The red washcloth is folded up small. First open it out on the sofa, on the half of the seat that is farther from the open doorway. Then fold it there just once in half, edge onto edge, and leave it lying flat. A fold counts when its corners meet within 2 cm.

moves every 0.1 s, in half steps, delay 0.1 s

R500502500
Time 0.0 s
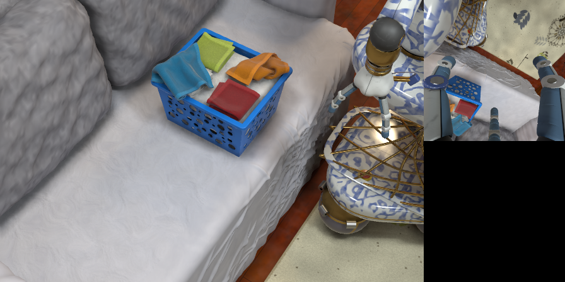C553 R594808504500600499444500417142t500418647i571541647m429541647e631697557

R491504509500510500500t500506500i495497500m505497500
R473510522500526500500t500512500i490494500m510494500
R462514529498534500500t500511500i490494500m510494500
R460514529498536500500t500509499i491495499m509495499
R460512531500538500500t500506500i491495500m509495500
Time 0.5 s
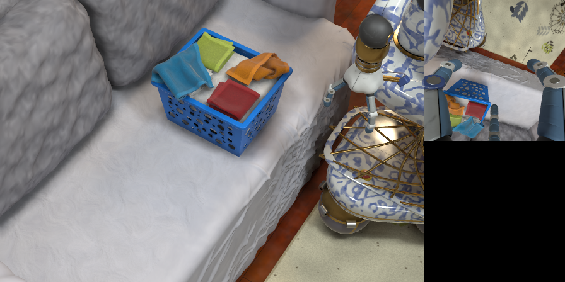C553 R588810508500600499429499429124t500430647i561535647m439535647e630697557

R460512531500538502500t500505500i490495500m510495500
R460514531500538502500t500506500i490494500m510494500
R460514531498536502500t500507500i490494500m510494500
R460512531498536502500t500508500i490494500m510494500
R460512531500538500500t500508500i490494500m510494500
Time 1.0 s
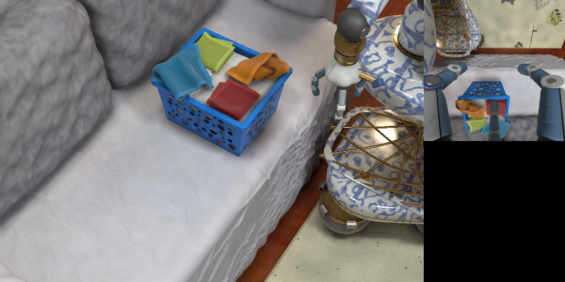C553 R576813517499600498409498459096t500440647i546527647m454527647e626698556

R462514529500538500500t500508500i490494500m510494500
R462514531500536502500t500508500i490494500m510494500
R460514531498536502500t500509500i489494500m511494500
R460512529498536500500t500510500i489494500m511494500
R460512531500538500500t500512500i495497500m505497500
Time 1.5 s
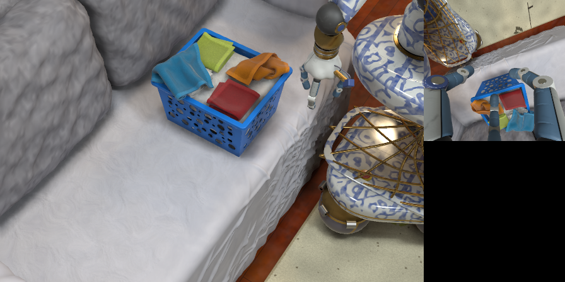C553 R564816525498600497400498497060t500454647i530517647m470517647e619700555

R462514531500538502500t500512500i495497500m505497500
R462514531500536502500t500512500
R460512531498536502500t500504499i493496498m507496498
R460512531498538502500t500514495i480488491m520488491e483510491
R462512529500536500500t500504500i500499500m500499500
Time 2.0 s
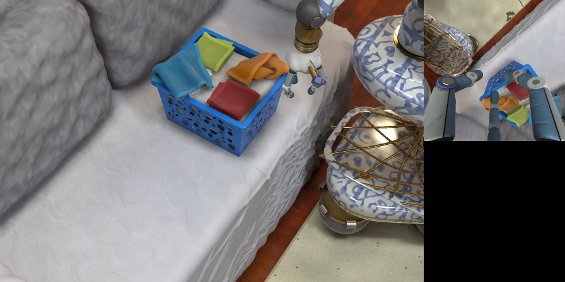C553 R554819533497600497404498529041t500468646i523513646m477513646e614703554

R462514529500536500500t500510497i491495496m509495496
R460514531500538502500t500497502i510506504m490506504
R460514531500538502500
R460512529498536502500
R460512531498536502500t500498501
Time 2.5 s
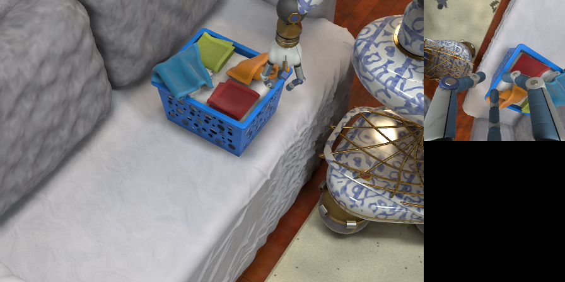C553 R543822541497600498421498561036t500473646i522513646m478513646e607707551

R462514531500536500500
R462514529500538500500
R460512531498538502500
R460512531498536502500
R460514531500536502500
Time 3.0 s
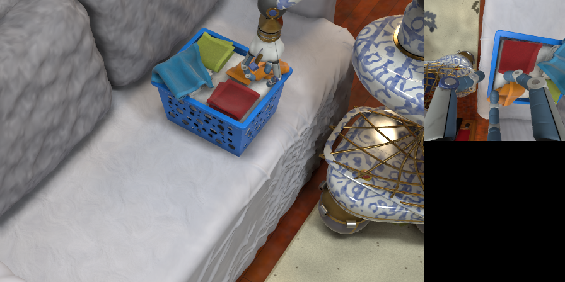C553 R531825550496600498450500587040t500471646i524514646m476514646e597714550

R462514529500538502500
R462514529498538502500
R462516529500536502500
R464520524500536502500
R465526520498536500500
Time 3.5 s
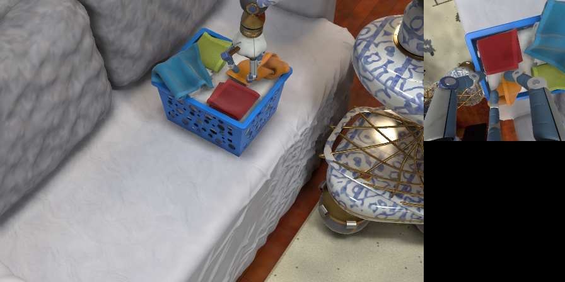C553 R521828557495600500480499598040t500471646i524514646m476514646e591719549

R467530520498536500500
R469534516498536502500
R473538514498538502500
R473540514498538502500e475538490
R471538514498536502500
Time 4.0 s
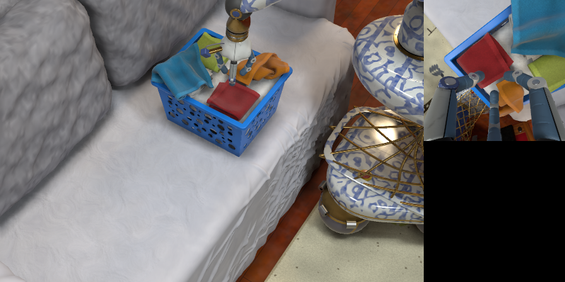C553 R513837562495600499516501599040t500471646i524514646m476514646e582729548

R471538514498536500500
R471540516498536500500
R479530509500526502500
R492514503500512502500
hold
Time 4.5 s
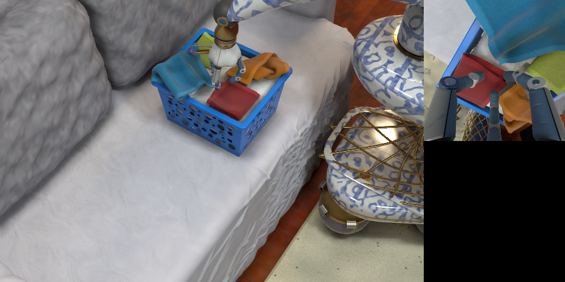C553 R506846565495600500544502590040t500471646i524514646m476514646e575741548

hold
hold
R500504500
R500508500
R500512500
R500512502
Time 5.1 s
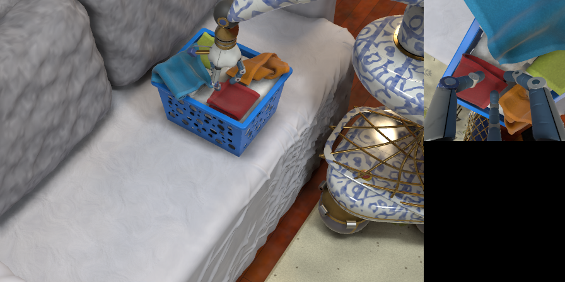C553 R506846565495600500544503590040t500471646i524514646m476514646e575741548

R500512502
R500512500
R500512500
R500512500
R500512500
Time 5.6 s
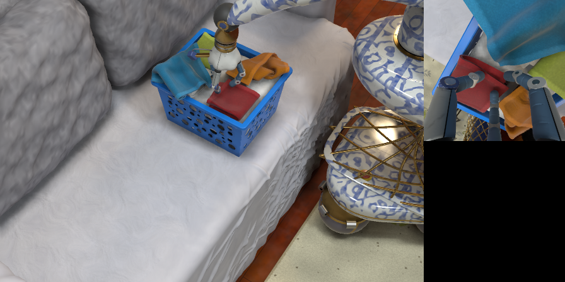C553 R506849565495600500544503590040t500471646i524514646m476514646e574743548

R500512500
R500512500
R500512500
R500512500
R500514500
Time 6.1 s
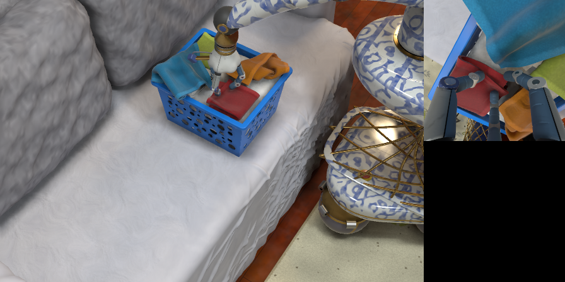C553 R506852565495600500544503590040t500472646i524514646m476514646e573744548

R500502500
Rm499501501
Rm498501501
hold
hold
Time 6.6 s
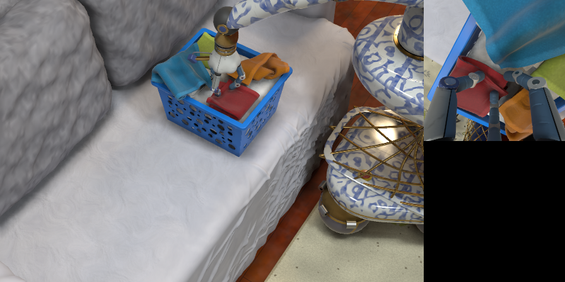C553 R506852565495600499544503590040t500472647i524514646m476514646e573744548

Rm498502501
Rt500500501
hold
Rt500501500i499500500m499501501
R500506500t500506500i496498501m503498501
Ri496498500m504498500
Rt500506500i496497500m504498500
Rt500506500i495497500m505497500
Rt500506500i495497500
Rt500506500i495497500m505497500
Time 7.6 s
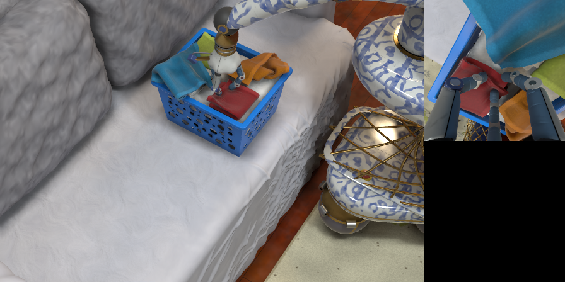C553 R506852565495600499544503590031t500478647i520511647m478513647e573744548

Rt500507499i495497499m506496499
Rt500507499i495497500m506496499
Rt500507499i495497500m506496499
Rt500506499i496498500m506497499
Rt500506500i495497500
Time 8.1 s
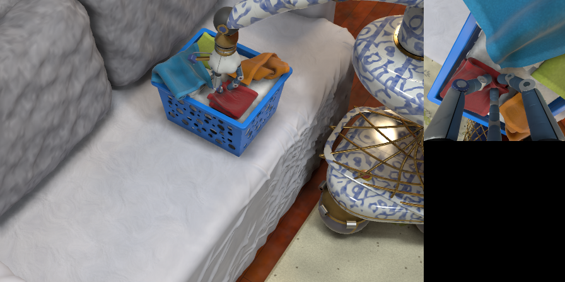C553 R506852565495600499544503590016t500486647i513507647m482510647e573744548

Rt500506500i495497500m501499500
Rt500506499i495497499m501499499
Rt500503499i494497499
Ri493496499
R500506502
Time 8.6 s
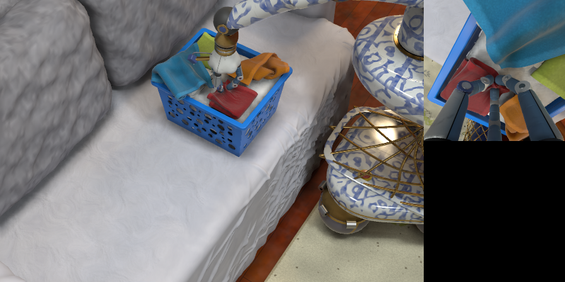C553 R506852565495600499544503590010t500490648i508505648m483510647e573744548

Rt500505498i496497497m503498499
Rt500512494i488492491m511494495
Rt500518490i481488485m518490490
Rt500519489i478485483m521488487
hold
R500506500m518490489
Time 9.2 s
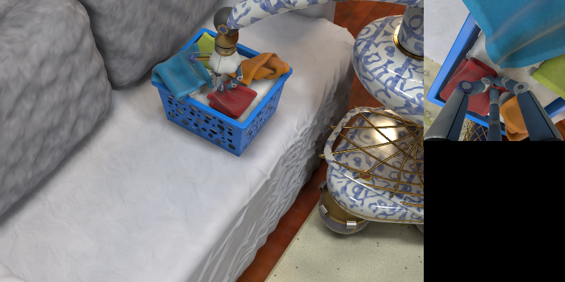C553 R506853565495600499544503590005t500492647i505506647m487508645e573744548

Rm518490489
hold
R500506500
hold
hold
R500506500
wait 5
R504486498
R508470493
R511462491
R511458491
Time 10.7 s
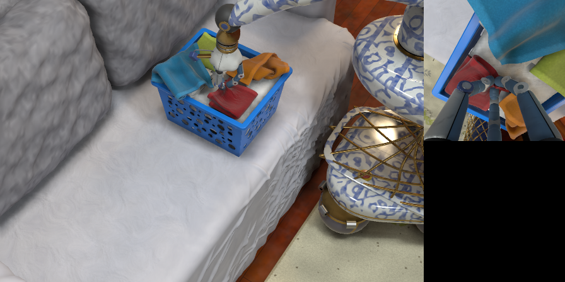C553 R507848564495600499544503590004t500492647i505506647m487507645e574742547

R513456491
R513456491
R510472493
hold
hold
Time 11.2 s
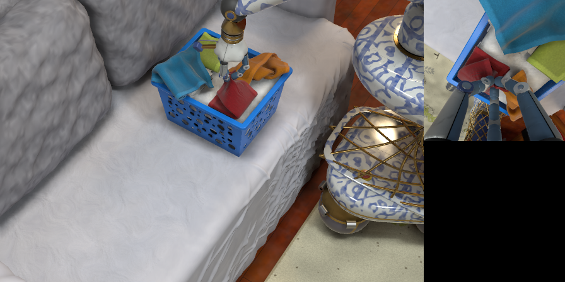C553 R510838562494600499544503590004t500492647i505506647m487507645e580734546

hold
hold
hold
R500504500
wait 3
R513466491
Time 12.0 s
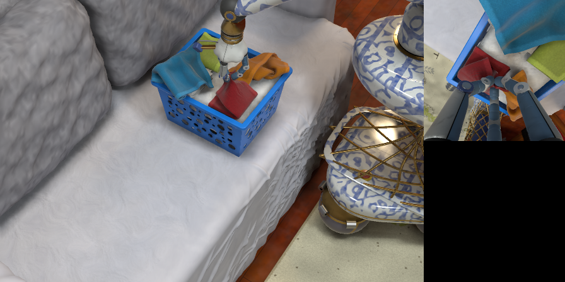C553 R510839562495600500544503590004t500492647i505506647m487507645e580734546

R527430482
R531414476
R525414476
R517412477500500504500
R509408477499500510500
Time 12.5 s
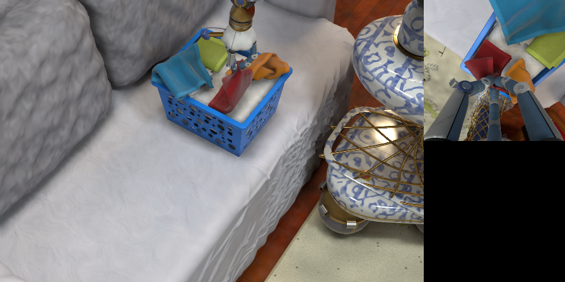C553 R515821557494600499544503590004t500492647i505506647m487507645e590723544

R496412476499500514500
R484418473499500516500e542470497
R470432466499500516500
R455448461499500516500
R439466454501500514500
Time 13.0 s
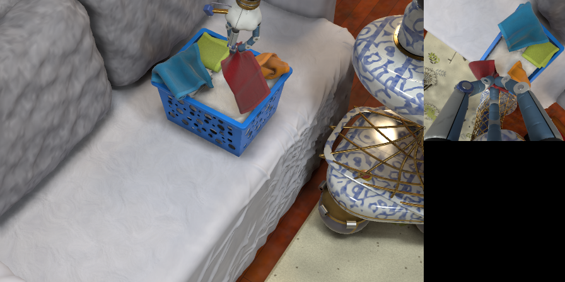C553 R512798550481598498543510590004t500492647i505506647m487507645e602713544

R429480451503500514500
R423496451501500514500
R423510457501500516500
R424526469501500518500
R429540483503500518500
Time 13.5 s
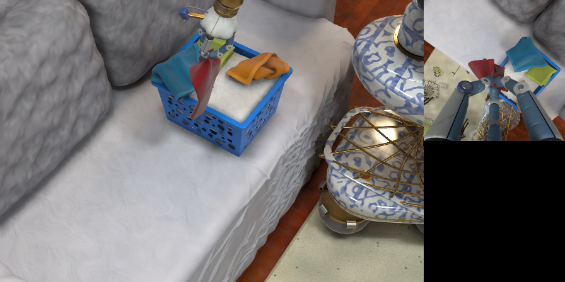C553 R493793537468595500542514590004t500492647i505506647m488507645e593723539

R432554498503500518500
R434564506503500520500
R439570512505500522500
R443570514505500520500
R451570513503500518500
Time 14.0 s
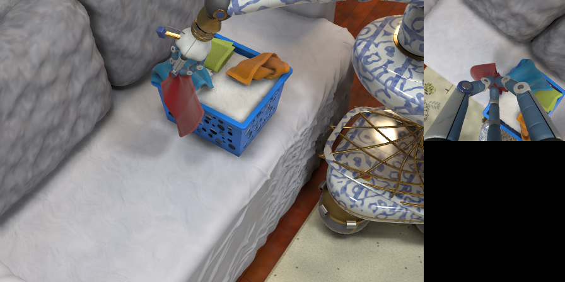C553 R474807536454589504540517590004t500492647i505506647m488507645e583737537

R459572513503502518500
R471570512505500514500
R479570513505500512500
R483570513503500512500
R487570513503500510500
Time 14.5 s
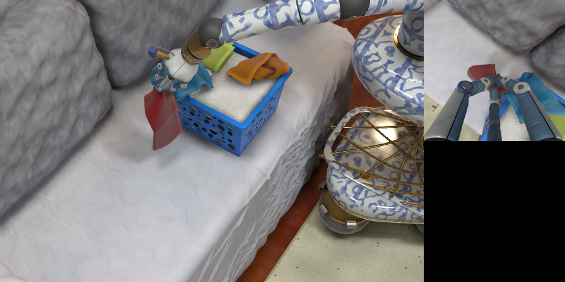C553 R464825539443582508538518591004t500492647i505506647m488507645e576750536

R489570513505500510500
R491564511505500510500
R494540506
hold
hold
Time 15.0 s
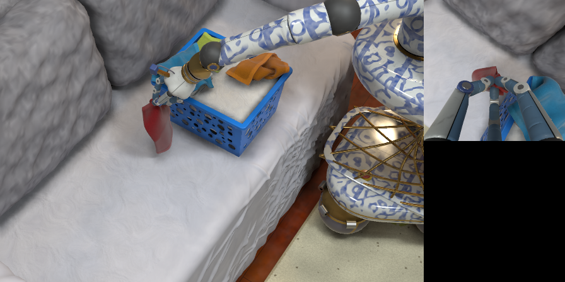C553 R460841542437577510537518591004t500492647i505506647m488507645e573760535

hold
hold
R500502500
hold
hold
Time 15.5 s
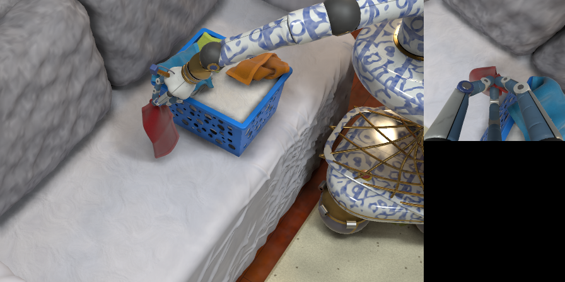C553 R460841542437577510537518591004t500492647i505506647m488507645e573760535

hold
hold
hold
hold
hold
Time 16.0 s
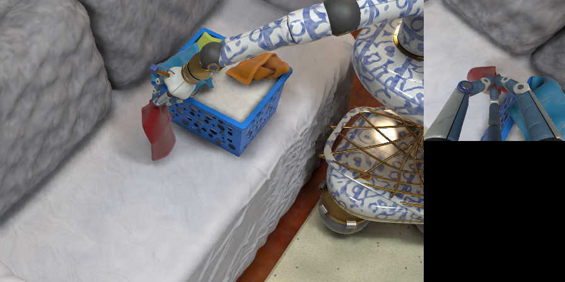C553 R460841542437577510537518591004t500492647i505506647m488507645e573760535

hold
hold
hold
hold
hold
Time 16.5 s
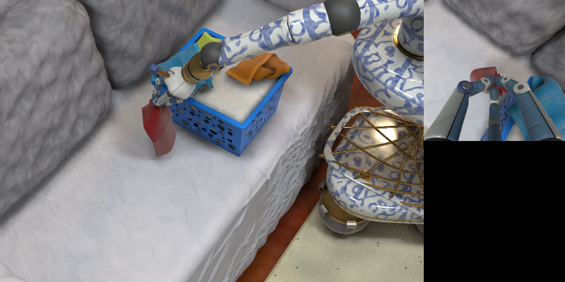C553 R460841542437577510537518591004t500492647i505506647m488507645e573760535

hold
hold
hold
hold
hold
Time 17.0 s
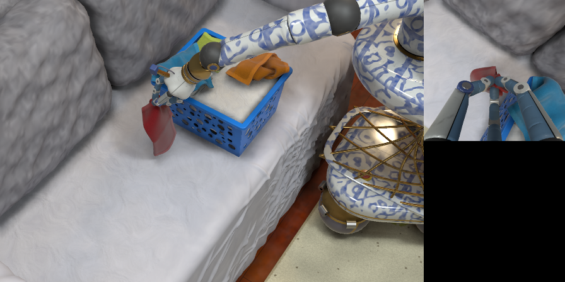C553 R460841542437577510537518591004t500492647i505506647m488507645e573760535

hold
hold
hold
hold
hold
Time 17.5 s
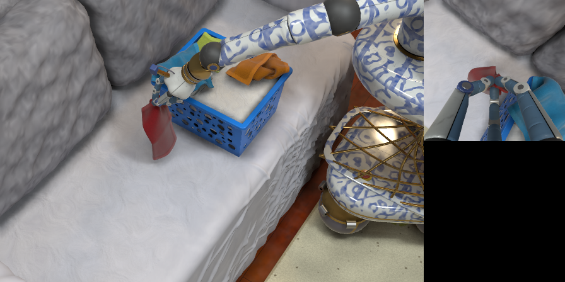C553 R460841542437577510537518591004t500492647i505506647m488507645e573760535

hold
hold
hold
hold
hold
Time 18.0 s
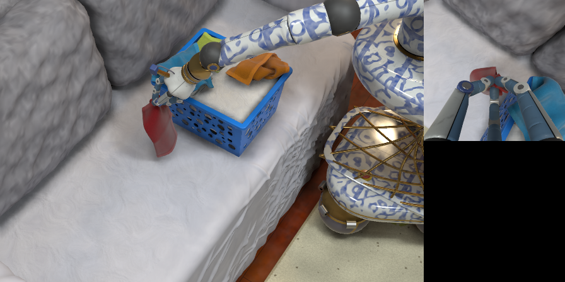C553 R460841542437577510537518591004t500492647i505506647m488507645e573760535

hold
hold
hold
hold
hold
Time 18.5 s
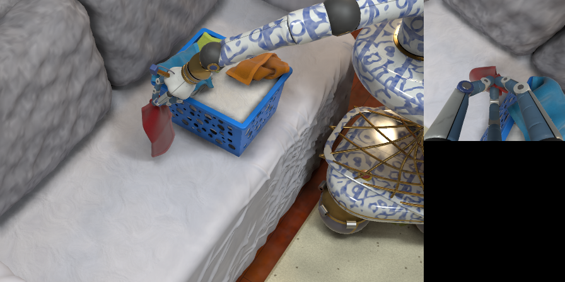C553 R460841542437577510537518591004t500492647i505506647m488507645e573760535

hold
hold
hold
hold
hold
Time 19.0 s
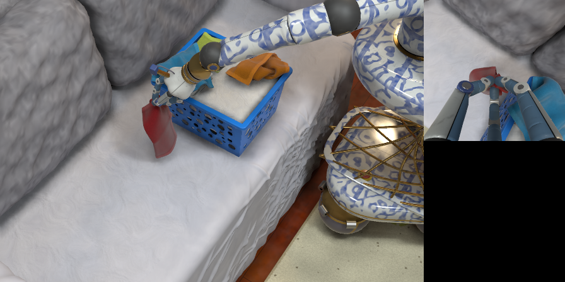C553 R460841542437577510537518591004t500492647i505506647m488507644e573760535

hold
hold
hold
hold
hold
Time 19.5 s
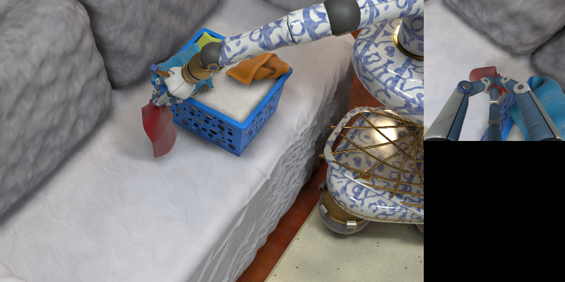C553 R460841542437577510537518591004t500492647i505506647m488507644e573760535

hold
hold
hold
hold
hold
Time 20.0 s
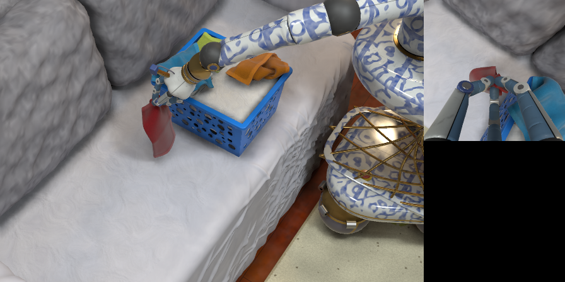C553 R460841542437577510537518591004t500492647i505506647m488507644e573760535

hold
hold
hold
hold
hold
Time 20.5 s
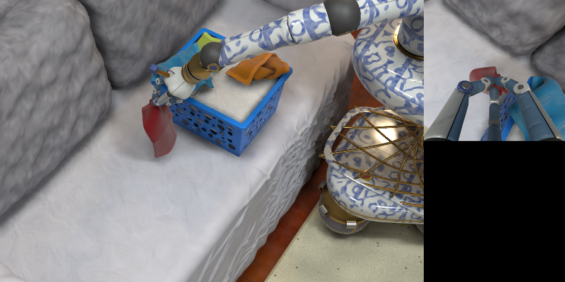C553 R460841542437577510537518591004t500492647i505506647m488507644e573760535

hold
hold
hold
hold
hold
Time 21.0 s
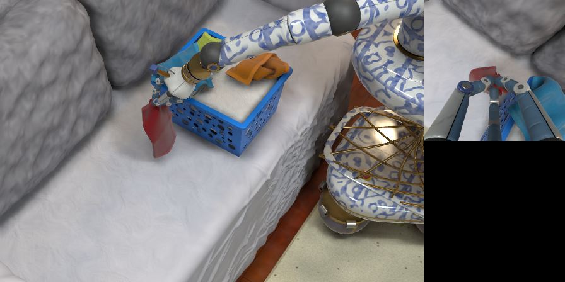C553 R460841542437577510537518591004t500492647i505506647m488507644e573760535

hold
hold
hold
hold
hold
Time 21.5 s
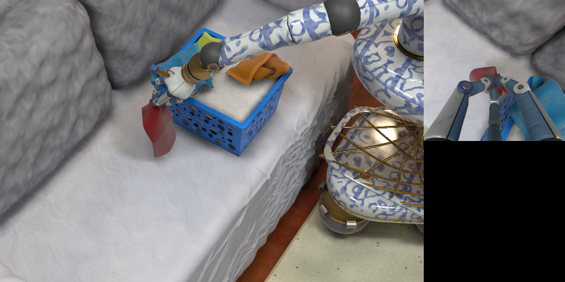C553 R460841542437577510537518591004t500492647i505506647m488507644e573760535

hold
R506526494502502502500
R511550489504504502500
R517556485510502503500
R523552480514498505500
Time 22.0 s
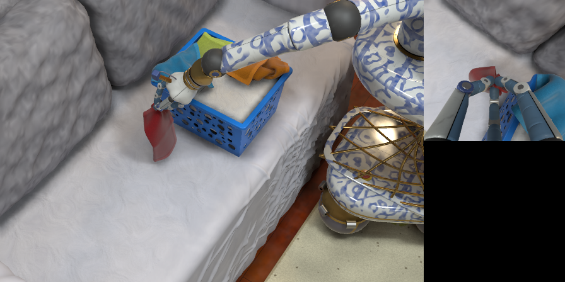C553 R461846541437576512538517591004t500492647i505506647m488507644e574764533

R531548476516496507500
R536550476518496507500
R538548471520496507500
R538546471520496507500
R540546471520496507500
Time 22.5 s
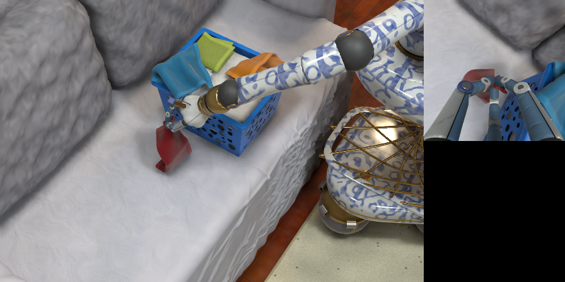C553 R470860535432570522535505594004t500492647i505506647m488507644e583776519

R540546471522496507500
R540546471524498506500
R538544471522498507500
R538544471522498507500
R538546473522500505500
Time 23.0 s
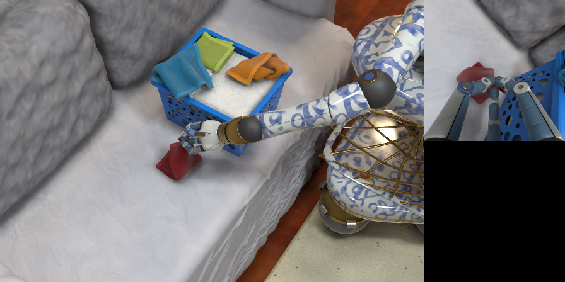C553 R481871528428561533532487594004t500492647i505506647m488506644e598797509

R538546471522500505500
R536544474520498505500
R535544476518498503500
R535544478518500501500
R535544476518500501500e505526514
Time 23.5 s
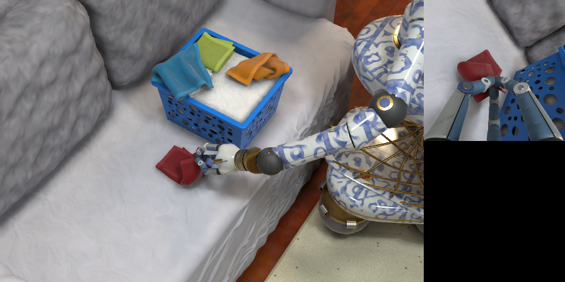C553 R491882521425551543531470590003t500493647i505506647m488506644e609816510

R533542476518500501500e493510510
R529538478516500501500e487502511
R517522485510500499500e492498507
R506508494e498496500
R500504500500500500500e502494494
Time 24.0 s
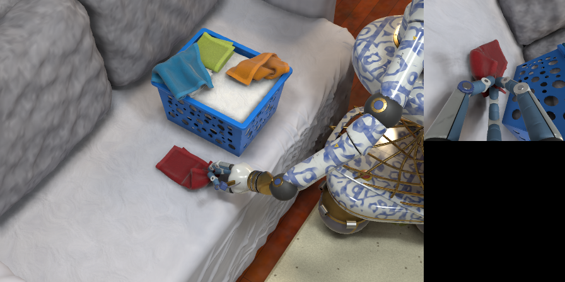C553 R499891515425544550531458585003t500493647i504507647m488506644e607821514

Re504494494
hold
hold
hold
R500504498506488494500
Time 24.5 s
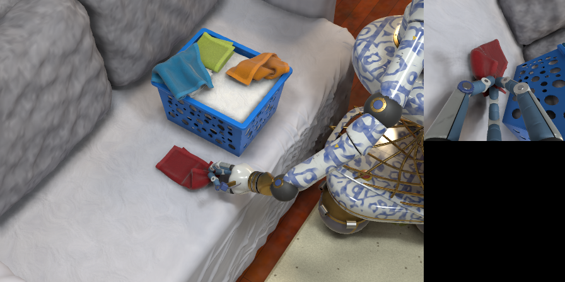C553 R499892515425544550531458585003t500493647i504507647m488506644e607821514

R502504498513478487500
R504504496515474483500
R502504498515474483500
R502504498515474485500
R502504498515472485500
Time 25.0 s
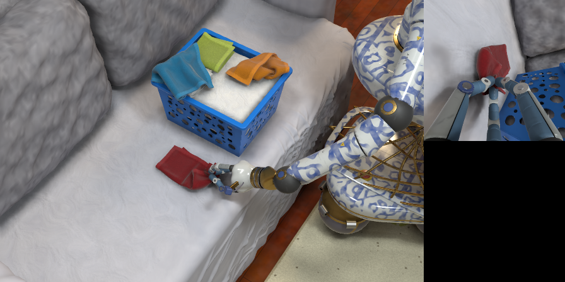C553 R499892515421548539508445583003t500493647i504507647m487505644e613818509

R502504496515474485500
R502504498515474483500
R500504498513474483500
R502504498513474485500
R502504498515474485500
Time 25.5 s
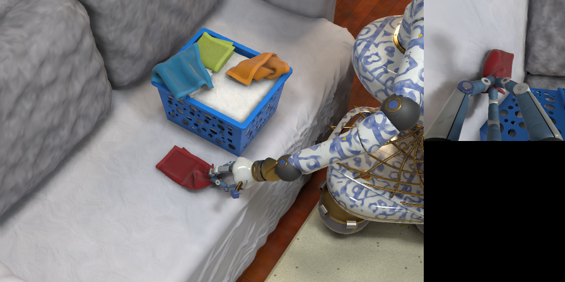C553 R500893513421555526479435573003t500493647i503507647m487505644e615812505

R502504498515474483500
R500504498515474483500
R500504496513474485500
R502504498513474483500
R502504498515474483500
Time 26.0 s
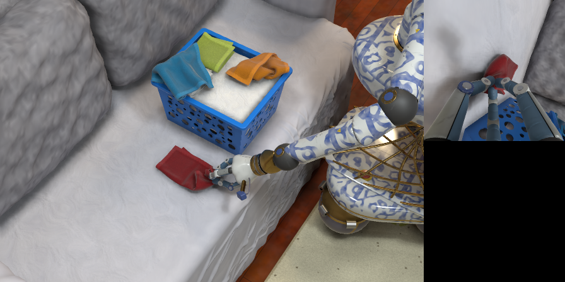C553 R501894512424564515453431555003t500493647i503507647m486504644e611804504

R500504498515474485500
R500504498515474485500
R500504498515474483500
R500504498513476483500
R500502498507484490500
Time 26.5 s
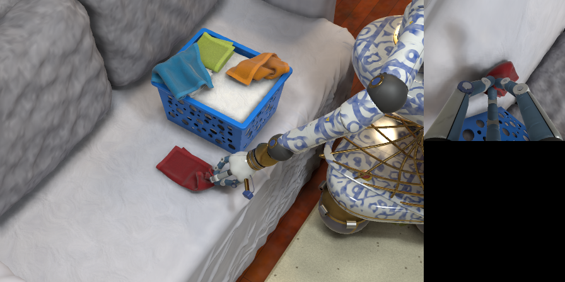C553 R501895511431572506432433530003t500493647i502507647m486503644e603795505

hold
hold
hold
Rt500515491i485486487m517495492
Rt500505496i496492494m509500497
Rt500493499i510500499m501505501
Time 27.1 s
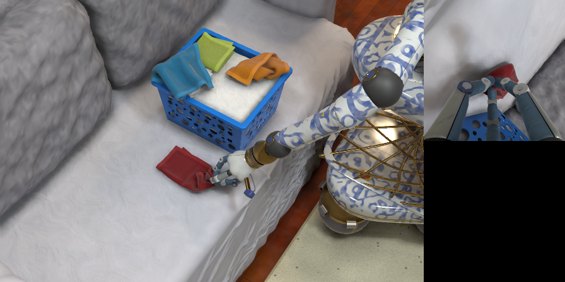C553 R501895511433574505429435526003t500493647i502507646m486503644e599791506

Rt500489500i514503500m498506502
Rt500488500i515504501m497507502
Rm496504502
Rt500498500i503501501m498502501
hold
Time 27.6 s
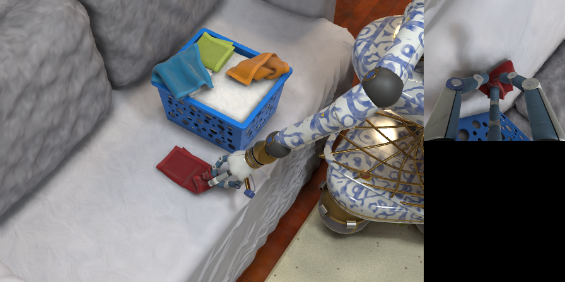C553 R501895511433574505429435526024t500480646i518510646m483510646e599791506

R504502500t500495500i505503500m494503500
R510502497t500490500i509506500m491505500
R512502497i508505500
R512502497
R514504497t500498500
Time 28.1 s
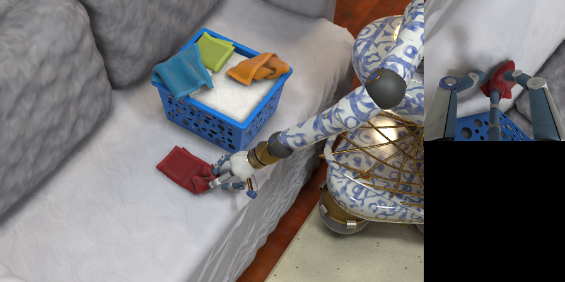C553 R503895511433574505429435526041t500471646i525514647m476514647e601791505

R514502495
R520498497498504496500m499500500
R532490494491512493500
R538484494485518489500t500501500i497498499m502498499
R534484496483520485500t500507498i490494497m509495497
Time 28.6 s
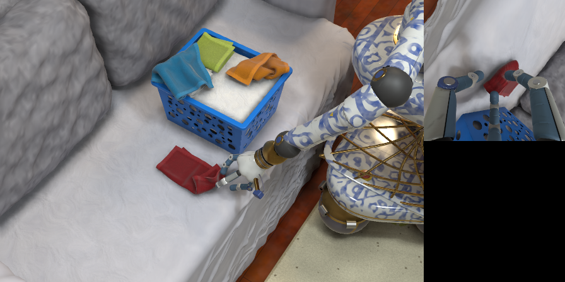C553 R510893509436577505428439533044t500470646i526515647m474515647e604787503

R526484496483520483500t500502500i496498499m503498499
R520482499483522483500t500507498i491495497m509495497
R516480501483524483500t500497501i505503501m496502501
R514482499481522483500m496503502
R512482501481522483500
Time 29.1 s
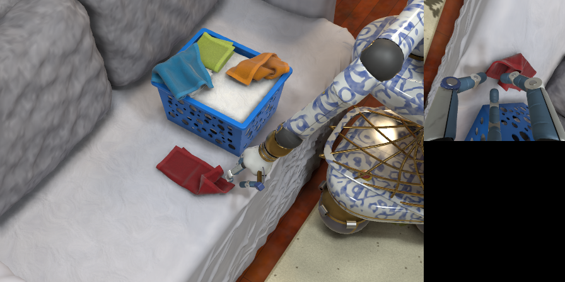C553 R517888508449586503430456556032t500474646i520511645m480511645e595770509

R512482501481524483500i503502501
R508484501485518487500
hold
R500500500
hold
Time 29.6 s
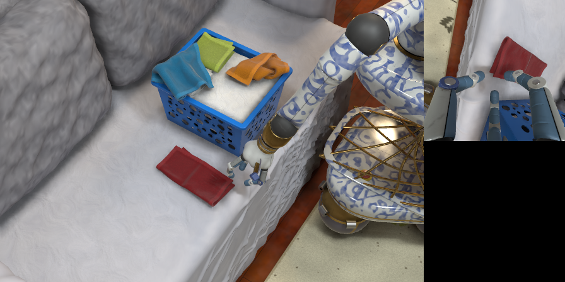C553 R519884508458591499435470570041t500471646i524514646m476514647e587759518

hold
R483518509495508490500t500497500i503502500m496502500
R463532518491514483500
R455536523489514481500t500497500e420528599
R461532519489512483500
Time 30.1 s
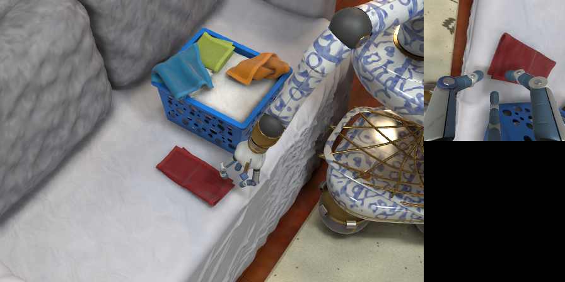C553 R514889511465594498437478575046t500469646i527516646m473516647e579762527

R463530516491508491500
R471530514496502496500
R484520507
R494508504
hold
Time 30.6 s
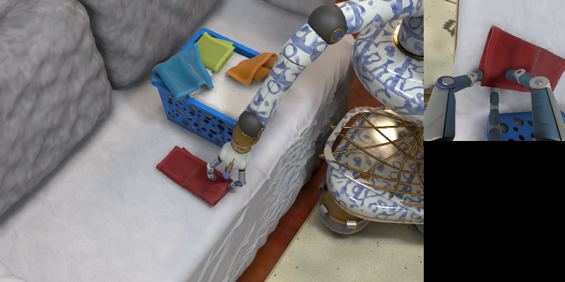C553 R507895514472596496440486578048t500468646i527516646m472516647e569772541

R500502500
hold
R498504500
R498506500
R498508500
R498508500
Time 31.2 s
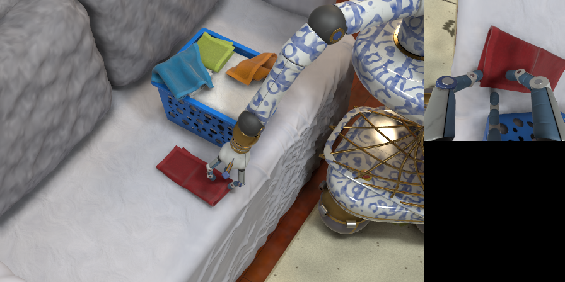C553 R507895514471596495440486578048t500468646i527516646m472516647e568772541

R498508500
R498510500
R500512500
R500512500
R500500500
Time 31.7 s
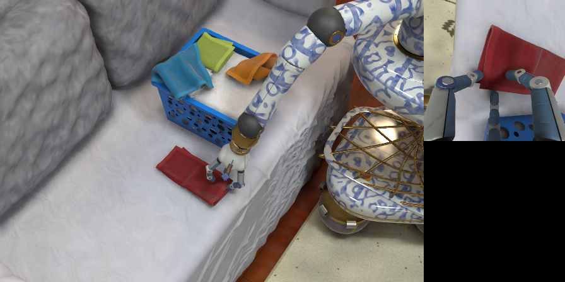C553 R507897514471596495440486578048t500469646i527516646m472516647e568774541

hold
Rt500499501
Rt500499501
hold
hold
R500504500t500498501
R500506500
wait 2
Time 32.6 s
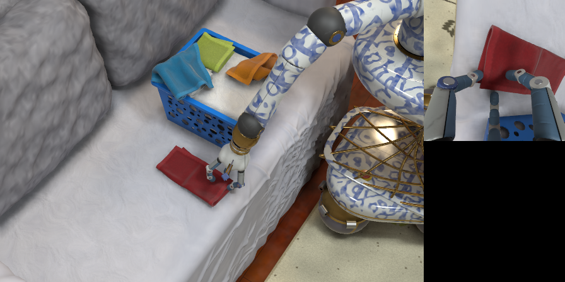C553 R507897514471596495440486578048t500469647i527516646m472516647e568774541

Rt500498500
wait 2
R500502502t500497501
R500498502t500501501i498499500m503498500
Rt500504500i496497500m504497500
R502502500t500506500m504497500
R504504500t500506499i496498500m505497500
Rt500506500i496498500m505498500
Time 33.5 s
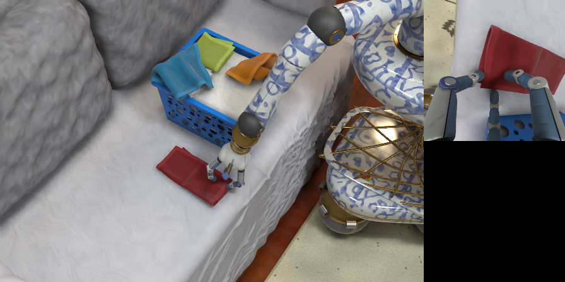C553 R507897514471596495440486578041t500471647i524514646m475514647e568774541

R502502500t500505500i496498500m505498500
R504504502t500505500i496498500m505497500
R504504502t500505500i496498500m505497500
R504502500t500505500i496498500m505497500
R504502500t500505500i496497500m505497500
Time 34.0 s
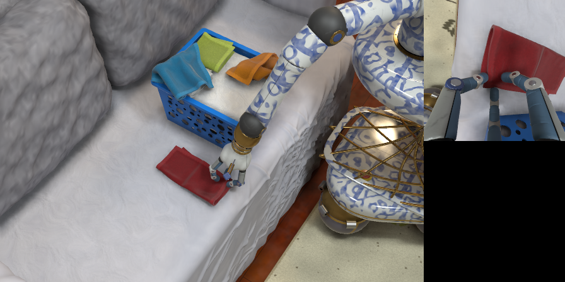C553 R508897514471596495440486578026t500479647i519511646m482511647e569773541

R504504502t500505500i496497500m505497500
Rt500505500i496497500m505497500
R502504500t500505500i496498500m505497500
R502502500t500505500i496498500m505497500
Rt500505500i495498500m505497500
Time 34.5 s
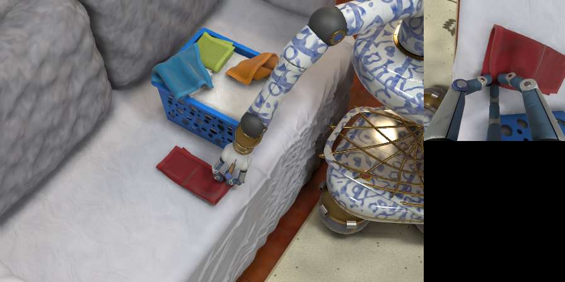C553 R509897514471596495440486578012t500487647i514508647m489507647e569773540

Rt500505500i495497500m506497499
Rt500506500i495497500m506496499
Rt500506500i495497500m506496499
Rt500507499i495497500m507495499
Rt500507498i494497499
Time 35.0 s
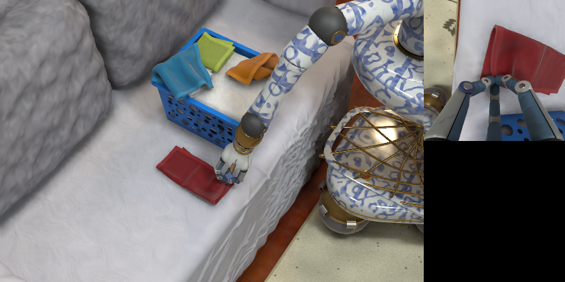C553 R509897514471596495440486578000t500493648i508505647m494504648e569773540

Ri493496499m506496498
Rt500507497i492495496m509494495
R498494500t500514492i484491489m518489488
R496484500t500520488i477487483m525485481
R496480500t500521487i476486481m526484479
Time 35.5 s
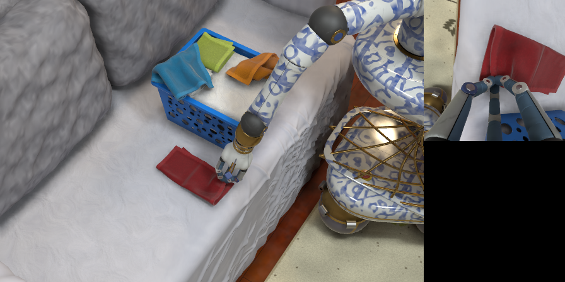C553 R509896514471596495440486578000t500495648i506504648m495504650e569772540

R496480498m526484480
R496488498
Ri477486482
Rt500501498i498498498m501498497
hold
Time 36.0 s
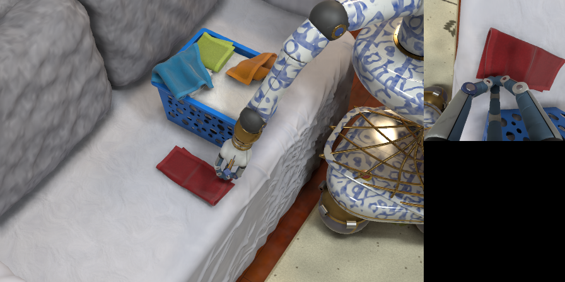C553 R508892514471596495440486578000t500495648i506504648m495504649e569769541

hold
Rt500511494i485491491m514491490
Rt500510495i487492493m513492492
Rt500505498i493495496m507495496
R502504504502508494500t500500499i498498498m502498498
R505506508503516484500t500487500i509505499m491505499
R505506510503520480500t500479499i518511499m482510499
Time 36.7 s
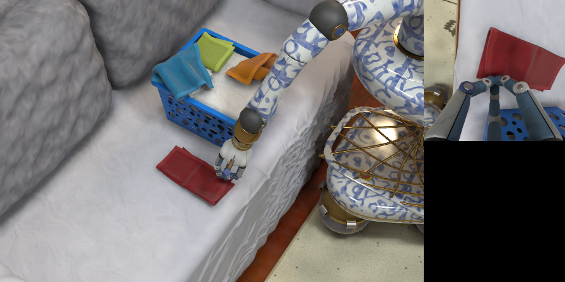C553 R508892514473596497441486580000t500493647i506504648m493504648e569769541

R505506510503520480500t500478499i519511499m481511499
R505508508503520480500t500487500
R503510508503520482500
R502508506503514486500m498501500
R502508504501508492500
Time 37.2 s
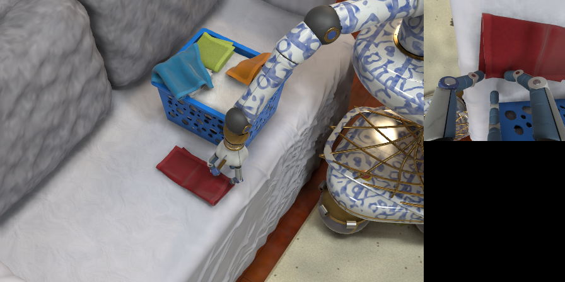C553 R510894517491600503455494589043t500470647i525515646m474515646e567777545

R502508504
hold
hold
hold
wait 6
R500504498
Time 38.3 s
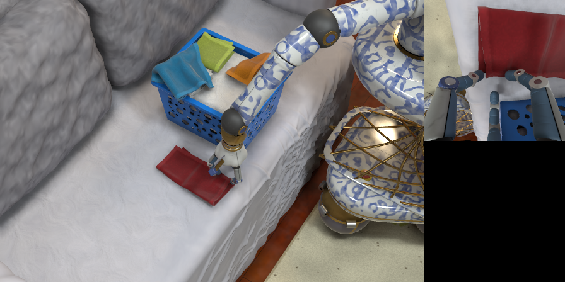C553 R510895518495600504458495591044t500470647i526515646m474515646e566780546

R500506498
R500506498
R500508498
R500510500
R500512500
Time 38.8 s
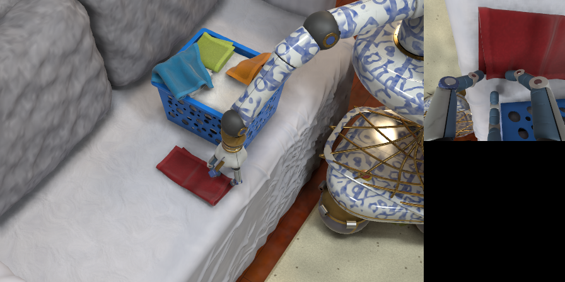C553 R510896517495600504458495591044t500470647i526515646m474515646e567781545

R498512500
R500512500
R500512500
R500502500
Rt500498500
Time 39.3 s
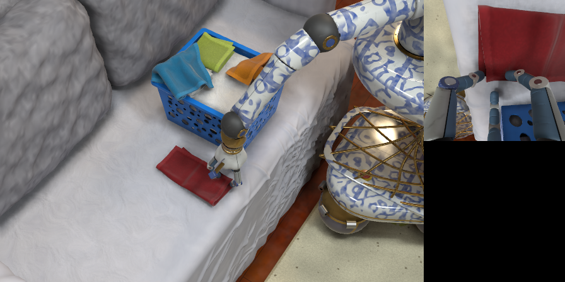C553 R510898517495600503458495591044t500471646i526515646m474515646e567783545

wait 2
R500502500
hold
R500502500500500498500
R498502500496500494500
R498502500495500492500
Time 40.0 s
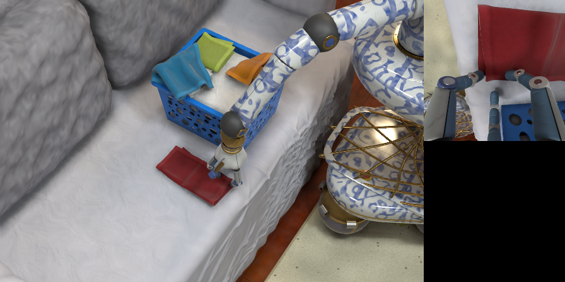C553 R510897517496600503458496591044t500470646i526515646m474515646e567783545

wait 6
R500504500
hold
hold
Rt500501500
hold
hold
R498502498498500498500
R498502498496500496500t500502500i498499500m502499500
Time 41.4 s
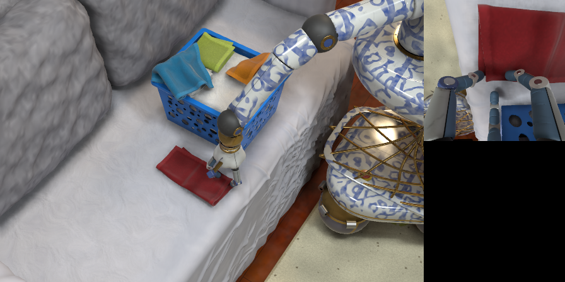C553 R510898517499600501458498591044t500470646i526515646m474515646e566785547

R496504500t500504500i497498500m504498500
R494504500t500504500
R494502500t500504500i497498500m504497500
R494502500t500504500i497498500m504497500
R492502501t500504500i497498500m504497500
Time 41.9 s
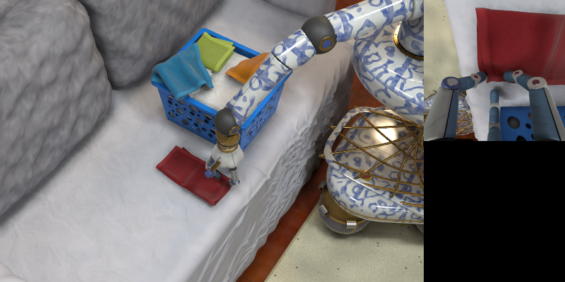C553 R509898517501600500458501591035t500475646i523514646m478513646e566787548

R494502500t500504500i497498500m504498500
R494502500498500498500t500504500i497498500m504498500
R494502500t500504500i497498500m504498500
R492504501500500500500t500504500i497498500m504498500
R492502501t500504500i497498500m504498500
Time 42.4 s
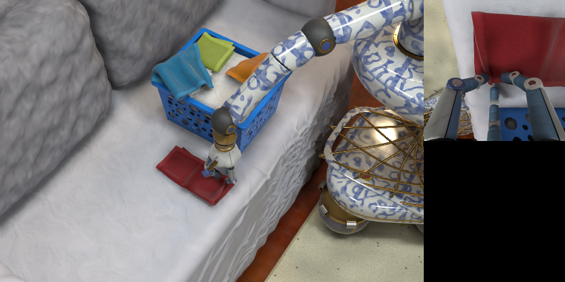C553 R507898517501600499458502591023t500481646i518511646m484509647e566790549

R494504500t500504500i497498501m504497500
R494504500t500504500i497498501m504497500
R494502500t500504500i497498500m504497500
R492502501t500505500i496498500m505498500
R496502500500500498500t500505500i496498500m505498500
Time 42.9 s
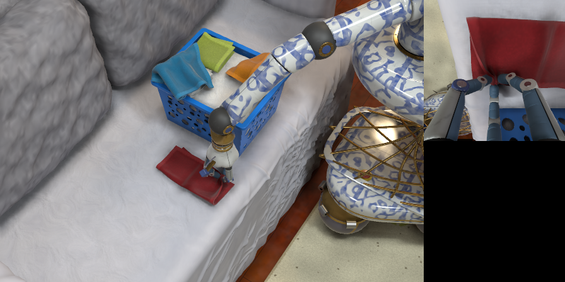C553 R506898517501600499458501591011t500487647i514508646m489506647e567792548

R498502500t500505500i496498500m505497500
Rt500506500i495497500m506496499
Rt500507499i495497499m507496498
Rt500504499i494496499m503498498
Rt500502498i493496499
Rt500506498i496497498m505496497
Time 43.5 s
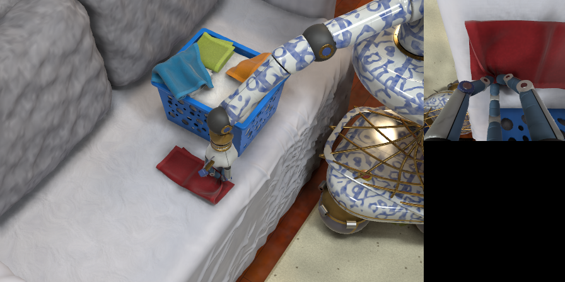C553 R505897517502600499458502591006t500490649i511507648m491506649e567794548

Rt500512495i489493493m513492493
R498502498t500518491i482489487m520488487
R490488495500494504500t500521488i477486483m525485482
R481474491500488506500
R477466489503486508500
R477466489503488508500
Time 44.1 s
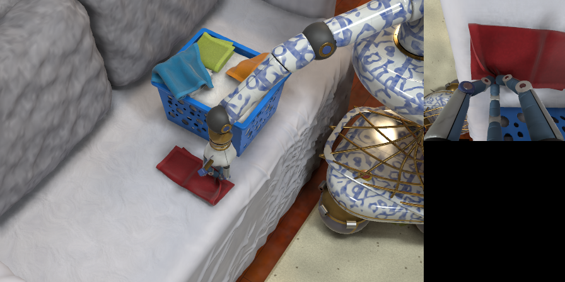C553 R503894516500600499454501589002t500492648i509506648m493505648e567792548

R488480493502492504500
hold
hold
hold
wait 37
R486500499500486506500
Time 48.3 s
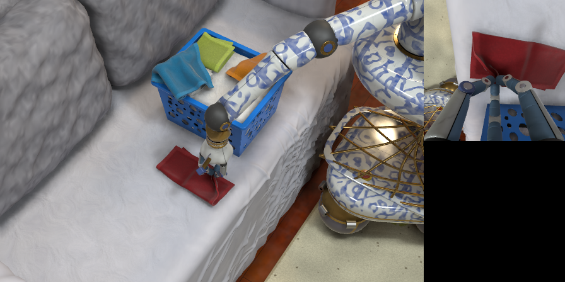C553 R500890515496600501449498586002t500492648i509506648m493505648e567789547

R474498498501470510500
R470498498501464512500
R470498498501464512500
R470498498501466512500
R470500496501466512500
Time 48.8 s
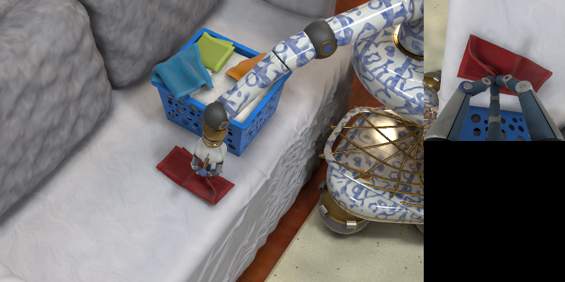C553 R493888514487599499427491568002t500492648i509506647m493505648e567790547

R472500496501466514500
R470500496503466514500
R470500496505466516500
R472502494507466518500
R473502492507468518500
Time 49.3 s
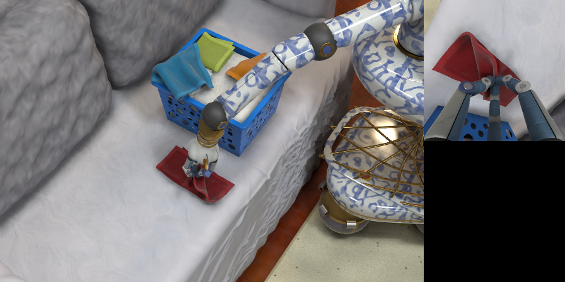C553 R485888513475597496411479541002t500493648i508506647m493505648e567793548

R471504492507468518500
R471504492507468518500
R473504488507468518500
R475504482505470520500
R476506475503474522500
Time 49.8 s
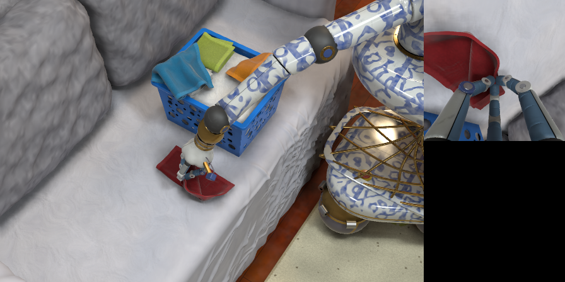C553 R478888510461592492408462511001t500493648i508506647m493505648e568795547

R480508467502480524500
R485510457498484528500
R495510452496488524500
R505512448495494516500
R515514449497498508500
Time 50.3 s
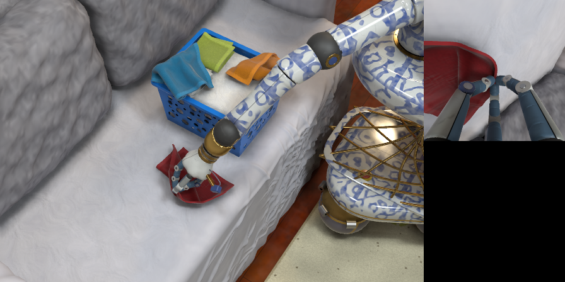C553 R474889500444581485418443497001t500493648i508506647m493505648e570796543

R523514452496498502500
R529514456496498494500
R534516462497498488500
R521512479
R508506493498500496500
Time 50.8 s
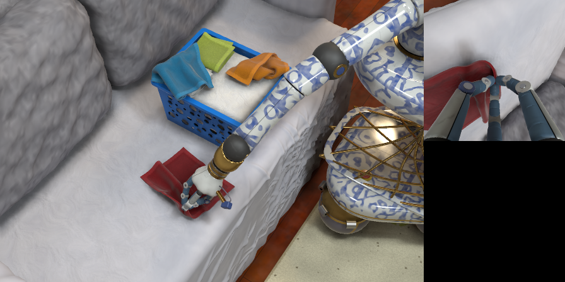C553 R481893488447582481416445497001t500493648i508506647m493505648e573799537

R500502498
hold
hold
hold
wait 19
R495502484495498508500
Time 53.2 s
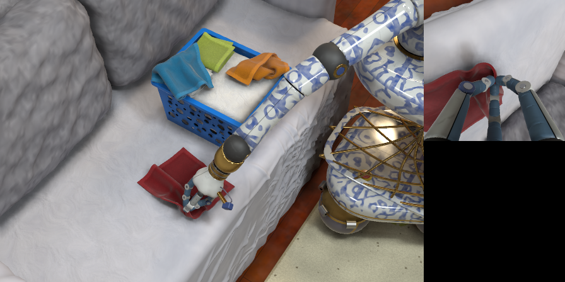C553 R482893488447583481416446498001t500493648i508506647m493504648e573799537

R492504468487496515500
R492506462485496517500
R492504464485496517500
R494504476489498511500
hold
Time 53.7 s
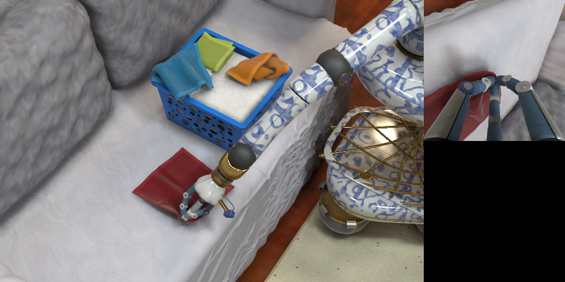C553 R480893480438573471423436502001t500493648i508506647m493504648e576803535

R498504500500500502500
hold
hold
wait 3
R498502498
hold
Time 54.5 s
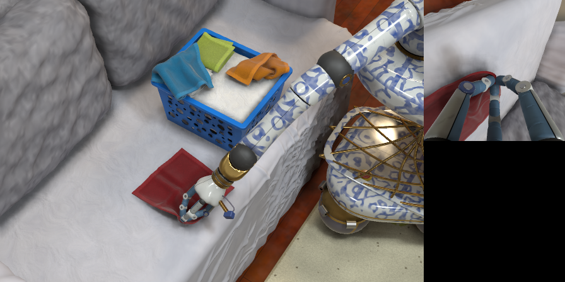C553 R480893480437572470424435503001t500493648i508506647m493504648e577804534

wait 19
Rt500515491i483489488m519489487
Rt500502496i495496495m506496494
Rt500490498i507503498m492504498
Rt500487499i510504499m489506499
Rt500487500i510505501m489507500
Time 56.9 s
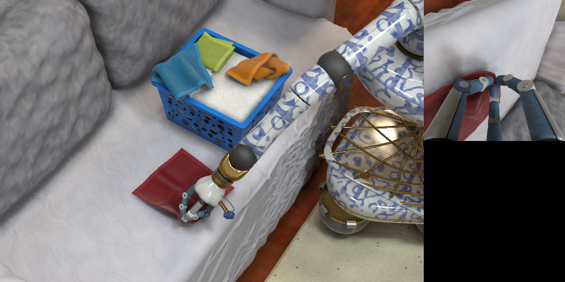C553 R480893479437572470424435503009t500487646i511507645m490505646e577804534

Rt500493501m493505501
Rt500499500i502501500m498502500
Rt500499500i502501500m499501500
R500500496t500494500i506504500m494503500
R500494494t500492500i507505500m492504500
R498490494
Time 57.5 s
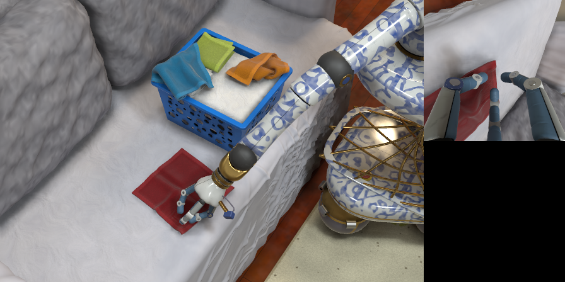C553 R480893479437572470424435503030t500476647i520511646m480512646e577804534

R498490496i503502500
R498490494m499501500
R498490494
R506482506497506492500
R517470519493514482500
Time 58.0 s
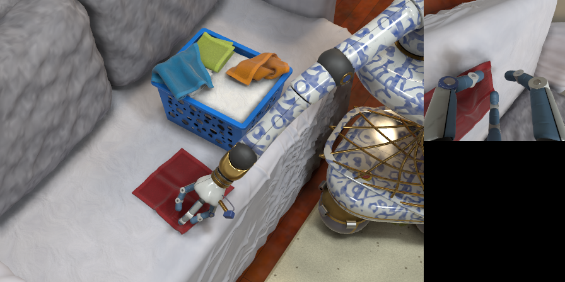C553 R480889478437572470424435503044t500470647i525515646m474515646e576800533

R526466524492520476500
R528472526494522474500
R528480526496524474500
R528488526498526476500
R528496524501528478500
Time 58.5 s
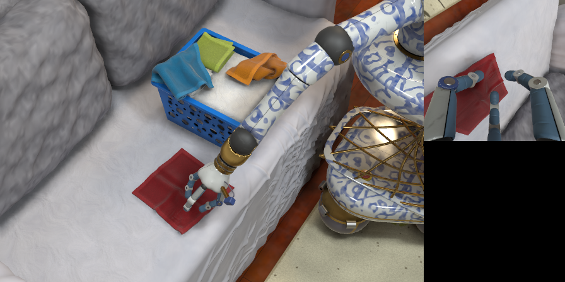C553 R486882484448582476415451521044t500470647i526515646m474515646e572781533

R526500526501528478500
R526502526501528478500e493480512
R526502526501528478500e491484515
R526500526501526478500e493486509
R526502526501526478500
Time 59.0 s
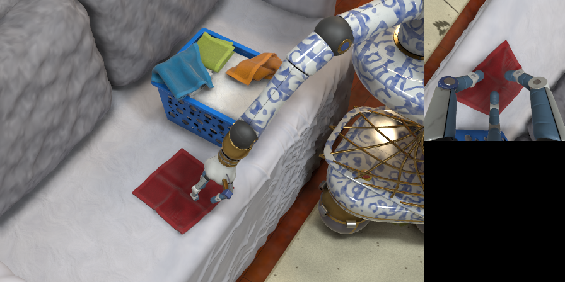C553 R494881491460591488415469543044t500470647i526515646m474515646e572775535

R524502525501528478500
R524502525501528478500
R526502526501526478500
R524502527501526480500
R524502527501528480500
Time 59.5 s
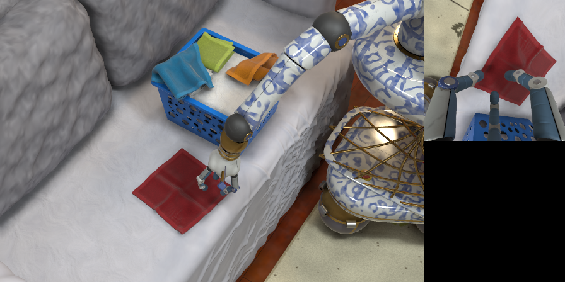C553 R501881499478597496424485564044t500470647i526515646m474515646e570774537

R526502524501526478500
R526502526501526478500
R524504529501526478500
R517504519501520484500
R507502508
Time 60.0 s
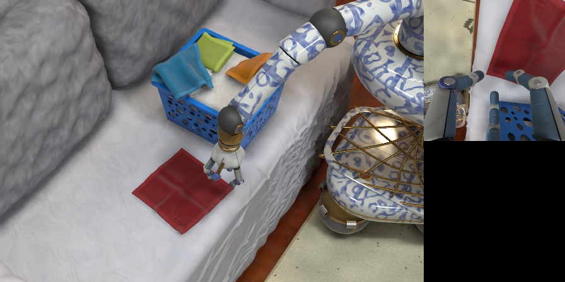C553 R508882506497600500441498581044t500470647i526515646m474515646e568775541

hold
hold
hold
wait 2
R500502502
hold
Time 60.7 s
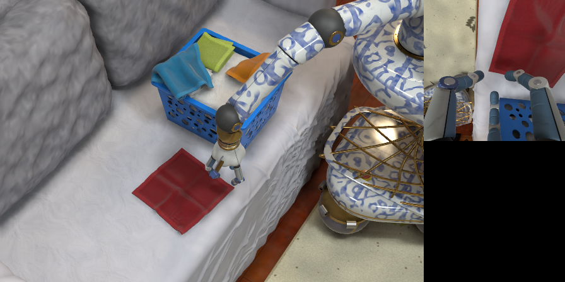C553 R509882507500600500444500583044t500470647i526515646m474515646e568775541

hold
R502520504500512502500
R505538510502524504500
R507544510502526504500
R507544510502526504500
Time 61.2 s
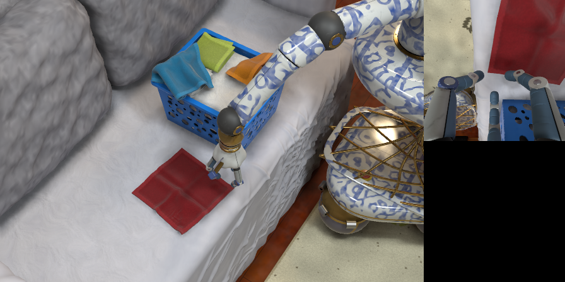C553 R510887509498600501454498589044t500470647i526515646m474515646e568777541

R507544512502528504500
R505540510502526504500
R502526506500516502500
hold
R500502500
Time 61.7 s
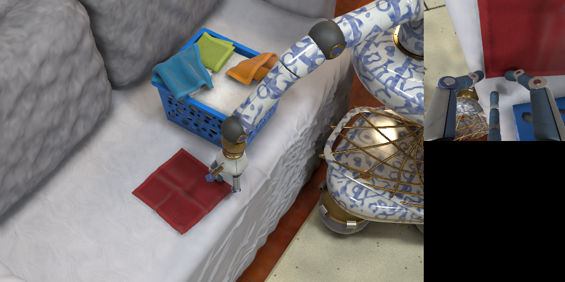C553 R511896511497600503473496596044t500470647i526515646m474515646e569783539

hold
hold
R500504500
R502506500
R504506500
R504506498
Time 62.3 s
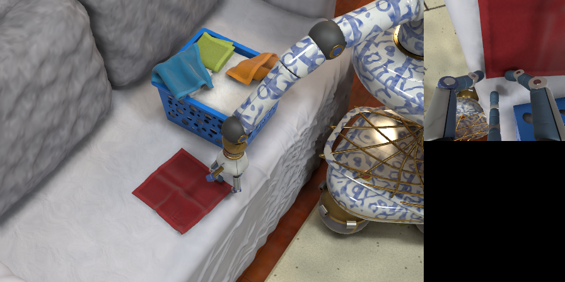C553 R512896511497600503473496596044t500470647i526515646m474515646e569783539

R502510498
R500512500
R500512500
R500512500
R500512500
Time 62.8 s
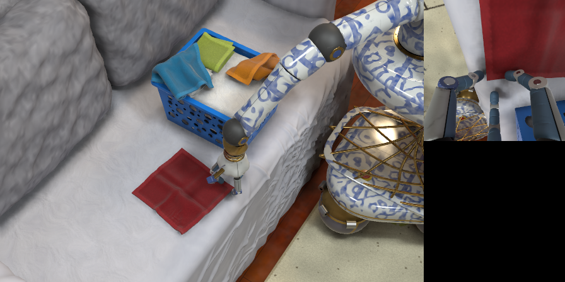C553 R512898511497600503473496596044t500470647i526515646m474515646e570785539

R500502500
Rm500500501
hold
hold
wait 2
R496504500502500502500t500503500i498498500m503498500
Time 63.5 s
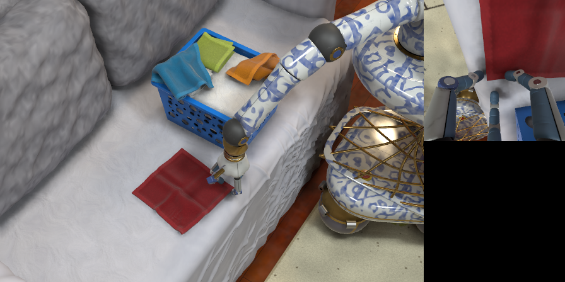C553 R512898511497600503473496596044t500470647i526515646m474515647e570785539

R492504499504500502500t500505500i496497500m504497500
R492504499
R494504502t500505500i496498500m504497500
R492504503t500505500i496498500m504498500
R492504503502500502500t500505500i496498500m505498500
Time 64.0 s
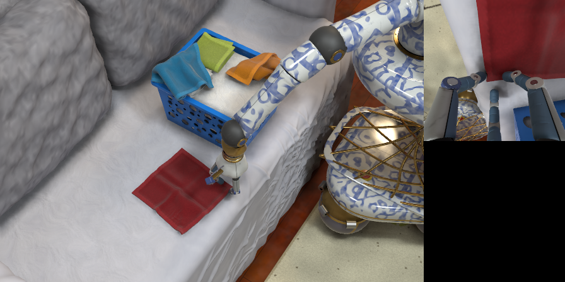C553 R511898511496600504473495596033t500475647i521512646m479512647e570787538

R492504503t500505500i496498500m505498500
R494504502t500505500i496498500m505497500
R494506502t500505500i496497500m504497500
R494504500502500502500t500505500i496497500m505497500
R494502500t500504500i496497500m505497500
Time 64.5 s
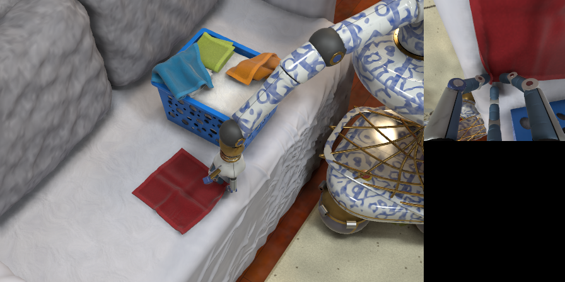C553 R509898511495600505473494596019t500483646i516509647m485508647e570789539

R492502501502500502500t500504500i496498500m505497500
R492502503t500505500i495498500m505497500
R494502500502500502500i495498500m505497500
R496502500t500505500i495497500m505497500
R498502500500500502500t500505500i495497500m506497499
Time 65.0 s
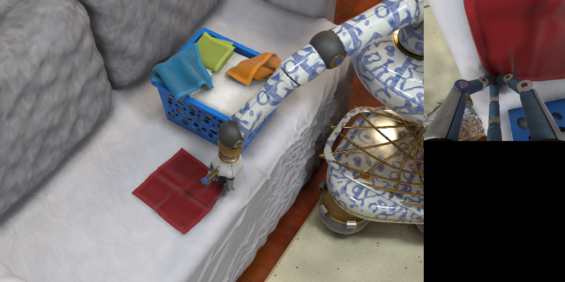C553 R507898512494600507473491596005t500489647i510506647m492505647e571791538

Rt500505500i495497500m506496499
R500502500t500507499i494496499m507496499
Rt500502499i492495498m503498498
Rt500504498m505497497
Rt500511494i487492492m513492492
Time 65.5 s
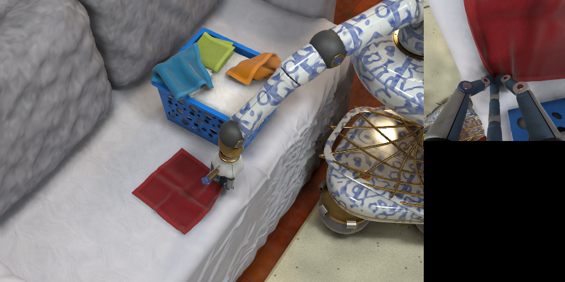C553 R507898512493600507473491596002t500490649i508505649m493504649e571790538

Rt500517491i481488486m520488487
Rt500521488i476485481m525485481
hold
R498500500
R488488499496496498500m524486482
R478474497494490494500
R474468496492488495500
R476470498492490495500
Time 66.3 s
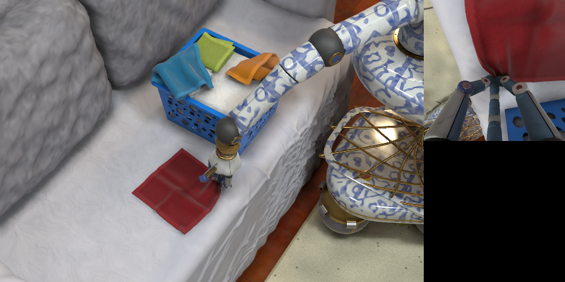C553 R505895511495600504469494595000t500491648i505505648m495503648e570790540

R484482499
R494496500
hold
hold
R486500497498486506500
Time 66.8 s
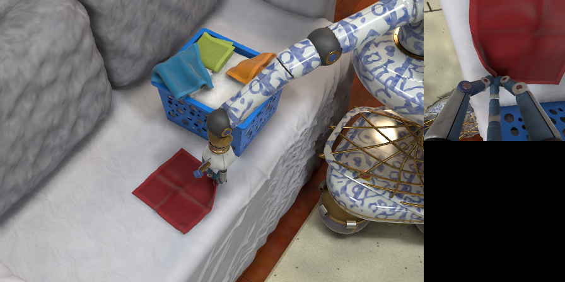C553 R502891511497600501465498594000t500491648i505505648m495503648e569792542

R472498494499472512500
R468498494499468514500
R468500494499468516500
R468500496499468516500
R468498494499468516500
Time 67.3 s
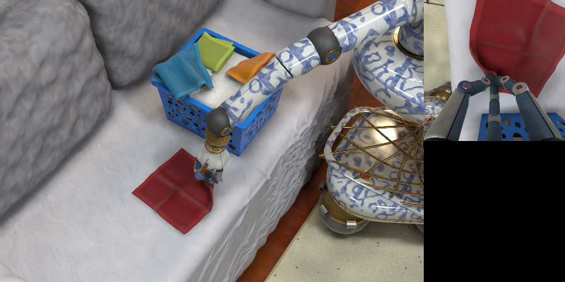C553 R494890510485599497443494582000t500491648i505505648m495503648e569792543

R469500492503470516500
R469502490507472518500
R469502488507472522500
R471502488509474521500
R473504486509474521500
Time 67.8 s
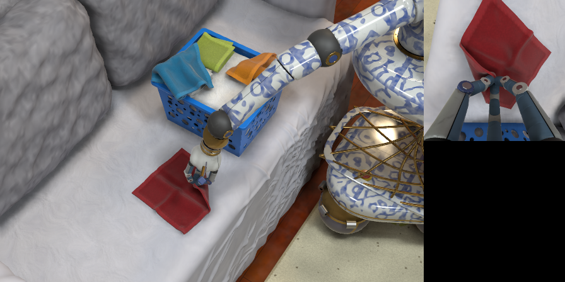C553 R486889507470595496425479562000t500491648i505505648m495503648e569793542

R473506482509474521500
R476506477505478522500
R476506473500482524500
R480508467494486524500
R483510459490490525500
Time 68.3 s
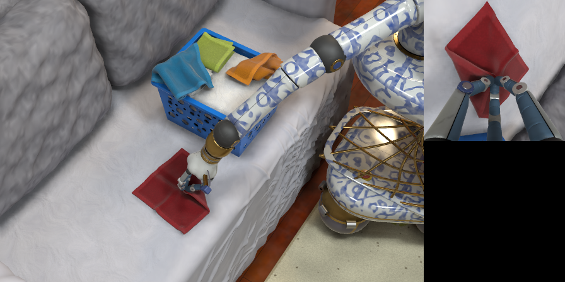C553 R479890501452587492420460545000t500491648i505505648m495504648e571795539

R491512456483492519500
R497514454479494511500
R503514454478494507500
R509516455482494507500
R517518455491498509500
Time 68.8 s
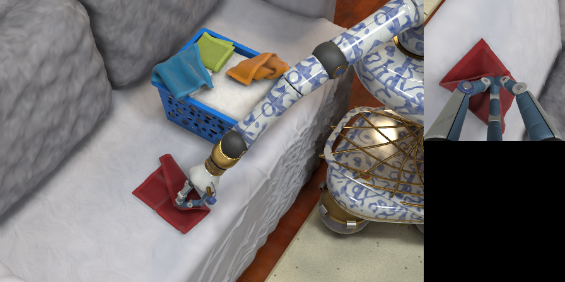C553 R478892489442578476423457546000t500492648i505505648m495504648e573799537

R519514459499502510500
R512510473
hold
R498502498500500502500
hold
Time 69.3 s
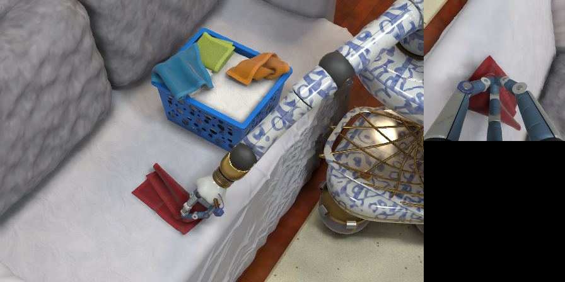C553 R481894482438574475425454548000t500492648i505505648m495504648e578803532

hold
hold
R503504488502494504500
R507506478505488510500
R506506474507486512500
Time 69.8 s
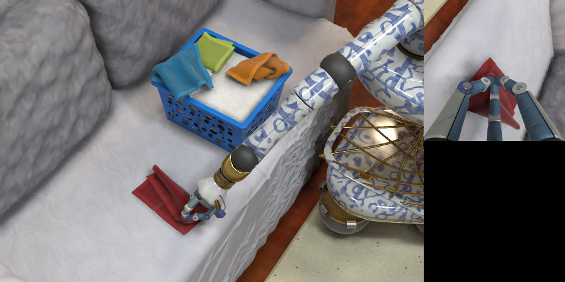C553 R481894480437573473425451545000t500492648i505505648m495504648e578803531

R506506476505488512500
R503504484503492508500
hold
hold
hold
hold
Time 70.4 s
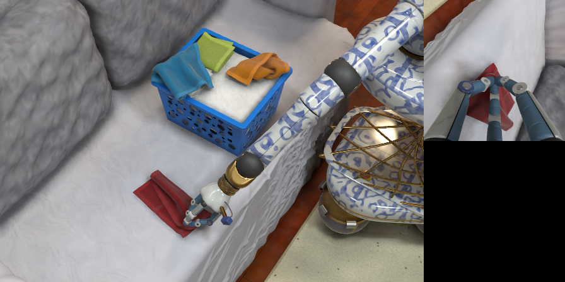C553 R482895476434570471425445537000t500492648i505505648m495504648e581806529

R499500510510490501500
R501496520520482501500
R501494522524478502500
R501494520524478502500
R501494520524478500500
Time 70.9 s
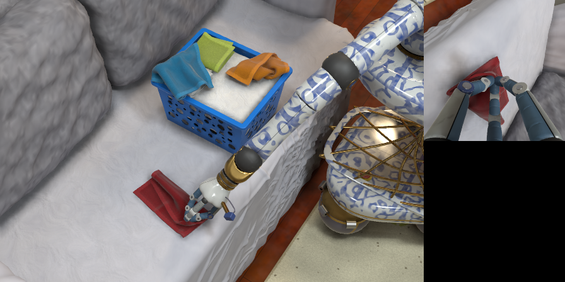C553 R483894480437572473423439518000t500492648i505505648m495504648e579800529

R501494522524476500500
R503496522524476500500
R503496522522478503500
R501494522522478503500
R501494522524478500500
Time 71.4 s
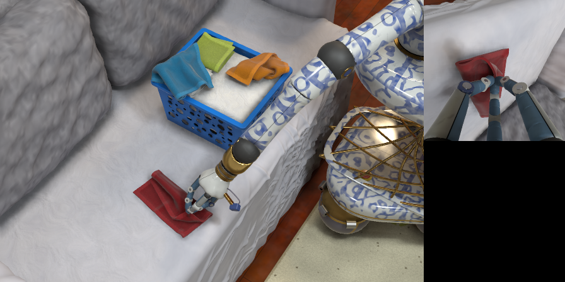C553 R484892486441577476424437488000t500492648i505505648m495503648e575793531

R501494522524478500500
R504496524524478502500
R501494522524478502500
R501496520522480501500
R501496514514486501500
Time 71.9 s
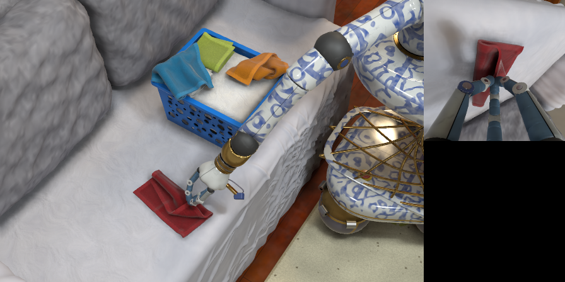C553 R484890492444580481431441458000t500492648i505505648m495503648e573787533

hold
hold
hold
R495508480490510501500
R489512461482518499500
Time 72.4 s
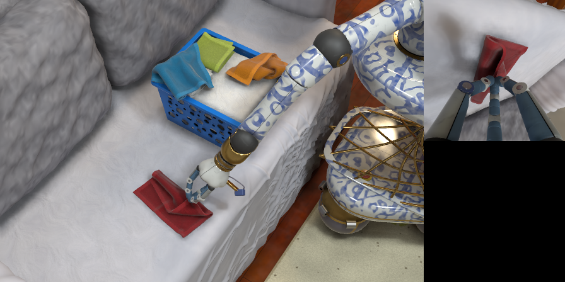C553 R484889493444581482432442454000t500492648i505505648m495503648e572785534

R489514455480522499500
R489514459478522501500
R492514462476518504500
R494514466472514504500
R496512468470510504500
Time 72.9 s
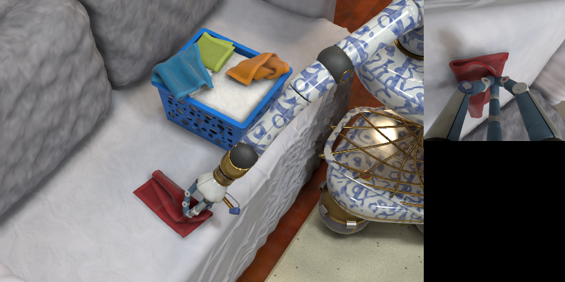C553 R482892482440576477426436480000t500492648i505505648m495503648e576798533

R496512474468510506500
R496514476468510506500
R499512478470508506500
R499510486482504503500
hold
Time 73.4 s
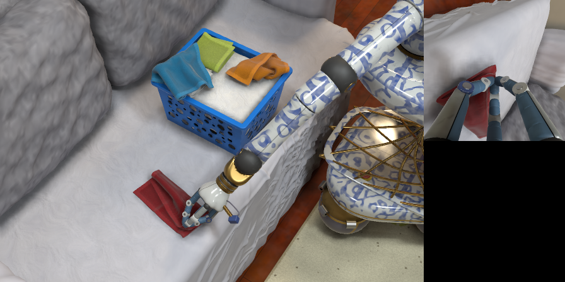C553 R482895475434565463428431505000t500492648i505505648m495503648e579806531

R498502500498500502500
hold
R498502498
hold
hold
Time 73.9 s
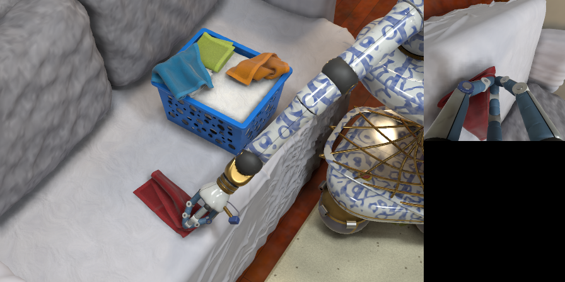C553 R481895475434564462429430506000t500492648i505505648m495503648e580807531

Ri478486483m524486482
Rt500512492i486490488m516491487
Rt500498497i501499495m500500495
Rt500489499i512505498m489506498
Rt500487500i514506500m487507499
Rt500488501i513506502m486508501
Rt500495500i506503501m493504501
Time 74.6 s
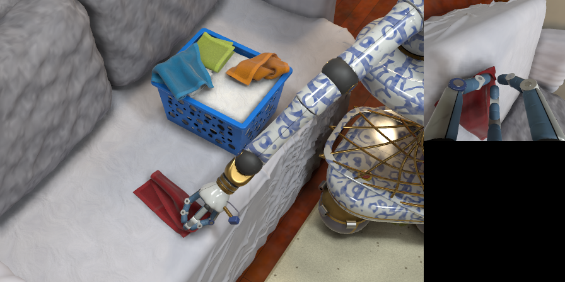C553 R481895475434564462429430506020t500481646i515509646m485508646e580807531

Rt500498500m498501500
Rt500495500i503502500m498501500
R498498498t500488500i507504500m493504500
R498492496t500487500i507504500
R500490494t500489501
R500492494t500493501
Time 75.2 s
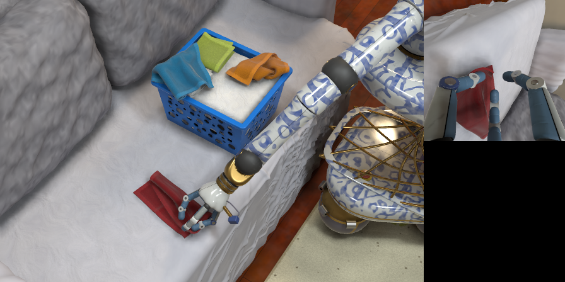C553 R481893475434564462429430506040t500471646i524514646m476514646e580806531

R498490494t500496501
R500488494t500498501
R506484502t500503500
R511476511t500505500
R515462521t500505500e509420459
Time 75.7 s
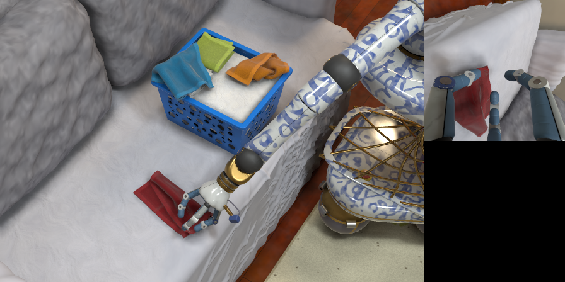C553 R482890474434564462429430506048t500464647i526515646m474515646e580800527

R518454527t500503500e512416461
R516452531
R512460529
R505478518
R502494506
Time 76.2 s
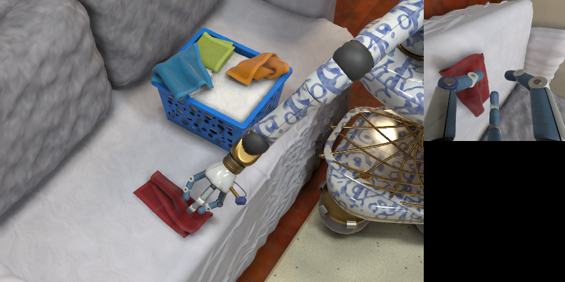C553 R486877481433564461429430507044t500469647i526515646m474515646e582780520

hold
hold
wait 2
R498502500
Re500492500
R500502500
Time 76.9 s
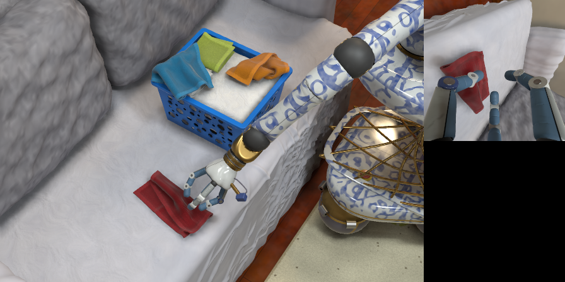C553 R486877482434564462429430506044t500469647i526515646m474515646e582779520

Re502492500
Re502492500
R500500500
Re500492502
Re500494502
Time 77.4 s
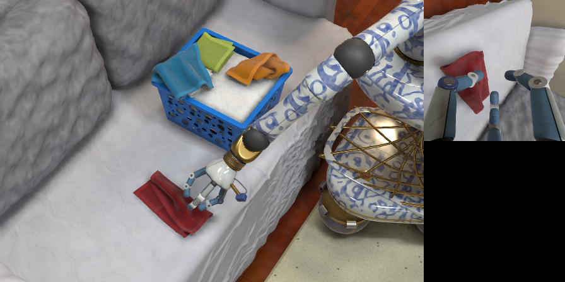C553 R486877482434564462429430506044t500469647i526515646m474515646e583779520

Re502496502
Re502494504
Re502496506
Re503496508
Re503496508
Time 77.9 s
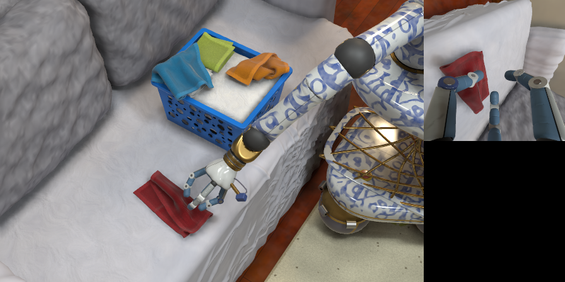C553 R486877482434564462429430506044t500469647i526515646m474515646e583780520

Re503496510
R498500500e503498512
Re503500514
Re503500514
Re503500516
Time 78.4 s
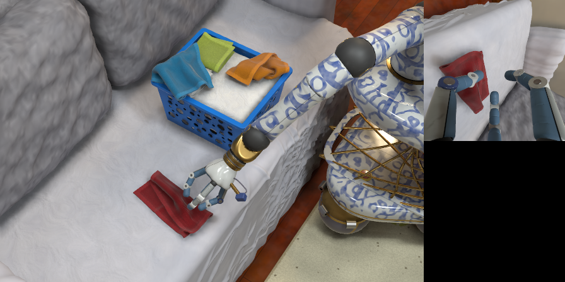C553 R486877482434564462429430506044t500469647i526515646m474515646e584781522

Re503500518
Re503502518
Re503502518
Re503502520
Re503504522
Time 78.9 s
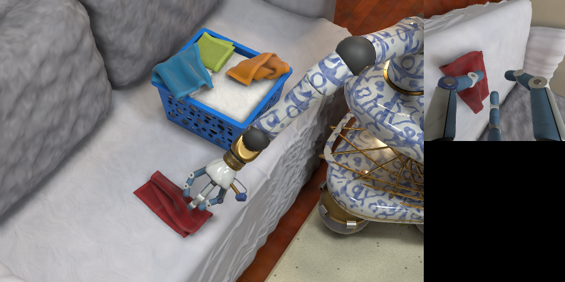C553 R486877481434564462429430506044t500469647i526515646m474515646e585783526

Re504506524
Re502506526
R500502500e502506526
R500504500500502498500e502508526
Re502510526
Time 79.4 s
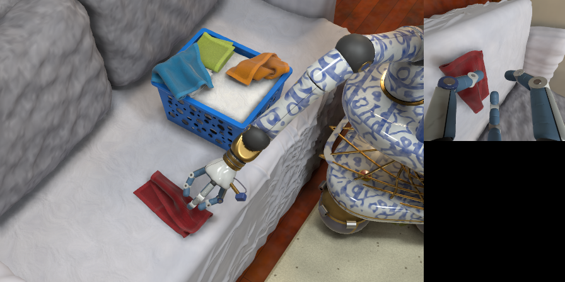C553 R486877482434564462429430506044t500469647i526515646m474515646e585786531

R500502500500500500500e502510528
Re500512530
Re500512530
Re500508524
Re499508520
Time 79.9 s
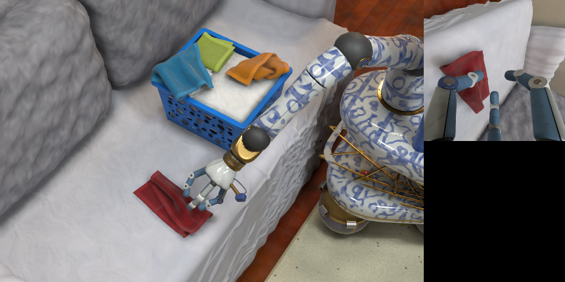C553 R486877481434564462429430506044t500469647i526515646m474515646e586791537

Re499506518
hold
Re499504512
R500504500
hold
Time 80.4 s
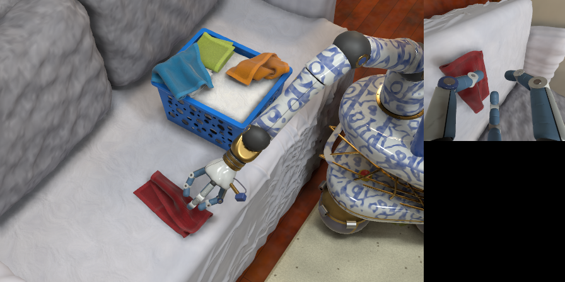C553 R486877481434565462428430506044t500469647i526515646m474515646e586793540

hold
hold
hold
R477502518502508502500t500499500i502501500m498501500
R452502535504514502500t500493500i507504500m493504500
R443502542504516502500t500487500i511507500m489506500
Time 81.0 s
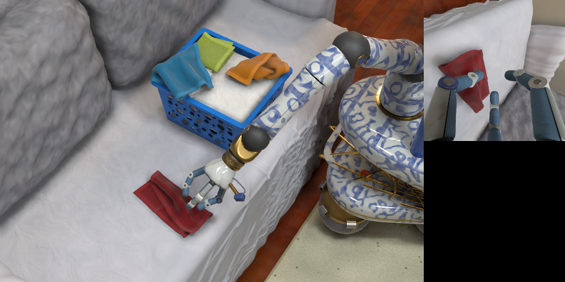C553 R484877483433564464429430508045t500469647i526515646m474515646e585794540

R443500542504518504500t500484500i514508500m486508500
R444502538504518504500t500483500i516509500m484509500
R444500538504518504500t500482500i516509500m484509500
R442500540504518506500t500482500i517510500m483510500
R444500540504518506500t500482500i516510500m484509500
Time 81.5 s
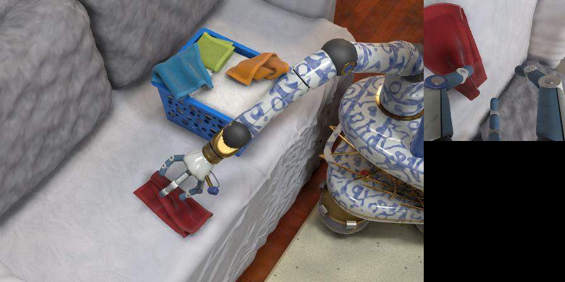C553 R468876494427564478432428516089t500447647i545526647m455526647e579802542

R444502540504518504500t500484500i516510500m484509500
R442500540504518504500t500484500i516509500m484509500
R442500540504518506500t500490500
R448500535504516506500t500492499
R467502522502510504500t500497500i501500500
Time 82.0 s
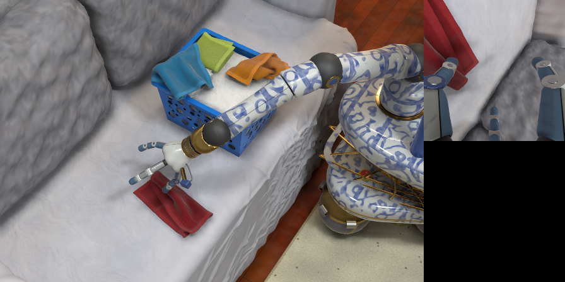C553 R452876506422563493438425524142t500421647i570541647m430540647e572816543

Rt500499500
hold
hold
R500502500
R498506500504502502500
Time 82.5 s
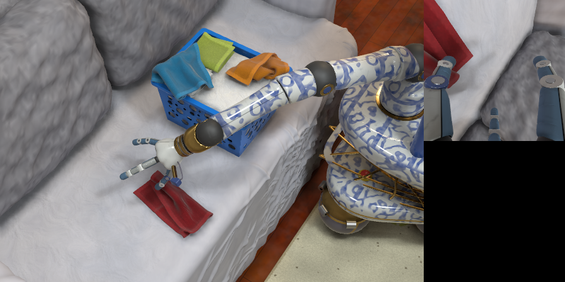C553 R448876509421561498440424526142t500418647i571541647m429541647e570823543

R498512502508504505500
R498514502510504507500
R498512500510504507500
R498512500508504503500
R500510500504502502500
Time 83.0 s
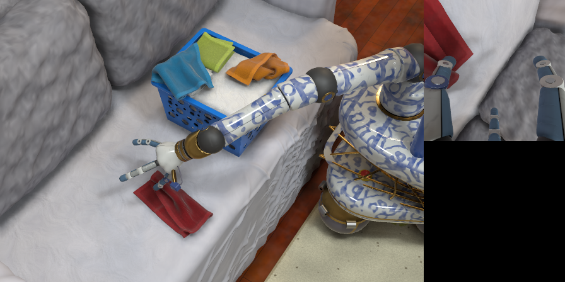C553 R447878509419558504444420522142t500418647i571541647m429541647e570826540

R500506500
R500506500
R500508500
R500508500
R500508500
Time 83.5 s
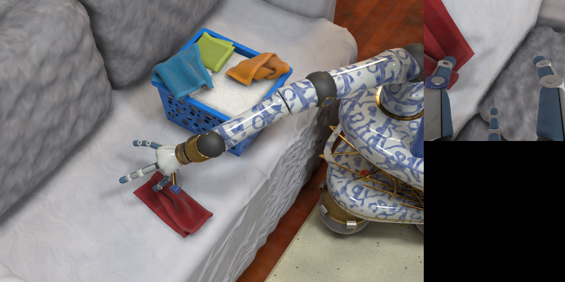C553 R447880509418557506445419521142t500418647i571541647m429541647e570828539

R500508500
R500508500
R500508500
R500506500
R500506500
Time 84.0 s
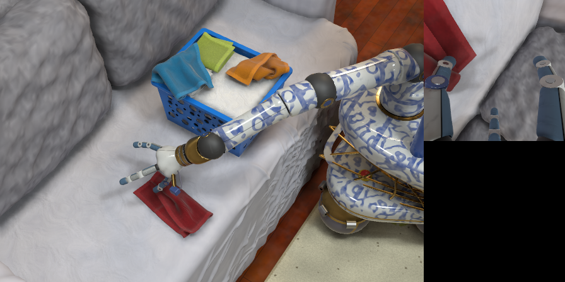C553 R447882509418557506445419521142t500418647i571541647m429541647e570830539

R502508500
R500508500
R500502500t500499499
hold
Rt500498499
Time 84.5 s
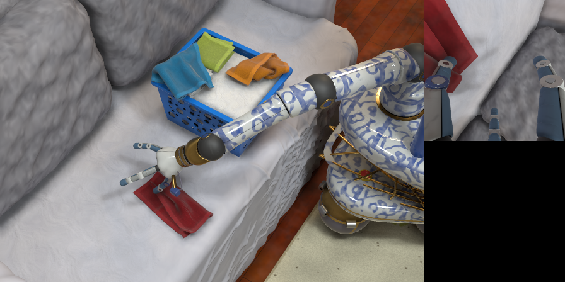C553 R447882509418557506445419521142t500419647i571541647m429541647e570830539

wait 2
Rt500498499
hold
R500502500500500502500
R498500496500500504500t500497499
R496500494500500506500
R495502492499500508500
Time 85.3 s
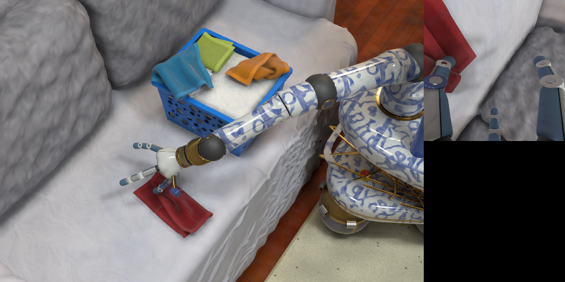C553 R447882509417556506446418521142t500417646i571541647m429541647e570830538

R495500490499500510500
R495500490499498510500
R496502494501500508500t500500501
R498502496500500504500t500501501
hold
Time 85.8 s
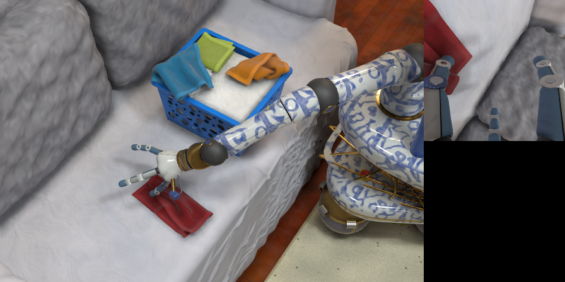C553 R445881507413550505452415521142t500416646i571541647m429541647e572831536

Rt500501500
hold
R500498500
R502494502
R510494499
R518496499
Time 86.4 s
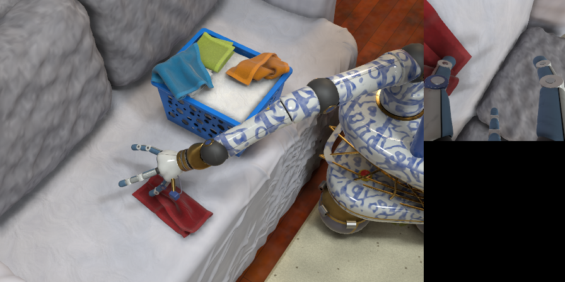C553 R446881507413550505452415522142t500418647i571541647m429541647e572830536

R518500501
R512508501
R504510502
R502506500
hold
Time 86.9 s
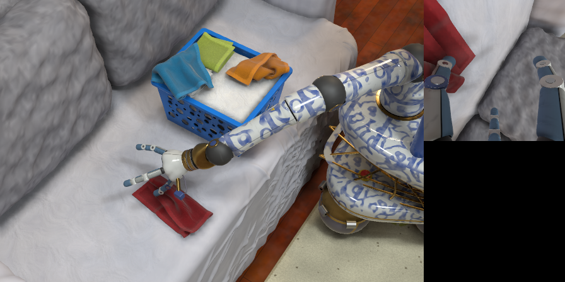C553 R449881507413549505453415522142t500418647i571541647m429541647e575825533

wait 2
R498502498
R496502496498500502500
R496502494498500504500
R495500492498498504500
R495500492
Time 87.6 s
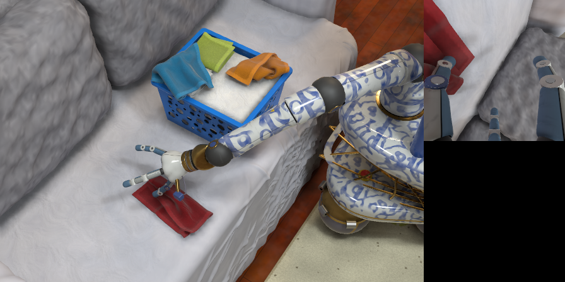C553 R448881506412548504454414522142t500418647i571541647m429541647e575827532

R496502494498498504500
hold
R498502498500500500500
hold
R500502502
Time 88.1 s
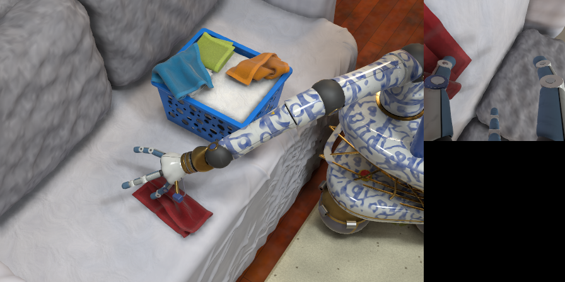C553 R447881505412547503455414523142t500418647i571541647m429541647e574829532

hold
hold
R497496510502500496500
R493492522503498492500
R494494530501498488500
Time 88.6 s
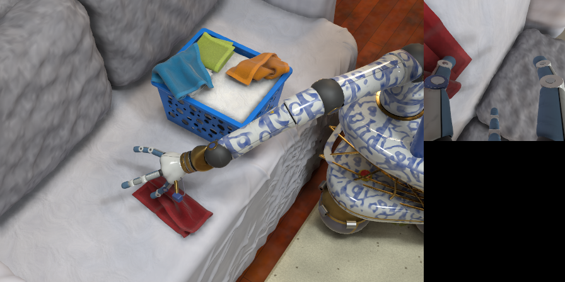C553 R447880505412548504454414522142t500418647i571541647m429541647e574828533

R496502530497498486500
R500504530495498482500
R506508530495498480500
R510508529495496478500
R512510527495496478500
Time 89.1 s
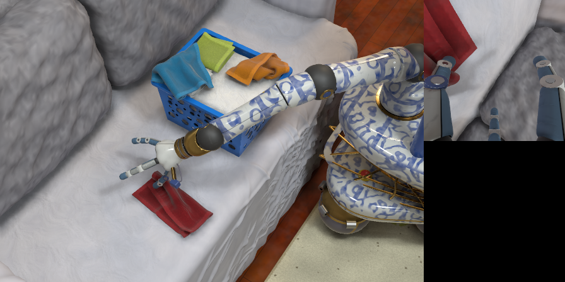C553 R447880513420559501442422523142t500418647i571541647m429541647e570824543

R516510525499500480500
R518510523503502482500
R517510521505502484500
R515510521505502486500
R511506511503502492500
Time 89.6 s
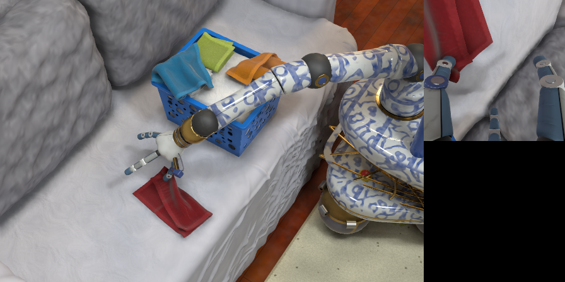C553 R451883520431573501429433522142t500418647i571541647m429541647e567822550

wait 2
R500502502
hold
R500504500
R500508500
R500510500
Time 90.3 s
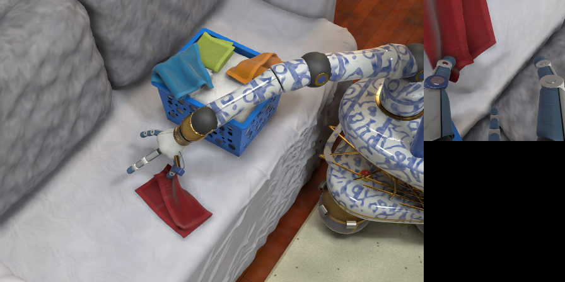C553 R452884522434575503427435522142t500418647i571541647m429541647e567822551

R500508500
R500508500
R500510500
R500510500
R500502500
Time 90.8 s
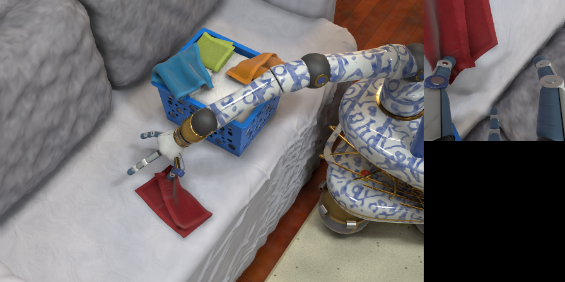C553 R452885522434575502427435522142t500418647i571541647m429541647e567822550

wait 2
Rt500499499
hold
Rt500498499
R502502502500500500500
R506504504500500498500
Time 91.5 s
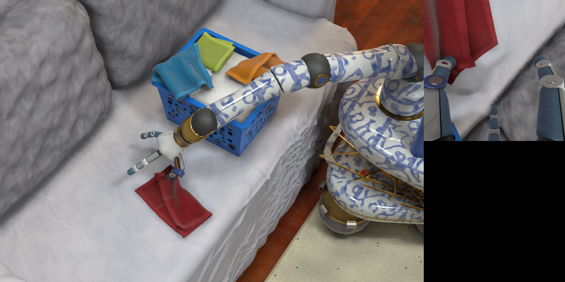C553 R452885522434575502427435522142t500419646i571541647m429541647e567822551

R510506505500502496500
R515506509500502494500
R517504511500502494500
R521504511497504492500
R525506508497504492500
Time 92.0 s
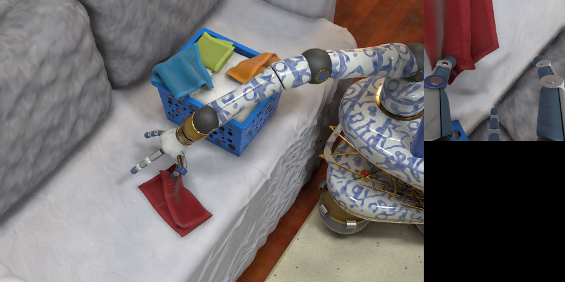C553 R455886523437578503425438523142t500419647i571541647m429541647e568818552

R525506508497504492500t500497500
R524504506499504492500
R524504506499504492500t500497499
R524506504497504492500
R524506502497502492500
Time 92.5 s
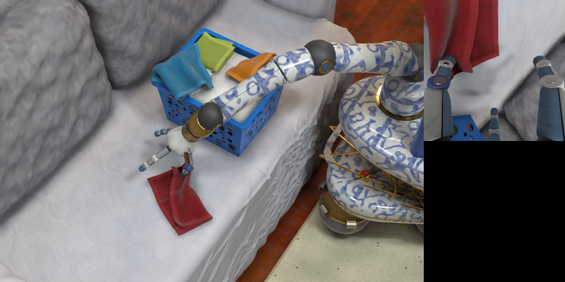C553 R462887525443582504422444528142t500417647i571541647m429541647e569812553

R524504502499502492500
R524504500499504492500t500499499
R520504499498504494500
R516504499498502494500
R512504499t500500499
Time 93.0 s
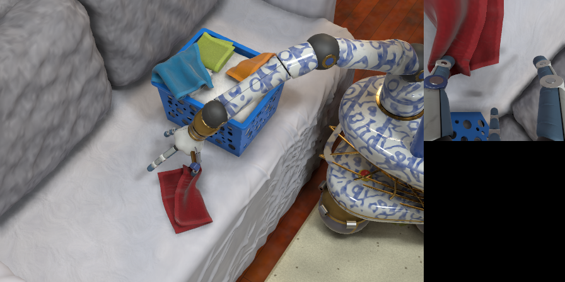C553 R469888526448585504419450531142t500417646i571541647m429541647e571808554

R508504499500502498500t500501500
hold
hold
hold
R500502500500498498500t500502501i498499500m502499500
R502504500500498496500t500506502i494497502m506496502
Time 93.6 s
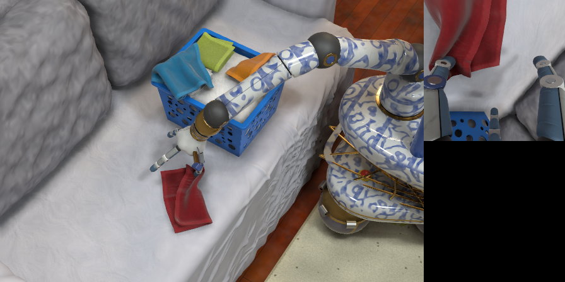C553 R470888526450587504419452532142t500418646i571541647m429541647e571807554

R502506500498500494500t500503500i498499499m502499499
R502508498498500494500t500504500i497499499m503499499
R502508498t500503500m502499499
R502508498500498496500t500503500i497498500m503498500
R504506498498498494500t500503500i496498500m504498500
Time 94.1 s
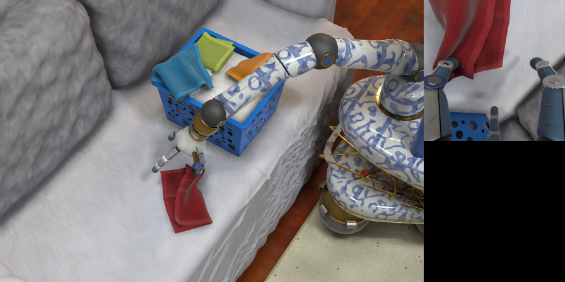C553 R471889525454589503416455532137t500424647i566538647m434538647e570809555

R504508498t500503500i496498500m503498500
R504508498500498496500t500503500i496498500m503498500
R504508498500498494500i497498500m503498500
Rt500502500i497498500m503498500
R502506500498500496500t500504500i497498500m503498500
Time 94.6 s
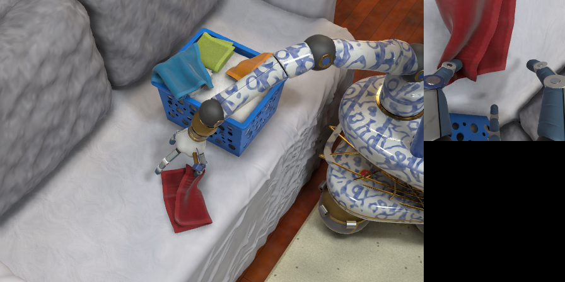C553 R472891525458591501414460531125t500430647i561535647m439535647e569811556

R504508500498500494500t500502500i497498500m503498500
R504508498t500504500i496498500m503498500
R504506498500498496500t500502500i496498500m503498500
R504506498500498494500t500504500i496498500m503498500
R504508498498498494500t500507500i496498500m503498500
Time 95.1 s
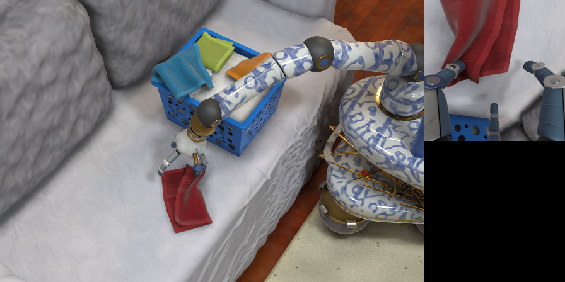C553 R473892524462592500412464531114t500435647i556532647m443532647e568813557

R504508498498498496500t500504499i496498500m506497500
R504506498500500496500t500507499i496498500m504498500
R504506498500500496500t500502500i496497500m505497500
R504506498498498496500t500506500i496497500m504498500
R504506500498498494500t500502500i496497500m504498500
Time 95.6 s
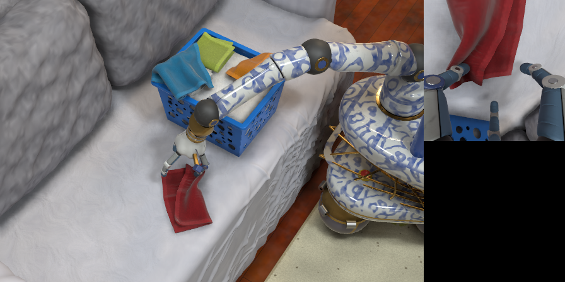C553 R474893524466594498410468530100t500443647i550529647m449529647e567815557

R504506500t500506500i496498500m504498500
R504504498500500496500t500502500i496498500m504498500
R506504498500500494500t500506500i496498500m504498500
R504506498498500494500t500502500i496498500m504498500
R504506498498498496500t500504500i496497500m504498500
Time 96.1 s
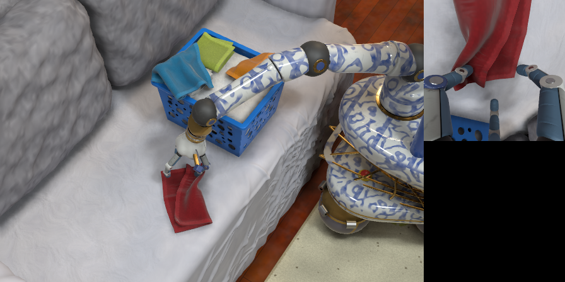C553 R475894523471596497408473530087t500449647i545526647m455526647e566818557

R504506500498498496500t500505500i496497500m504498500
R504504500500500496500i496497500m504497500
R504506500500500496500t500505500i496498500m504497500
R506506498500498494500t500505500i495498500m504497500
R504504498498498494500t500505500i495498500m505498500
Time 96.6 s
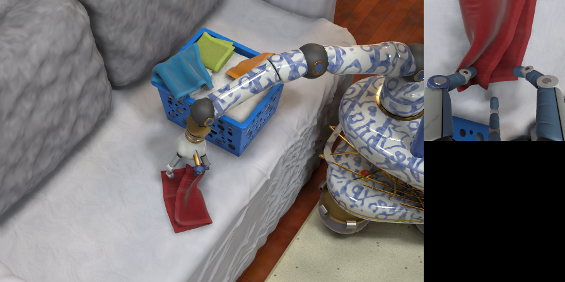C553 R477895522475597495407477529074t500456647i539522647m460523647e566820557

R506506498t500505500i495497500m505498500
R506504500498500496500t500505500i496497500m505497500
R504504500500500494500t500505500i495497500m505497500
R504504498500500494500t500505500i495497500m505497500
R506504498498498496500t500505500i495497500m505497500
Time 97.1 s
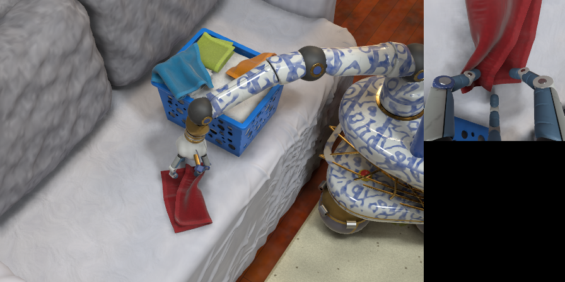C553 R478896522480598494406482529059t500464647i533519647m467519647e565823557

R504504500498498496500t500501500i498499500m502498500
R502504500t500505499i493496498m507496498
Rt500501500i498499500m502499500
Rt500505499i493496498m507496498
Rt500499501i501501501m499500501
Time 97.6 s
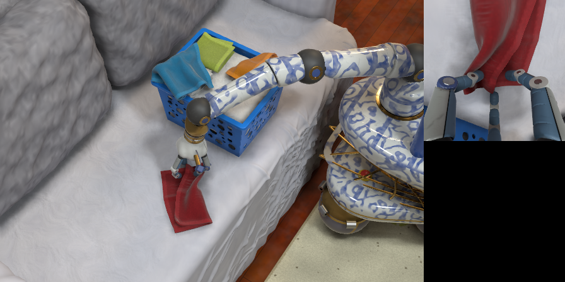C553 R479896522482598493405485528044t500470646i526515646m474515646e565824557

hold
R498504502492500497500
R498506504484500493500t500501500i500500501m501500500
R502506502486500495500t500507498i492495497m508496497
R506504500t500512496i486492494m514492494
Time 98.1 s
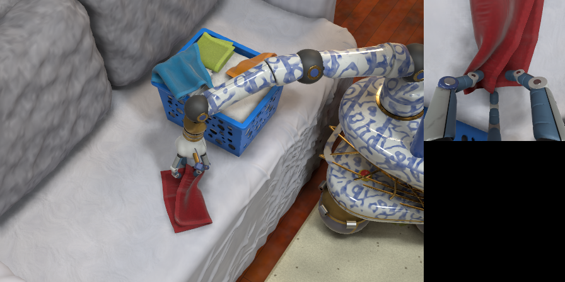C553 R479897522485598487405489529045t500470647i526515647m473515647e564826559

R506502498t500502500i498499500m501500500
R506504498t500500501i499500501m500500501
R506502498t500505499i494496499m506497499
R506502500t500514495i484490492m516490493
R506502500t500514494i483490491m518490491
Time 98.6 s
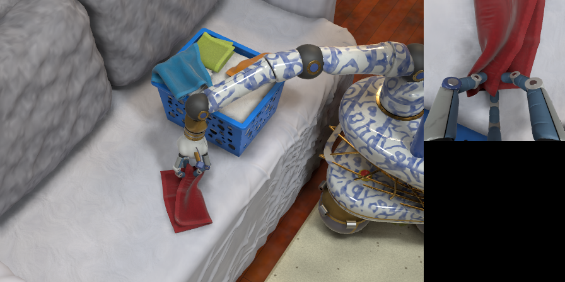C553 R480897521486598484405491529028t500478645i518511645m481511645e564823561

R506504500t500511495i487493493m513492493
R506502498t500507498i491496496m509496496
R506502498
R506502498i491496496m509496496
R506502500t500508497i490495495m510495495
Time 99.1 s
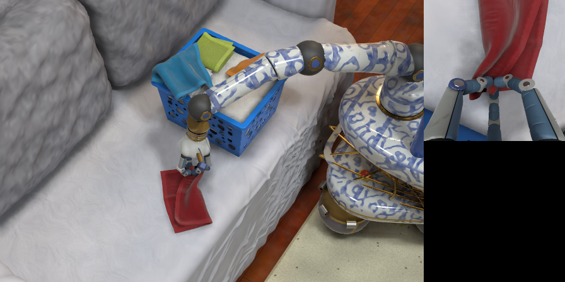C553 R482897521485598484405490529003t500489642i508503641m492504641e565821561

R506502500
R506502500i489495494m511494494
R506502498t500509496
R506502498i488494494m512494494
hold
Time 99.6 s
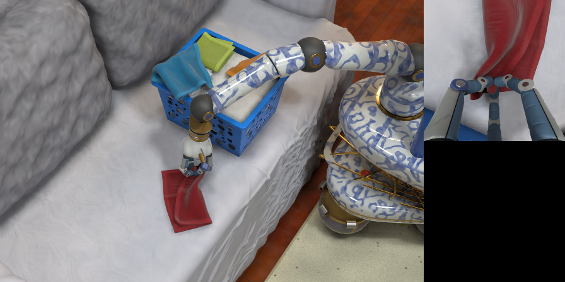C553 R484897520485598484405490529003t500489643i508503642m492504642e565818562

Rt500510495m512493493
Ri487494492m513493492
hold
Rt500511494
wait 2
R492488499503496508500
R484478497505494514500
R478480495505494516500
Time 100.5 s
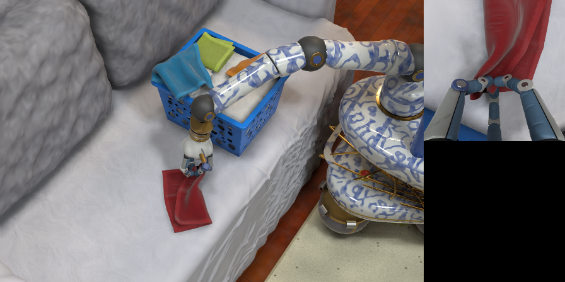C553 R483896520484597485405488528002t500489644i507503642m492504643e566817562

R470488496505492518500i487493492
R466492496505492518500
R464496494505492516500
R466504496507492514500
R470512496509492511500
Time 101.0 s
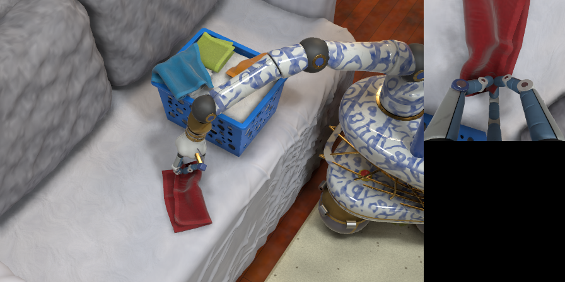C553 R475892519470595488406473520002t500489644i507503643m492504643e566817559

R472514496509492509500m514493492
R474514496509494509500
R486510497506496506500
Ri487493492
hold
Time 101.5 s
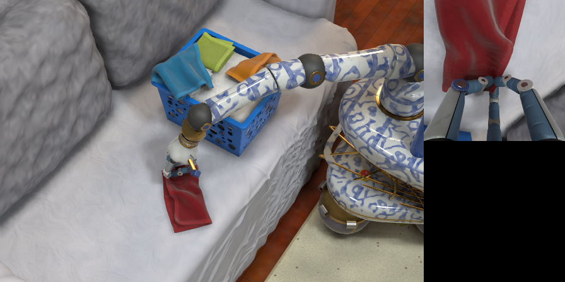C553 R468895518464593492407465512002t500489644i507503643m492504643e565827554

hold
hold
R500504500498500504500
R502506502497500508500
R502506504
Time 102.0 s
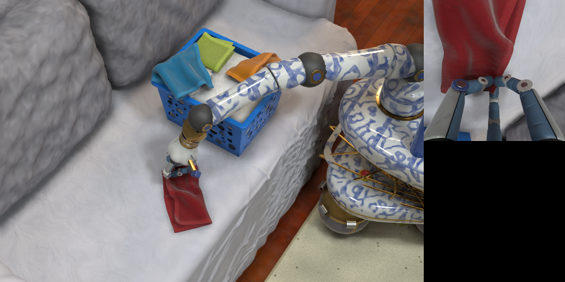C553 R468896518461592492408462512002t500489644i507503643m492504643e565825555

R500506502
R496504500t500507497i491496495m510495495
R494500500t500499500i501502500m500501500
R494500500t500492502i509506503m493505503
R492498501i509506503m493505503
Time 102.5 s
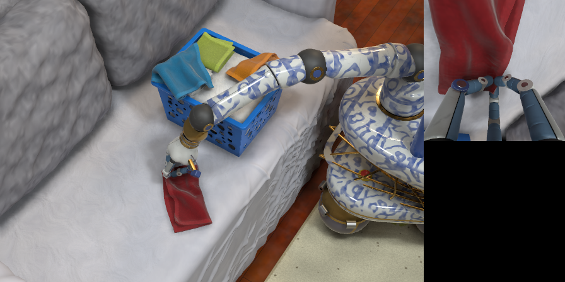C553 R467896519460591491409461512005t500488645i508504643m491505644e565823556

R492498501t500489502i512508503m488507503
R492500501t500496501i505503502m495503501
R492500501500500502500t500493500i507504500m493504500
R494498502500500504500t500498500i502501500m498501500
R494496502498500506500t500493500i506504500m494504500
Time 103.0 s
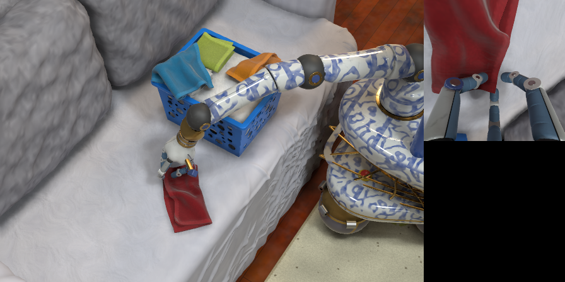C553 R465895519459591491409460512030t500477646i520512646m480511646e565827555

R492496503t500497500i502501500m497502500
R494498502498502502500t500493500i506504500m493504500
R494500500498500502500t500493500i506503500m494504500
R496498500500500502500i506503500
hold
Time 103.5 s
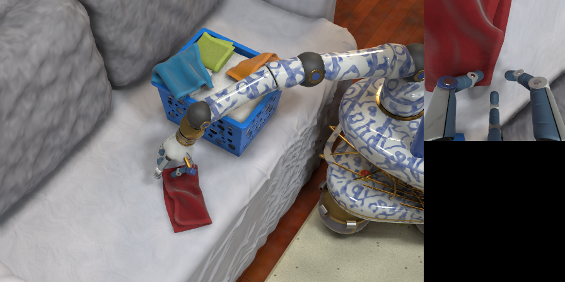C553 R463894519457590490410458513047t500468646i527516647m473516647e565826556

hold
Rm499500500
R500498500
R502482496500500502500
R503466488498500504500
R506472470496498506500
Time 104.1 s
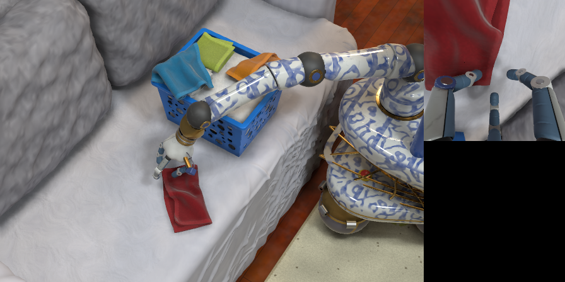C553 R463891518455589491411457513052t500466646i529517647m471517647e565823555

R507488453496498504500
R508496445494500504500
R508498445494498504500
R507508457496498504500
R506518470
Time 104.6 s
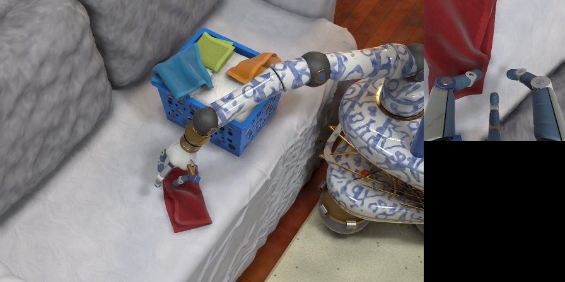C553 R465887507452587487413454514052t500466646i529517647m471517647e567822551

R503520484
R501520492
R500520496
R500516498
R500510500
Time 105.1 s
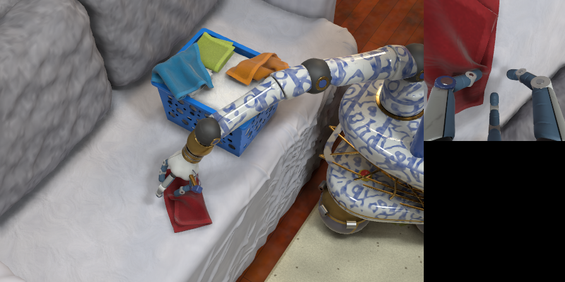C553 R466892502451586486413453514052t500466646i529517647m471517647e567825548

hold
hold
hold
R502482498
R502466494498502500500t500502500i498499500m502499500
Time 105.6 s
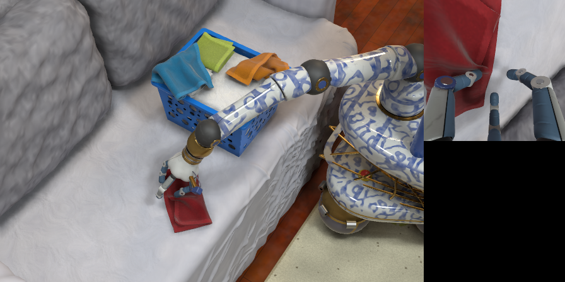C553 R466893502451586486413453514052t500466646i529517647m471517647e567826548

R507472482494510500500t500505500i496498500m504497500
R512490469488518499500
R518500461484524497500t500505500i496498500m504497500
R517504457482526497500t500504500i496498500m504498500
R517504457482528497500t500504499i495497498m506497498
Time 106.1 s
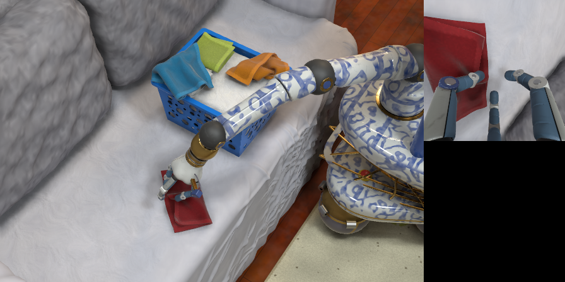C553 R468888495450585485416456531041t500472646i525515647m475514647e569822545

R519504455480528497500t500501500i499499500m502499500
R517504457480526497500t500504499i495497498m505498498
R517504457482526497500t500509497i489494496m511494496
R519506455482526497500t500501500i499499500m502499500
R517506459482524497500t500496501i504502502m496502502
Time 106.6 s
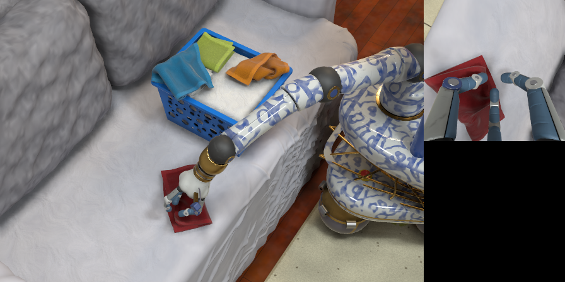C553 R473888482449584482426467559023t500480644i517510644m484509644e572823538

R509504477490514499500t500494502
R503502492
hold
hold
R500504500
R500508500
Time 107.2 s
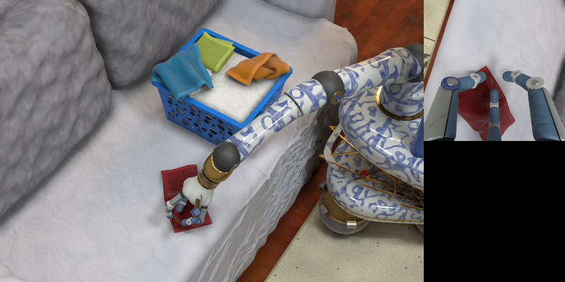C553 R475889478448583482431472567035t500474646i523513646m478513647e574823535

R500512500
R500514500
R500514500
R500512500
R500512500
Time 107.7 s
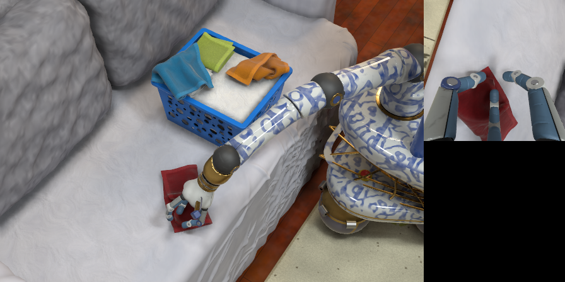C553 R475892478448583482431472567035t500474646i523513646m478513647e574825535

R500512500
R500512500
R500512500
R500510500
R500508500
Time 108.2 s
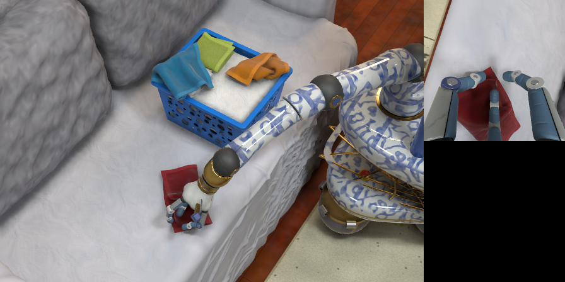C553 R475895478448583482431472567035t500474646i523513646m478513647e573826534

R500508500
R500508500
R500508500
R500510500
R500510500
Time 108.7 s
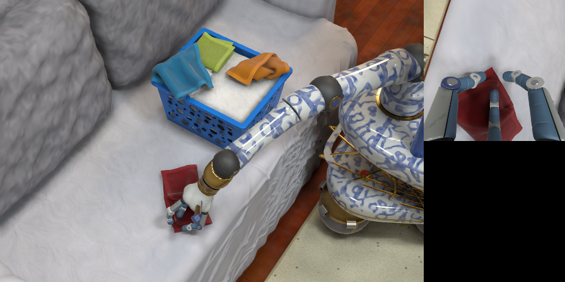C553 R475896478448583482431472567035t500474646i523513646m478513647e573827534

R500508500
R500502500
R500500500m498500500
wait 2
Rm498501501
hold
R500502502498500500500
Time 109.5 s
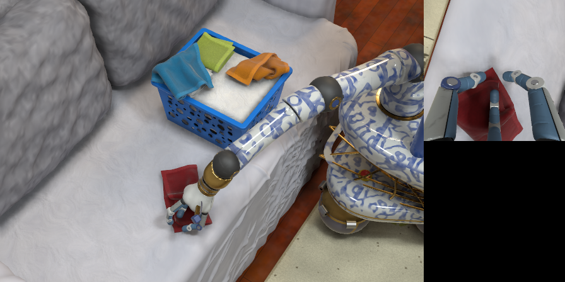C553 R475897478448583482431472567035t500474646i523513646m478513646e573828534

R500502502492500497500
R500500504490498495500t500502500i498499500m501499501
R500500504492498497500t500504499i494497498m505497498
R500502506t500510496i487492494m512492494
R500504506t500516494i480489490m519488490
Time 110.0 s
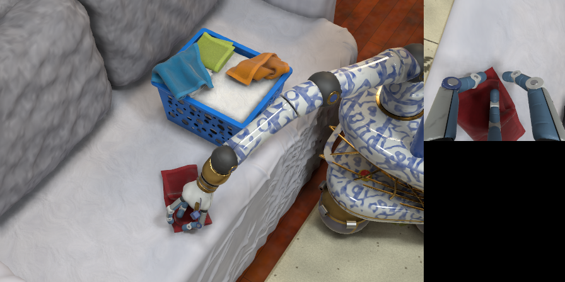C553 R475896478450583476430477568032t500476646i521512646m480512646e572825537

R500504504t500499501i502501502m498500502
R500504504t500497504i505503505m495503505
R500504506t500495503i506503504m495503504
R500502506t500507497i492496496m508496496
R500504506t500515493i482490490m517490490
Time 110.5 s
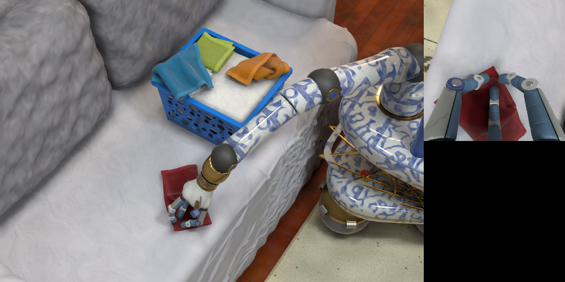C553 R475897480450583476430478568019t500481646i515509646m486508645e572824538

R500504506m516491491
R500504506m510494494
R500504506t500507497i490495494m509495495
R500504506
Rt500507497i489495494m510495494
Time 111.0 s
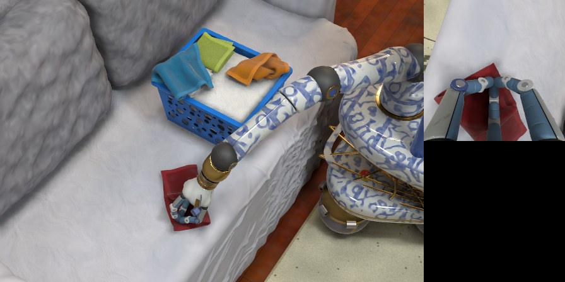C553 R475897481450583476430478568000t500491642i506503641m495502641e572823539

Rm510495494
Rt500507497i489494494
Rm511495494
Rt500508497i488494493
Rt500508496m512495493
Rt500509496i487494492m512494493
Rm513494492
R500500500
R500494496500498502500t500510495
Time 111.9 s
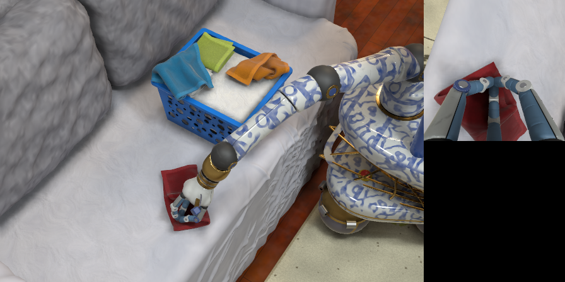C553 R476898482450583476430478568000t500491644i506502643m495502642e572822539

R499488490502496502500i486493491m513494492
R499494486504494502500
R499500484506492502500
R499500482506488502500t500510494m514493491
R499500482506490504500i485493491
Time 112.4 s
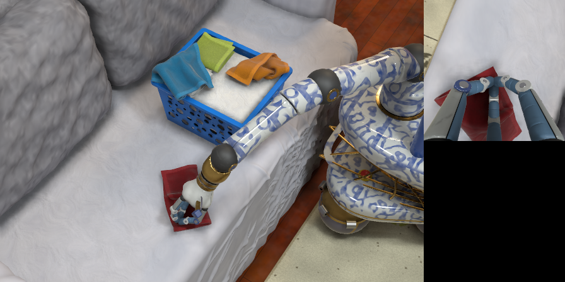C553 R475896478450583476427474563000t500492644i506502643m494502643e572824538

R499502490504494502500
hold
Rt500498502i502502503m497503503
Rt500500502i500501503m499502503
Rt500501502m500501503
Rt500497501i503503501m497503502
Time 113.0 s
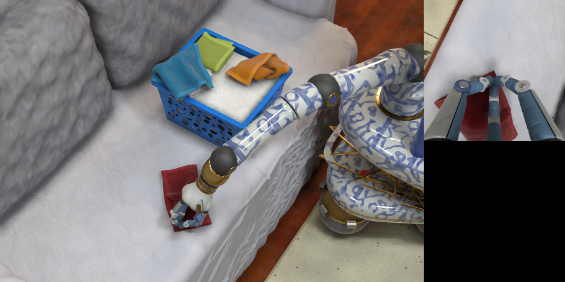C553 R475896477450583476425472560001t500491646i507504646m492504646e572828536

R500498502t500496500i505503500m496503500
R500492502t500500499i501501500m499501500
R500488502500510500500t500496500i504503500m496502500
R502488502500520500500t500499500i501501500m498501500
R502490502500518500500t500493500i506503500m494504500
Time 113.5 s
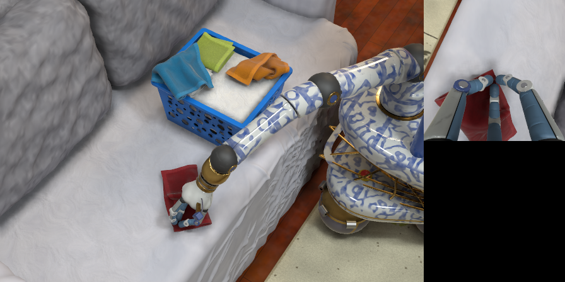C553 R475894477450583478426472562007t500488646i510506647m490506647e572826536

R502492502t500499500i502500500m499501500
R500496502t500494500i506503500m495503500
Rt500491500i508505500m492504500
hold
hold
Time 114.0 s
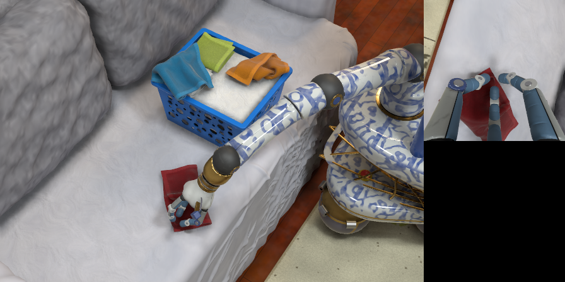C553 R475892478448584481431472567026t500478647i518510647m482510646e574825534

hold
hold
hold
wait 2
R502502502500504502500t500501500
R502506504500514504500
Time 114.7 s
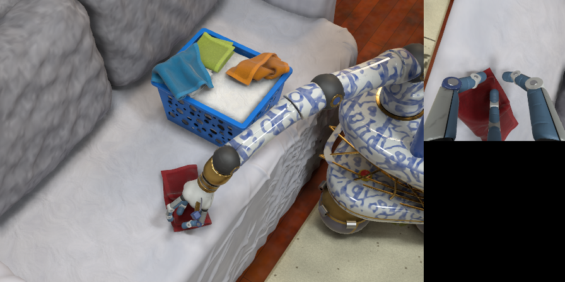C553 R475892478448583482432472568034t500475647i522513647m478512647e574825534

R504508504502522506500
R504508504502526506500
R504508504502526506500
R504508504503526508500
R506508502502522506500
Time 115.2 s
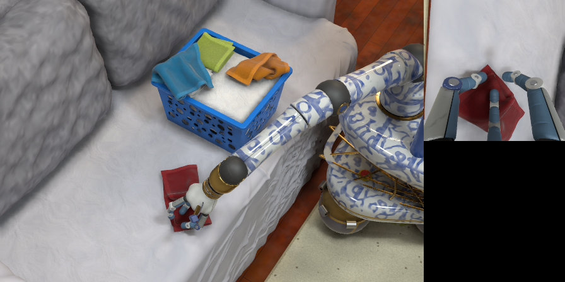C553 R476894479442581495449468580033t500476647i521513647m478512647e577826529

R504512502
R500512502
R500510500502500502500
R500510500
R500508500500500500500
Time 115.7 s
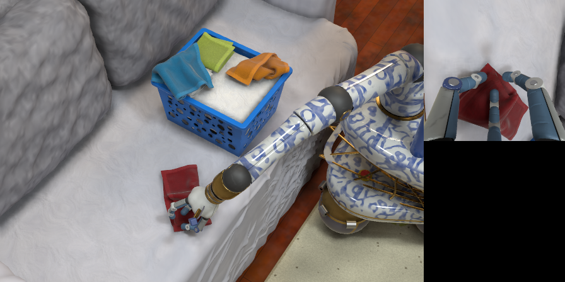C553 R477896480440580500456466583033t500476647i521513647m478512647e579828526

R500506500
R500506500
R500506500
R500502500
Rm501500500
Rt500499500
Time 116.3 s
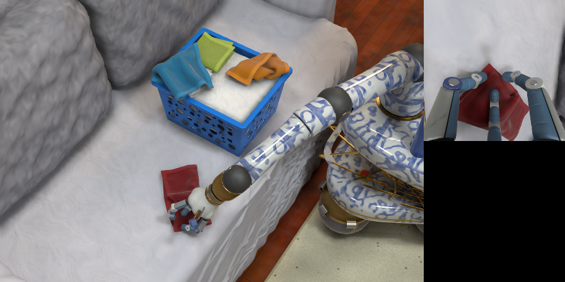C553 R476897480440580500456466583033t500475646i521513647m479512646e579829526

Rm500499500
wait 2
Ri499499500
R502502502t500503499i496497498m503498499
R502502504t500509497i488493495m511493495
R502504506t500515494i482489491m518489491
R502504506t500514493i482490490m518489490
R502502506t500510495i488493493m513493493
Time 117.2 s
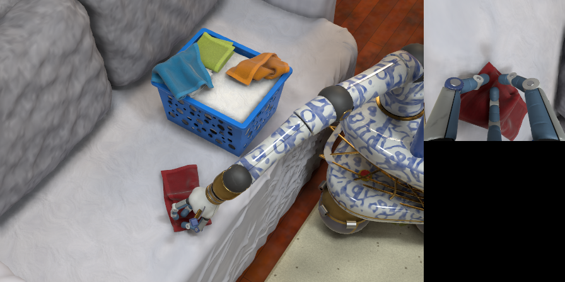C553 R477897480440580500456466583013t500484644i512507643m488507643e579827526

R502502506t500507498i493496497m508495496
hold
Rm509495496
Rt500508497i493497497m510494495
Ri492497496
Rt500509496m511493494
Rt500508497i493497497m510494495
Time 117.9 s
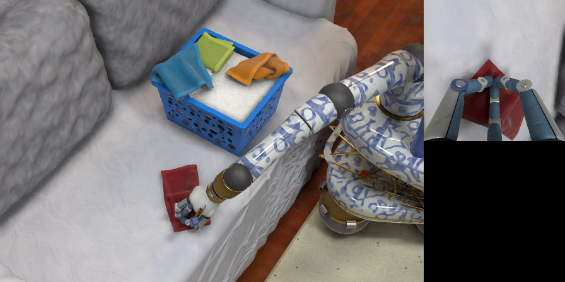C553 R477897481440580500456466583000t500490643i505501641m493505643e579826526

hold
Rt500509496i491496495m512492493
Rt500510495i490495494m513492492
R500502494502496500500t500511494i489495493
R499500490502492500500m514491491
R499500488502492500500
R499498486502492500500
R499500486502492500500
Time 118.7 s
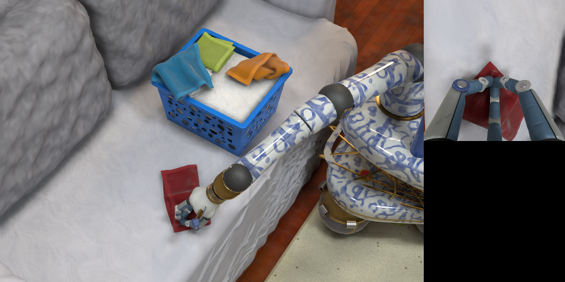C553 R477897480440580499452465581000t500490644i504501641m493505644e579827526

R499498488502492500500
R499500492
R500502498500498500500
R500502500
hold
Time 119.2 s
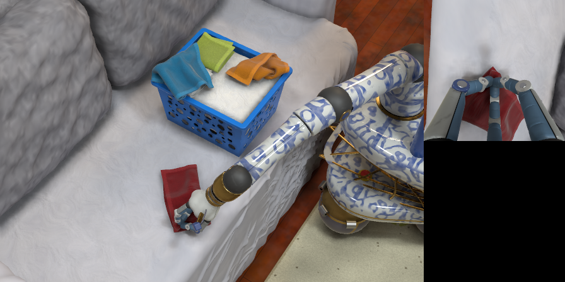C553 R477896477440580497448464578000t500490644i504501641m493505644e578829526

hold
R500502498
R500500496
R500500494t500507497i494498497m509494494
R498500494498500502500t500499500i504503502m499500499
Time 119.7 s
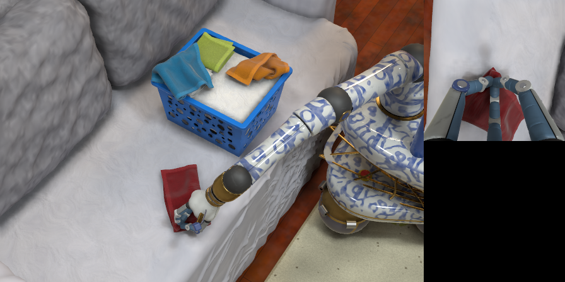C553 R477896476440580497448464577000t500490644i504501641m493505644e578829526

R498500494t500492502i511508505m491504503
R499498492498500502500t500493502i510507505
R499498492498500502500t500489502i512508503m488506503
R498500494498500504500t500496501i505503501m495503501
R498500494t500493500i507504500m494504500
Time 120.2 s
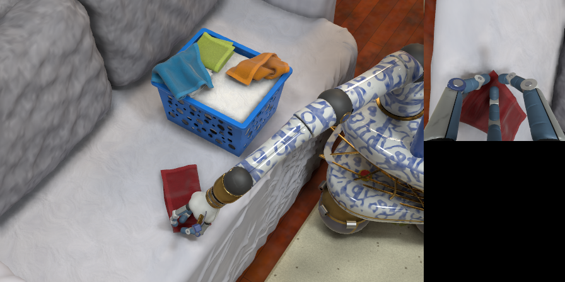C553 R477895474438579495449465578022t500481646i516509646m483509647e579830525

R500498496498500502500
R500492498t500496500
R502482500
R508468503
R516460505
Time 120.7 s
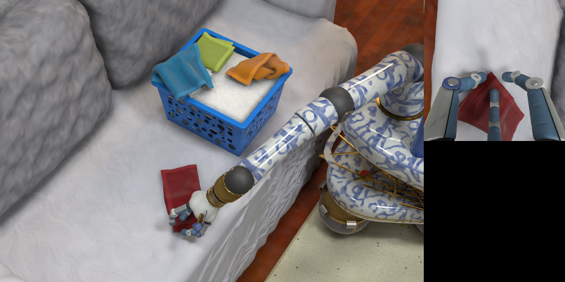C553 R477892474437578494449465578033t500475646i521512646m479512646e579828525

R524454506
R528456506
R518472505
R506494504
hold
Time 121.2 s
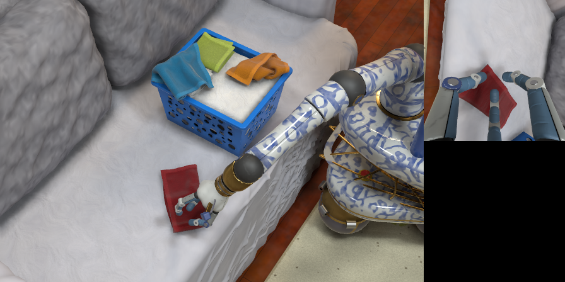C553 R482882475437578494449464578033t500475646i521512646m479512646e584813526

hold
R520476507t500497500i503502500m497502500
R543450511t500491500i508504500m492504500
R553440513t500486500i512507500m488507500
R555448516t500498500i502501500m498501500
R563448518501498492500t500498500i503502500m497502500
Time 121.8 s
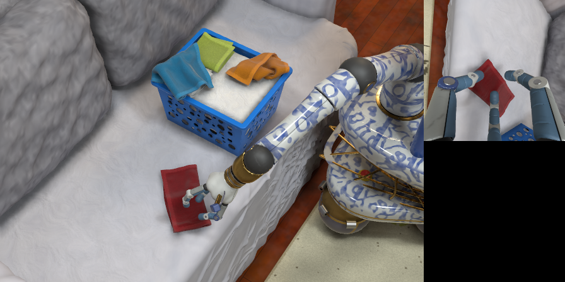C553 R489874477437577494449464578048t500467647i528516646m473516646e591800527

R570454522501494484500t500495500i505503500m494503500
R574458523501492480500t500487500i512507500m488507500
R580458525503492478500t500483500i515509500m485509500
R582460527502492476500t500482500i516509500m484509500
R580462527502494476500t500482500i516509500m484509500
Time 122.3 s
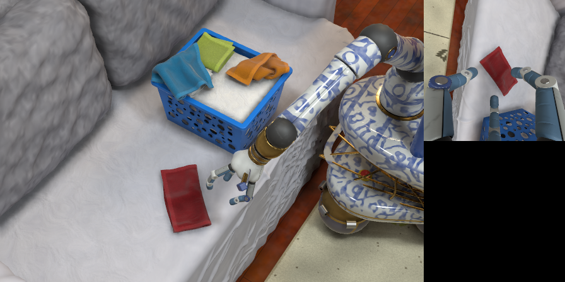C553 R509861483447585491441471575073t500455647i539522647m461522647e601781537

R580462527503494478500t500482500i516509500m484509500
R574464523501492480500t500483500i516510500m484510500
R547478515501494486500t500482500i516510500m484510500
Ri513507499m487508499
Rt500492500
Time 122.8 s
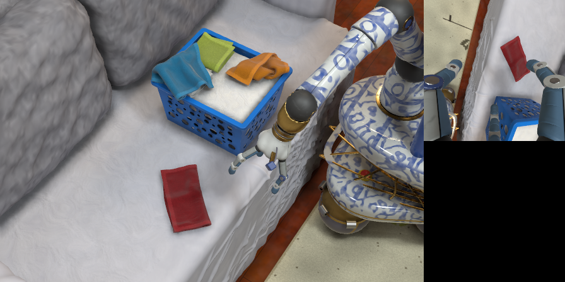C553 R528851490462592489432480570131t500426647i563537647m436537647e609771548

Rt500496500i503501500m497501500
R502502500500500498500
hold
hold
Rt500501500
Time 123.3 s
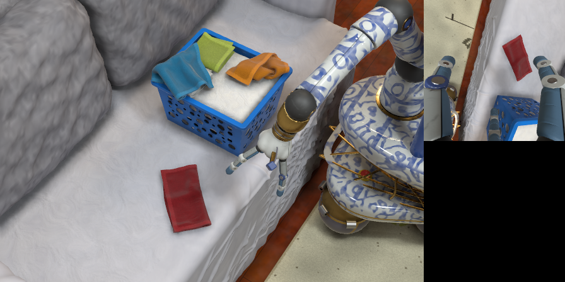C553 R529851489464593490431481570142t500417647i571541647m429541647e609771548

hold
hold
hold
hold
hold
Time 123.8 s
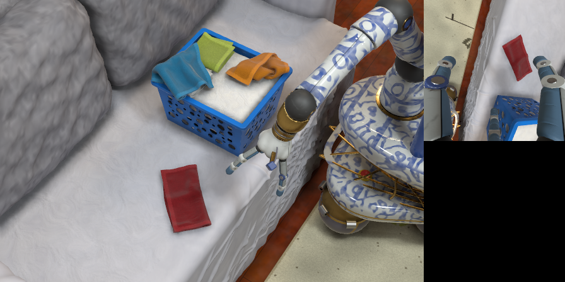C553 R529851489464593490431481570142t500418647i571541647m429541647e609771548

hold
hold
hold
hold
hold
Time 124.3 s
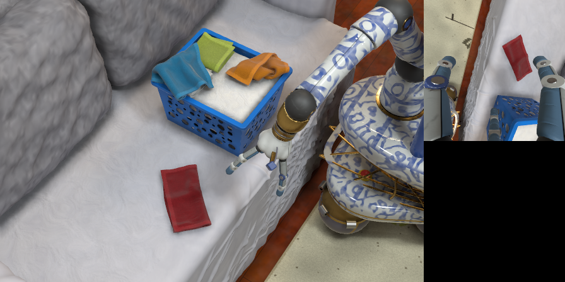C553 R529851489464593490431481570142t500418647i571541647m429541647e609771548

done
